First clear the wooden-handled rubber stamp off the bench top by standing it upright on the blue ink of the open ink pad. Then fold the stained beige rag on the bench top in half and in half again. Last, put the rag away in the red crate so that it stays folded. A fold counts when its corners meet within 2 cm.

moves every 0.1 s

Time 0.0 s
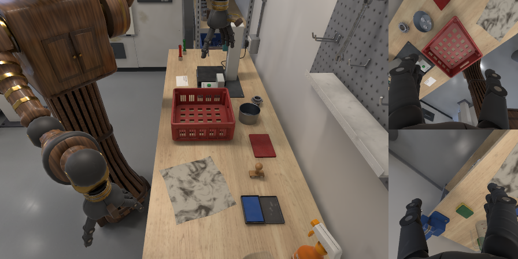C543 R445650324500600500570500571126t500425645i523574647m500574647r477574647e387621380 L524596474500600500430500429126t500576645i523426647m500426647r477426647e471504533

Lt500499500i500502500m500502500r500502500
Lt500503498i500504500m500504500r500504500
Lt500493502i500515504m500515504r500515504
Lt500491503i500516504m500516504r500516504
Lt500490503i500516503m500516503r500516503
Lt500491502i500511501m500511501r500511501
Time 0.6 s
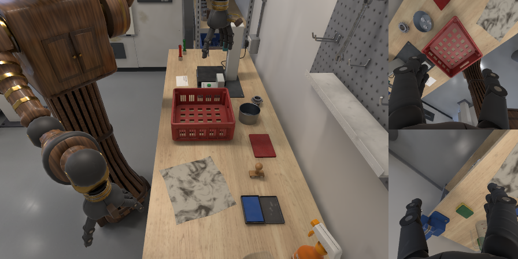C543 R445650324500600500570500571126t500425645i523574647m500574647r477574647e387621380 L524596474500600500430500429109t500569647i523442650m500442650r477442650e471504533

Lt500493501i500508500m500508500r500508500
Lt500493501i500508500m500508500r500508500
Lt500492501i500507500m500507500r500507500
Lt500492500i500507499m500507499r500507499
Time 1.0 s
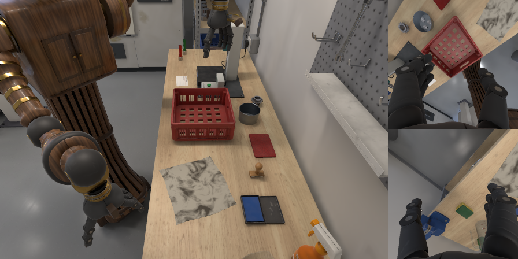C543 R445650324500600500570500571126t500425645i523574647m500574647r477574647e387621380 L524596474500600500430500429092t500561648i523452650m500452650r477452650e471504533

Lt500491500i500506499m500506499r500506499
Lt500491500i500505499m500505499r500505499
Lt500490499i500505498m500505498r500505498
Lt500489498i500505498m500505498r500505498
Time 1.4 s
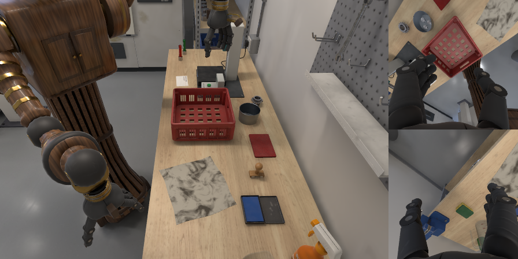C543 R445650324500600500570500571126t500425645i523574647m500574647r477574647e387621380 L524596474500600500430500429076t500552648i523458649m500458649r477458649e471504533

Lt500489498i500505498m500505498r500505498
L500500500499499500500t500489497
L500500499499498500500t500493498i500502499m500502499r500502499
L500500499498497500500
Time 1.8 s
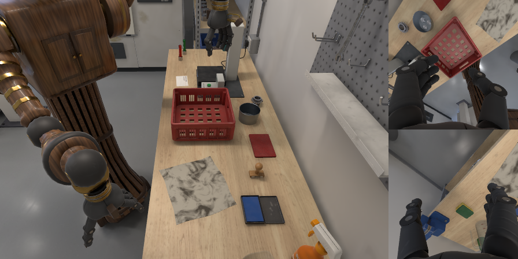C543 R445650324500600500570500571126t500425645i523574647m500574647r477574647e387621380 L524596474500600499431499428059t500540646i523463647m500463647r477463647e471505533

L500501498497496500500
L500501498496495501500
L501501497495494501500
L501501496494493501500
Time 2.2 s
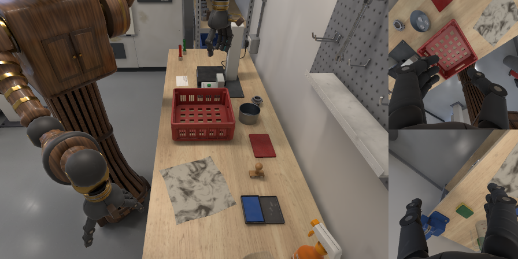C543 R445650324500600500570500571126t500425645i523574647m500574647r477574647e387621380 L524597472499600493437494423057t500538645i523464647m500464647r477464647e472506536

L501501496494491502500
L501501495493490502500
R499499500 L502502494492489502500
L502502493491488503500
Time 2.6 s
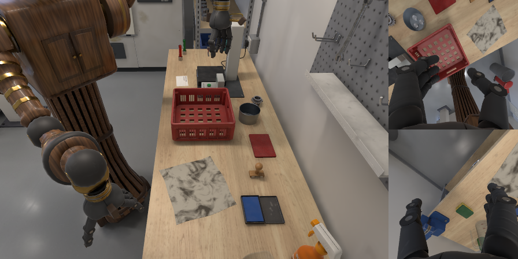C543 R445650324500600500570500571126t500425645i523574647m500574647r477574647e387621380 L525597470498598483449484415056t500538645i523464647m500464647r477464647e474509541

L502501493491487503500
L502500493490486504500
L502500492489484505500
L503499491488483506500
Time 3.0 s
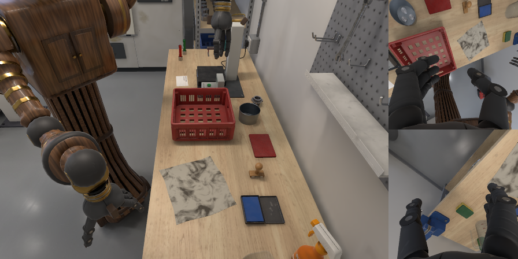C543 R445650324500600500570500571126t500425645i523574647m500574647r477574647e387621380 L526598466497594467470468410056t500538645i523464647m500464647r477464647e476513547

L503499490488483507500
L504498490487482508500
L504497490487481509500
L505496490486481511500
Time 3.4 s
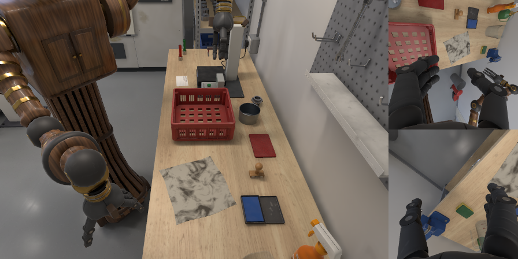C543 R445650324500600500570500571126t500425645i523574647m500574647r477574647e387621380 L527597461498586449500449414056t500538645i523464647m500464647r477464647e478520555

L505495490485480512500
L506494490485479513500
L506494490484479515500
L507493490483479517500
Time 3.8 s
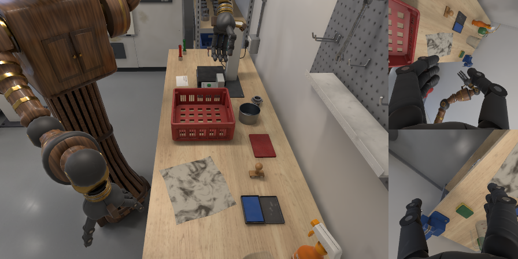C543 R445650324500600500570500571126t500425645i523574647m500574647r477574647e387621380 L530594456500572430537435433056t500538645i523464647m500464647r477464647e480530563

L508492490483479518500
L509490491483479520500
L509490492482480522500
L510489493481480523500
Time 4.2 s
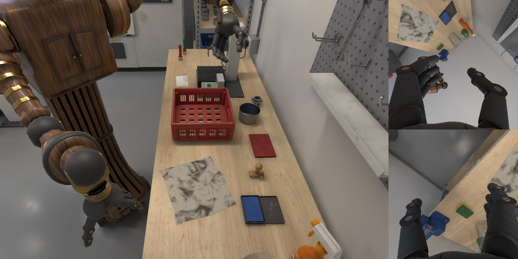C543 R445650324500600500570500571126t500425645i523574647m500574647r477574647e387621380 L534590451506552415573440468057t500538645i523464647m500464647r477464647e482542570

L512488494479480525500
L513487495478480526500
L515485496477480527500
L518483498475481528500
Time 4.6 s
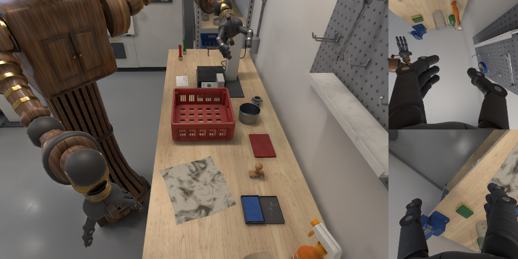C543 R445650324500600500570500571126t500425645i523574647m500574647r477574647e387621380 L539585449516531406594466505057t500538645i523464647m500464647r477464647e483558575

L521482501473481528500
L524481504472480528500
L526482507471480527500
L527484511472481525500
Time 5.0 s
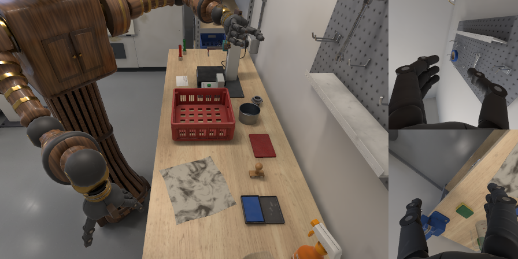C543 R445650324500600500570500571126t500425645i523574647m500574647r477574647e387621380 L552575450540500408589524539057t500538645i523464647m500464647r477464647e484575577

L527488514474481523500
L525494516477481522500
L523500517479482521500
L521505517481483521500
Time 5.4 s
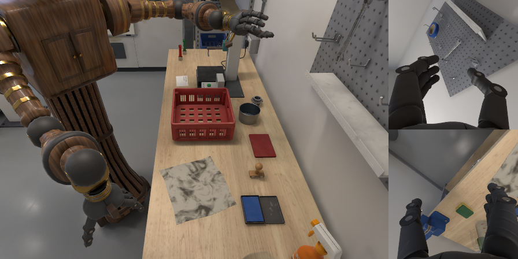C543 R445650324500600500570500571126t500425645i523574647m500574647r477574647e387621380 L564572458566489426560566544057t500538645i523464647m500464647r477464647e484591575

L517510516483484522500
L513516514485484523500
L508522512486485524500
L503526508488487524500
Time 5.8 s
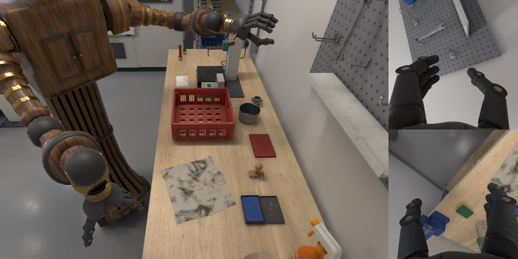C543 R445650324500600500570500571126t500425645i523574647m500574647r477574647e387621380 L570579464584501445522591535057t500538645i523464647m500464647r477464647e484604569

L498528505489489525500
L492530501491490525500
L487532497493492526500
L481532494493494526500
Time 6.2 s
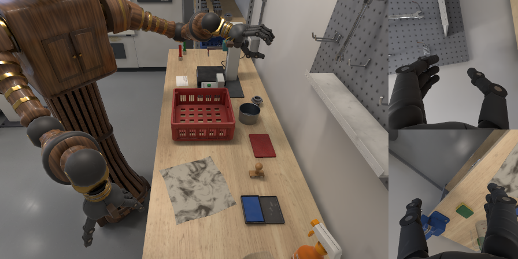C543 R445650324500600500570500571126t500425645i523574647m500574647r477574647e387621380 L568593465586527456481596522057t500538645i523464647m500464647r477464647e484615560

L476531491495495526500
L471530489496496526500
L468527486497497526500
L466524485497498526500
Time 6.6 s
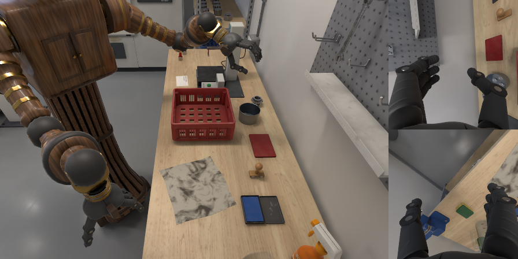C543 R445650324500600500570500571126t500425645i523574647m500574647r477574647e387621380 L555608460572556459444582513057t500538645i523464647m500464647r477464647e484623549

L466521484497497526500
L471518483496494525500
L480514482494490523500
L493510481492484520500
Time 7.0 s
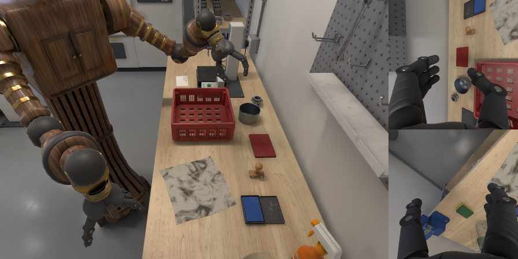C543 R445650324500600500570500571126t500425645i523574647m500574647r477574647e387621380 L542616453551576459417556502057t500538645i523464647m500464647r477464647e484631532

L508508480490478518500
L520508479488473515500
L527508480488469511500
L530509481489468509500
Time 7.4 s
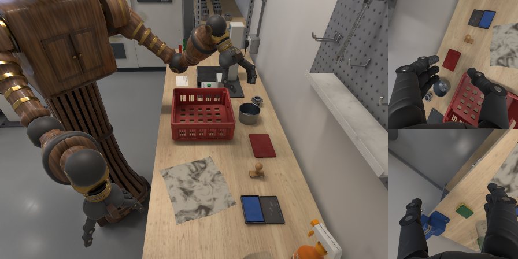C543 R445650324500600500570500571126t500425645i523574647m500574647r477574647e387621380 L549620444547581465414532460057t500538645i523464647m500464647r477464647e483633511

L529510483490469506500
L525510484492470504500
L521510483493472503500
L518509483494474502500
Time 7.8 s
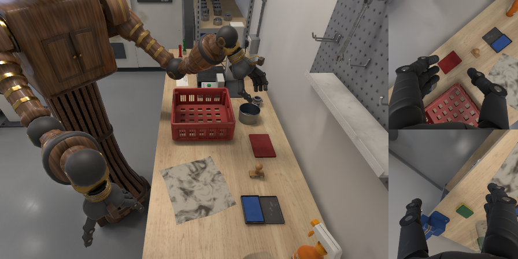C543 R445650324500600500570500571126t500425645i523574647m500574647r477574647e387621380 L560625436552582477439517423057t500538645i523464647m500464647r477464647e481631495

L515508482495476500500
L511508482495478499500
L508507482496479499500
L505504481497481498500
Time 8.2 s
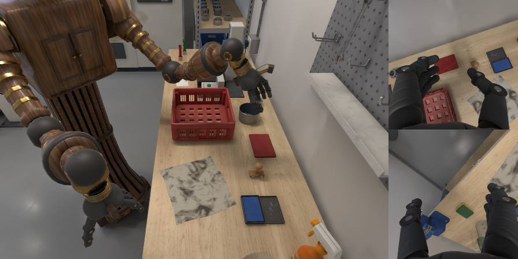C543 R445650324500600500570500571126t500425645i523574647m500574647r477574647e387621380 L565629428557582490468510406057t500538645i523464647m500464647r477464647e477627481

L502503480498483497500
L500502480498485497500
L498500480498486496500
L497498481499487495500
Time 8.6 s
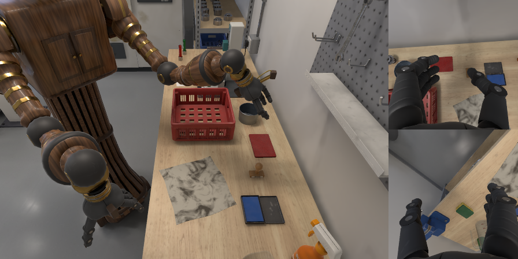C543 R445650324500600500570500571126t500425645i523574647m500574647r477574647e387621380 L566630419561579501492508401057t500538645i523464647m500464647r477464647e473622470

L496497481499489495500
L495497481499490495500
L494496482499491495500
L493495482499493495500
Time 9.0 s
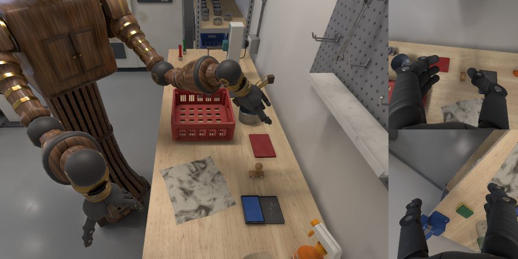C543 R445650324500600500570500571126t500425645i523574647m500574647r477574647e387621380 L564629411566575510509506401057t500538645i523464647m500464647r477464647e470617461

L493494483499494495500
L493494484499495495500
L493493485499495495500
L493494487499496495500
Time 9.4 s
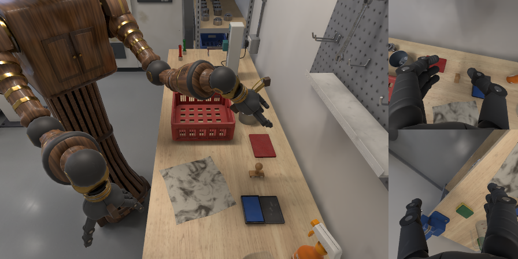C543 R445650324500600500570500571126t500425645i523574647m500574647r477574647e387621380 L561626404570570515517504402057t500538645i523464647m500464647r477464647e466613456

L494494488499497495500
L494495489499497496500
L495495490499498497500
L496495492499499497500
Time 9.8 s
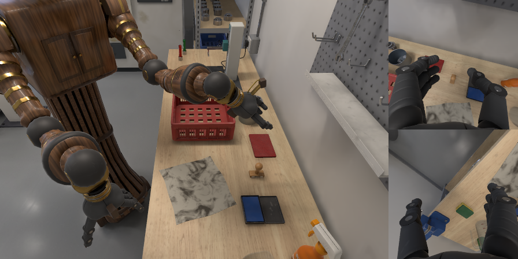C543 R445650324500600500570500571126t500425645i523574647m500574647r477574647e387621380 L559624399574565517522501402057t500538645i523464647m500464647r477464647e464610452

L496496494500499497500
L497497495500499498500
L498497497500499499500
L499498499
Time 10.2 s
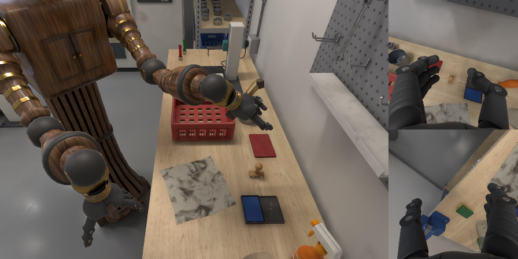C543 R445650324500600500570500571126t500425645i523574647m500574647r477574647e387621380 L557622396575563518523500403057t500538645i523464647m500464647r477464647e462609450

L499500500
L499500500
hold
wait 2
R500500501
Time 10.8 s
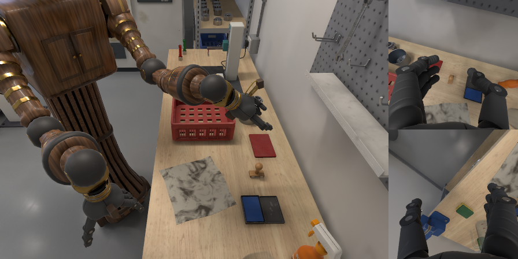C543 R445650324500600500570500571126t500425645i523574647m500574647r477574647e387621380 L557622396575563518523500403057t500538645i523464647m500464647r477464647e462609450

R500503501e500503500 L500503500e500504500
R500508501e500509500 L500509501e500510500
R500515500e500515500 L500515501e500516500
R500520500e500520500 L500520500e500520500
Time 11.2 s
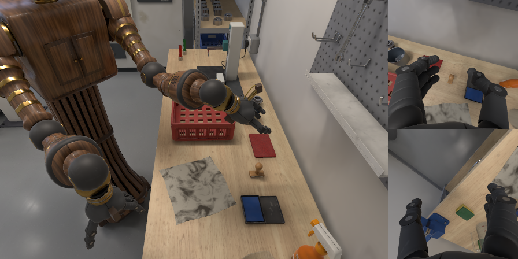C543 R445655324500600500570500571126t500425645i523574647m500574647r477574647e387625381 L557627396575563518523500403057t500538645i523464647m500464647r477464647e462613450

R500525500e499523501 L500525500e499523500
R500526500e499523501 L500525500e499523501
R500522500e500521500 L500522500e500521500
R499519501e500521500 L500519500e500521500
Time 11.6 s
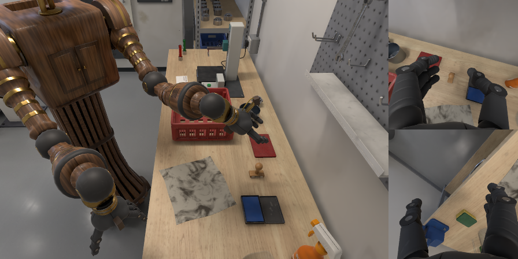C543 R445666324500600500570500571126t500425645i523574647m500574647r477574647e387635381 L557638396575563518523500403057t500538645i523464647m500464647r477464647e462622451

R499520501e500522500 L500520501e500522500
R500522500e500522500 L499521501e499522500
R500521500e500521500 L499521500e499522500
R500521500e500521500 L500521499e500521500
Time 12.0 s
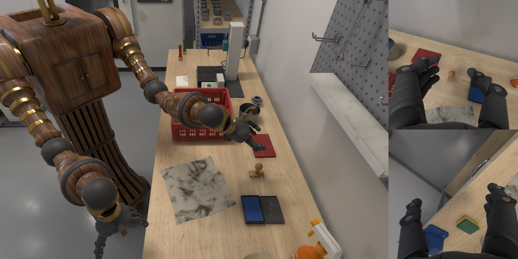C543 R445676324500600500570500571126t500425645i523574647m500574647r477574647e387644381 L557648396575563518523500403057t500538645i523464647m500464647r477464647e462632451

R499520500e500521500 L500520500e500521500
R499519500e500521500 L500519501e500521500
R500520501e500521500 L500521501e500522500
R500521501e500521500 L500521500e500522500
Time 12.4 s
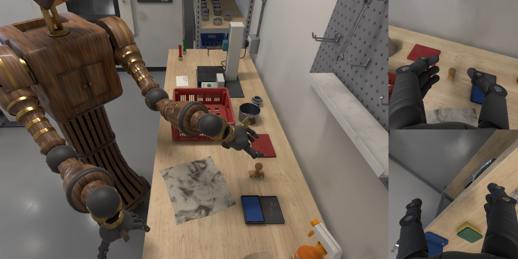C543 R445685324500600500570500571126t500425645i523574647m500574647r477574647e387654381 L557657396575563518523500403057t500538645i523464647m500464647r477464647e462641451

R500519500e500520500 L500518500e500521500
R500513500e501518499 L499513500e500518499
R500507500e501511499 L499507500e500511499
hold
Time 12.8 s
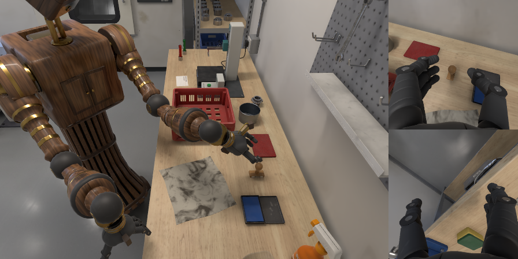C543 R445690324500600500570500571126t500425645i523574647m500574647r477574647e387661380 L557662396575563518523500403057t500538645i523464647m500464647r477464647e462649450

R499499501
hold
hold
hold
L501504501
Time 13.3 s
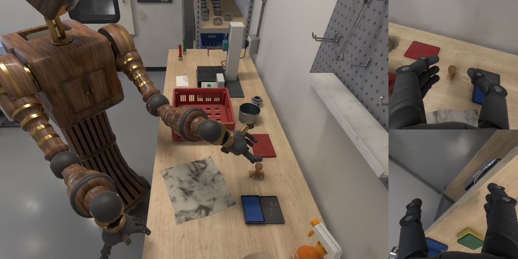C543 R445690324500600500570500571126t500425645i523574647m500574647r477574647e387661380 L557662396575563518523500403057t500538645i523464647m500464647r477464647e462649450

R500500500 L501508501
L503515501
L505521502
L506527502
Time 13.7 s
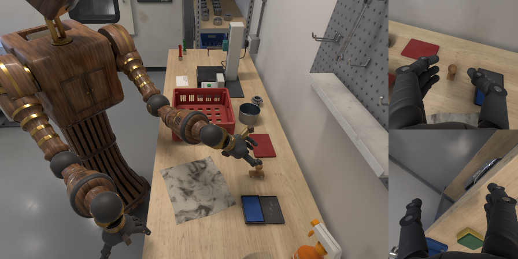C543 R445690324500600500570500571126t500425645i523574647m500574647r477574647e387661380 L559669396575563519524500403057t500538645i523464647m500464647r477464647e463650451

L507529502499500499500
L507527502
L507524502
L508519502
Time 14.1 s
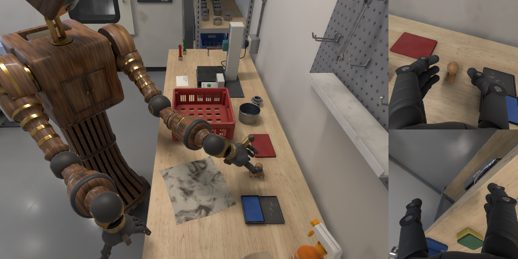C543 R445690324500600500570500571126t500425645i523574647m500574647r477574647e387661380 L561679397576563518524500403057t500538645i523464647m500464647r477464647e464652453

L509516503
L508512503
L507509502
L505506501
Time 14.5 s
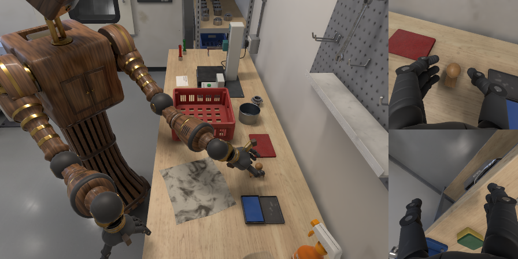C543 R445690324500600500570500571126t500425645i523574647m500574647r477574647e387661380 L566686398576563518524499403057t500538645i523464647m500464647r477464647e467649454

L502504501
hold
L500500500
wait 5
L500499501
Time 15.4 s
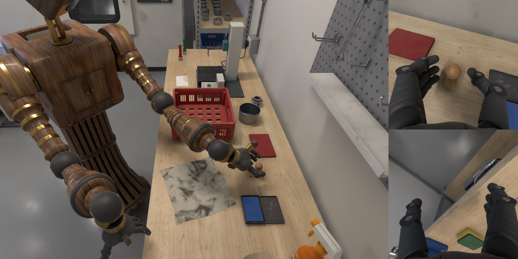C543 R445690324500600500570500571126t500425645i523574647m500574647r477574647e387661380 L566688398576563518524499403057t500538645i523464647m500464647r477464647e467648454

hold
L500499500
hold
hold
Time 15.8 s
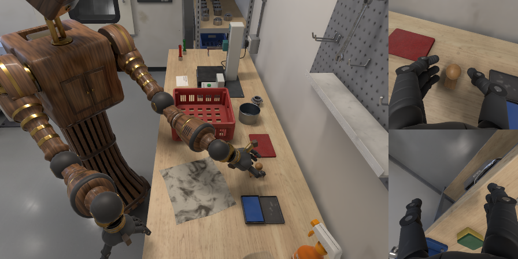C543 R445690324500600500570500571126t500425645i523574647m500574647r477574647e387661380 L566688398576563518524499403057t500538645i523464647m500464647r477464647e467648454

Lt500492500i500508500m500508500r500508500
Lt500488500i500512500m500512500r500512500
Lt500488500i500512500m500512500r500512500
Lt500488500i500512500m500512500r500512500
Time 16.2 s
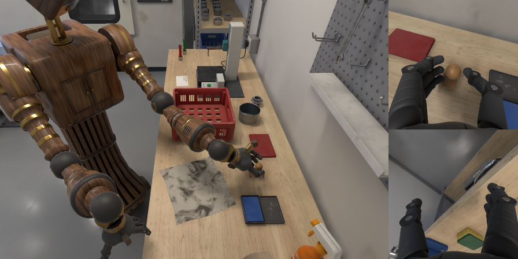C543 R445690324500600500570500571126t500425645i523574647m500574647r477574647e387661380 L566688398576563518524499403036t500528645i523475647m500475647r477475647e467648454

Lt500487500i500512500m500512500r500512500
Lt500497499i500501500m500501500r500501500
Lt500495498i500501499m500502499r500501499
Lt500493497i500500499m500505498r500500499
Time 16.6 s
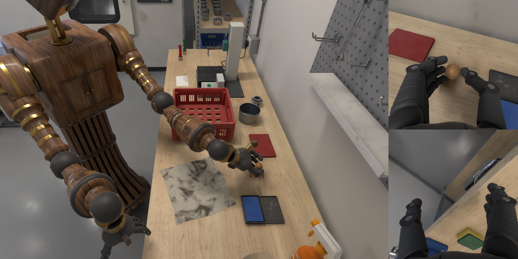C543 R445690324500600500570500571126t500425645i523574647m500574647r477574647e387661380 L566688398576563518524499403028t500523645i523480646m500477647r477480646e467648454

Li500502499m500506498r500502499
Lt500493498i500503499m500508498r500503499
hold
hold
L500495501m500509498
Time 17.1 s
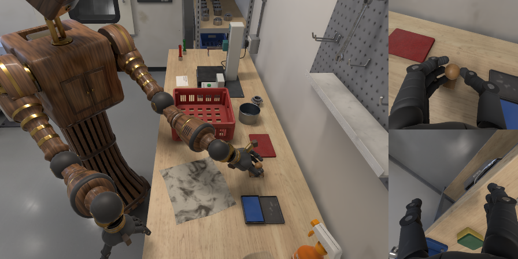C543 R445690324500600500570500571126t500425645i523574647m500574647r477574647e387661380 L566688398576563518524499403027t500522644i523483645m500477647r477483645e467648454

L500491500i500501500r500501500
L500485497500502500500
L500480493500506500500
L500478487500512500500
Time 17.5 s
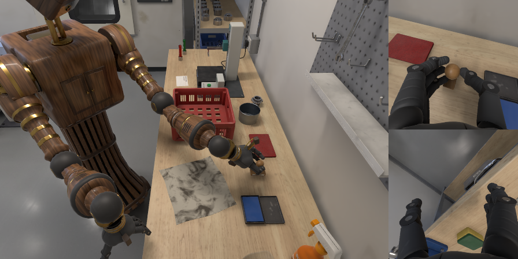C543 R445690324500600500570500571126t500425645i523574647m500574647r477574647e387661380 L567682397576563515519499402027t500522644i523484645m500477647r477484645e467649454

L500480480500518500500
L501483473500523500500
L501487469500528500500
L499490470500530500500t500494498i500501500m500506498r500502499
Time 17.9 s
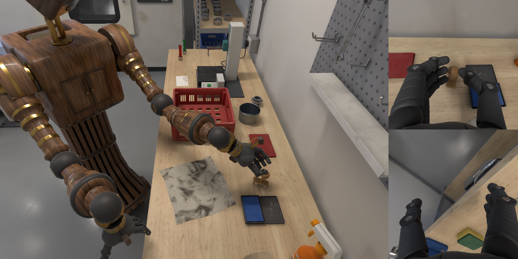C543 R445690324500600500570500571126t500425645i523574647m500574647r477574647e387661380 L567674385577563489486500401017t500518643i523484645m500484646r477484645e467652455

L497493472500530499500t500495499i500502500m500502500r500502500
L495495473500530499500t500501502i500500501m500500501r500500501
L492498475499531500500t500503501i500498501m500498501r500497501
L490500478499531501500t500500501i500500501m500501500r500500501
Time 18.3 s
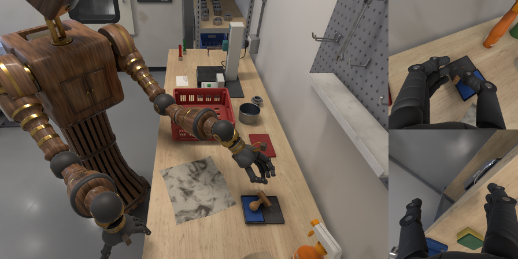C543 R445690324500600500570500571126t500425645i523574647m500574647r477574647e387661380 L564672372565563456444500417014t500516644i523484646m500485646r477484646e469654459

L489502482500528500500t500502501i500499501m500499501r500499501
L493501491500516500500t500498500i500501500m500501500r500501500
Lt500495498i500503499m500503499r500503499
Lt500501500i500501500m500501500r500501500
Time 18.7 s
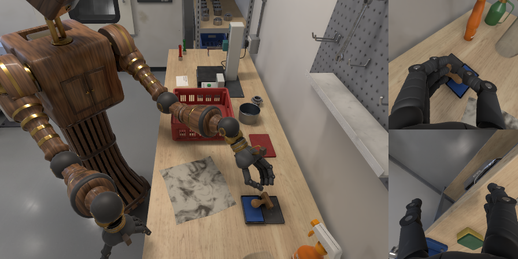C543 R445690324500600500570500571126t500425645i523574647m500574647r477574647e387661380 L561673367551563441425500434013t500516644i523484646m500485646r477484646e472653461

L499499500500500500500t500500501
Lt500508504i500489503m500492503r500490503
Lt500522506i500467506m500476505r500467505
Lt500544505i500439498m500456504r500439498
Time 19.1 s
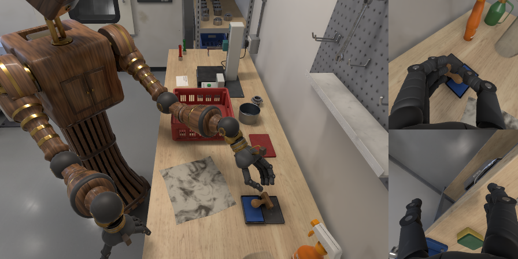C543 R445690324500600500570500571126t500425645i523574647m500574647r477574647e387661380 L561672367551563441425501434018t500518645i523480648m500482648r477480648e472653461

Lt500550500i500431486m500454500r500430486
Lt500543496m500465496
Lt500525495i500474487m500478495
Lt500513496i500487491r500487491
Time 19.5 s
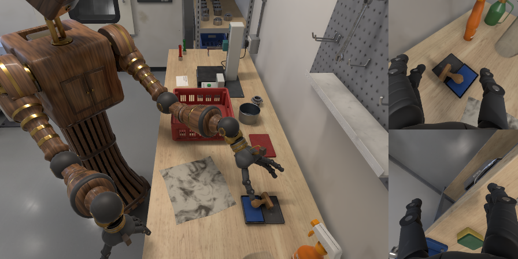C543 R445690324500600500570500571126t500425645i523574647m500574647r477574647e387661380 L561673367551563441425500434119t500569648i523409638m500433649r477408637e472653461

Lt500507497i500490493r500490492
Lt500501498i500491493m500501499r500492493
L499501500500499499500t500491499m500511500
L498503499499497498500t500489499r500497498
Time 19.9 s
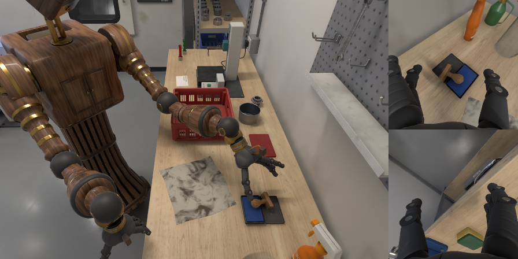C543 R445690324500600500570500571126t500425645i523574647m500574647r477574647e387661380 L561673367552563442425501434123t500571646i523399630m500431647r477399630e471654461

L496506498498495497500t500489499m500510499
L494510497497493495500t500492499m500510499
L493513497496490493500t500493500m500510500r500501501
L493514496496489493500t500494500m500512500
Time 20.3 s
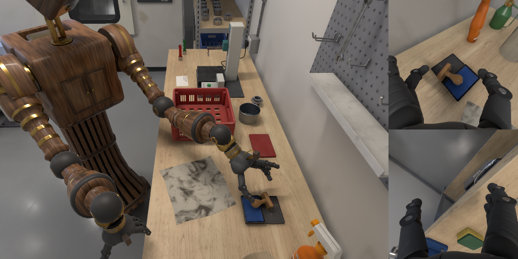C543 R445690324500600500570500571126t500425645i523574647m500574647r477574647e387661380 L559677366562556445433503426098t500560645i523398629m500445647r477397629e465660460

L493513496496489493500t500494500m500512500
L491517496496489493500t500493500m500511500
L504501500500500500500t500492500m500512500
R504500500 Lt500491500m500512500
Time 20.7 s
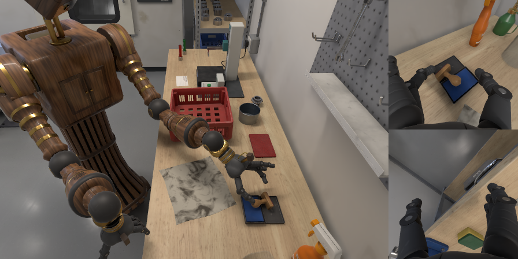C543 R444690324500600500570500571126t500425645i523574647m500574647r477574647e387661381 L558676365569551448438504421078t500553645i523398629m500458647r477397629e463661459

Lt500491500m500511500
Lt500491500m500505500
Lt500491500m500504500
L502501499500500500500t500491500
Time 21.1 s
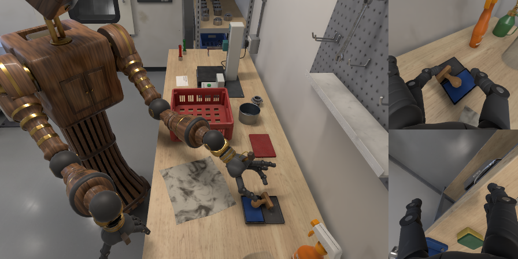C543 R444690324500600500570500571126t500425645i523574647m500574647r477574647e387661380 L558676365569550448438504421059t500544645i523398629m500467647r477397629e463661458

L502498499t500489500
L500495499t500498500i500501501m500506499r500501501
L499494499t500498499i500503503m500506499r500503503
L500496499t500499499i500505504r500505504
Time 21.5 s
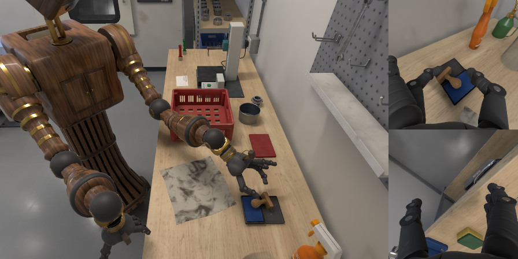C543 R445690324500600500570500571126t500425645i523574647m500574647r477574647e387661380 L558674365569550448438504421049t500537645i523398629m500470646r477397629e463661458

R501500499 Li500506505r500505504
Lt500498500i500506505r500504503
Lt500498500i500505504r500505504
Lt500497501i500494495m500495501r500495495
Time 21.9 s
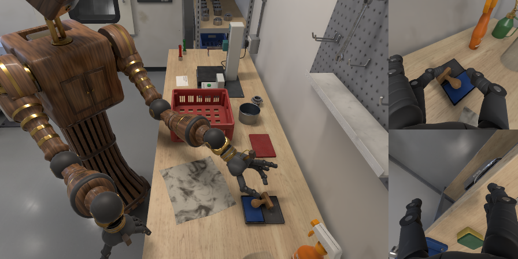C543 R445690324500600500570500571126t500425645i523574647m500574647r477574647e387661380 L559673365569550448438504421044t500535645i523405635m500474646r477404634e463661458

L500500499r500494495
L501500498t500498500
L502500497m500498500
L504502495
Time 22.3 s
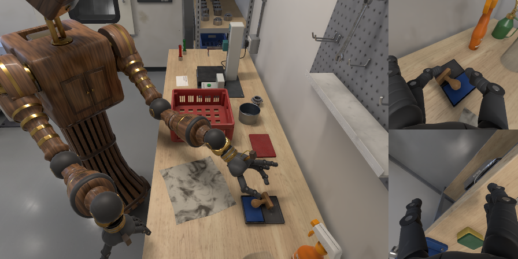C543 R445690324500600500570500571126t500425645i523574647m500574647r477574647e387661380 L559673364569550448438504421046t500533645i523398630m500469647r477398629e463659458

L504505495500498500500
L502507495499496499500
L499510495499495498500
L497514497499493499500
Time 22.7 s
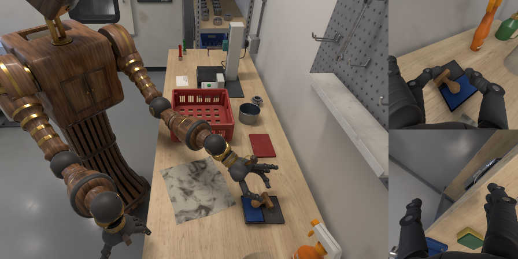C543 R445690324500600500570500571126t500425645i523574647m500574647r477574647e387661380 L560677361572549451442504418046t500533645i523398629m500469647r477397629e463656455

L497515498499492499500
L496516499499491498500
L496514499499492498500
L496512498499493498500
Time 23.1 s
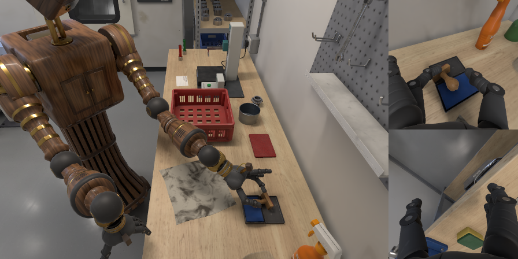C543 R445690324500600500570500571126t500425645i523574647m500574647r477574647e387661380 L559684361579547460453503412046t500533645i523398629m500469647r477397629e461654453

L498508499499495499500
L498506500499497499500
L499502500
L499501500500499500500
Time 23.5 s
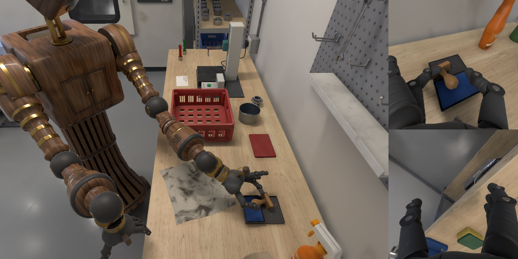C543 R445690324500600500570500571126t500425645i523574647m500574647r477574647e387661380 L558687361582545463458503409046t500533645i523398629m500469647r477397629e461652451

hold
hold
L499501501
L499503501
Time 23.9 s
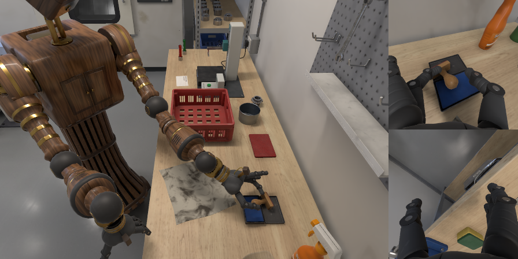C543 R445690324500600500570500571126t500425645i523574647m500574647r477574647e387661380 L558687361582545464458503409046t500533645i523398629m500469647r477397629e461652451

L499507502
L498509502
L498511502
L498511502
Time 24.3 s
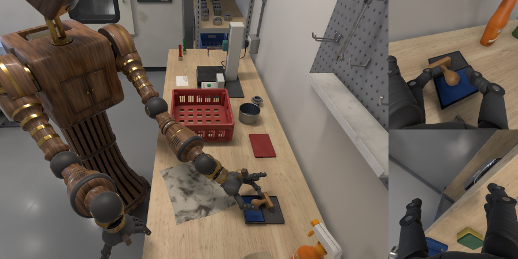C543 R445690324500600500570500571126t500425645i523574647m500574647r477574647e387661380 L558690361582545464458503409046t500533645i523398629m500469647r477397629e460653451

L497510502
L497510502
L498507502
L499505501
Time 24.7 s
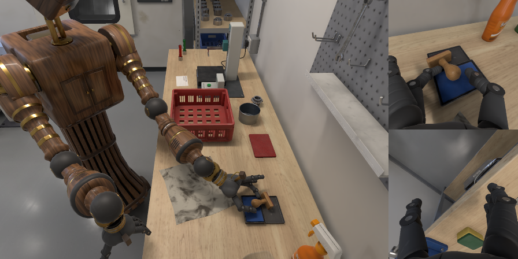C543 R445690324500600500570500571126t500425645i523574647m500574647r477574647e387661380 L557695362582545464458503409046t500533645i523398629m500469647r477397629e460655452

hold
hold
hold
L500499501t500496500m500504500
Lt500488500m500512500
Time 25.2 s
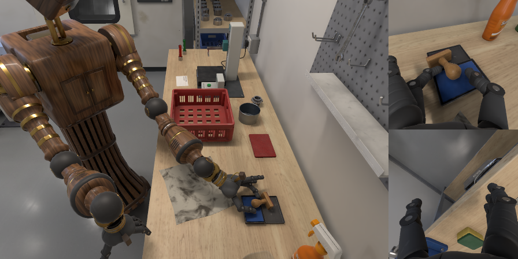C543 R445690324500600500570500571126t500425645i523574647m500574647r477574647e387661380 L557695362582545464458503409046t500532645i523398629m500469647r477397629e460655452

Lm500512500
Lt500488500m500512500
Lt500499500m500503499
Lt500495498i500503503m500511496r500503503
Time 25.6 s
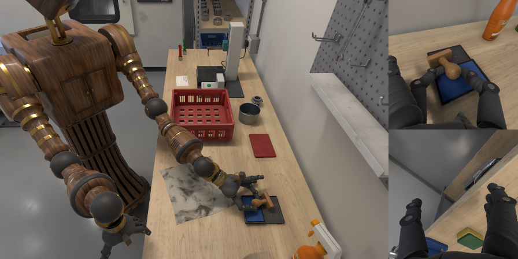C543 R445690324500600500570500571126t500425645i523574647m500574647r477574647e387661380 L557695362582545464458503409030t500524646i523398629m500476648r477397629e460655452

Lt500491496i500506505m500519492r500506505
Lt500488495m500520492r500506505
Lt500486495i500506505m500521492r500506505
Li500506505m500520493r500506505
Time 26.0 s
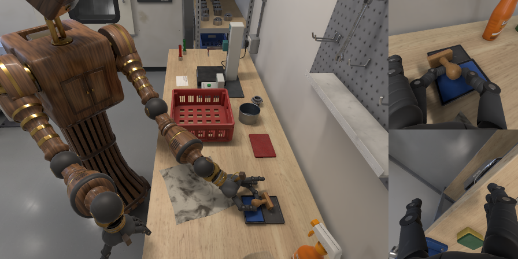C543 R445690324500600500570500571126t500425645i523574647m500574647r477574647e387661380 L557696362582545464458503409028t500524644i523403634m500479646r477403634e460655452

Lt500487496i500507505r500506505
Li500507505r500507505
hold
L500499500i500505503
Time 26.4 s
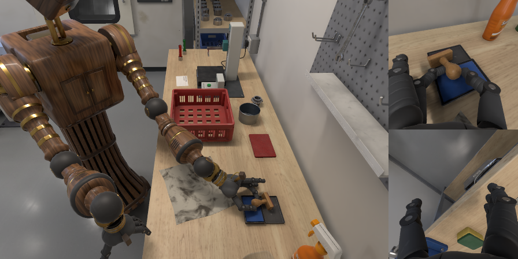C543 R445690324500600500570500571126t500425645i523574647m500574647r477574647e387661380 L557696362582545464458503409028t500524644i523411640m500478646r477410639e460655452

L500496499
L500493499r500502501
L501487499i500503502
L502482498
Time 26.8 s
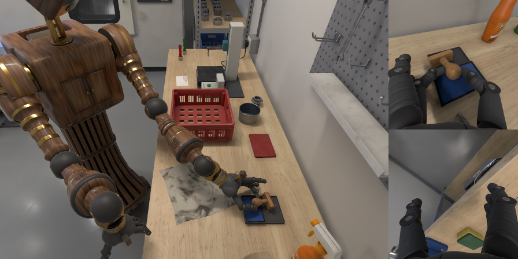C543 R445690324500600500570500571126t500425645i523574647m500574647r477574647e387661380 L557693362582545464458503409028t500524644i523414642m500478646r477413641e460655452

L503477497499500502500r500503502
L502477498497499504500i500500499r500504502
L502480500495497508500
L500484500492496512500
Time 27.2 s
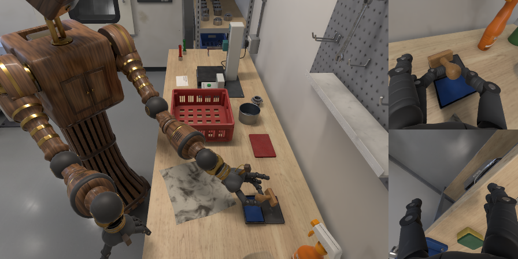C543 R445690324500600500570500571126t500425645i523574647m500574647r477574647e387661380 L558684361579549464460496408028t500524644i523416643m500478646r477416643e461652451

L499486501489495515500i500504502r500502501
L498490502488494518500i500506503r500503501
L498491502487494519500
L498492503487494520500
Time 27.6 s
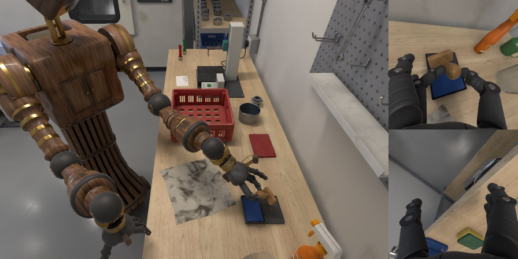C543 R445690324500600500570500571126t500425645i523574647m500574647r477574647e387661380 L557679361568561460472471408028t500524644i523421644m500478646r477420644e464649452

L498494503487493520500i500502501r500503501
L498494502487493519500
L498496502487494519500
L498496503486494520500
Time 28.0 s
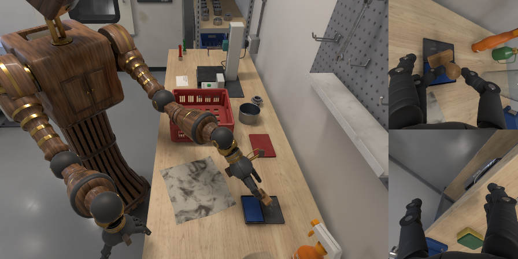C543 R445690324500600500570500571126t500425645i523574647m500574647r477574647e387661380 L556677362552571453494448415028t500524644i523422645m500478646r477422645e469645454

L498497503486494520500
L498499503487494519500
L498500503487494519500
L498500503487494519500
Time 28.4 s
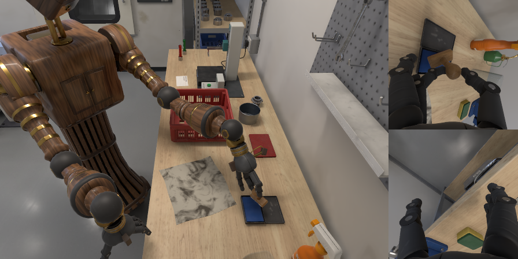C543 R445690324500600500570500571126t500425645i523574647m500574647r477574647e387661380 L555677363536573442520434428028t500524644i523422645m500478646r477422645e474644457

L498501503488494518500
L499501503490495515500
L499501502492497510500
L499500501495498506500
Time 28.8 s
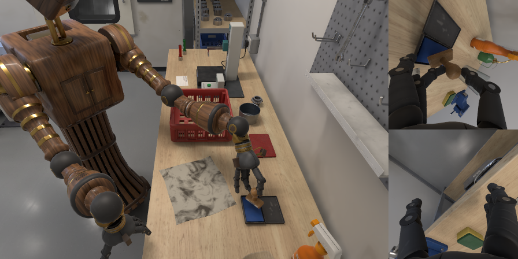C543 R445690324500600500570500571126t500425645i523574647m500574647r477574647e387661380 L554678363524570433540430441028t500524644i523422645m500478646r477422645e477644461

L499500501498499503500
hold
hold
L499501500500501501500
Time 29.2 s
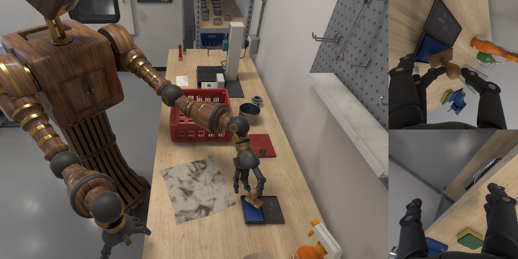C543 R445690324500600500570500571126t500425645i523574647m500574647r477574647e387661380 L554678364523570432543430443028t500524644i523422645m500478646r477422645e478644461

L499504500
L500506501499500501500
L500509501499500502500
L500509501
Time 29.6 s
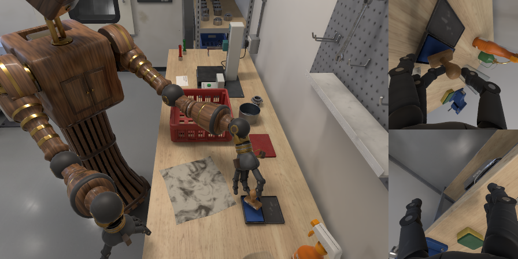C543 R445690324500600500570500571126t500425645i523574647m500574647r477574647e387661380 L554681364521570432544431443028t500524644i523422645m500478646r477422645e478643461

L500507500500501501500
L499505500
L500502500
hold
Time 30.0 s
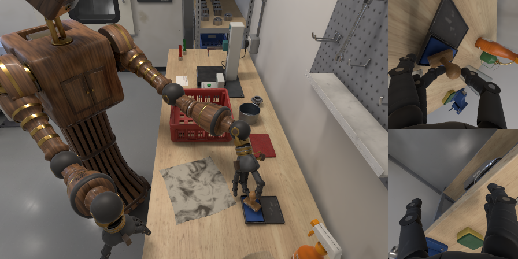C543 R445690324500600500570500571126t500425645i523574647m500574647r477574647e387661380 L554684364519570431544431442028t500524644i523422645m500478646r477422645e479642461

hold
L499500501
hold
hold
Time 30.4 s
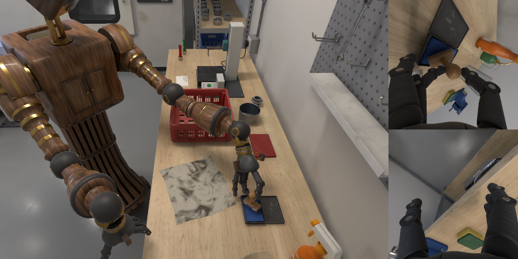C543 R445690324500600500570500571126t500425645i523574647m500574647r477574647e387661380 L554684364520570431544431442028t500524644i523422645m500478646r477422645e479642461

L500500500t500490497m500515495
Lt500497499m500505499
Lt500501500m500499500
Lt500502500m500498500
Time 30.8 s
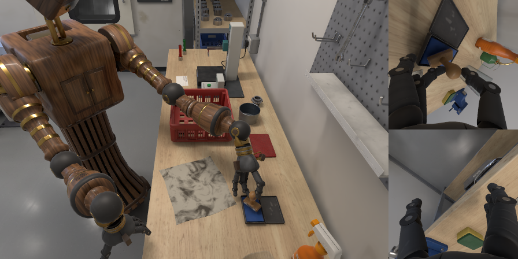C543 R445690324500600500570500571126t500425645i523574647m500574647r477574647e387661380 L554684364519570431544431442030t500525645i523422645m500477647r477422645e479642461

Lt500503500m500497500
Lt500504500m500496500
Lt500513500i500488494m500487500r500488494
Lt500520500i500486492m500480500r500486492
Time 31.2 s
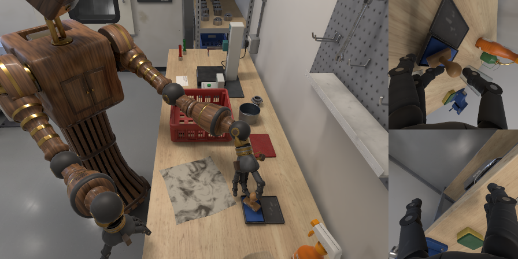C543 R445690324500600500570500571126t500425645i523574647m500574647r477574647e387661380 L554684364519570431544431442039t500529645i523421645m500472647r477421644e479642461

Lt500524500i500486492m500476500r500486492
Li500487491r500487491
Li500488491r500490493
Li500491493r500491493
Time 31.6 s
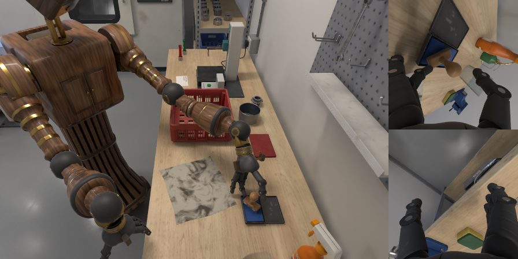C543 R445690324500600500570500571126t500425645i523574647m500574647r477574647e387661380 L554684364519570431544431442083t500551645i523403634m500450647r477404634e479642461

Li500494495r500494495
hold
hold
hold
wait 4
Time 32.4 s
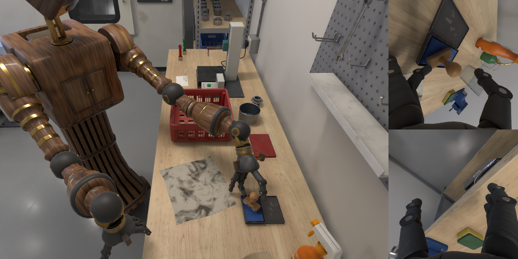C543 R445690324500600500570500571126t500425645i523574647m500574647r477574647e387661380 L554684364519570431544431442087t500553645i523398629m500449647r477398629e479642461

L499498501
L499495504
L498492506
L497487509
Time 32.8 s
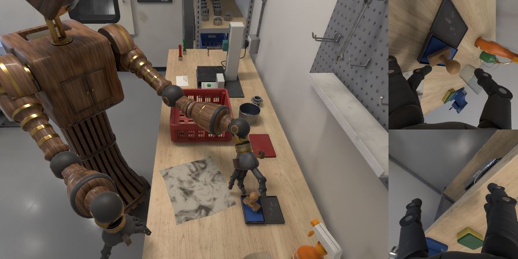C543 R445690324500600500570500571126t500425645i523574647m500574647r477574647e387661380 L553681365519570431544431442087t500553645i523398629m500449647r477398629e478645462

L497484510
L498482509
L498483506
L499487503
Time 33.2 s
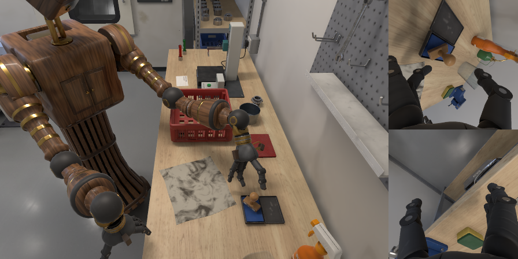C543 R445690324500600500570500571126t500425645i523574647m500574647r477574647e387661380 L552674369520570431544431442087t500553645i523398629m500449647r477398629e478650465

L500491501
L500495500
hold
hold
R500498500 L499498500
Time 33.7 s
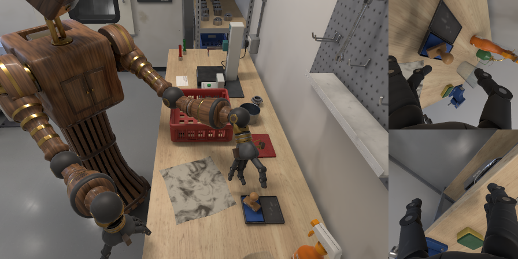C543 R445690324500600500570500571126t500425645i523574647m500574647r477574647e387661380 L552672369519570431544431442087t500553645i523398629m500449647r477398629e478649465

R500494500e500494500 L499493500e500495500
R500487500e500487500 L500487501e500487500
R499480501e500482500 L500480501e500481500
R499476501e500479500 L499475501e500479500
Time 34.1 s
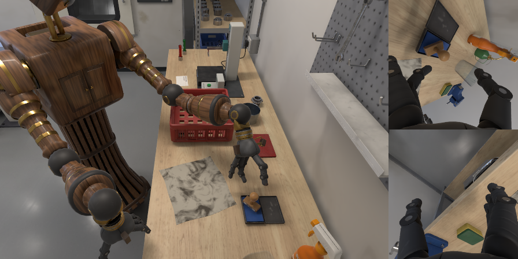C543 R445685324500600500570500571126t500425645i523574647m500574647r477574647e388656380 L552667369519570431544431442087t500553645i523398629m500449647r477398629e478644465

R499473501e501477499 L499472500e500477499
R500476500e501478500 L500476500e500478499
R500480500e500480500 L500480500e500480500
R500481500e500481500 L500480500e500481500
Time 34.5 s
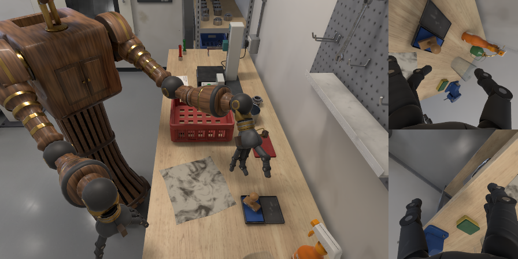C543 R445674324500600500570500571126t500425645i523574647m500574647r477574647e388646380 L552657369520570431544431442087t500553645i523398629m500449647r477398629e478635464

R500481500e500481500 L500481500e500481500
R499481501e500481500 L499481501e500481500
R499480501e499480501 L499480501e500481500
R500479500e500480500 L500479500e500479500
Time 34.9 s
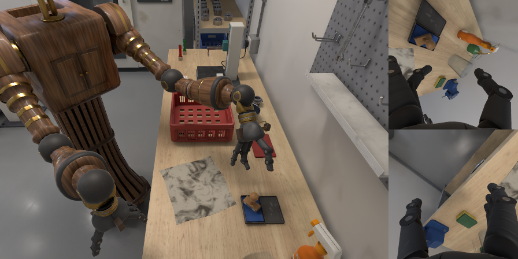C543 R445666324500600500570500571126t500425645i523574647m500574647r477574647e388638380 L552648369519570431544431442087t500553645i523398629m500449647r477398629e478626464

R500481500e500481500 L500481500e500481500
R500481500e500481500 L500480500e500481500
R500480500e500481500 L499480500e500481500
R500481500e500481500 L499482500e500482500
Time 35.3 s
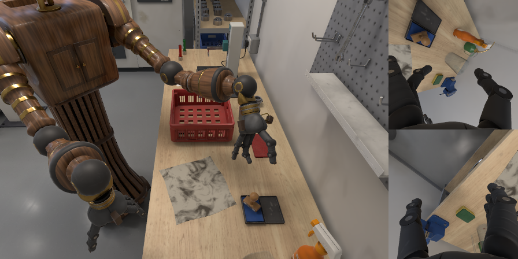C543 R445657324500600500570500571126t500425645i523574647m500574647r477574647e388629380 L552639369519570431544431442087t500553645i523398629m500449647r477398629e478617464

R499487501e499484501 L499487501e499484501
R499494501e498490502 L500493501e499489501
hold
hold
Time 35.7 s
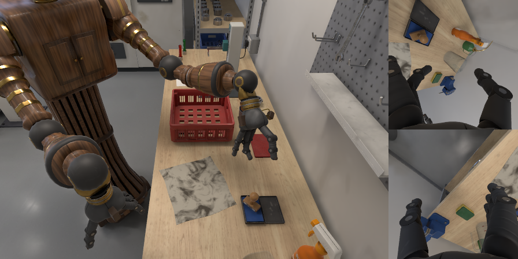C543 R445654324500600500570500571126t500425645i523574647m500574647r477574647e387624381 L552636369519570431544431442087t500553645i523398629m500449647r477398629e478613465

hold
hold
L497501501502504497500t500497500m500501500
L493504503505509494500t500489500m500509500
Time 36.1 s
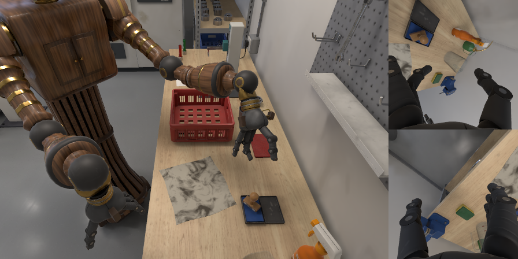C543 R445654324500600500570500571126t500425645i523574647m500574647r477574647e387624380 L552637369519571432542431441086t500553645i523398629m500449647r477398629e478613465

L488510504508516489500t500487500m500511500
R500499500 L484516506511523484500t500490500m500511500
L481520507514529480500t500494500m500512500
L479521507515533479500t500496500m500510500
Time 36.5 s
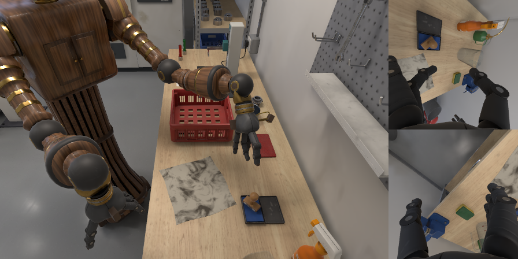C543 R445654324500600500570500571126t500425645i523574647m500574647r477574647e387624380 L545643372515577438503437422063t500542645i523398629m500461647r477398629e475617465

L477522508515535480500m500505500
L477522508514537480500t500496500m500504500
L478522508514538481500t500495500
L478523508514538483500t500495500
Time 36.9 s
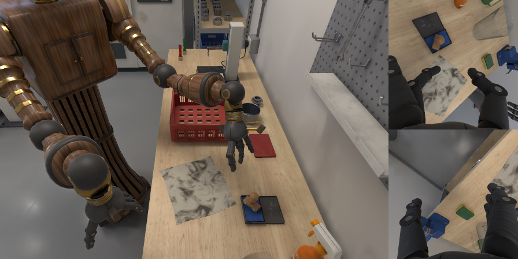C543 R445654324500600500570500571126t500425645i523574647m500574647r477574647e387624380 L535654375509586450443463427053t500538645i523398629m500467647r477398629e471622463

L477523508513538485500t500499500
L477522508512539486500t500496499i500501501m500508498r500501501
L477522508511541487500t500498500i500500499m500500499r500499500
L478522508510541488500m500499500
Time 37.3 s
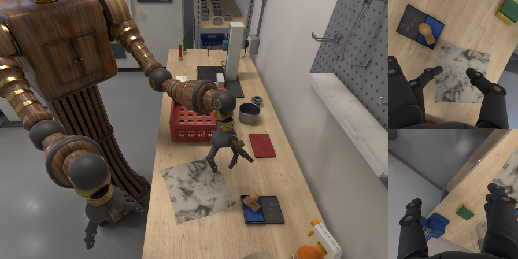C543 R445654324500600500570500571126t500425645i523574647m500574647r477574647e387624380 L525664379502593463405490469045t500535645i523398629m500472646r477398629e466625462

L477524508510541489500
L477523508510542490500i500496497
L477523508509542492500i500496496
L477523508508542494500
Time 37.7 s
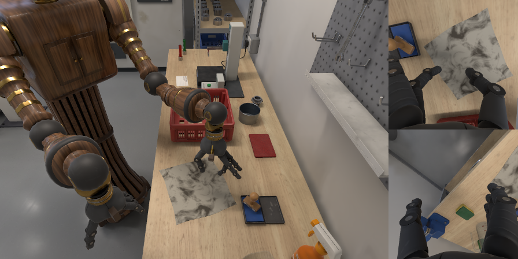C543 R445654324500600500570500571126t500425645i523574647m500574647r477574647e387624380 L515675383497597477405505532048t500534645i523398630m500468647r477399630e461629460

L478523508508543495500i500499499
L478523508508543496500
L479521508507539498500
L481518506505534499500
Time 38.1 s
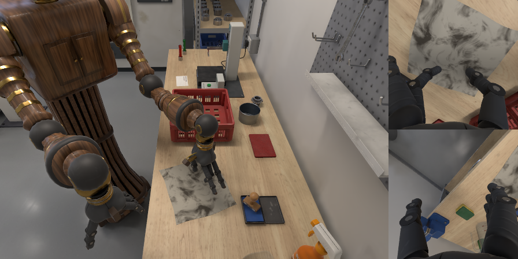C543 R445654324500600500570500571126t500425645i523574647m500574647r477574647e387624380 L506685387493599491443503582048t500534645i523397629m500468647r477399630e456631459

L486513504504525499500
L492508503502515500500
L496503502501507500500
hold
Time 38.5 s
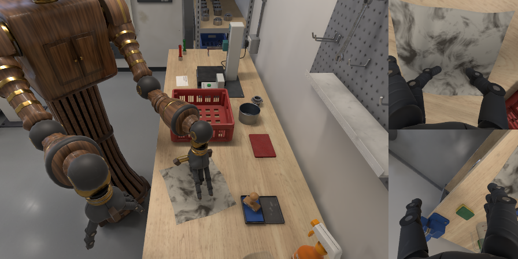C543 R445654324500600500570500571126t500425645i523574647m500574647r477574647e387624380 L502689388492600497467500594048t500534645i523397629m500468647r477399630e454632458

L500499500500500500500
hold
L500500500
L500504500
L500508500501500500500
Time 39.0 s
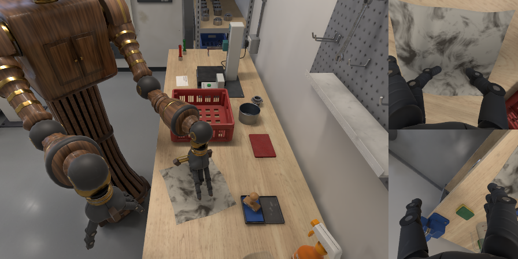C543 R445654324500600500570500571126t500425645i523574647m500574647r477574647e387624380 L502690388492600497467500594048t500534645i523397629m500468647r477399630e454631458

L500514500
L500518500501500501500
L500517501
L500513500
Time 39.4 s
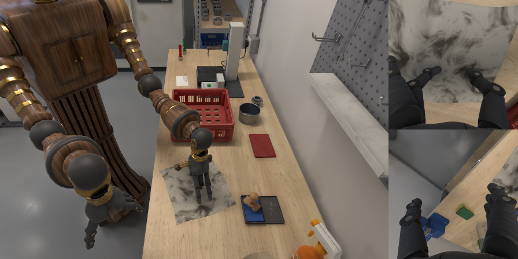C543 R445654324500600500570500571126t500425645i523574647m500574647r477574647e387624380 L502697388491600499467498594048t500534645i523397629m500468647r477399630e456629457

L500509500
L500504500
L500502501
hold
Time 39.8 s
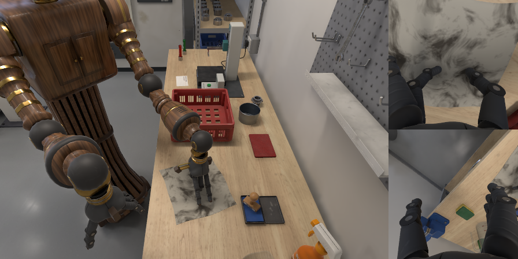C543 R445654324500600500570500571126t500425645i523574647m500574647r477574647e387624380 L502699388491600498467499594048t500534645i523397629m500469646r477399630e456628457

hold
L499501499501498500500
L497501497501496500500
L494501495500494500500m500498501
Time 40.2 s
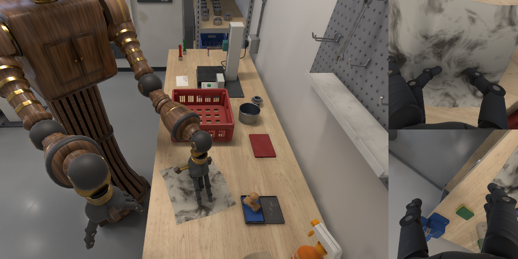C543 R445654324500600500570500571126t500425645i523574647m500574647r477574647e387624380 L501699388491600498464498593047t500534645i523397629m500470646r477399630e456628456

L491501492500491500500
L490501491500489500500m500497501
L490501490500489500500
L490501490500489501500m500497501
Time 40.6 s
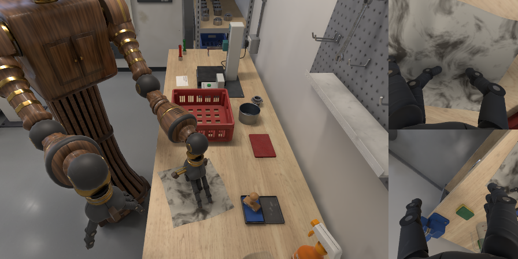C543 R445654324500600500570500571126t500425645i523574647m500574647r477574647e387624380 L498699384492600497450499587047t500534645i523397629m500469646r477399630e454628455

L490501490501489501500m500496501
L490501491501489500500
L490502491500490500500
L492502494500493501500
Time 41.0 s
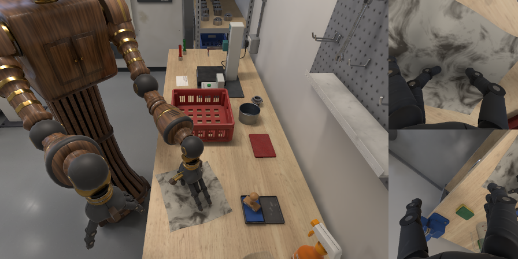C543 R445654324500600500570500571126t500425645i523574647m500574647r477574647e387624380 L494699380493600496437499577048t500534645i523397629m500468647r477399630e452626453

L494502496500496501500
L497502498500498500500
hold
hold
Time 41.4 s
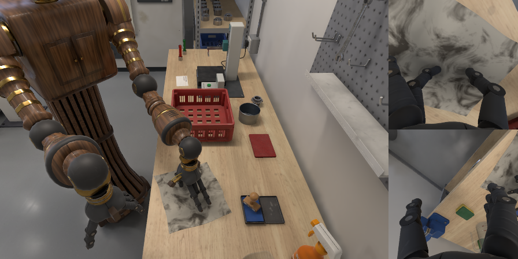C543 R445654324500600500570500571126t500425645i523574647m500574647r477574647e387624380 L493699379493600495434499575049t500534645i523397629m500468647r477399630e451626452

L498502500500498500500
L498502500499496500500
L497502499499493501500
L497502499499491501500
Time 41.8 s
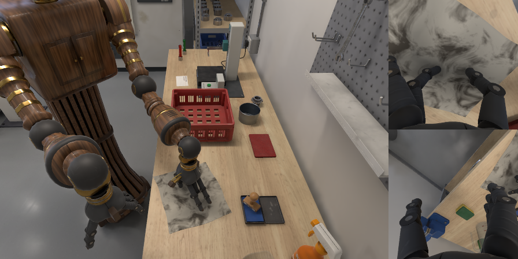C543 R445654324500600500570500571126t500425645i523574647m500574647r477574647e387624380 L493699378493600493429500570049t500534645i523397629m500467647r477399630e450628453

L497502498499490501500
L497502498500490501500
L497502498500489501500
L497502498499489501500t500499500m500499500
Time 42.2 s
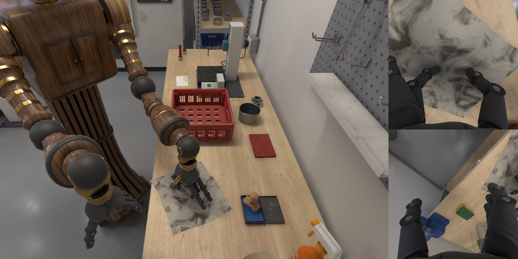C543 R445654324500600500570500571126t500425645i523574647m500574647r477574647e387624380 L492699377494599491419500558050t500534645i523397629m500467647r477399630e449630454

L497502498499490501500
L498502498499490501500
L498502499499491501500
L498502499500494501500m500501500
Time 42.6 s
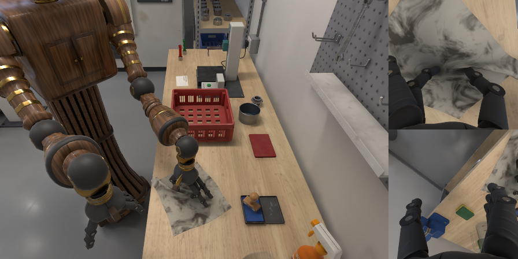C543 R445654324500600500570500571126t500425645i523574647m500574647r477574647e387624380 L491699376494599488411500546049t500533645i523397629m500466647r477399630e448631454

L499502500500497500500
hold
Lm500502501
Lt500501501
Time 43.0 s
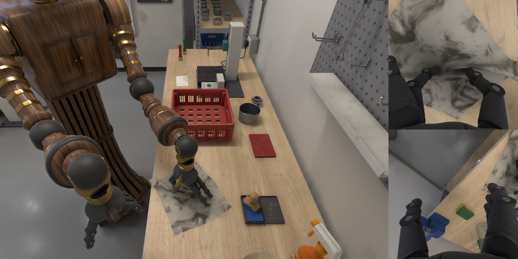C543 R445654324500600500570500571126t500425645i523574647m500574647r477574647e387624380 L491699376495599488410500544049t500533645i523397629m500467647r477399630e447631454

hold
Lm500502500
Ri500504499r500504499
Ri500512494r500512494 Lt500501500
Ri500518490r500518490
Ri500519489r500519489
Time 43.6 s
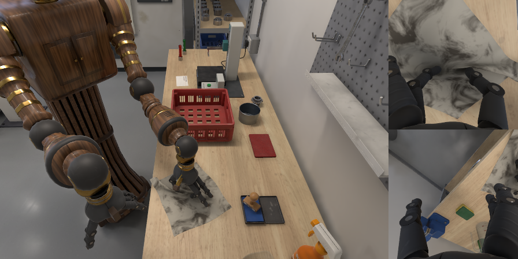C543 R445654324500600500570500571126t500425645i523586641m500574647r477586641e387624380 L491699376495599488410500544048t500533645i523397629m500468647r477399630e447631454

Ri500514491r500514491
Ri500511492r500511492
Ri500508493r500508493
Lt500502500
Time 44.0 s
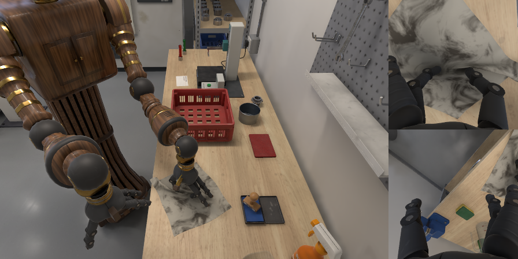C543 R445654324500600500570500571126t500424645i523600631m500574647r477600631e387624380 L491699376495599488410500544048t500533645i523397629m500468647r477399630e447631454

Rt500503500m500498500
R502502502500498500500t500511500m500489500 L500500501
R504505504500495500500t500512500m500488500 L501496503m500501499
R508511509500490500500t500511500m500489500 L505490505500502500500
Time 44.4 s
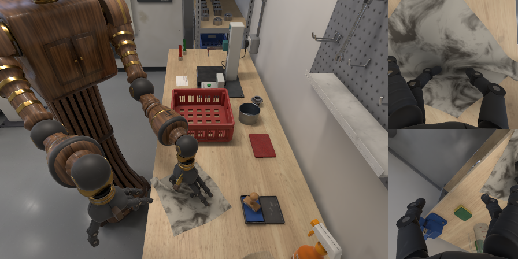C543 R446655325500600500566500575111t500434645i523602629m500563647r477602629e388625381 L492698377495599488410500544048t500535645i523397629m500469646r477399630e447632455

R513516513501485499500t500508499m500490499 L510484507501504499500t500499500
R516521517501482499500t500507500m500489500 L517483508501509498500m500499500
R518523521501479499500t500506500m500489500 L522485508502514497500
R518524522501478499500t500507500m500488500 L526488508503518495500
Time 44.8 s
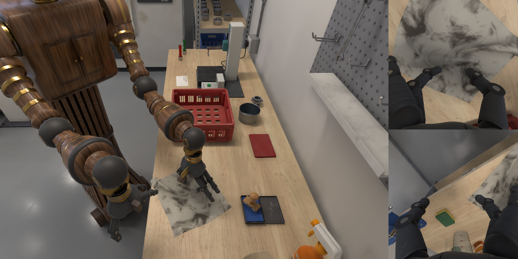C543 R454665333501600502541498591091t500442645i523602629m500551647r477602629e390627386 L500692380497600491419503558048t500534645i523397629m500469646r477399630e451630455

R518524522501478499500t500507500m500489500 L529491509503520494500
R517524523500478498500t500508500m500489500 L529493509503520495500
R517523525500478498500t500508500m500488500 L527494509503519495500
R517522526501478498500t500509500m500489500 L523497510502515496500
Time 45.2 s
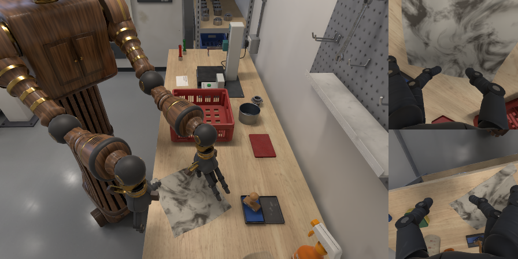C543 R462675343502600503508496600070t500449646i523602629m500538647r477602629e393629393 L512689384503600496440505579048t500534645i523397629m500468646r477399630e458624455

R517522527501478498500t500509500m500495500 L518500510501510497500
R516522527501478498500t500509500m500496500 L512501508501505498500
R515521527500478498500t500509500 L506502505
R513518526500479498500t500509500
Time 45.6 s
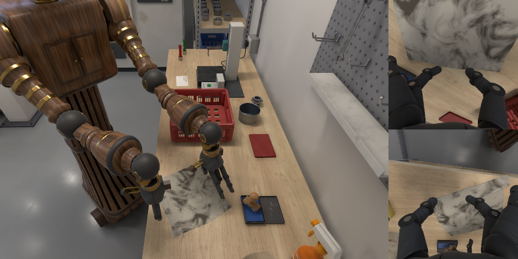C543 R469685355503600505474496597056t500459646i523602629m500533647r477602629e396631400 L517690387504600497445505583048t500534645i523397629m500468646r477399630e461623456

R512516524501482498500t500501499i500500501m500495499r500500501 L500500501
R508512518501487498500t500510498i500497503m500483496r500497503
R505507512500492498500t500505500i500500501m500501500r500500501 L500500500
R502503505500496499500t500510499i500498502m500492498r500498502 L500500500
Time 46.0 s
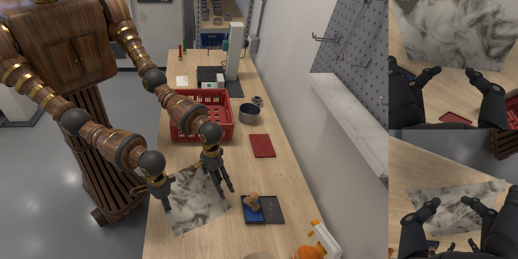C543 R472690362505600507458496590041t500466645i523602630m500525645r477602630e398632405 L517690387505600496445506583048t500534645i523397629m500468646r477399630e461623456

Rt500501501i500501499m500509502r500501499
Rm500506501
Rt500498500i500502498r500502498
Ri500503497r500503497
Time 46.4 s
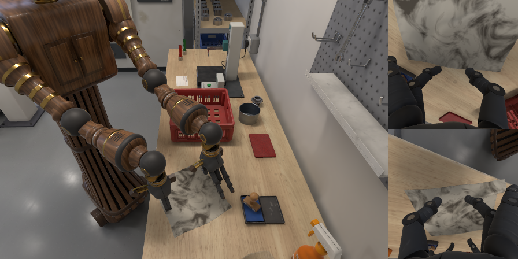C543 R472690362504600507457495590046t500467645i523600631m500531647r477600631e398632405 L517690387505600496445505583048t500534645i523397629m500468646r477399630e461623456

R501503502 L500503501500501500500
R503508503 L500508501
R504513504 L500513501500502500500
R505515505 L500516501500503500500
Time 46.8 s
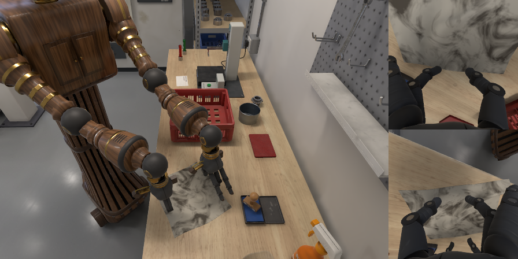C543 R474694363504600507457495590047t500467645i523600631m500532647r477600631e398631404 L517694387504600497447505585048t500534645i523397629m500468646r477399630e462622456

R503515504 L500515501
R501512502 L500511500
R500508500 L500507500
R500504500 L499504501
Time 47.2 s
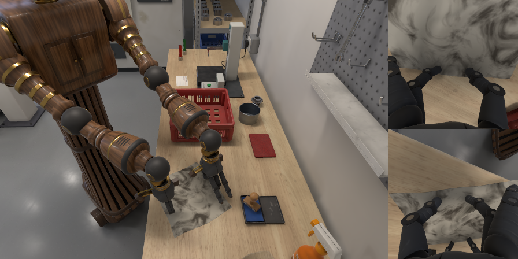C543 R475699364504600507457496590047t500467645i523600631m500532647r477600631e399630404 L517699387504600497448505585048t500534645i523397629m500468646r477399630e463619455

R500501499499497500500 L499501502499498500500
R501501498499494500500 L498501504500497500500
R502501496499493501500 L497502505500496501500
R502501495499492501500t500499501 L496502505500494501500t500501500
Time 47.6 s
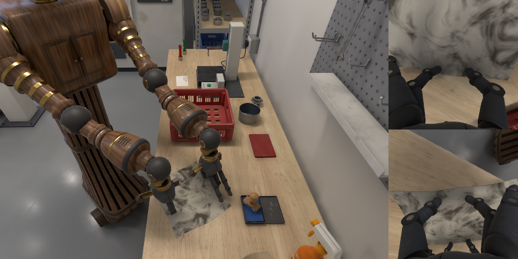C543 R475699363503600506450497586047t500467644i523600631m500532647r477600631e400628403 L516699389504600496444505582046t500533645i523397629m500468646r477399630e462623456

R502501495499492500500t500498501 L496502506501494501500
R502501495499492500500 L496502506502494502500
R502502495498491500500 L496502506502495502500
R502502495498491500500t500497501 L497502505502495502500t500502501
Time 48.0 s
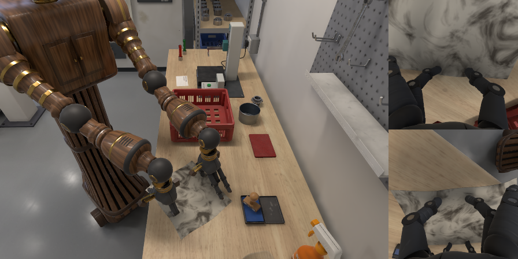C543 R476699361503600503439499579047t500467645i523600631m500532647r477600631e401625401 L515699392502600499437502577046t500532644i523397629m500468646r477399630e461626458

R502502497498493500500 L498502504501495502500t500502501
R501502497499495500500 L499502503501497502500t500503501
R500502499500497500500 L499502502
R500502499t500498500
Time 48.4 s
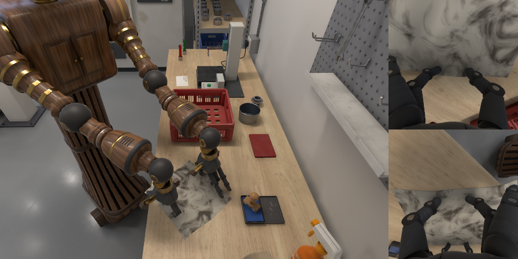C543 R477699360503600502434501575048t500466645i523600631m500532646r477600631e402623400 L514699393500600500434499575047t500533645i523397629m500469646r477399630e461625458

R500502499500500500500 L499502500500499500500m500499501
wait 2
Rt500502500i500502498m500498501r500502498 Lt500499500m500502500
Rt500505500m500495500 Lt500495500m500505500
hold
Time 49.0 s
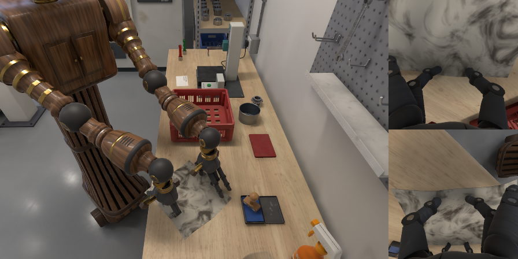C543 R477699360503600502433501575047t500467645i523600632m500531647r477600632e402623400 L514699393500600500433500574046t500533645i523397629m500469646r477399630e461625458

Rt500506500m500495500 Lt500495500m500505500
Rt500506500m500495500 Lt500494500m500505500
Rm500495500 Lm500505500
Rt500506499m500495500 Lt500494500
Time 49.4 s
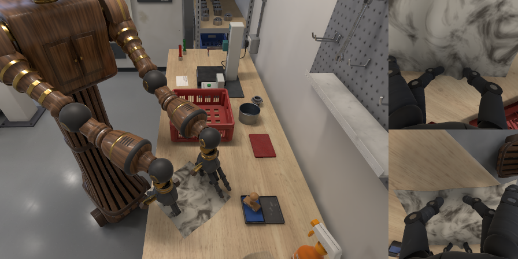C543 R477699359503600502433501575036t500472645i523599632m500526646r477599632e402623400 L514699393499600500433499574036t500528645i523397629m500475646r477399630e461625458

Rt500506499m500495500 Lt500494499m500504500
Rt500506500m500496500 Lt500494500m500504501
Rt500505500m500496500 Lt500495500m500504500
Rt500504500m500496500 Lt500495500m500505500
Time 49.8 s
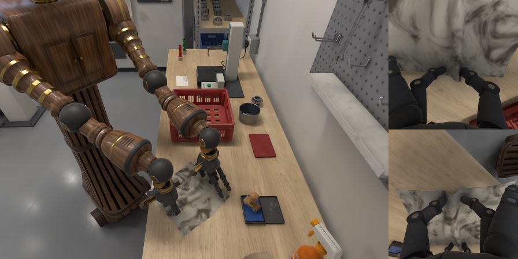C543 R477699359503600502433501575026t500477645i523599632m500521646r477599632e402623400 L514699393500600500433499574026t500523645i523397629m500479647r477399630e461625458

Rt500505500m500496500 Lt500495500m500505500
R499502501t500505500m500496500 Lt500495500m500505500
Rm500496500 Lt500495500m500505500
Rt500505500m500496500 Lt500495500m500505500
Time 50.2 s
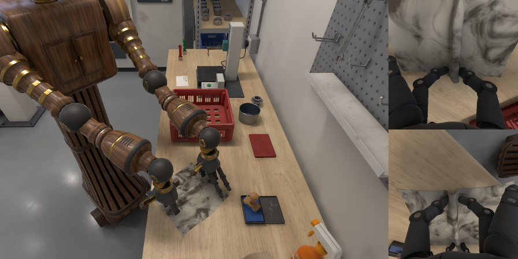C543 R477699359503600501433501575017t500482645i523599632m500517646r477599632e402623400 L514699393499600500433499574016t500518645i523397629m500484646r477399630e461625458

Rm500496500 Lt500495500m500505500
Rt500504500m500496500 Lt500495500m500505500
Rt500504500m500496500 Lt500496500m500505500
Rt500504500m500496500 Lt500496500m500505500
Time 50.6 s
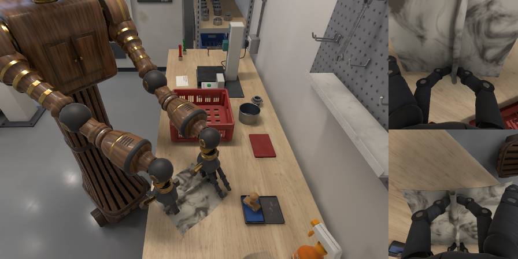C543 R477699359503600501433501575009t500486645i523599632m500513646r477599632e402623400 L514699393499600500433499574006t500513645i523397629m500490646r477399630e461625458

Rt500504500m500496500 Lt500496500m500505500
Rt500504500m500496500 Lt500496500m500504500
Rt500504500m500496500 Lt500496500m500505500
Rt500504500m500496500 Lt500495500m500505500
Rt500504500m500496500 Lt500500499m500506500
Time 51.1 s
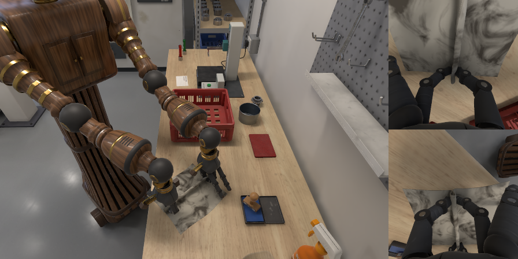C543 R477699359503600501433501575000t500490645i523599632m500508647r477599632e402623400 L514699393500600500433500574000t500511646i523397629m500493648r477399630e461625458

Rt500504500m500495500 Lt500490496i500502502m500515493r500500499
Rt500500499m500494500 Lt500479489i500506505m500530481r500502502
Rt500509496i500502498m500487494r500502498 Lt500469482m500541468r500505504
Rt500520490i500499500m500471483r500499500 Li500506505r500506505
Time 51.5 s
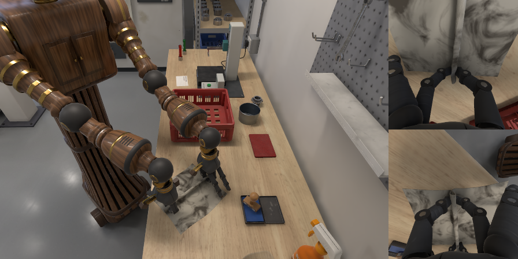C543 R477699360503600502433501575000t500490645i523599632m500507647r477599632e402623400 L514699393500600500433500574000t500511645i523402633m500495647r477403634e461625458

Rt500530483i500496503m500460470r500496503 Lt500470482i500506505r500507505
Rt500530482i500495504m500459469r500495504 Li500506505r500507505
Ri500496503r500496503 Li500507505
Ri500497502r500497502 Lr500506504
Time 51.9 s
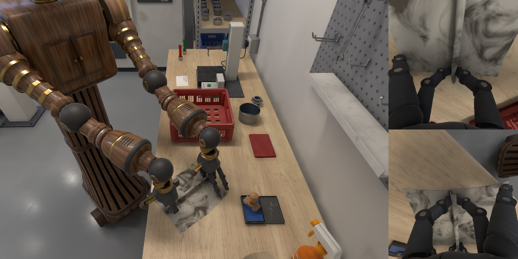C543 R477699360503600502433501575000t500491645i523591639m500507647r477591639e402623400 L514699393500600500433499574000t500510645i523409639m500495647r477410639e461625458

hold
Ri500499501r500499501 Li500503502
Li500503502r500502501
Li500503502
hold
Lr500502501
hold
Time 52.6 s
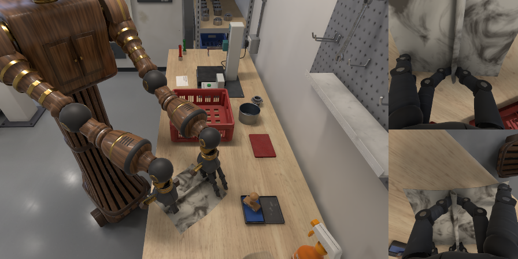C543 R477699359503600501433501575000t500491645i523589640m500507647r477589640e402623400 L514699393500600500433499574000t500510645i523414642m500495647r477416643e461625458

Lr500502501
Lr500502501
Lr500502501
Lr500502501
hold
Lr500502501
hold
hold
hold
hold
Lr500501500
hold
Lr500501500
Lr500502501
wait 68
R500499500500500500500 L501500500
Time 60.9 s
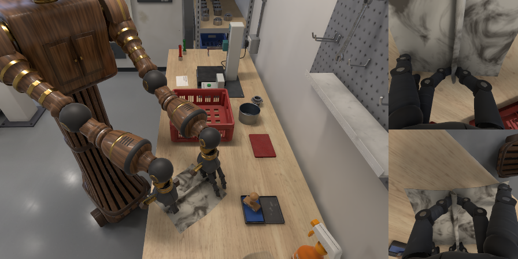C543 R477699359503600501433501575000t500491645i523589640m500507647r477589640e402623400 L514699393500600500433499574000t500510645i523414642m500495647r477422645e461625458

R501495499 L501495499499501499500
R502487497 L502487497497501497500
R504479495499500499500 L503479495496500496500
R505474494498500498500 L505474493495500496500
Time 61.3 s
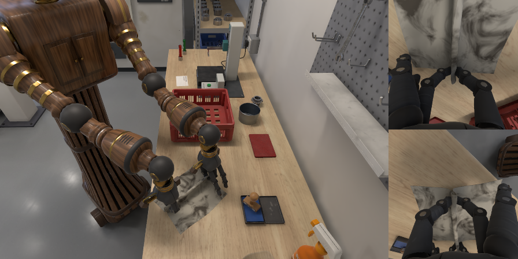C543 R478694358504600501433502575000t500491645i523589640m500507647r477589640e402624400 L515694391503600497434504575000t500511645i523414642m500495647r477422645e459629459

R507472492497501497500 L507472491495500495500
R510473490496501497500 L509474490495500495500
R512475488495500497500 L511475488495500495500
R513476486494500495500 L513476486495500495500
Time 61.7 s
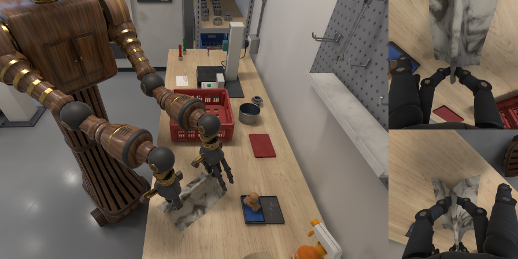C543 R481684354508600496434508575000t500491645i523589640m500507647r477589640e403621400 L518684387509599490434514574000t500510645i523414642m500495647r477422645e458629459

R513477485493500494500 L514478485495500495500
R514480484492500494500 L515479484494500495500
R516482483491500493500 L516482483494500495500
R517485482491500493500 L517485481494500495500
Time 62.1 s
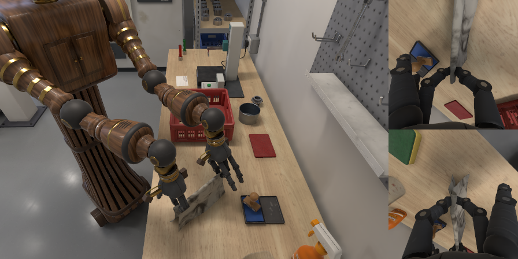C543 R489674346518597483436524573000t500491645i523589640m500507647r477589640e405619400 L526674379517597481436526572000t500510645i523414642m500495647r477422645e461623456

R518488481491500493500 L518488480494500495500
R517491481491501494500 L517491481495500496500
R514494484492501495500 L514493484496500496500
R510495489495500496500 L510495489497500497500
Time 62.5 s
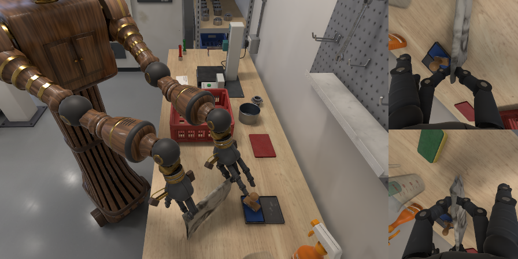C543 R496670338526592471439539569000t500491645i523589640m500507647r477589640e407613397 L533670371523594474438535570000t500510645i523414642m500495647r477422645e466612453

R505497494497500497500m500460470 L506497494498500498500
R502498497498500498500 L503497497
hold
hold
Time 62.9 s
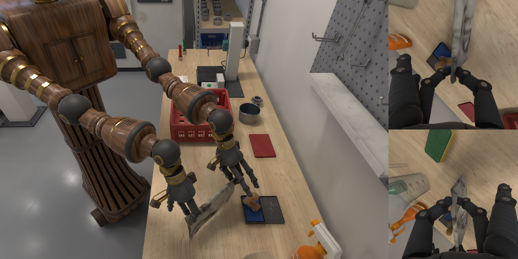C543 R498669336528591468440542568000t500491645i523589640m500507647r477589640e407612397 L535669369525593472438537569000t500510645i523414642m500495647r477422645e467608452

hold
R500499501
hold
L499500501
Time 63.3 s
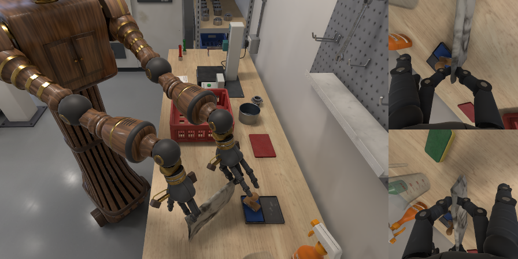C543 R498669336528591468440542568000t500491645i523589640m500507647r477589640e407612397 L535669369525593472438537569000t500510645i523414642m500495647r477422645e467608452

R498501503501500501500 L497501503
R496503506502500502500 L495503506
R492505511504500503500 L492506511500500501500
R489508515506500504500 L489509516501500501500
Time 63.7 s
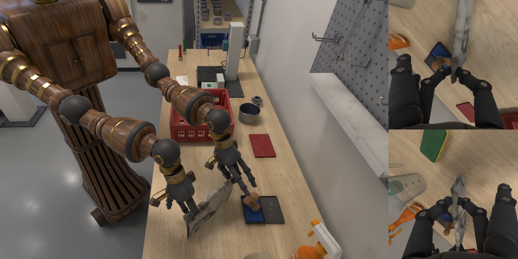C543 R496670339526592471439538569000t500491645i523589640m500507647r477589640e406614398 L533670371524593472438537569000t500510645i523414642m500495647r477422645e464616454

R487512518508500505500 L488512519
R487515518508500505500 L487515519501500501500
R487518518508499505500 L486518519
R488519517508499504500 L487519519
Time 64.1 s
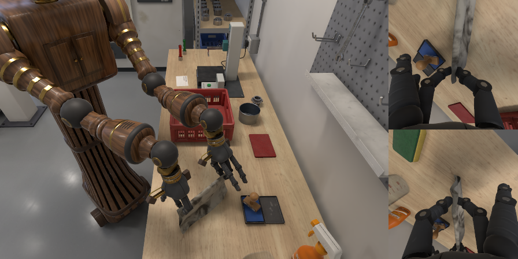C543 R490677347519597483436525573000t500491645i523589640m500507647r477589640e405618400 L527677380523594474438535570000t500510645i523414642m500495647r477422645e458630460

R488519516508500504500 L487520518
R487519517508500504500 L487520518
R487519517508499503500 L487520518499500499500
R487519517507499503500 L487520518
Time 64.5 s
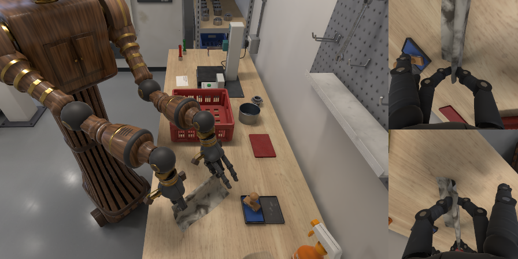C543 R485686354514599495435513575000t500491645i523589640m500507647r477589640e403623401 L522686388524593473438536570000t500510645i523414642m500495647r477422645e451642467

R488519517506500503500 L487520518499500498500
R489519518506500503500 L488519518498500498500
R489517516505499503500 L489518517498500498500
R490515513504499502500 L491515514
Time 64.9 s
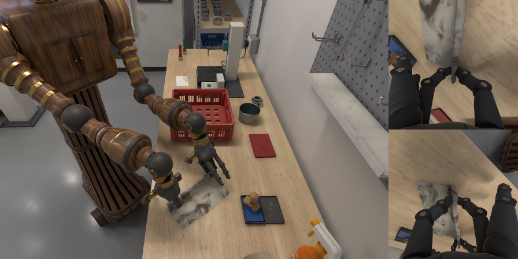C543 R480694362509599503434504575000t500491645i523589640m500507647r477589640e401627403 L517694396526592471439539569000t500510645i523414642m500495647r477422645e443651475

R493510509503500502500 L493510510499500499500
R496507505502500501500 L496506506
R499502502 L498503503
hold
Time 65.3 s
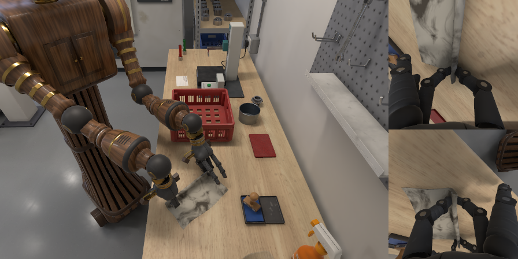C543 R478697365508599506434501575000t500491645i523589640m500507647r477589640e400629404 L515698399527591470439541568000t500510645i523414642m500495647r477422645e441654478

hold
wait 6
R499499501
hold
hold
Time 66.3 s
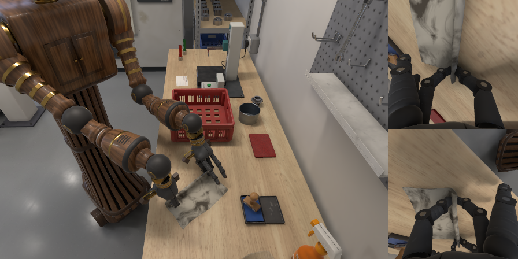C543 R478697365508599506434501575000t500491645i523589640m500507647r477589640e400630405 L515698399527591470439541568000t500510645i523414642m500495647r477422645e441654478

hold
Rt500525485i500501499m500464474r500501499 Lt500475485i500498498m500536473r500498499
R499500500501500500500t500506495i500506496m500486490r500506496 L499499501501500501500t500493494i500493495m500514489r500488493
R498499501t500484500i500510492m500514499r500510492 L498499502502500502500t500515499i500491494m500485498r500484491
R497498502502500500500t500476500i500509493m500525500r500509493 L497499503503500503500t500523500i500485489m500474500r500479487
R496499504503500500500t500473501i500508494m500529501r500508494 L497498504505500504500t500527501i500490492m500470501r500485489
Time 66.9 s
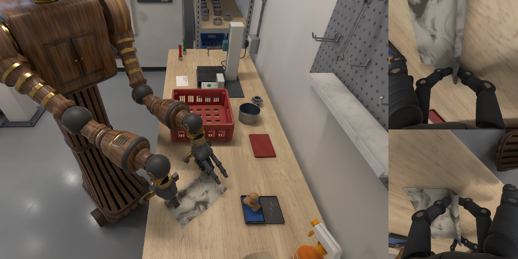C543 R477697365508599508434499575015t500482645i523596634m500515645r477596634e399630404 L514698399525593472438537569015t500518644i523405636m500486645r477408637e441653478

R494499504503500500500t500483500i500506495m500519501r500506495 L496498504506500505500t500517501m500480502r500490492
R494499504503499499500t500492500m500507500 L495499504506500506500i500496496m500493500
R494498504503499499500t500498500i500502498r500502498 L495499505506500506500
R494498504503500500500m500499500 L496497505506500506500i500498498m500501500
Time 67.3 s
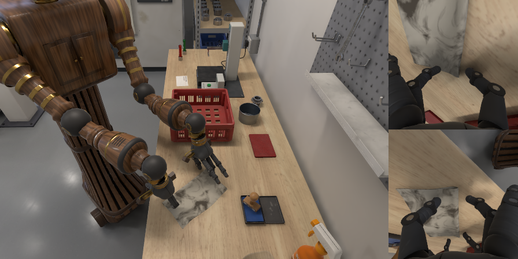C543 R475696367509599513433497574049t500466645i523601631m500533646r477601631e397633405 L512697401517597481436525572049t500534645i523398630m500467646r477398630e444651475

R495498504503500500500 L496495505507501506500t500500501
R494494502503500499500i500503497r500503497 L497490504507504505500t500499500
R492490499 L497484503506507505500
R490485496499502500500 L496478502506511504500
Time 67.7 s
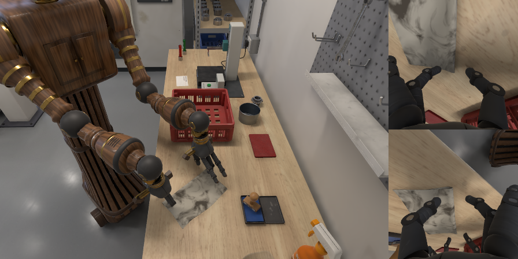C543 R472694368510598516433494574049t500466645i523601631m500532646r477601631e395636406 L510693403508599490438513578049t500534645i523397629m500468646r477398629e448647472

R488480493498503501500 L496476499506515504500
R486479488497503501500 L494482493505521503500
R486481481497504502500 L491489486503528502500
R484485475497504503500 L489496480502533501500
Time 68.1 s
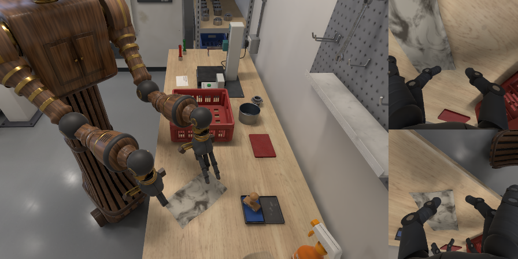C543 R466686363509599512437497578049t500466645i523601631m500532647r477601631e392638406 L508685401502600496466505594048t500534645i523397629m500468646r477398629e450642466

R482487469497504503500 L488499477502535500500
R481488467497505503500 L487500476502536499500
R481487467497505503500 L488499476501537499500
R482488468496505503500 L488500477501537500500
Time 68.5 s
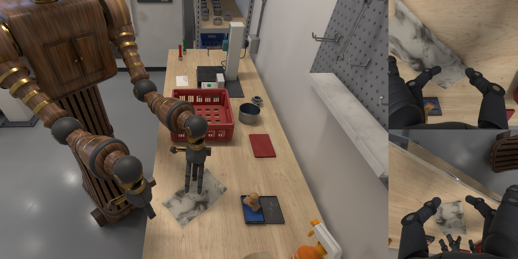C543 R458680348506600507443498582049t500466645i523601631m500532647r477601631e390637398 L502685390500600498520502598048t500534645i523397629m500468646r477398629e449635459

R482488468496505503500 L488500478502536500500
R482489469497504503500 L488502479501533500500
R483489470497504503500 L489503482500530500500
R487491477497504502500 L491504488500522500500
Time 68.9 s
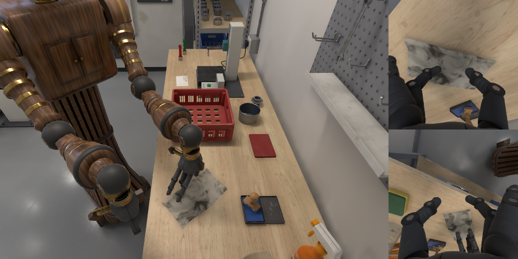C543 R450675334501600501449500586049t500466645i523601631m500532646r477601631e387634390 L497686381500600500566500575048t500534645i523397629m500468646r477398629e449628452

R492495486 L495503494500513500500
R497497494499501501500 L497502498500506500500
L499500500
hold
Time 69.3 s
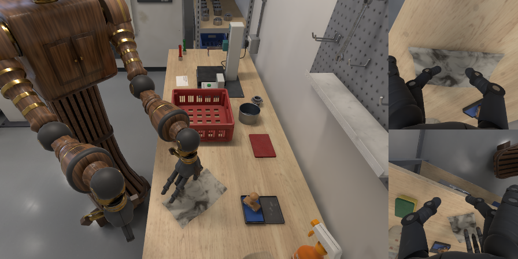C543 R448674330500600500451500587049t500466645i523601631m500532647r477601631e386633388 L495688379500600500575500567048t500534645i523397629m500468646r477398629e449627451

hold
Lt500504500m500496500
Lt500513500m500487500
Lt500521500m500479500
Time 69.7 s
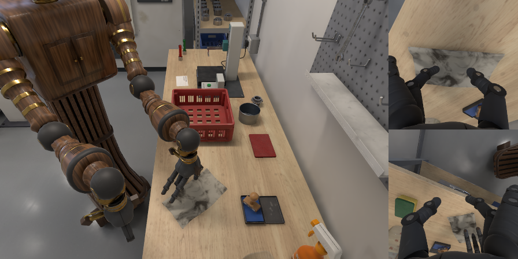C543 R448674330500600500451500587049t500466645i523601631m500532647r477601631e386633388 L495687379500600500574500567060t500539645i523397629m500461647r477398629e449627451

Lt500523500m500474500
Lt500529500m500472500
Lt500524500m500476499
Lt500516500m500485499
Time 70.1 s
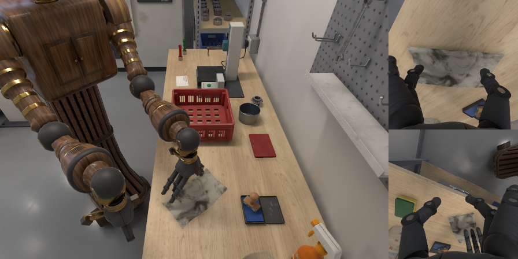C543 R448674330500600500451500587049t500466645i523601631m500532647r477601631e386633388 L495688379500600500574500567122t500569646i523397629m500429647r477398629e449627451

hold
Lt500505499
hold
L502502498499500499500
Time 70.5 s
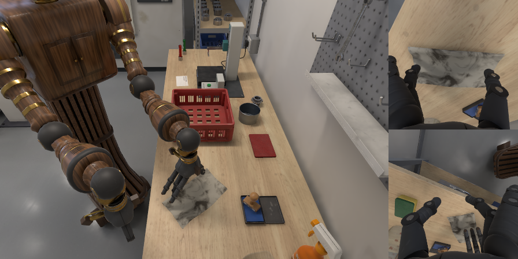C543 R448674330500600500451500587049t500466645i523601631m500532647r477601631e386633388 L496688379500600500574500567126t500574645i523397629m500426646r477398629e449627451

L505504495497500497500
L509508491495500495500
L512512488493500493500
L513514487492500493500
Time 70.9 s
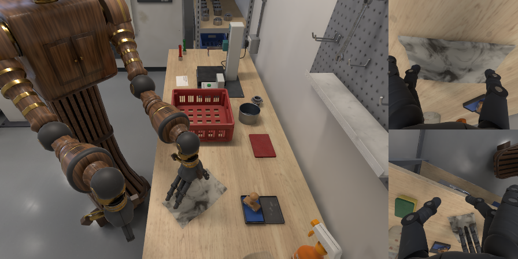C543 R448674330500600500451500587049t500466645i523601631m500532647r477601631e386633388 L500692375508599492574500567126t500576645i523397629m500426646r477398629e449627451

L512515487492500493500
L509514491494500495500
L505513495497500497500
L502510498498500498500
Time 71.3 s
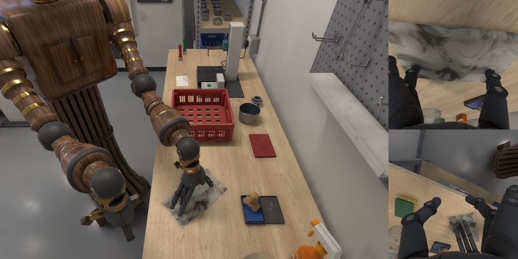C543 R448674330500600500451500587049t500466645i523601631m500532647r477601631e386633388 L503698371514598485574500567126t500576645i523397629m500426646r477398629e450626451

L501506499
L500503500
hold
hold
hold
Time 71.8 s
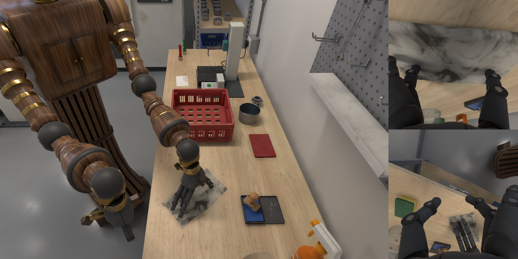C543 R448674330500600500451500587049t500466645i523601631m500532647r477601631e386633388 L504699371514598484574500567126t500576645i523397629m500426646r477398629e451626451

L499500501
L499500502501498501500
L498500503502494502500
L496500505503489502500
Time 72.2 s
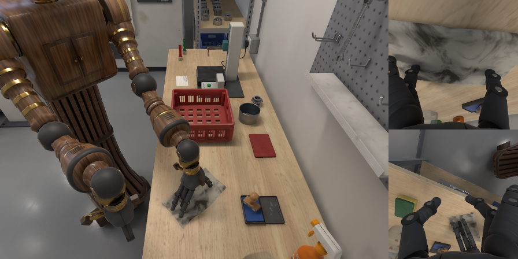C543 R448674330500600500451500587049t500466645i523601631m500532647r477601631e386633388 L503700372514598487570500571126t500576645i523397629m500425646r477398629e451625451

L494500506503485503500
L493500506503483504500
L493500506503482504500m500501501
L493500506502483504500
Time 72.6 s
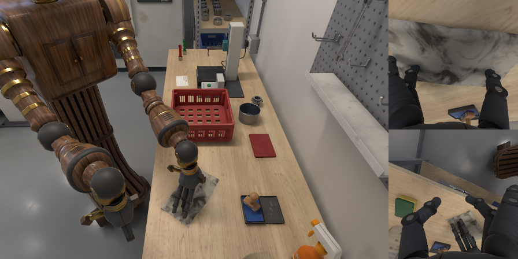C543 R448674330500600500451500587049t500466645i523601631m500532646r477601631e386633388 L500700374511599494549500587126t500576645i523397629m500425646r477398629e451623450

L495500504502487503500m500502501
L497500503501492502500
L498500502500496501500
hold
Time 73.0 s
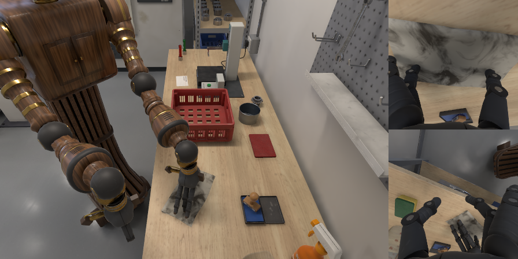C543 R448674330500600500451500587049t500466645i523601631m500532647r477601631e386633388 L499700376508600496539500592126t500576645i523397629m500426646r477398629e451623450

Lm500502501
hold
hold
L499500501501497501500
L497500502501492501500
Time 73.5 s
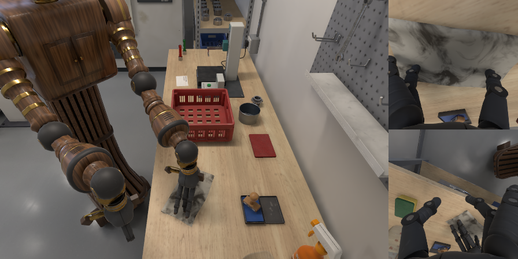C543 R448674330500600500451500587049t500466645i523601631m500532647r477601631e386633388 L499699376508600497536500593126t500576645i523397629m500426647r477398629e451622449

L496500503501486502500
L494500503501481503500
L493501503501477503500
L493500503501476503500m500503500
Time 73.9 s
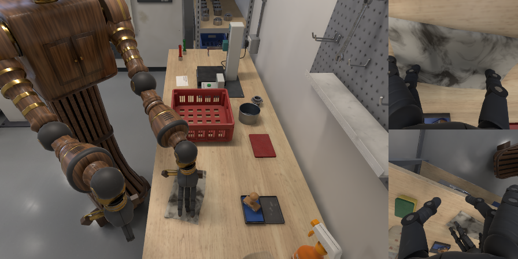C543 R448674330500600500451500587049t500466645i523601631m500532646r477601631e386633388 L496700377504600500507500600126t500576645i523397629m500425647r477398629e451622449

L493500502500476503500
L493500501500476503500
L493500499500477504500
L494500498499477504500
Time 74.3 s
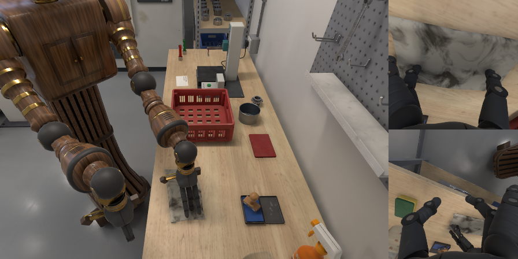C543 R448674330500600500451500587049t500466645i523601631m500532647r477601631e386633388 L493699377499600500471500596126t500576645i523397629m500428646r477398629e451622449

L495500497498477505500m500500501
L494500496497477506500
L495500496496478506500m500499501
L496500496496480506500
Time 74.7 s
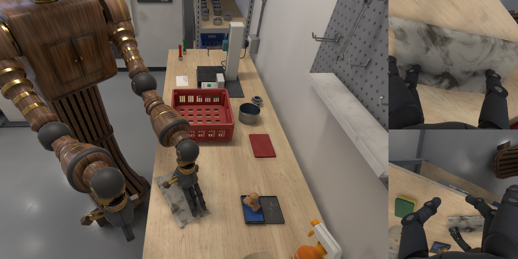C543 R448674330500600500451500587049t500466645i523601631m500532647r477601631e386633388 L490700375491599493441500581126t500576645i523397629m500426647r477398629e451623450

L498500497497486505500
L499498498498491504500
L501493501499496501500
L503487503501500498500
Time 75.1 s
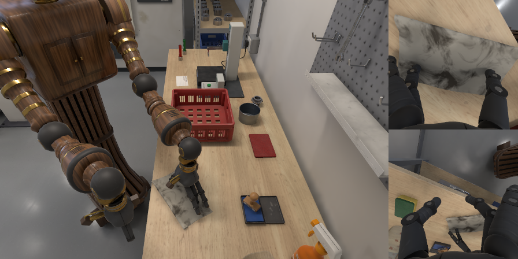C543 R448674330500600500451500587049t500466645i523601631m500532646r477601631e386633388 L490698375489599490432500573126t500576645i523397629m500426647r477398629e451625452

L507483507504503495500m500500499
L511482510506504493500
L510486509506503494500
L507491505504503495500
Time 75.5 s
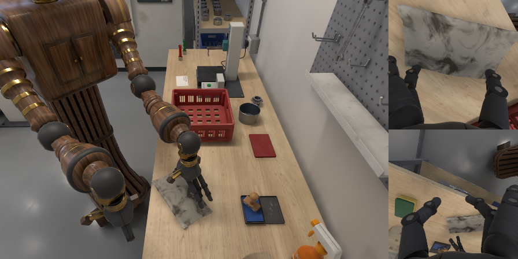C543 R448674330500600500451500587049t500466645i523601631m500532647r477601631e386633388 L495691378497600497435500576126t500576645i523397629m500426646r477398629e450626452

L504495502
hold
L500499501501500500500
hold
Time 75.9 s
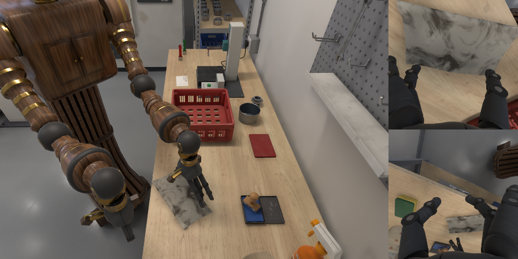C543 R448674330500600500451500587049t500466645i523601631m500532647r477601631e386633388 L495690378499600499436500577126t500576645i523397629m500426646r477398629e450626451

hold
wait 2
Lt500501498m500504500
Lt500490503m500518505
Lt500487504m500518505
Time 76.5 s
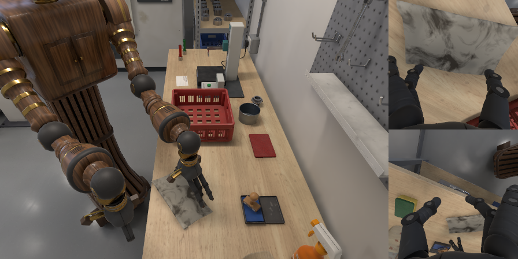C543 R448674330500600500451500587049t500466645i523601631m500532647r477601631e386633388 L495690379499600499436500577120t500572645i523397629m500435649r477398629e450626451

Lt500485505m500518504
Lt500488503m500513502
Lt500491502m500509501
Lt500493501m500507500
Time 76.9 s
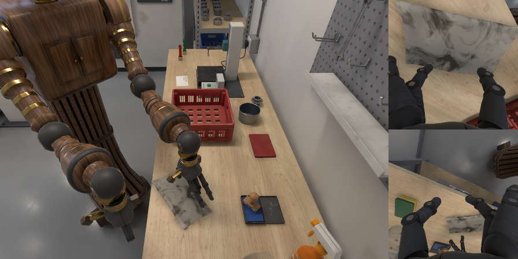C543 R448674330500600500451500587049t500466645i523601631m500532647r477601631e386633388 L495690378499600499436500577091t500560649i523397629m500451652r477398629e450626451

Lt500493500m500506499
Lt500493500
Lt500492500m500505499
Lt500491499m500505499
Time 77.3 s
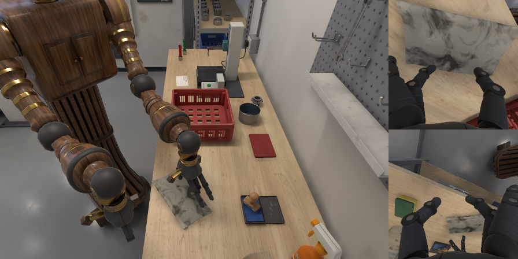C543 R448674330500600500451500587049t500466645i523601631m500532647r477601631e386633388 L495690378499600499436500577077t500552649i523397629m500457650r477398629e450626451

Lt500491498m500505498
Lt500504495m500489496
L500501501t500498496m500495497
L501502501500502500500t500493497m500504498
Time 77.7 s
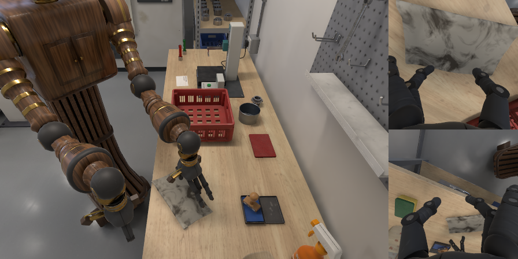C543 R448674330500600500451500587049t500466645i523601631m500532647r477601631e386633388 L495691379499600499436500577077t500548646i523397629m500454647r477398629e450626451

L502504502500503500500t500489499
L503505503500504499500t500489500m500511500
L503507504501504499500t500499500m500501500
L503507504501504500500t500492499i500502502m500513498r500502502
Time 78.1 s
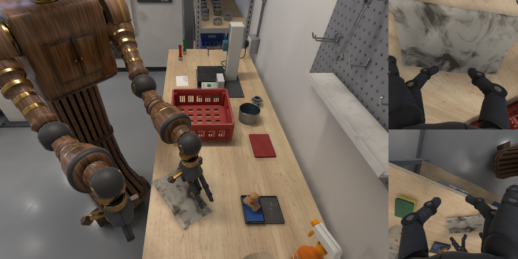C543 R448674330500600500451500587049t500466645i523601631m500532647r477601631e386633388 L497694380499600500441499581058t500539645i523397629m500463647r477398629e450626451

L503507503500504500500t500497500i500500501m500504500r500499500
L503507502500504499500t500495500m500504500
L501508502t500492499i500501501m500510498r500501500
L500507501t500498500i500501500m500499500r500499499
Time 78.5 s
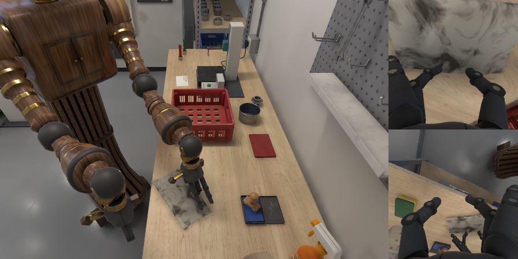C543 R448674330500600500451500587049t500466645i523601631m500532646r477601631e386633388 L497697381500600501445499583043t500533645i523399631m500472646r477400631e451626452

L500507500i500498498m500498500
L500507500500500500500r500497497
L500505500r500497497
L500503500
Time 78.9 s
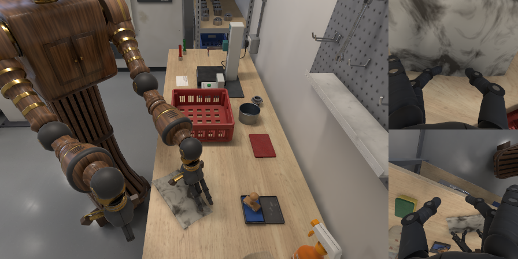C543 R448674330500600499451500587049t500466645i523601631m500532647r477601631e386633388 L498699381500600500445500583046t500533645i523399631m500470646r477400631e453624451

hold
R500500500
Lm500497501
hold
L499503501t500496500i500498498m500502501r500498498
Lt500495500m500504501
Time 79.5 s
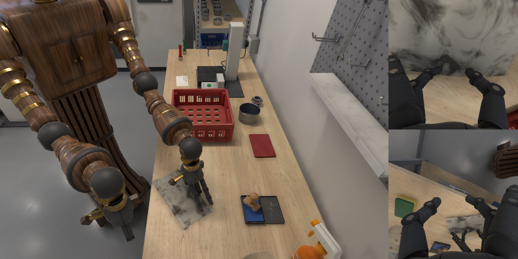C543 R448674331500600499451500587049t500466645i523601631m500532647r477601631e386633388 L498699381500600500445500583045t500533645i523399631m500470646r477400632e453624451

hold
Lt500495500m500505500
Lt500495500m500505500
Lt500495500m500505500
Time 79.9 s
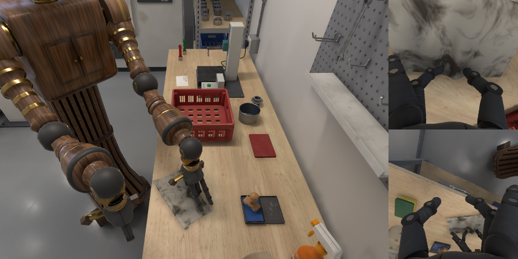C543 R448674331500600499451500587049t500466645i523601631m500532647r477601631e386633388 L498699381500600500445500583036t500528645i523400631m500474646r477401632e453624451

Lt500495500m500505500
Lt500495500m500505500
Lt500495500m500505500
Lt500495500m500504500
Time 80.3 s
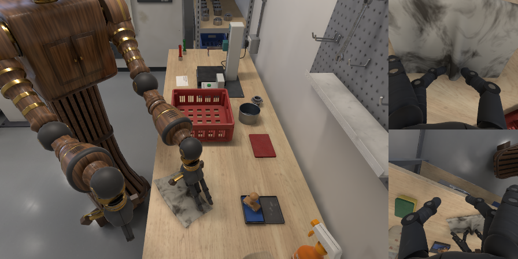C543 R448674331500600499451500587049t500466645i523601631m500532647r477601631e386633388 L498699381500600500445500583028t500524645i523400631m500479646r477401632e453624451

Lt500495500m500504500
Lt500495500m500504500
Lt500495500m500504500
Lm500504500
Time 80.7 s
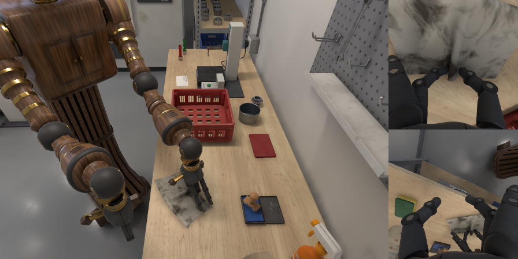C543 R448674331500600499451500587049t500466645i523601631m500532647r477601631e386633388 L498699381500600500445500583018t500519645i523400631m500483646r477401632e453624451

Lt500496500m500504500
Lt500496500m500504500
Lt500496500m500504500
Lt500496500m500504500
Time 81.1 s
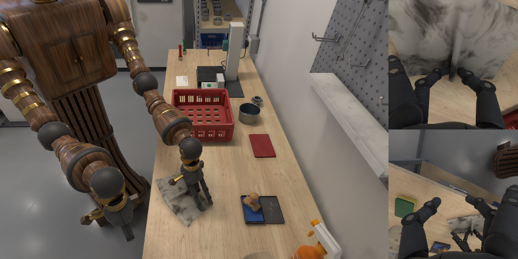C543 R448674331500600499451500587049t500466645i523601631m500532647r477601631e386633388 L498699381500600501445500583010t500515644i523400631m500488646r477401632e453624451

Lt500496501m500504501
Lt500496501m500504501
Lt500496500m500504500
Lt500495500m500505500
Lt500494500m500506500
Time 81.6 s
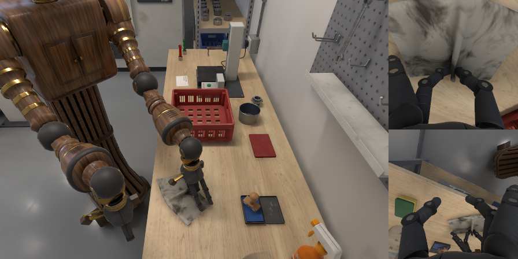C543 R448674331500600499451500587049t500466645i523601631m500532647r477601631e386633388 L498699381500600500445500583003t500512645i523400631m500491647r477401632e453624451

Lt500499500
Lt500493497i500498498m500510496
L499505501t500481491i500501500m500527485r500500499
Lt500471483i500504503m500539472r500503502
Lt500469482i500506505m500541469r500505504
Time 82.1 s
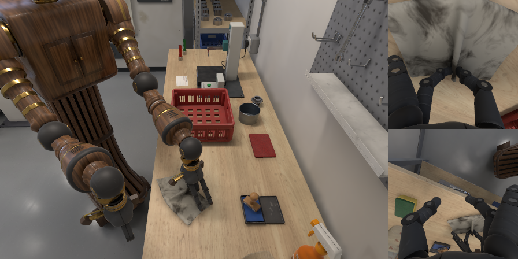C543 R448674331500600499451500587049t500466645i523601631m500532647r477601631e386633388 L498699381500600500445500583001t500512646i523403634m500493647r477403634e453624451

Li500505504r500505504
Li500504503r500503502
Lr500502502
Lt500470482i500503502r500502501
Lr500502501
hold
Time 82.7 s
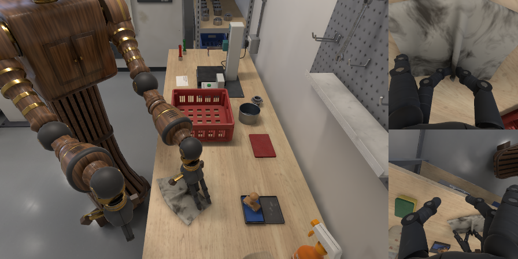C543 R448674331500600499451500587049t500466645i523601631m500532647r477601631e386633388 L498699381500600500445500583000t500511645i523411640m500493647r477413641e453624451

Li500501500
Li500501501
Li500502501
Li500504502
Li500502501
Li500503501
Li500503502
hold
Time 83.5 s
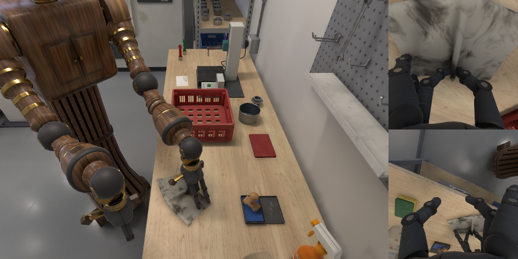C543 R448674331500600499451501587049t500466645i523601631m500532647r477601631e386633388 L498699381500600500445500583000t500511645i523416643m500493647r477416643e453624451

Li500504502
Li500501500
hold
Li500501500
Li500502501
Li500503501
Li500503501
hold
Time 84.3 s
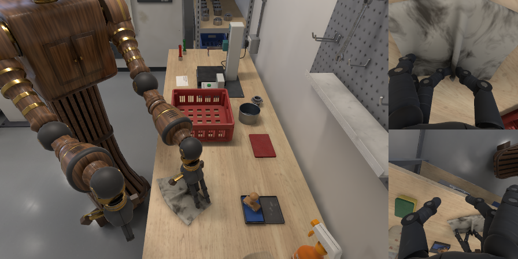C543 R448674331500600499451500587049t500466645i523601631m500532647r477601631e386633388 L498699381500600500445500583000t500511645i523423645m500493647r477416643e453624451

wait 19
R504502504501499499500 L499503501
R508505509 L499502501499500501500
R513508515502499498500 L500500501496500502500
R517510521503498496500 L500498501493499502500
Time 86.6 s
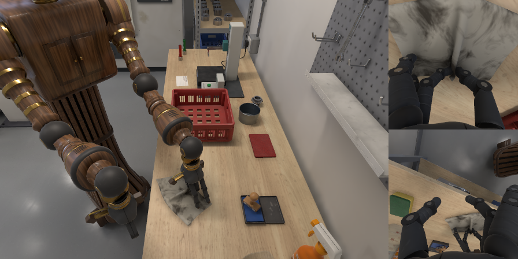C543 R451676334502600501450500586049t500466645i523601631m500532647r477601631e387633390 L498699381499600498445501583000t500511645i523423645m500493647r477416643e452626453

R520512526503498495500 L500498500489498503500
R521512527502498495500 L500499498486498504500
R521512527503498495500 L501500497484497504500
R521513526503498495500 L501500496484496505500
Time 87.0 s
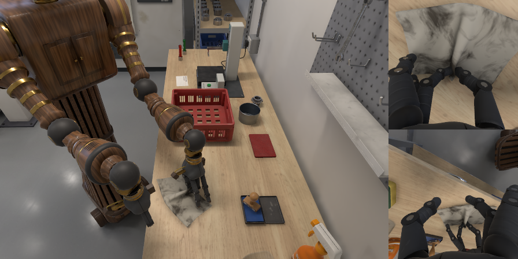C543 R461681346509599506447500585049t500466645i523601631m500532647r477601631e390636396 L498698379494597478441514580000t500511645i523423645m500493647r477416643e449636460

R520513525502498496500 L501500496484496505500
R520511525502498496500 L501500495484496505500
R519509522 L501501496485495504500
R518507519 L501500497486495504500
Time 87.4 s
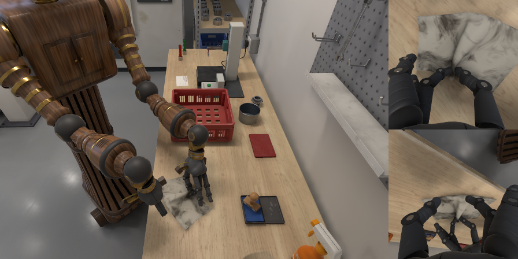C543 R470687356514599509445500583049t500466645i523601631m500532647r477601631e393636402 L498698377489589456435527571000t500511645i523423645m500493647r477416643e449644468

R516505516 L500500497489496503500
R515505514 L500501498493498502500
R511504511
R507501507501500499500
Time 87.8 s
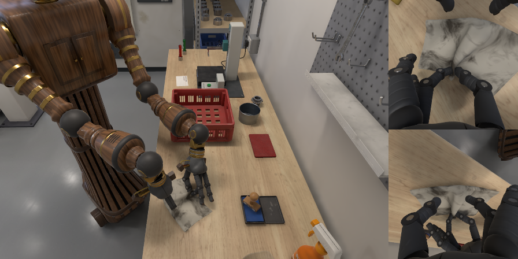C543 R476689362514599509445500583049t500466645i523601631m500532646r477601631e397633405 L498698376488583446431533565000t500511645i523423645m500493647r477416643e448646471

R503500503
hold
L500500500
hold
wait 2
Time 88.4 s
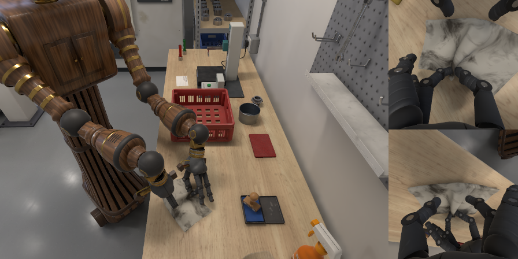C543 R477689363515598510445500583049t500466645i523601631m500532647r477601631e397633405 L498698376488583446431532565000t500511645i523423645m500493647r477416643e448646471

hold
L500501500
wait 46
R500502500 L500501500499499500500
R500504501499500501500 L500501500499499501500
R500508501499501501500 L500501500498500502500
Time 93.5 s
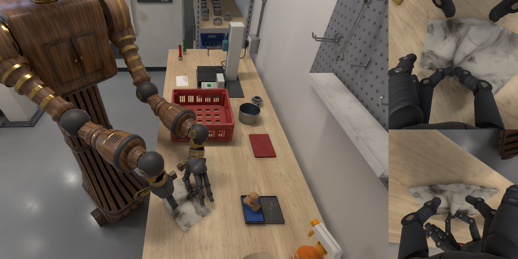C543 R477690363514599509445500583049t500466645i523601631m500532647r477601631e397633405 L498698376488583445430533564000t500511645i523423645m500493647r477416643e448647472

R501511502499502501500 L500501500498500502500
R500512502498501502500 L500501500498500502500
R500512501498501501500 L500501500498500502500
R500511501 L500501501498500502500
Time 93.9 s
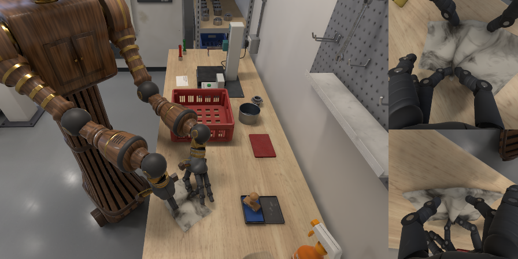C543 R477695364513599507447501585049t500466645i523601631m500532647r477601631e397633406 L498698376485580442430532563000t500511645i523423645m500493647r477416643e449647473

R500510501
R500508500
R500507499 L500501500500500501500
R500506500
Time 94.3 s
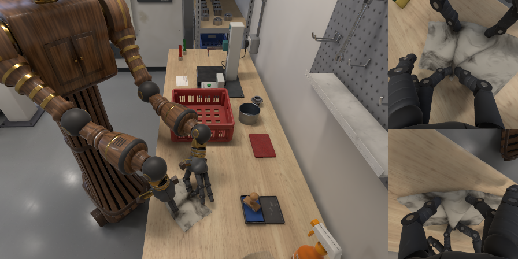C543 R477699364513599506447501585049t500466645i523601631m500532646r477601631e397633405 L498698376484580441429532563000t500511645i523423645m500493647r477416643e450647473

R500504500
hold
hold
Rt500501500m500500501
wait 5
Rt500502500i500502498m500499501r500502498
Rt500505500m500495501
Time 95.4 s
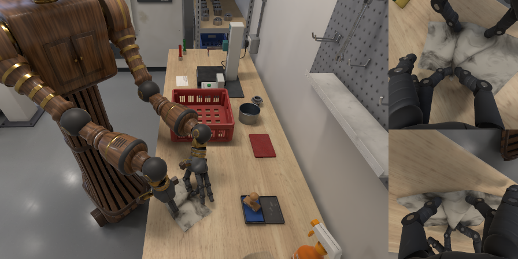C543 R477699364513599507447501585048t500466645i523601631m500532646r477601631e398632405 L498698376484579441429532563000t500511645i523423645m500493647r477416643e450647473

hold
Rt500505500m500495500
Rt500505500m500495500
Rt500505500m500495500
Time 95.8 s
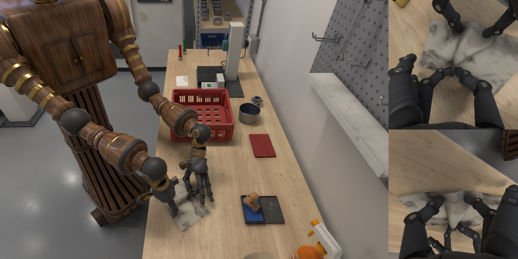C543 R477699364513599507447501585039t500472645i523600632m500528646r477600632e398632405 L498698376484579441429532563000t500511645i523423645m500493647r477416643e450647473

Rt500505500
Rt500505500m500495500
R500504501500500501500t500505500
Rt500505500m500496500
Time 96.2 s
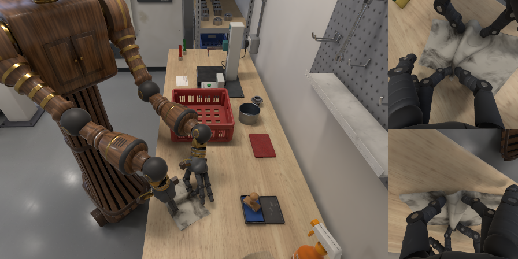C543 R477699364512599506447501585030t500476645i523600632m500524646r477600632e398632405 L498698376484579442429532563000t500511645i523423645m500493647r477416643e450647473

Rt500505500m500496501
Rt500505500m500496501
Rt500505500m500496500
R499504500t500505500m500495500
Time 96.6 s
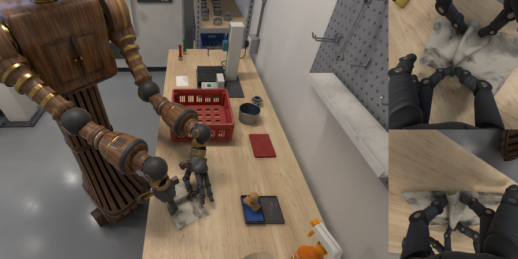C543 R477699364512599506447501585021t500481645i523600632m500520646r477600632e398632405 L498698376484579441429532563000t500511645i523423645m500493647r477416643e450647473

Rt500505500m500495500
Rt500505500
Rt500505500m500496500
Rt500505500m500496500
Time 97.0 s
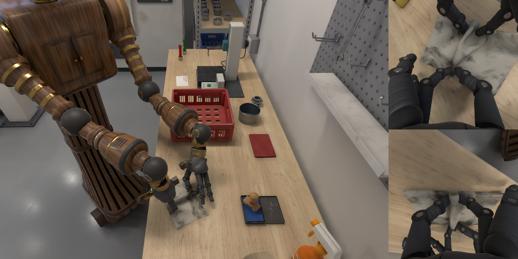C543 R477699364512599506447501585012t500486645i523600632m500515646r477600632e398632405 L498698376484580442429532563000t500511645i523423645m500493647r477416643e450647473

Rt500505500m500496500
Rt500504500m500496500
Rt500504500m500496500
Rt500504500m500496500
Rt500504500m500496500
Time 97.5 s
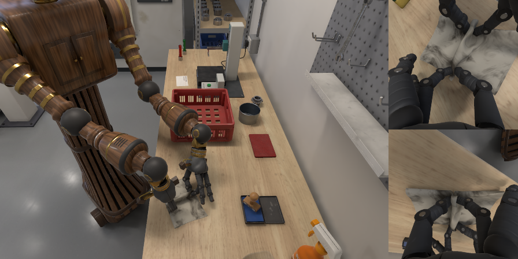C543 R477699364512599506447501585002t500491645i523600632m500511646r477600632e398632405 L498698376484580442429532563000t500511645i523423645m500493647r477416643e450647473

Rt500504500m500496500
Rt500499500m500495500
R499504501t500501499m500498499
Rt500513494i500501499m500481491r500501499
Rt500523488i500498502m500468480r500498502
Rt500529483i500495504m500460472r500495504
Ri500493505r500493505
Ri500493505r500493505
Ri500493505r500493505
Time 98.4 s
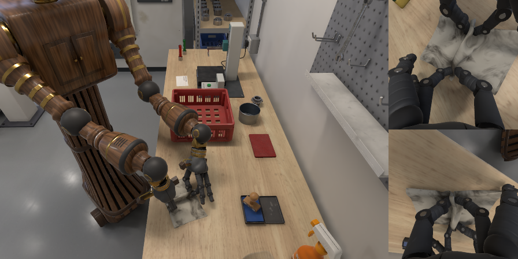C543 R477699364512599506447501585000t500491645i523593637m500509646r477593637e398632405 L498698376484580442429532563000t500511645i523423645m500493647r477416643e450647473

Ri500493504r500493504
Ri500493504r500493504
hold
Ri500494503r500494503
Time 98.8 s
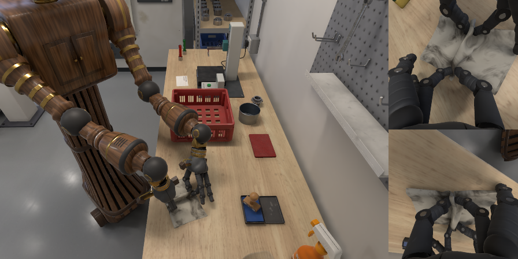C543 R477699364512599506447501585000t500492645i523585642m500509646r477585642e398632405 L498698376484580442429532563000t500511645i523423645m500493647r477416643e450647473

Ri500494503r500494503
hold
Ri500496502r500496502
Ri500497501r500497501
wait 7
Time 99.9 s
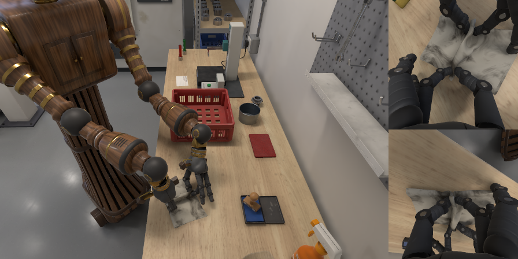C543 R477699364512599506447501585000t500491645i523578645m500509646r477577645e398632405 L498698376484580442429532563000t500511645i523423645m500493647r477416643e450647473

R499499502503500499500 L499496500502501499500
R498494503505499498500 L499491502505502498500
R498485504507499498500 L499483503508503497500
R497477506509499497500 L498477506510505497500
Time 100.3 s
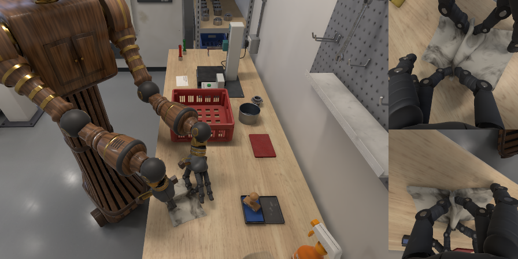C543 R477696365514598513446497584000t500491645i523578645m500509646r477577645e397633404 L498695377484584448432529567000t500511645i523423645m500493647r477416643e450646471

R496474510510499498500 L497475510511505497500
R496476514510498500500 L496476514511504497500
R498477517510498500500 L496478517509504498500
R498479519511498500500 L497480520508504500500
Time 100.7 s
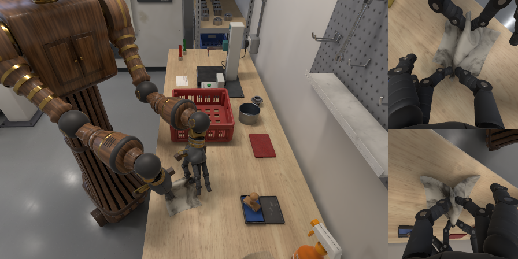C543 R476685371516595527444486582000t500492645i523578645m500509646r477577645e396634404 L497685383485591462438521575000t500511645i523423645m500493647r477416643e449644468

R496480521512497501500 L497482522507504500500
R496481521512497500500 L496482522506504501500
R495484522512496499500 L494485524505503502500
R494487524513496498500m500461472 L494487525503503502500
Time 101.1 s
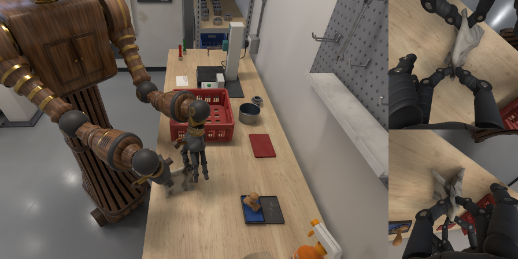C543 R474677381515589544440472575000t500492645i523578645m500509646r477577645e396634404 L495677393483594471441514580000t500511645i523423645m500493647r477416643e449645470

R493490524513496498500 L493490525502502501500
R493493522512496498500 L492493524501502501500
R494496517510497498500 L494496519
R496498511506498498500 L496498512
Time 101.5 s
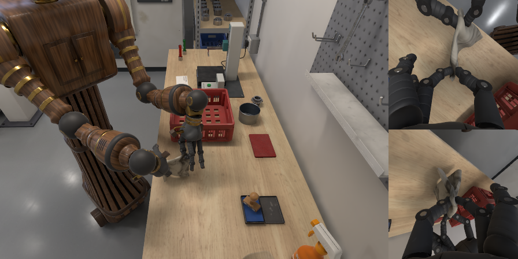C543 R472674390515579559436462566000t500492645i523578645m500509646r477577645e394637406 L492674403481594473443512582000t500511645i523423645m500493647r477416643e447650476

R498499505503499499500 L498499505
R499500502
hold
hold
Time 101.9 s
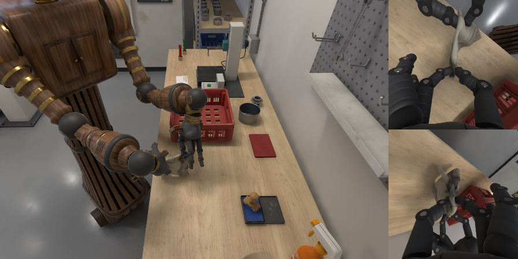C543 R471674392515577562435461565000t500492645i523578645m500509646r477577645e393638406 L492674404480594473443512582000t500511645i523423645m500493647r477416643e447650477

R500499500
hold
hold
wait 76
R500500500 L500500500501501500500
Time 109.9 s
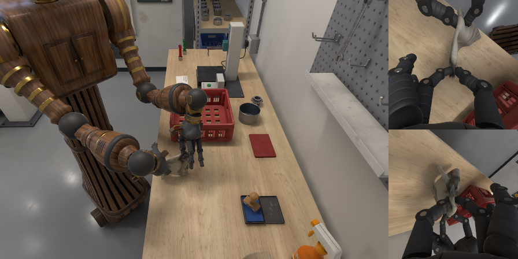C543 R471674392515577562435461565000t500492645i523578645m500509646r477577645e393638406 L492674404480594473444511582000t500511645i523423645m500493647r477416643e447650477

R501501498499500501500 L502501497502502501500
R503503495498501503500 L504503493503502502500
R506505490495503504500 L507506487506504503500
R509507486493505505500 L511507482507506504500
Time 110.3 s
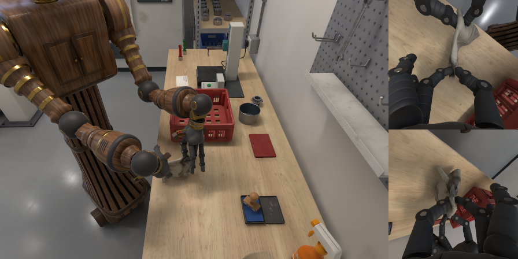C543 R473676388513581557439462569000t500492645i523578645m500509646r477577645e395635405 L494676400475595481448504585000t500511645i523423645m500493647r477416643e450646472

R510508484492506504500 L512508479506506504500
R510510484491507503500 L512510479504505502500
R509511485491507502500 L510512481502504501500
R508513486491506501500 L509513484500503501500
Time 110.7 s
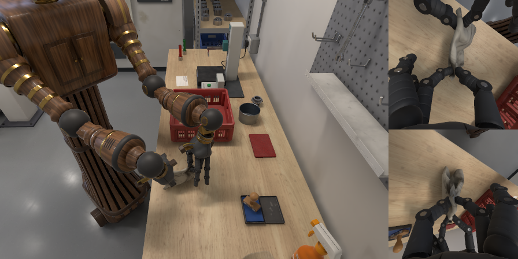C543 R477681381514588545447468579000t500492645i523578645m500509646r477577645e397631403 L499681391470595489454496589000t500511645i523423645m500493647r477416643e458633463

R507514487491505501500 L509514484498503500500
R507515487492505500500 L510516484497502499500
R508516487493505498500 L509516485496501498500
R507516486494505498500 L509516485494501497500
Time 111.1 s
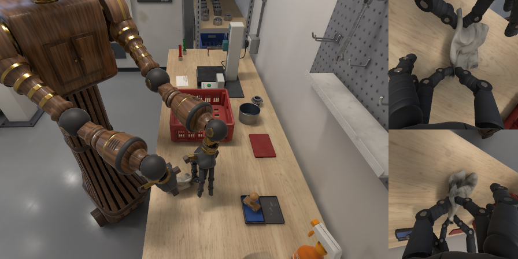C543 R481688375518592534453478586000t500492645i523578645m500509646r477577645e398630402 L503688384471595485457501590000t500511645i523423645m500493647r477416643e464623458

R507515486495505498500 L508515485492500495500
R507515487495505497500 L508515485492499493500
R507515488495505498500 L507516485492500492500
R506514488496504499500 L507514486492500492500
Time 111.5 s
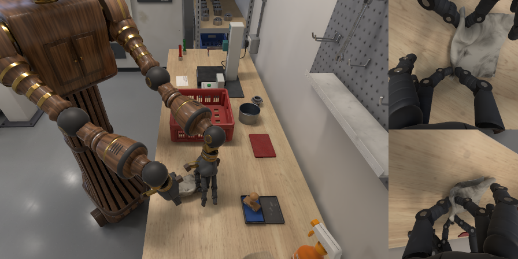C543 R484695369522594526459485590000t500492645i523578645m500509646r477577645e399627400 L506695377480595474458516589000t500511645i523423645m500493647r477416643e465620457

R505509491497503499500 L505511490494500494500
R503506494 L503507493497500496500
R502503497 L502502496
hold
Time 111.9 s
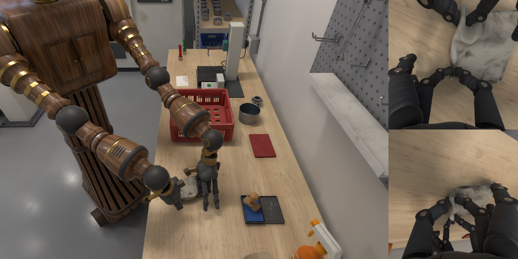C543 R485698367523594524461487591000t500492645i523578645m500509646r477577645e400623397 L508698375485594470459521589000t500511645i523423645m500493647r477416643e464620456

hold
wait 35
Rt500526484i500501500m500463474r500501500 Lt500472483i500499500m500539471
Rt500512492i500509496m500478487r500509496 Lt500486491i500491496m500523485r500493495
Rt500489499i500514492m500506498r500514492 Lt500509499i500486492m500493498r500486490
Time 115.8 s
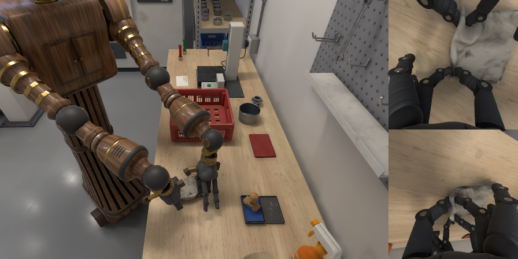C543 R485697367523594524461487591000t500491645i523582643m500509646r477582643e400623397 L508698375485594470459521588001t500511645i523418643m500493646r477415642e464620456

Rt500476500i500520487m500522501r500521487 Lt500522500i500482489m500476500r500482487
Rt500473500i500518487m500526501r500518487 Lt500524500i500485490m500472500r500483487
Rt500479501 Lt500521500i500487490m500477501r500491492
Rt500490500m500509500 Lt500517500m500490500
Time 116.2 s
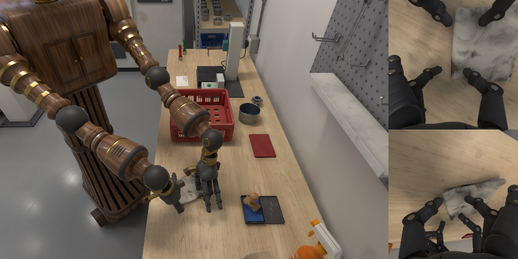C543 R485697367523594524461487591047t500467645i523601630m500532646r477599632e400623397 L508697375485594470459521588045t500531644i523401632m500468646r477399630e464620456

Rt500497500m500502500r500504496 Lt500513500m500498500r500499499
Rr500504496 Lt500510500r500496497
L500502501499500500500r500496496
R501499499500501499500 L500502500t500505501r500498498
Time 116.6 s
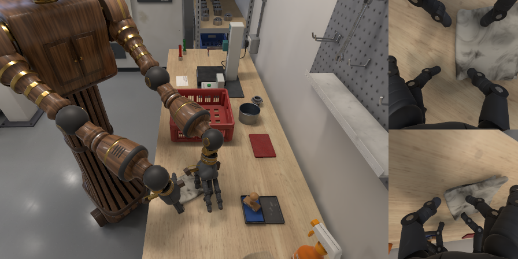C543 R485697367524594524461487591049t500466645i523602629m500533646r477598633e400623397 L508697374485594469459522588053t500538644i523398629m500467646r477398629e464620456

R501499498499501499500 L500502499499500499500
R501499497r500504496 L500502498498499499500t500503501
R501499497499500500500 L501502497t500501501
R501499496 L501503497498500499500t500499501
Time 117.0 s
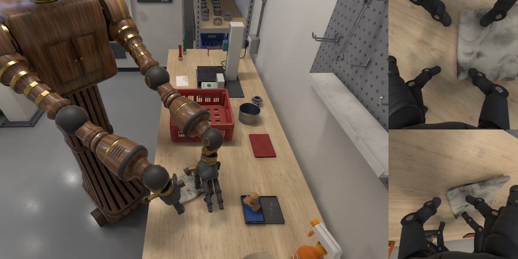C543 R485697365524594522462489592049t500466645i523602629m500532646r477598633e400623397 L508696373486594468458524588055t500540645i523398629m500467646r477398629e464620456

R502500496499500499500 L501503496497500499500t500498501
R502499496498501499500r500504496 L500502497498499499500t500496501
R501499497 L501503497498499499500t500496501
R501499497499500500500 L501503496497499499500t500496501
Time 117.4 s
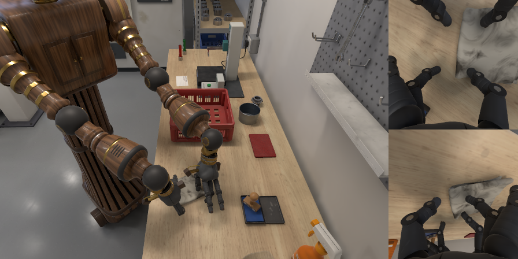C543 R486697364525595520462491592049t500466645i523602629m500532646r477598633e400623397 L509696372487593465458527587051t500536645i523398629m500467646r477398629e464621457

R502499496499500500500 L501502496t500496501
R502500496499501499500r500504496 L501502496498500499500
R501500496499501499500 L501502496497500499500t500498500
R500499497499500500500 L501500497497499499500
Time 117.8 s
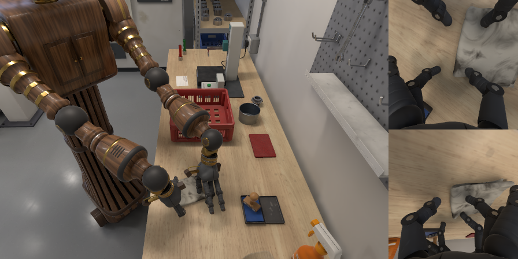C543 R486696362526595518463492593049t500466645i523602629m500532646r477598633e400623396 L509696371488592462457530585048t500533645i523398629m500467646r477398629e464621457

R501493497499500500500 L501496497t500499500
R501489498499500500500r500504496 L500490497
R500483498 L500482497499501499500t500500499
R497478495499500500500 L499480500500503499500t500501499
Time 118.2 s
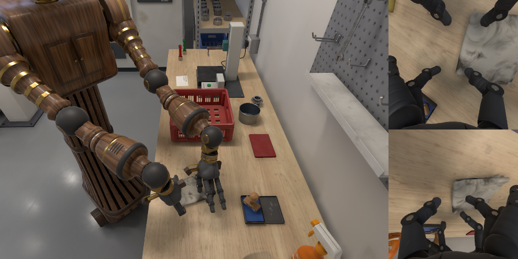C543 R487691361526595517463494593049t500466645i523602629m500532646r477597634e400624397 L510691369489592461458531585047t500532645i523398629m500467646r477398629e462624457

R487477489498500501500 L497482504502507498500
R476480482496500503500r500504496 L494487509505512496500t500501500
R467482474495499504500 L491494514507518494500
R460483469494499504500 L489498517508522493500
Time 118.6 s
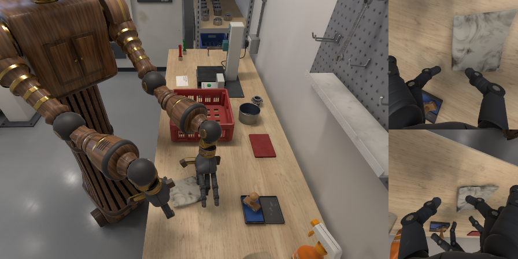C543 R475682351522597511462498593049t500466645i523602629m500532646r477597634e395630397 L507687374488595471480526594048t500533645i523398629m500467646r477398629e460626458

R456484467493499505500 L489499518509523493500
R456484468493499505500r500504497 L488499518510523492500
R458484468493500505500 L488499518509523492500
R462486471494500505500 L489499519509522493500
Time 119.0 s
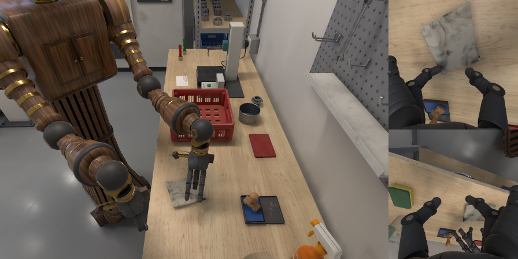C543 R458676339516599502462505592049t500466645i523602629m500532646r477598633e386637393 L502687382492599485512515598048t500533645i523398629m500467646r477398629e454631458

R472490479496499504500r500504496 L489499518509522493500
R483494487497499502500 L490500516508520494500
R492497495r500504497 L492500512506515495500
L495499507504509497500
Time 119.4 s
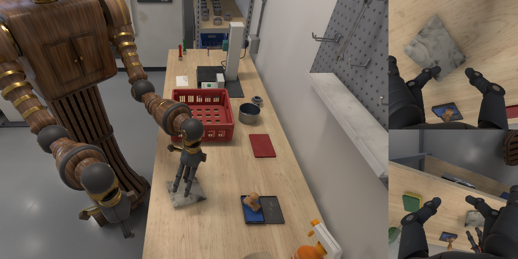C543 R449673332513599497460508592049t500466645i523602629m500532646r477600631e382639391 L498686389499600498543502590048t500533645i523398629m500467646r477398629e447636458

R500500500500500501500 L498500504503504499500
R501500500
L500500500500500500500
hold
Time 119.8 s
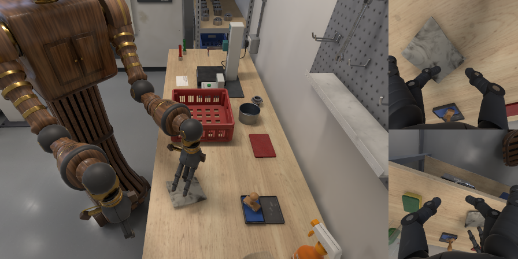C543 R450673332512599498460507592049t500466645i523602629m500532646r477603629e382638390 L498687390500600500544500590048t500533645i523398629m500467646r477398629e447636458

hold
hold
L499504498
L498509496
L496515493
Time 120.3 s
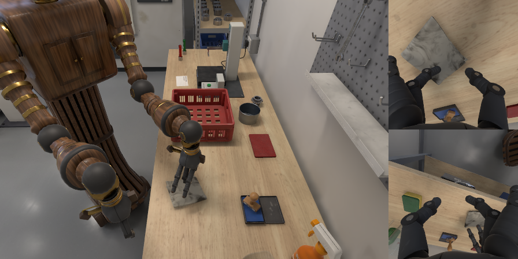C543 R450673332512599497460507592049t500466645i523602629m500532646r477603629e382638390 L498688389500600500544500590048t500533645i523398629m500467646r477398629e447635458

L495519492
L496519493
L497516495
L498512497
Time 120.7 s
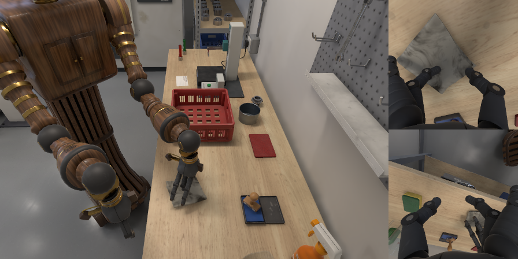C543 R450673332512599498460507592049t500466645i523602629m500532646r477603629e382638390 L496697386500600500544500590048t500533645i523398629m500467646r477398629e447634456

L499509499
L500506500
L500505501
L500505501500500500500
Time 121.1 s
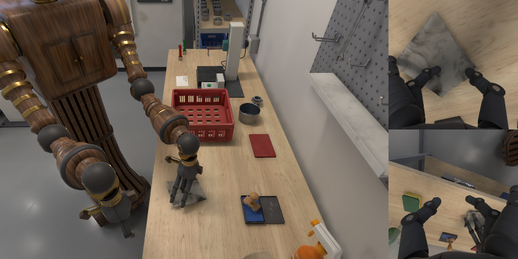C543 R449673332512599497460507592049t500466645i523602629m500532646r477603629e382638390 L496699385500600500544500590048t500533645i523398629m500467646r477398629e448633456

hold
Lm500501501
hold
Lt500496501m500504501
Lt500495500m500505500
Lm500505500
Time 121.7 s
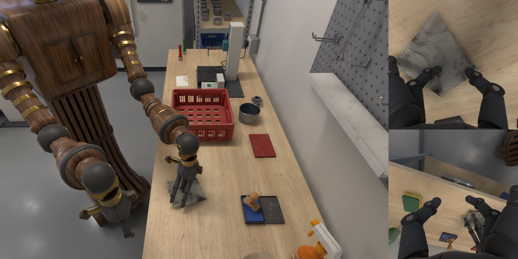C543 R449673333512599497460507592049t500466645i523602629m500532646r477603629e382638390 L496699385501600500544500590046t500532645i523398629m500469647r477398629e448633456

Lt500495500m500506500
Lt500495500m500505500
Lt500495500m500505500
Lt500495500m500505500
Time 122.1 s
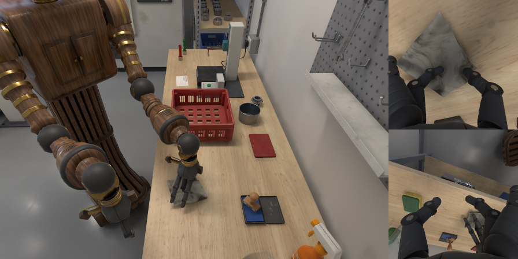C543 R449673332512599497460507592049t500466645i523602629m500532646r477603629e382638390 L496699385501600500544499590038t500529645i523398629m500474647r477398629e448633456

Lt500495500m500505500
Lt500495500m500505500
Lt500495500m500505500
Lt500495500m500505500
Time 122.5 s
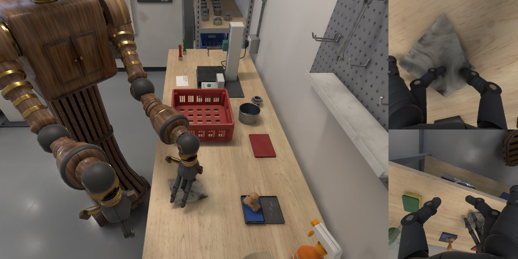C543 R449673332512599497460507592049t500466645i523602629m500532646r477603629e382638390 L496699385501600500544499590030t500526645i523398629m500479647r477398629e448633456

Lt500495500m500505500
Lm500505500
Lt500496500m500505500
Lt500496500m500505500
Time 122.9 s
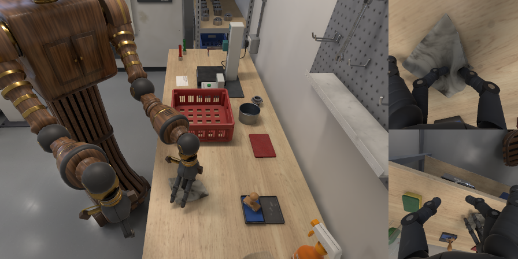C543 R449673332512599497460507592049t500466645i523602629m500532646r477603629e382638390 L496699385501600500544499590021t500523645i523398629m500484647r477398629e448633456

Lt500496500m500505500
Lt500496500m500505500
Lt500496500m500505500
Lm500505500
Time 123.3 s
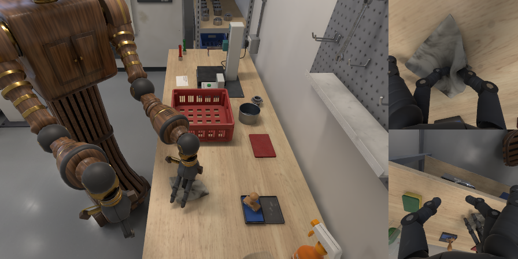C543 R449673332512599497460507592049t500466645i523602629m500532646r477603629e382638390 L496699385501600500544499590013t500519644i523398629m500489647r477398629e448633456

Lt500496501m500505500
Lt500502501m500505500
Lm500506500
Lm500506500
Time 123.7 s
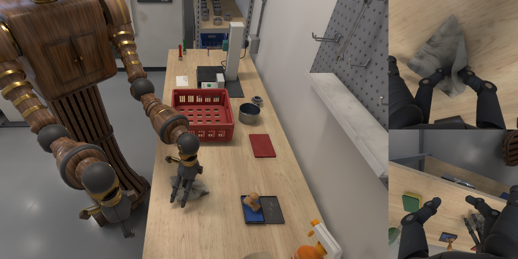C543 R449673332512599497460507592049t500466645i523602629m500532646r477603629e382638390 L496699385501600500544500590008t500518645i523398629m500493647r477398629e448633456

Lt500502500m500506499
Lt500495499i500500501m500508496
Lt500483494i500504503m500523486r500505504
Lt500474488i500506505m500534474r500506505
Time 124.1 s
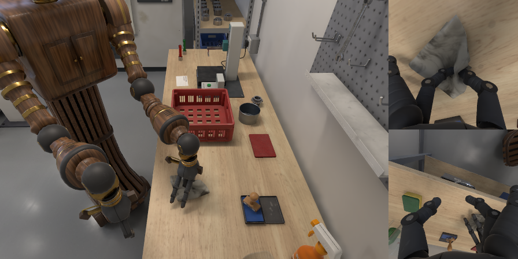C543 R449673332512599497460507592049t500466645i523602629m500532646r477603629e382638390 L496699385501600500544499590003t500518644i523398629m500498646r477398630e448633456

Lt500472486i500506505m500537471r500506505
Li500506505r500506505
Li500506505r500506505
Li500507505r500507505
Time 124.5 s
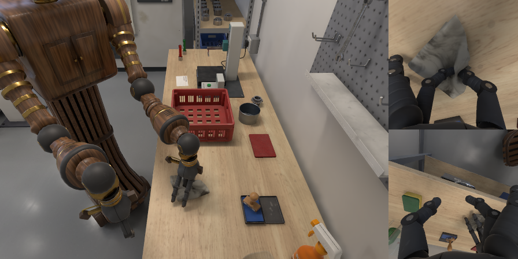C543 R449673332512599497460507592049t500466645i523602629m500532646r477603629e382638390 L496699385501600500544499590001t500517644i523405636m500498645r477405636e448633456

Li500507504r500507504
Li500507504r500505504
Li500507504r500506504
R500497500 L499501500i500507504r500507504
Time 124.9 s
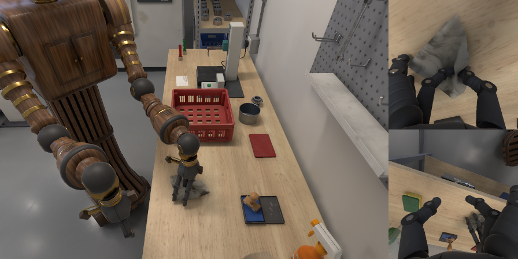C543 R449673332512599497460507592049t500466645i523602629m500532646r477603629e382638390 L496699385501600500544499590001t500517644i523413640m500498645r477412641e448633456

R500490500e500491500 L499494500i500507504r500503502e500492501
R500483500e500482500 L499486500i500507503r500501500e500483501
R500479500e500478500 L500480501r500501500e500478500
R499482501e499481500 L499481502r500501500e500481500
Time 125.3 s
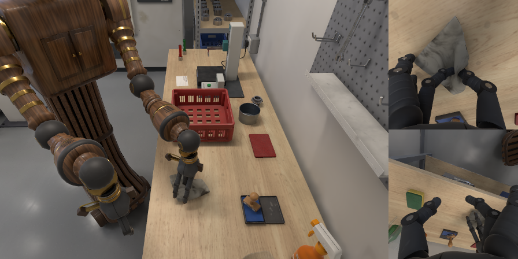C543 R450666332512599498460507592049t500466645i523602629m500532646r477603629e382632390 L496694385500600500544500590001t500517644i523422645m500498645r477417643e448627456

R499488501e499488500 L499488501r500503501e500488500
Lr500503501
Lr500504502
Lr500503501
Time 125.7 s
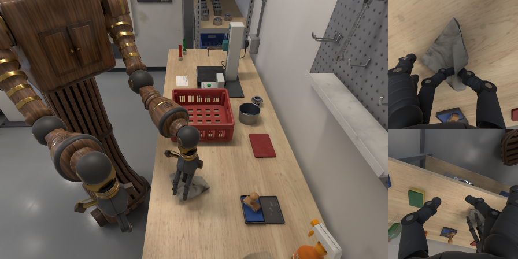C543 R449663332512599498460507592049t500466645i523602629m500532646r477603629e382629390 L496691386500600500544500590001t500517644i523423645m500498645r477420644e448624456

hold
hold
L502491503
L505483505499499500500
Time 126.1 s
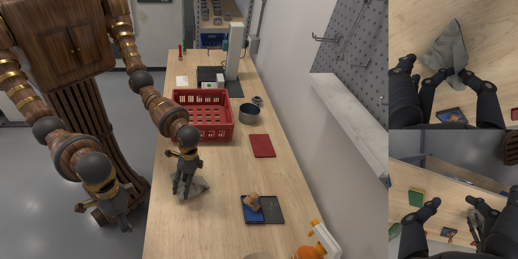C543 R449663332512599498460507592049t500466645i523602629m500532646r477603629e382629390 L496689386500600500544500590001t500517644i523423645m500498645r477422645e448624456

L510472509499498500500
L514462514499498500500
L516458519499497500500
L517459524498496499500
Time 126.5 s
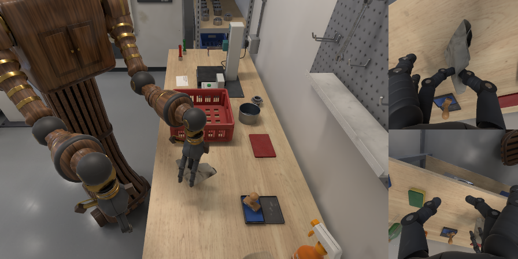C543 R450663332512599498460507592049t500466645i523602629m500532646r477603629e382629390 L502674391500600498541502591001t500517644i523423645m500498645r477422645e449627459

L519460528496495498500
L520463531495495497500
L519464532493495495500
L518465533490496494500
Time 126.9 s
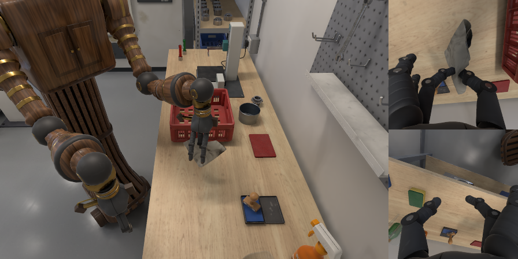C543 R450663332512599498460507592049t500466645i523602629m500532646r477603629e382629390 L511658404506599489535508594001t500517644i523423645m500498645r477422645e452633468

L516467535488496494500
L514469538487495495500
L510472543488495497500
L507476546489495499500
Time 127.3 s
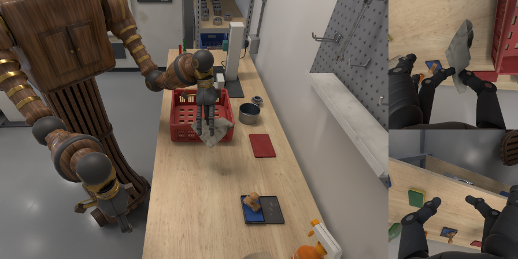C543 R449663332512599498460507592049t500466645i523602629m500532646r477603629e382629390 L517644421515595471529524593001t500516644i523423645m500498645r477422645e459640486

L505479547491494502500
L503482548494493505500
L501487549498492507500
L498493549501491508500
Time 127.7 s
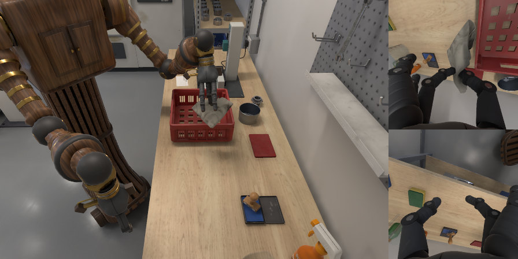C543 R450663332512599498460507592049t500466645i523602629m500532646r477603629e382629390 L518636442514592464518533593001t500516644i523423645m500498645r477422645e471638514

L496501548504490508500
L496510544506491508500
L496524533507494507500
L496537521508496505500
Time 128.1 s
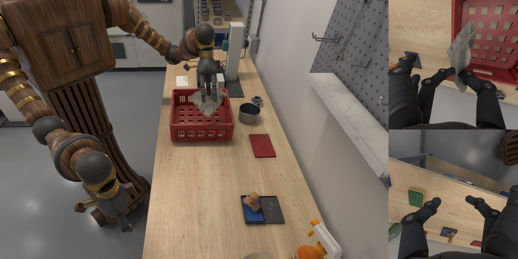C543 R449663333512599498460507592049t500466645i523602629m500532646r477603629e382629390 L517639459509595471504528596001t500516644i523423645m500498645r477422645e475633537

L497545511508498504500
L498548505508499504500
L498544506505500504500
L498538510502500503500
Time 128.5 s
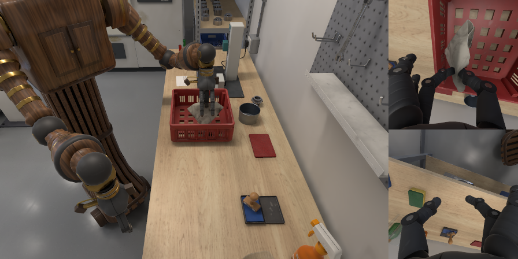C543 R449664332512599498460507592049t500466645i523602629m500532646r477603629e382629390 L515661464502599483500517599001t500516644i523423645m500498645r477422645e467639536

L499530516498500502500
L500522521496500501500
L500517524
L499515524501500500500
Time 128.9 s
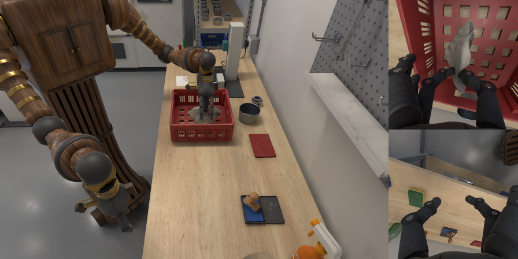C543 R450663333512599497460507592049t500466645i523602629m500532646r477603629e382629390 L515672473500598480500520598001t500516644i523423645m500498645r477422645e465636550

L499513522507500500500
L500513521512500500500
L500514520515500500500
L499515521515500500500
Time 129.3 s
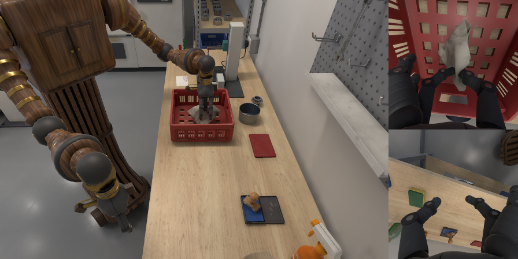C543 R449663332512599498460507592049t500466645i523602629m500532646r477603629e382629390 L515678483500600496500504600001t500516644i523423645m500498645r477422645e463637551

L499515522514500500500
L499514524513500500500
L499513524511499500500
L499512523509499500500
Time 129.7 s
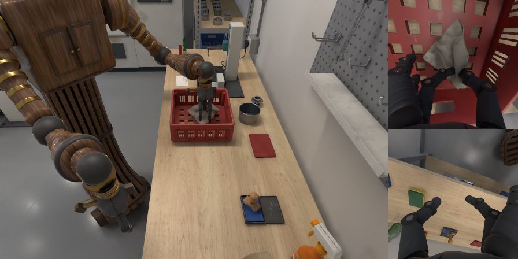C543 R449663332512599497460507592049t500466645i523602629m500532646r477603629e382629390 L515685493500599514499486599001t500517644i523423645m500498645r477422645e460640549

L499509518506500500500
L500505511504500500500
L500502505
hold
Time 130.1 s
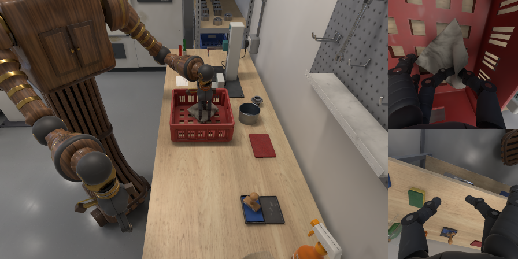C543 R449663332512599497460507592049t500466645i523602629m500532646r477603629e382629390 L515688499500598521499479598001t500517644i523423645m500498645r477422645e459640550

hold
L500499500
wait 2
L500502499499500500500
L500505498498500500500
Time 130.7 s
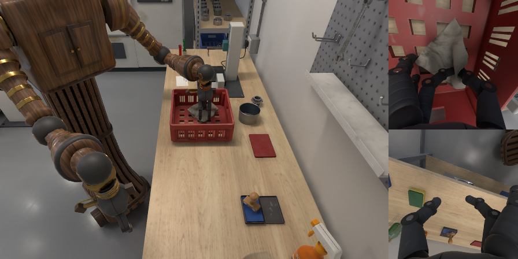C543 R449663332512599498460507592049t500466645i523602629m500532646r477603629e382629390 L515688498500598520499480598001t500517644i523423645m500498645r477422645e459640551

L499508496497500500500
L499510495495500500500
L500509493493500499500
L500507491492500499500
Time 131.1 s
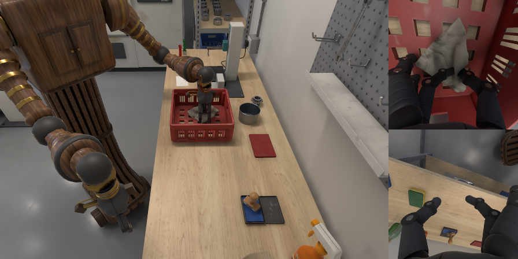C543 R449663332512599498460507592049t500466645i523602629m500532646r477603629e382629390 L515692496500599513499487599001t500517644i523423645m500498645r477422645e458640552

L500506491492501500500
L500507492492501500500
L500507494492500500500
L500507496493499500500
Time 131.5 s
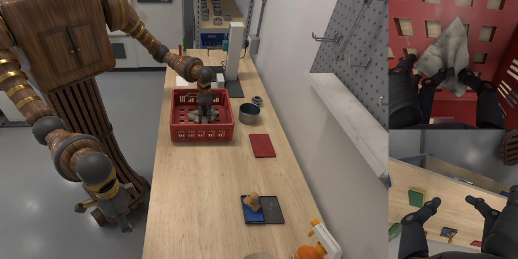C543 R449663332512599498460507592049t500466645i523602629m500532646r477603629e382629390 L515695492500600501500499600001t500517644i523423645m500498645r477422645e457639555

L500506498494500500500
L499505499496500500500
L500505499497500500500
L500505499
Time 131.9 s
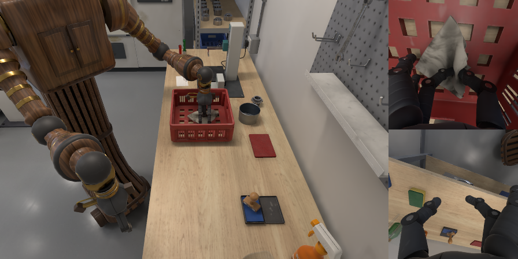C543 R449663333512599497460507592049t500466645i523602629m500532646r477603629e382629390 L515696491501600495500505600001t500516644i523423645m500498645r477422645e457638557

hold
hold
L500505501t500474487m500536473
L500505502500500500500t500483492i500493497m500523484r500494497
L500505503t500502499i500486493m500494498r500483491
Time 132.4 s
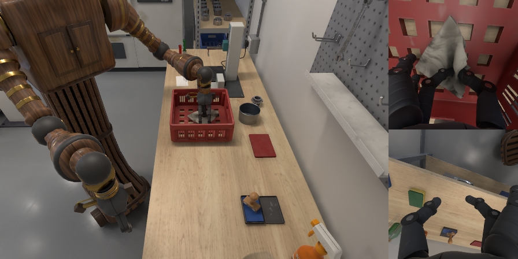C543 R449663332512599498460507592049t500466645i523602629m500532646r477603629e382629390 L515696491501600495500505600001t500516644i523422644m500498645r477421644e457637558

L500504504501500501500t500516501i500482489m500473501r500480488
L500504505t500519502m500470502r500484489
L500503505t500523503i500488491m500470502r500489491
L499503506501500500500t500521502m500485500
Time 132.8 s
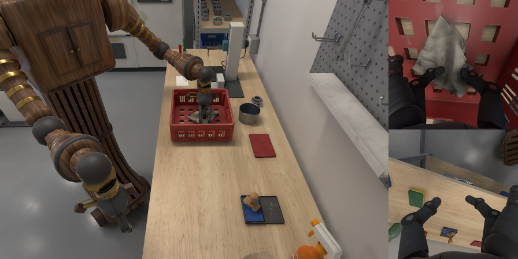C543 R449663332512599498460507592049t500466645i523602629m500532646r477603629e382629390 L515696493500600496500504600036t500525643i523404634m500471647r477402632e458637559

L499504506t500519502
L500504506t500516501i500496497m500501500
L500504507t500507501i500498498
L500504506t500492500i500501501m500512499r500502502
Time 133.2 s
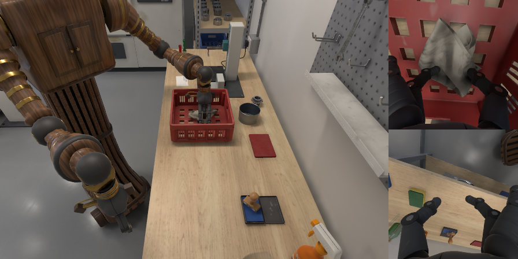C543 R449663332512599498460507592049t500466645i523602629m500532646r477603629e382629390 L515696495501600498500502600054t500538644i523398629m500467646r477398629e458636560

L500504506500499501500t500480497i500506505m500523494r500504504
L500504506t500472493i500506505m500534487r500506505
L500504505500500500500t500477495i500506505m500524492r500506505
L500502504t500488498i500506505m500507499r500506505
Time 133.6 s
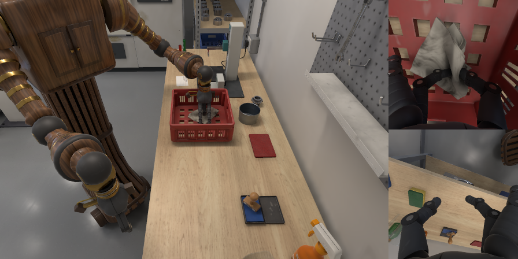C543 R449663333512599497460507592049t500466645i523602629m500532646r477603629e382629390 L515697497500600499499501600004t500516640i523403634m500495638r477403634e458635562

L500501504t500496502i500507505m500496505r500507505
L500501504500500500500t500499503i500507505m500494505
L499501504t500501503i500507504m500495504r500506504
Li500505503r500505503
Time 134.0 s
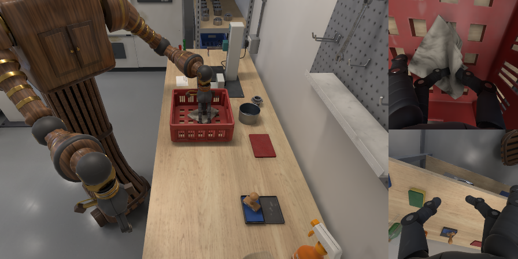C543 R449663332512599498460507592049t500466645i523602629m500532646r477603629e382629390 L515696499501600499500501600006t500512641i523411639m500489643r477410639e458633563

Li500502501m500497502r500503501
Lt500503502i500499499r500500499
L500502501t500504503i500496497m500497502r500496497
Li500494496m500497501r500493496
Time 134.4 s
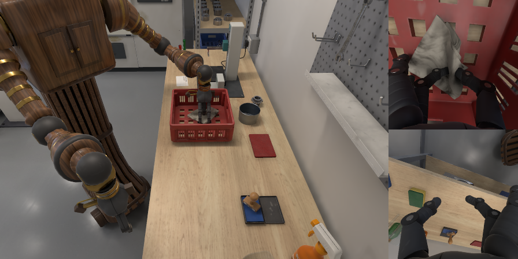C543 R449663332512599498460507592049t500466645i523602629m500532646r477603629e382629390 L515696499501600499500501600007t500512642i523412640m500487645r477412639e458633564

Li500493495r500493496
Li500493496r500494496
Li500494496m500498501r500496497
Li500496497r500496497
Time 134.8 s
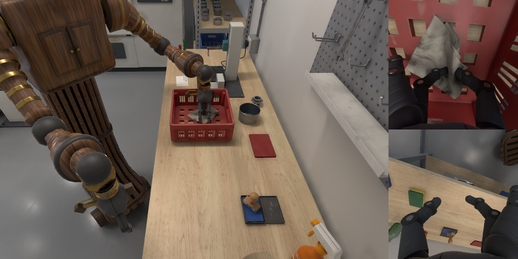C543 R449663332512599498460507592049t500466645i523602629m500532646r477603629e382629390 L515696499501600499500501600009t500512642i523403634m500486645r477404635e458633564

L500502501i500497497r500497497
Lr500497498
L500501501499500500500i500494495
hold
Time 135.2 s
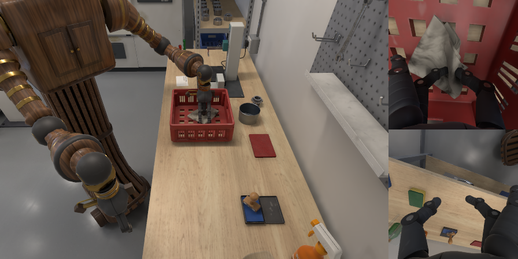C543 R449663332512599498460507592049t500466645i523602629m500532646r477603629e382629390 L515696499501600498500502600010t500512643i523404635m500485646r477400632e458632564

Lr500499499
L500501501
hold
L500501501r500498498
hold
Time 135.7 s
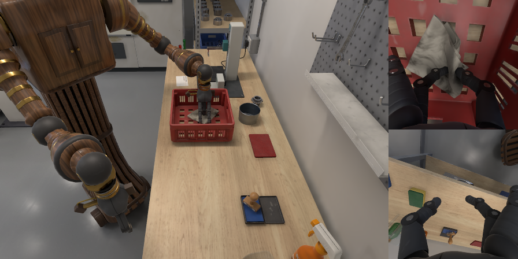C543 R449663332512599498460507592049t500466645i523602629m500532646r477603629e382629390 L515696499501600498500502600011t500513643i523400632m500485646r477402633e459632565

hold
hold
L500501501499500500500
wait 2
Lt500502501
hold
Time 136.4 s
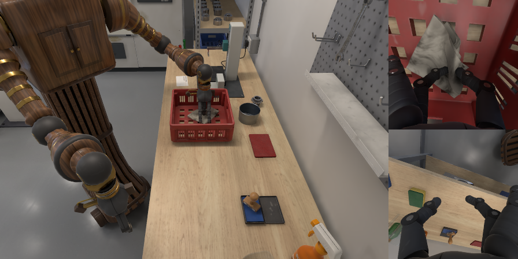C543 R449663332512599498460507592049t500466645i523602629m500532646r477603629e382629390 L515696499501600497500503600011t500513643i523400632m500484646r477402633e459631565

hold
L500500501
L500499501
hold
L500499500
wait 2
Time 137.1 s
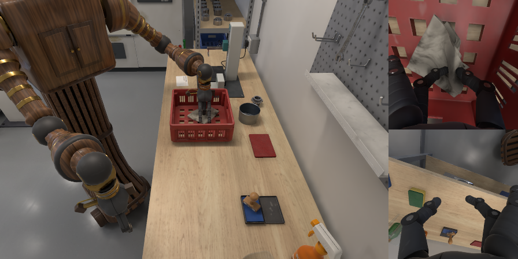C543 R449663332512599498460507592049t500466645i523602629m500532646r477603629e382629390 L515695499501600497500503600013t500514644i523400632m500484646r477402633e459631566

hold
hold
L499499500
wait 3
L500499501
hold
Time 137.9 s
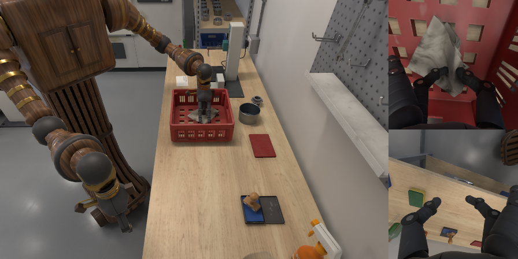C543 R449663332512599498460507592049t500466645i523602629m500532646r477603629e382629390 L515695499501600497500503600013t500515644i523400632m500484646r477402633e459631566

hold
hold
L500501499t500503500i500498498m500498500r500496496
Lt500511501m500491501
L500501499t500519501i500497497m500483501
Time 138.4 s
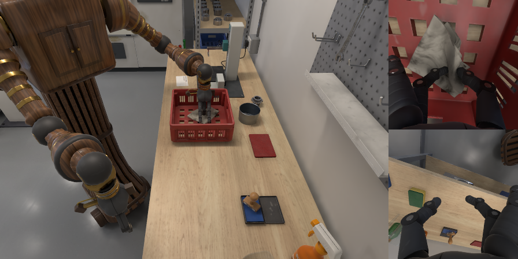C543 R449663332512599498460507592049t500466645i523602629m500532646r477603629e382629390 L515695499501600497500503600017t500517644i523400632m500482646r477402633e459631565

Lt500520500m500482500
Lt500518500
Lt500515499i500496496r500496496
Lt500512499r500494494
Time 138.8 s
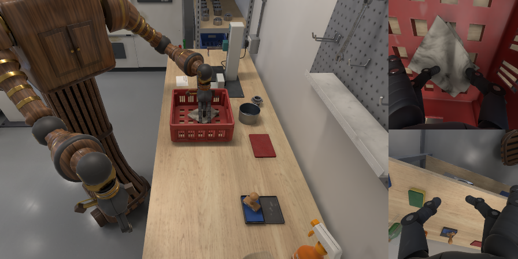C543 R449663332512599498460507592049t500466645i523602629m500532646r477603629e382629390 L515695499501600497500503600053t500536645i523400632m500465647r477402633e459632565

Li500497497
Lt500505500
Lt500497500i500498498m500506499r500497497
Lt500488499i500500499m500515497r500499499
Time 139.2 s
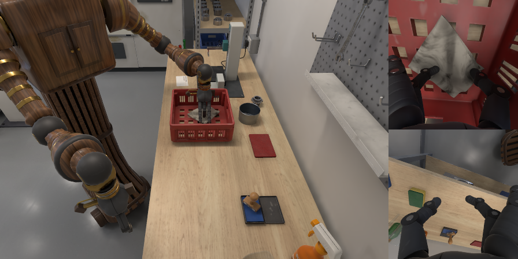C543 R449663332512599498460507592049t500466645i523602629m500532646r477603629e382629390 L515695499501600497500503600060t500543644i523401632m500465646r477401632e459632565

Lt500480498i500502502m500525494r500502502
L500498501t500496501i500496496m500495501r500498498
L500496500501500500500i500493494r500496497
L500493500t500507502i500494494
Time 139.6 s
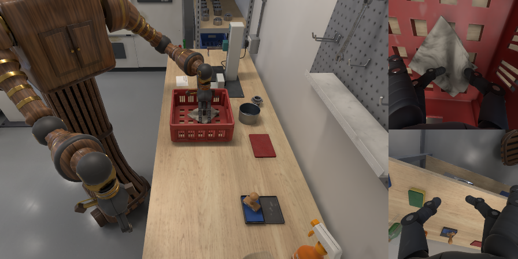C543 R449663332512599497460507592049t500466645i523602629m500532646r477603629e382629390 L515695499501600497500503600043t500533644i523402633m500472646r477403634e459631565

Li500496496
Lt500502500r500496496
L499499500r500496496
hold
Lr500498498
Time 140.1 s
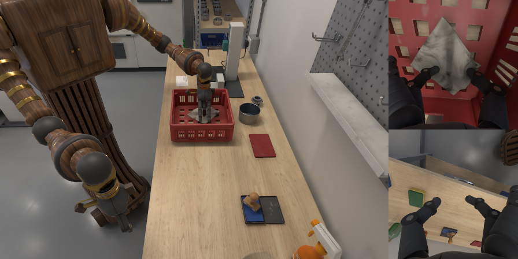C543 R449663332512599497460507592049t500466645i523602629m500532646r477603629e382629390 L515693499501600498499502600054t500537645i523398629m500465647r477401632e460631566

L500499500
L500493499501500500500
L500486497
L500476494501500500500r500495496
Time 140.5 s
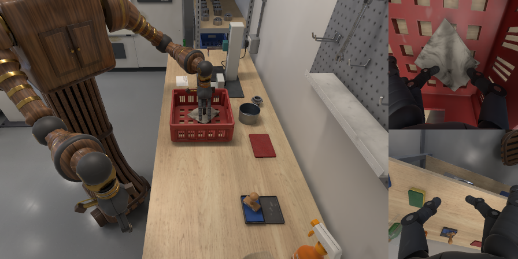C543 R449663332512599497460507592049t500466645i523602629m500532646r477603629e382629390 L515689498501600499499501600055t500537645i523398629m500465647r477402634e461630565

L500466492501500501500
L500461491501500501500r500497497
L501459491r500497497
L501459491r500497497
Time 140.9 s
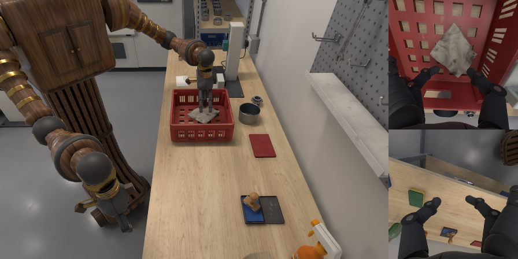C543 R449663332512599498460507592049t500466645i523602629m500532646r477603629e382629390 L515672494500600500499500600055t500537645i523398629m500465647r477401633e467625565

L502459492
L502460493
L502463494
L502472496r500496496
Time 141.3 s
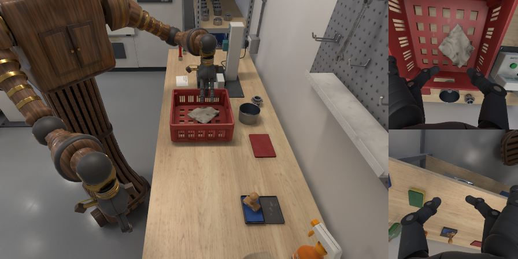C543 R449663332512599497460507592049t500466645i523602629m500532646r477603629e382629390 L516655491500600500499500600055t500537645i523398629m500465647r477400632e474619563

L501482497
L500491499
hold
hold
hold
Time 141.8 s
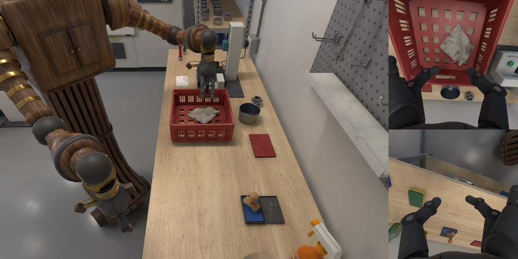C543 R449663332512599498460507592049t500466645i523602629m500532646r477603629e382629390 L516652490500600500499500600055t500537645i523398629m500465647r477400631e476618562

L499511500t500495500m500505500r500497498
L499523499
L499534498t500495500m500505500
L499542498499500500500t500495500m500505500
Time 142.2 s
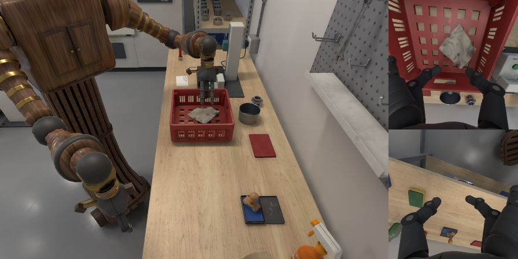C543 R449663332512599498460507592049t500466645i523602629m500532646r477603629e382629390 L516661490500600500499500600047t500533645i523398629m500469647r477398630e472624560

L498546499t500497499m500505499
L498546499499500499500t500488497i500503503m500518495r500504503
L498545498t500496499i500500501m500505499r500501500
L498543498499500499500t500489498i500503503m500515496r500504503
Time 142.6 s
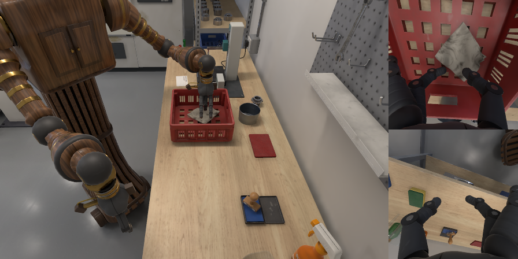C543 R449663332512599497460507592049t500466645i523602629m500532646r477603629e382629390 L516682489499600499499501600027t500526643i523398630m500481644r477400631e463634556

L499534499t500503502i500499499m500492503r500497498
L499524500r500498499
L499517500i500496496r500497498
L499513500
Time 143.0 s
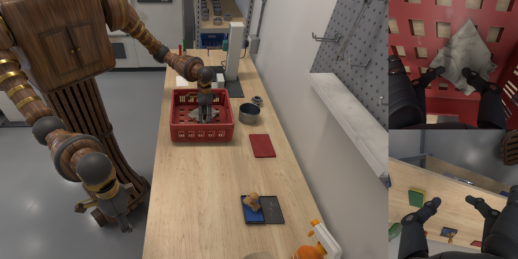C543 R450663332512599498460507592049t500466645i523602629m500532646r477603629e382629390 L515694489500600498499502600035t500527645i523400632m500475647r477398629e457640553

L500509500
L500506500t500501500
L500505497
L500505494t500501500
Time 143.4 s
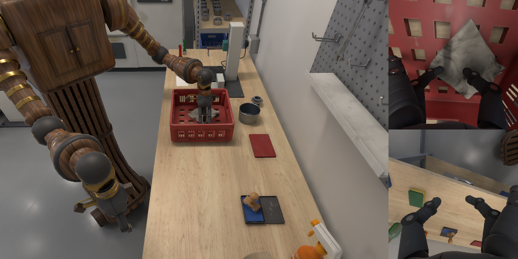C543 R449663332512599497460507592049t500466645i523602629m500532646r477603629e382629390 L515696488501600499499501600037t500529645i523400632m500474647r477397629e456641552

L500504492m500499500
L500504490
L500504489t500499500m500498500
L500504489
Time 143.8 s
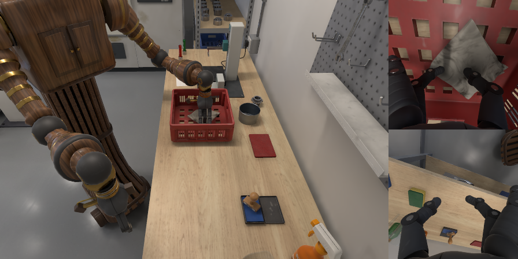C543 R449663332512599497460507592049t500466645i523602629m500532646r477603629e382629390 L515696485501600499499501600038t500530645i523400632m500475646r477397629e456643547

L500503491t500498500m500497500
L500501494
L500496497m500497501
L500489500
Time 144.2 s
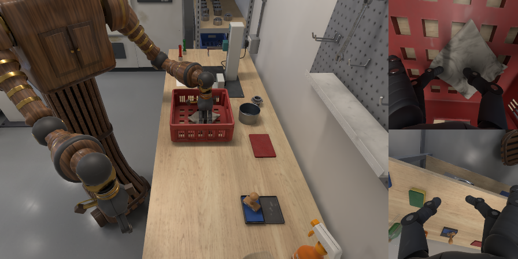C543 R450663332512599498460507592049t500466645i523602629m500532646r477603629e383629390 L516695482500600499499501600039t500529645i523400632m500472646r477397629e456644544

L499477505m500500501
L498467506m500501500
L499462505
L501459505t500501500
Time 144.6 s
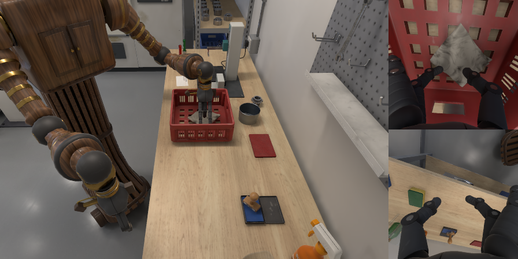C543 R449663333512599497460507591049t500466645i523602629m500532646r477603629e382629390 L515683485501600498499502600038t500528645i523400632m500472647r477397629e460639550

L502457506m500501500
L502456508
L501456511
R501498503 L501457513
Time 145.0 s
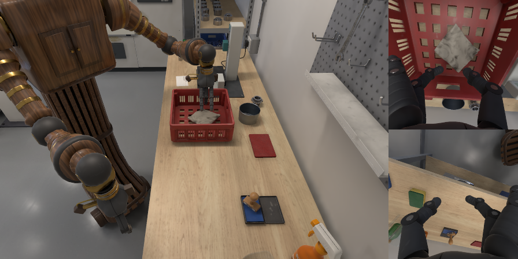C543 R449663332512599498461507592049t500466645i523602629m500532646r477603629e382629390 L516664487501600498500502600038t500529645i523400632m500473647r477397629e470627558

L501465510
L502475506
L502487502
hold
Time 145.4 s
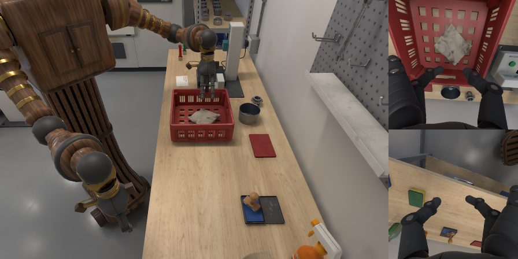C543 R450663332512599498460507592049t500466645i523602629m500532646r477603629e382629391 L517652490501600498499502600038t500529645i523400632m500473647r477397629e476616564

hold
hold
L496502503500500498500
L491506506500500495500
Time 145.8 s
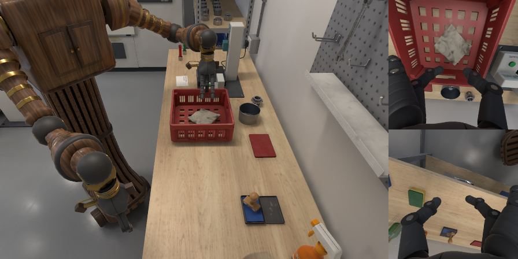C543 R450663333512599498460507592049t500466645i523602629m500532646r477603629e382629391 L516652491502600498499502600038t500529645i523400632m500473647r477397629e476615566

L485512510500500492500
L480517513500500489500
R499499501 L477518513500500488500
L478518512500500488500
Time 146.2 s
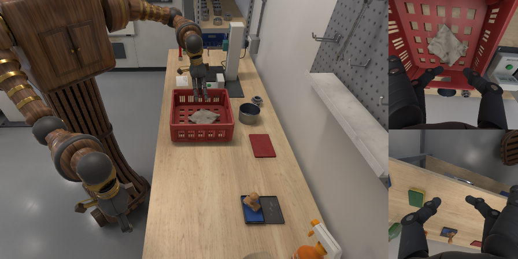C543 R450663333512599498460507592049t500466645i523602629m500532646r477603629e382629390 L509659496517599499499501600038t500529645i523400632m500473647r477397629e475597579

R500500500 L478520511500501488500
L476523510499501488500
L477524510499500489500
R499499500 L478523511500500492500
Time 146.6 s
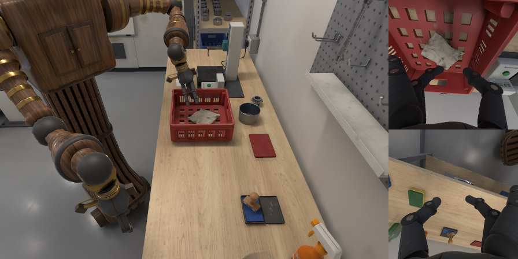C543 R450664332512599498460507592049t500466645i523602629m500532646r477603629e382629390 L499669501535594498500502600038t500529645i523400632m500473647r477397629e472591585

L482519510500500495500
R500499501 L488513507
R500500501 L493508504
R498500501 L496503502
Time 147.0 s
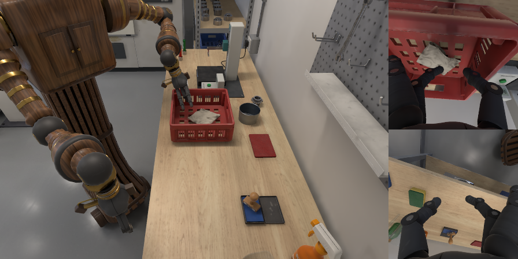C543 R449663332512599497461507592049t500466645i523602629m500532646r477603629e382629390 L494676503539592497501502600038t500529645i523400632m500473647r477397629e461602588

R498499501
R501499502
R503500501
hold
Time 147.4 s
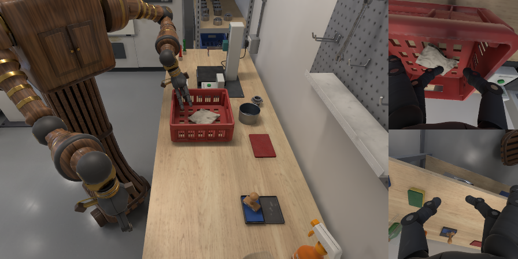C543 R450663333512599498460507591049t500466645i523602629m500532646r477603629e382629391 L493676504539592498500502600038t500529645i523400632m500473647r477397629e461601588

hold
R499499498 L503497497
L506494495
L512489494500500501500
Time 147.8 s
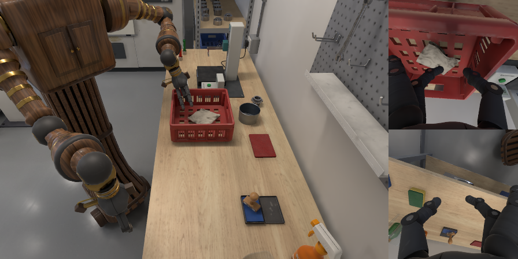C543 R449663332512599498460507592049t500466645i523602629m500532646r477603629e382629391 L495675503539592498500502600038t500529645i523400632m500473647r477397629e462602588

L519483491500500504500
L524479489500500508500
L525477488500500511500
L525476488500500513500
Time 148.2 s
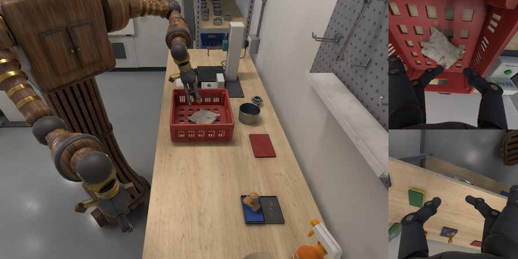C543 R450663332512599497460507592049t500466645i523602629m500532646r477603629e382629390 L503667499531595498500502600038t500529645i523400632m500473647r477397629e474592582

R498500500 L523476488500500514500
L520476488500500514500
L519478487499500513500
R500499500 L517482488500500511500
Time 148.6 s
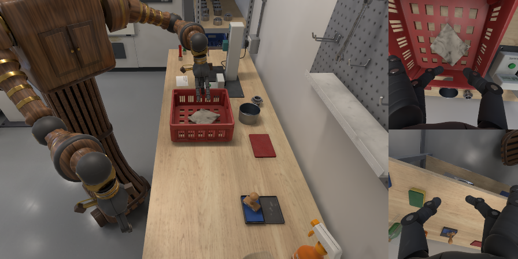C543 R449663332512599497460507592049t500466645i523602629m500532646r477603629e382629390 L514656493508600497500503600038t500529645i523400632m500473647r477397629e476608572

R501500500 L511488492500500507500
R500500501 L504493497500500504500
R497498503 L499496501
R496498501 L499498500
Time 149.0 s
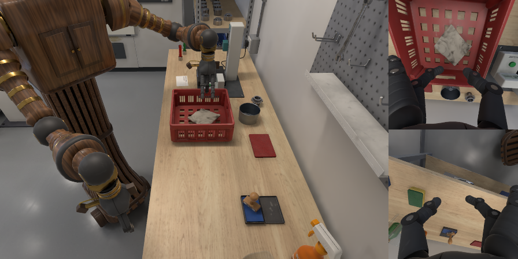C543 R450663333512599498460507591049t500466645i523602629m500532646r477603629e383629391 L516652491500600497500503600038t500529645i523400632m500473647r477397629e477615565

R497499499 L500499499
L500500498
L501500499
L501500501
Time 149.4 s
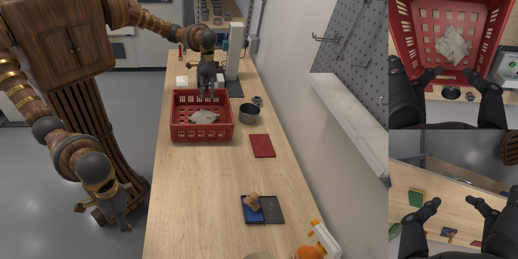C543 R449663332512599498460507592049t500466645i523602629m500532646r477603629e382629391 L516652490500600498500502600038t500529645i523400632m500473647r477397629e476616564

L501500501
hold
hold
hold
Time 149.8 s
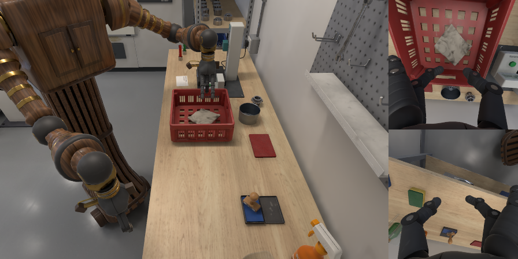C543 R450663333512599497460507592049t500466645i523602629m500532646r477603629e382629390 L517652491500600498500502600038t500529645i523400632m500473647r477397629e476616564

hold
hold
hold
hold
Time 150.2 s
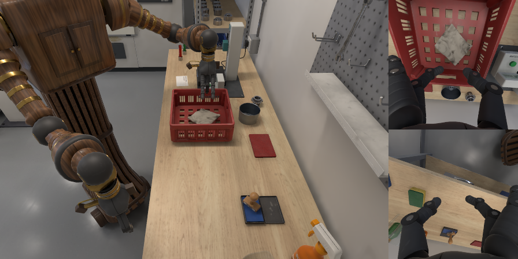C543 R450663332512599498460507592049t500466645i523602629m500532646r477603629e383629390 L517652490500600498500502600038t500529645i523400632m500473647r477397629e477616564

hold
hold
R496499502
R498499503
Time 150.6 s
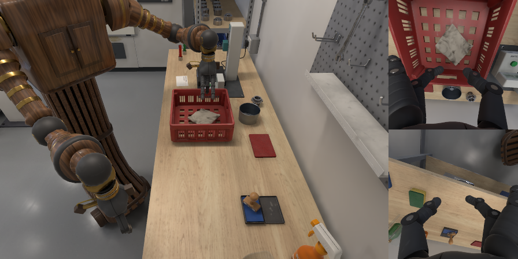C543 R449663332512599497461507592049t500466645i523602629m500532646r477603629e382629390 L517652490500600498500502600038t500529645i523400632m500473647r477397629e477615565

R501499502 L499499502
hold
R501500499 L501500499
L501500498
hold
hold
R500499500
L500500500
R499500500
hold
L499499500
hold
hold
hold
hold
hold
hold
hold
hold
hold
R500499500
hold
hold
hold
hold
hold
R498499501 L499499500
R499500499
R499501498 L500500498
hold
R499499501 L499499501
R500498502 L499499502
R502499502 L500500502
hold
hold
L500499500
hold
L499499501
hold
hold
R500500500
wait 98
done
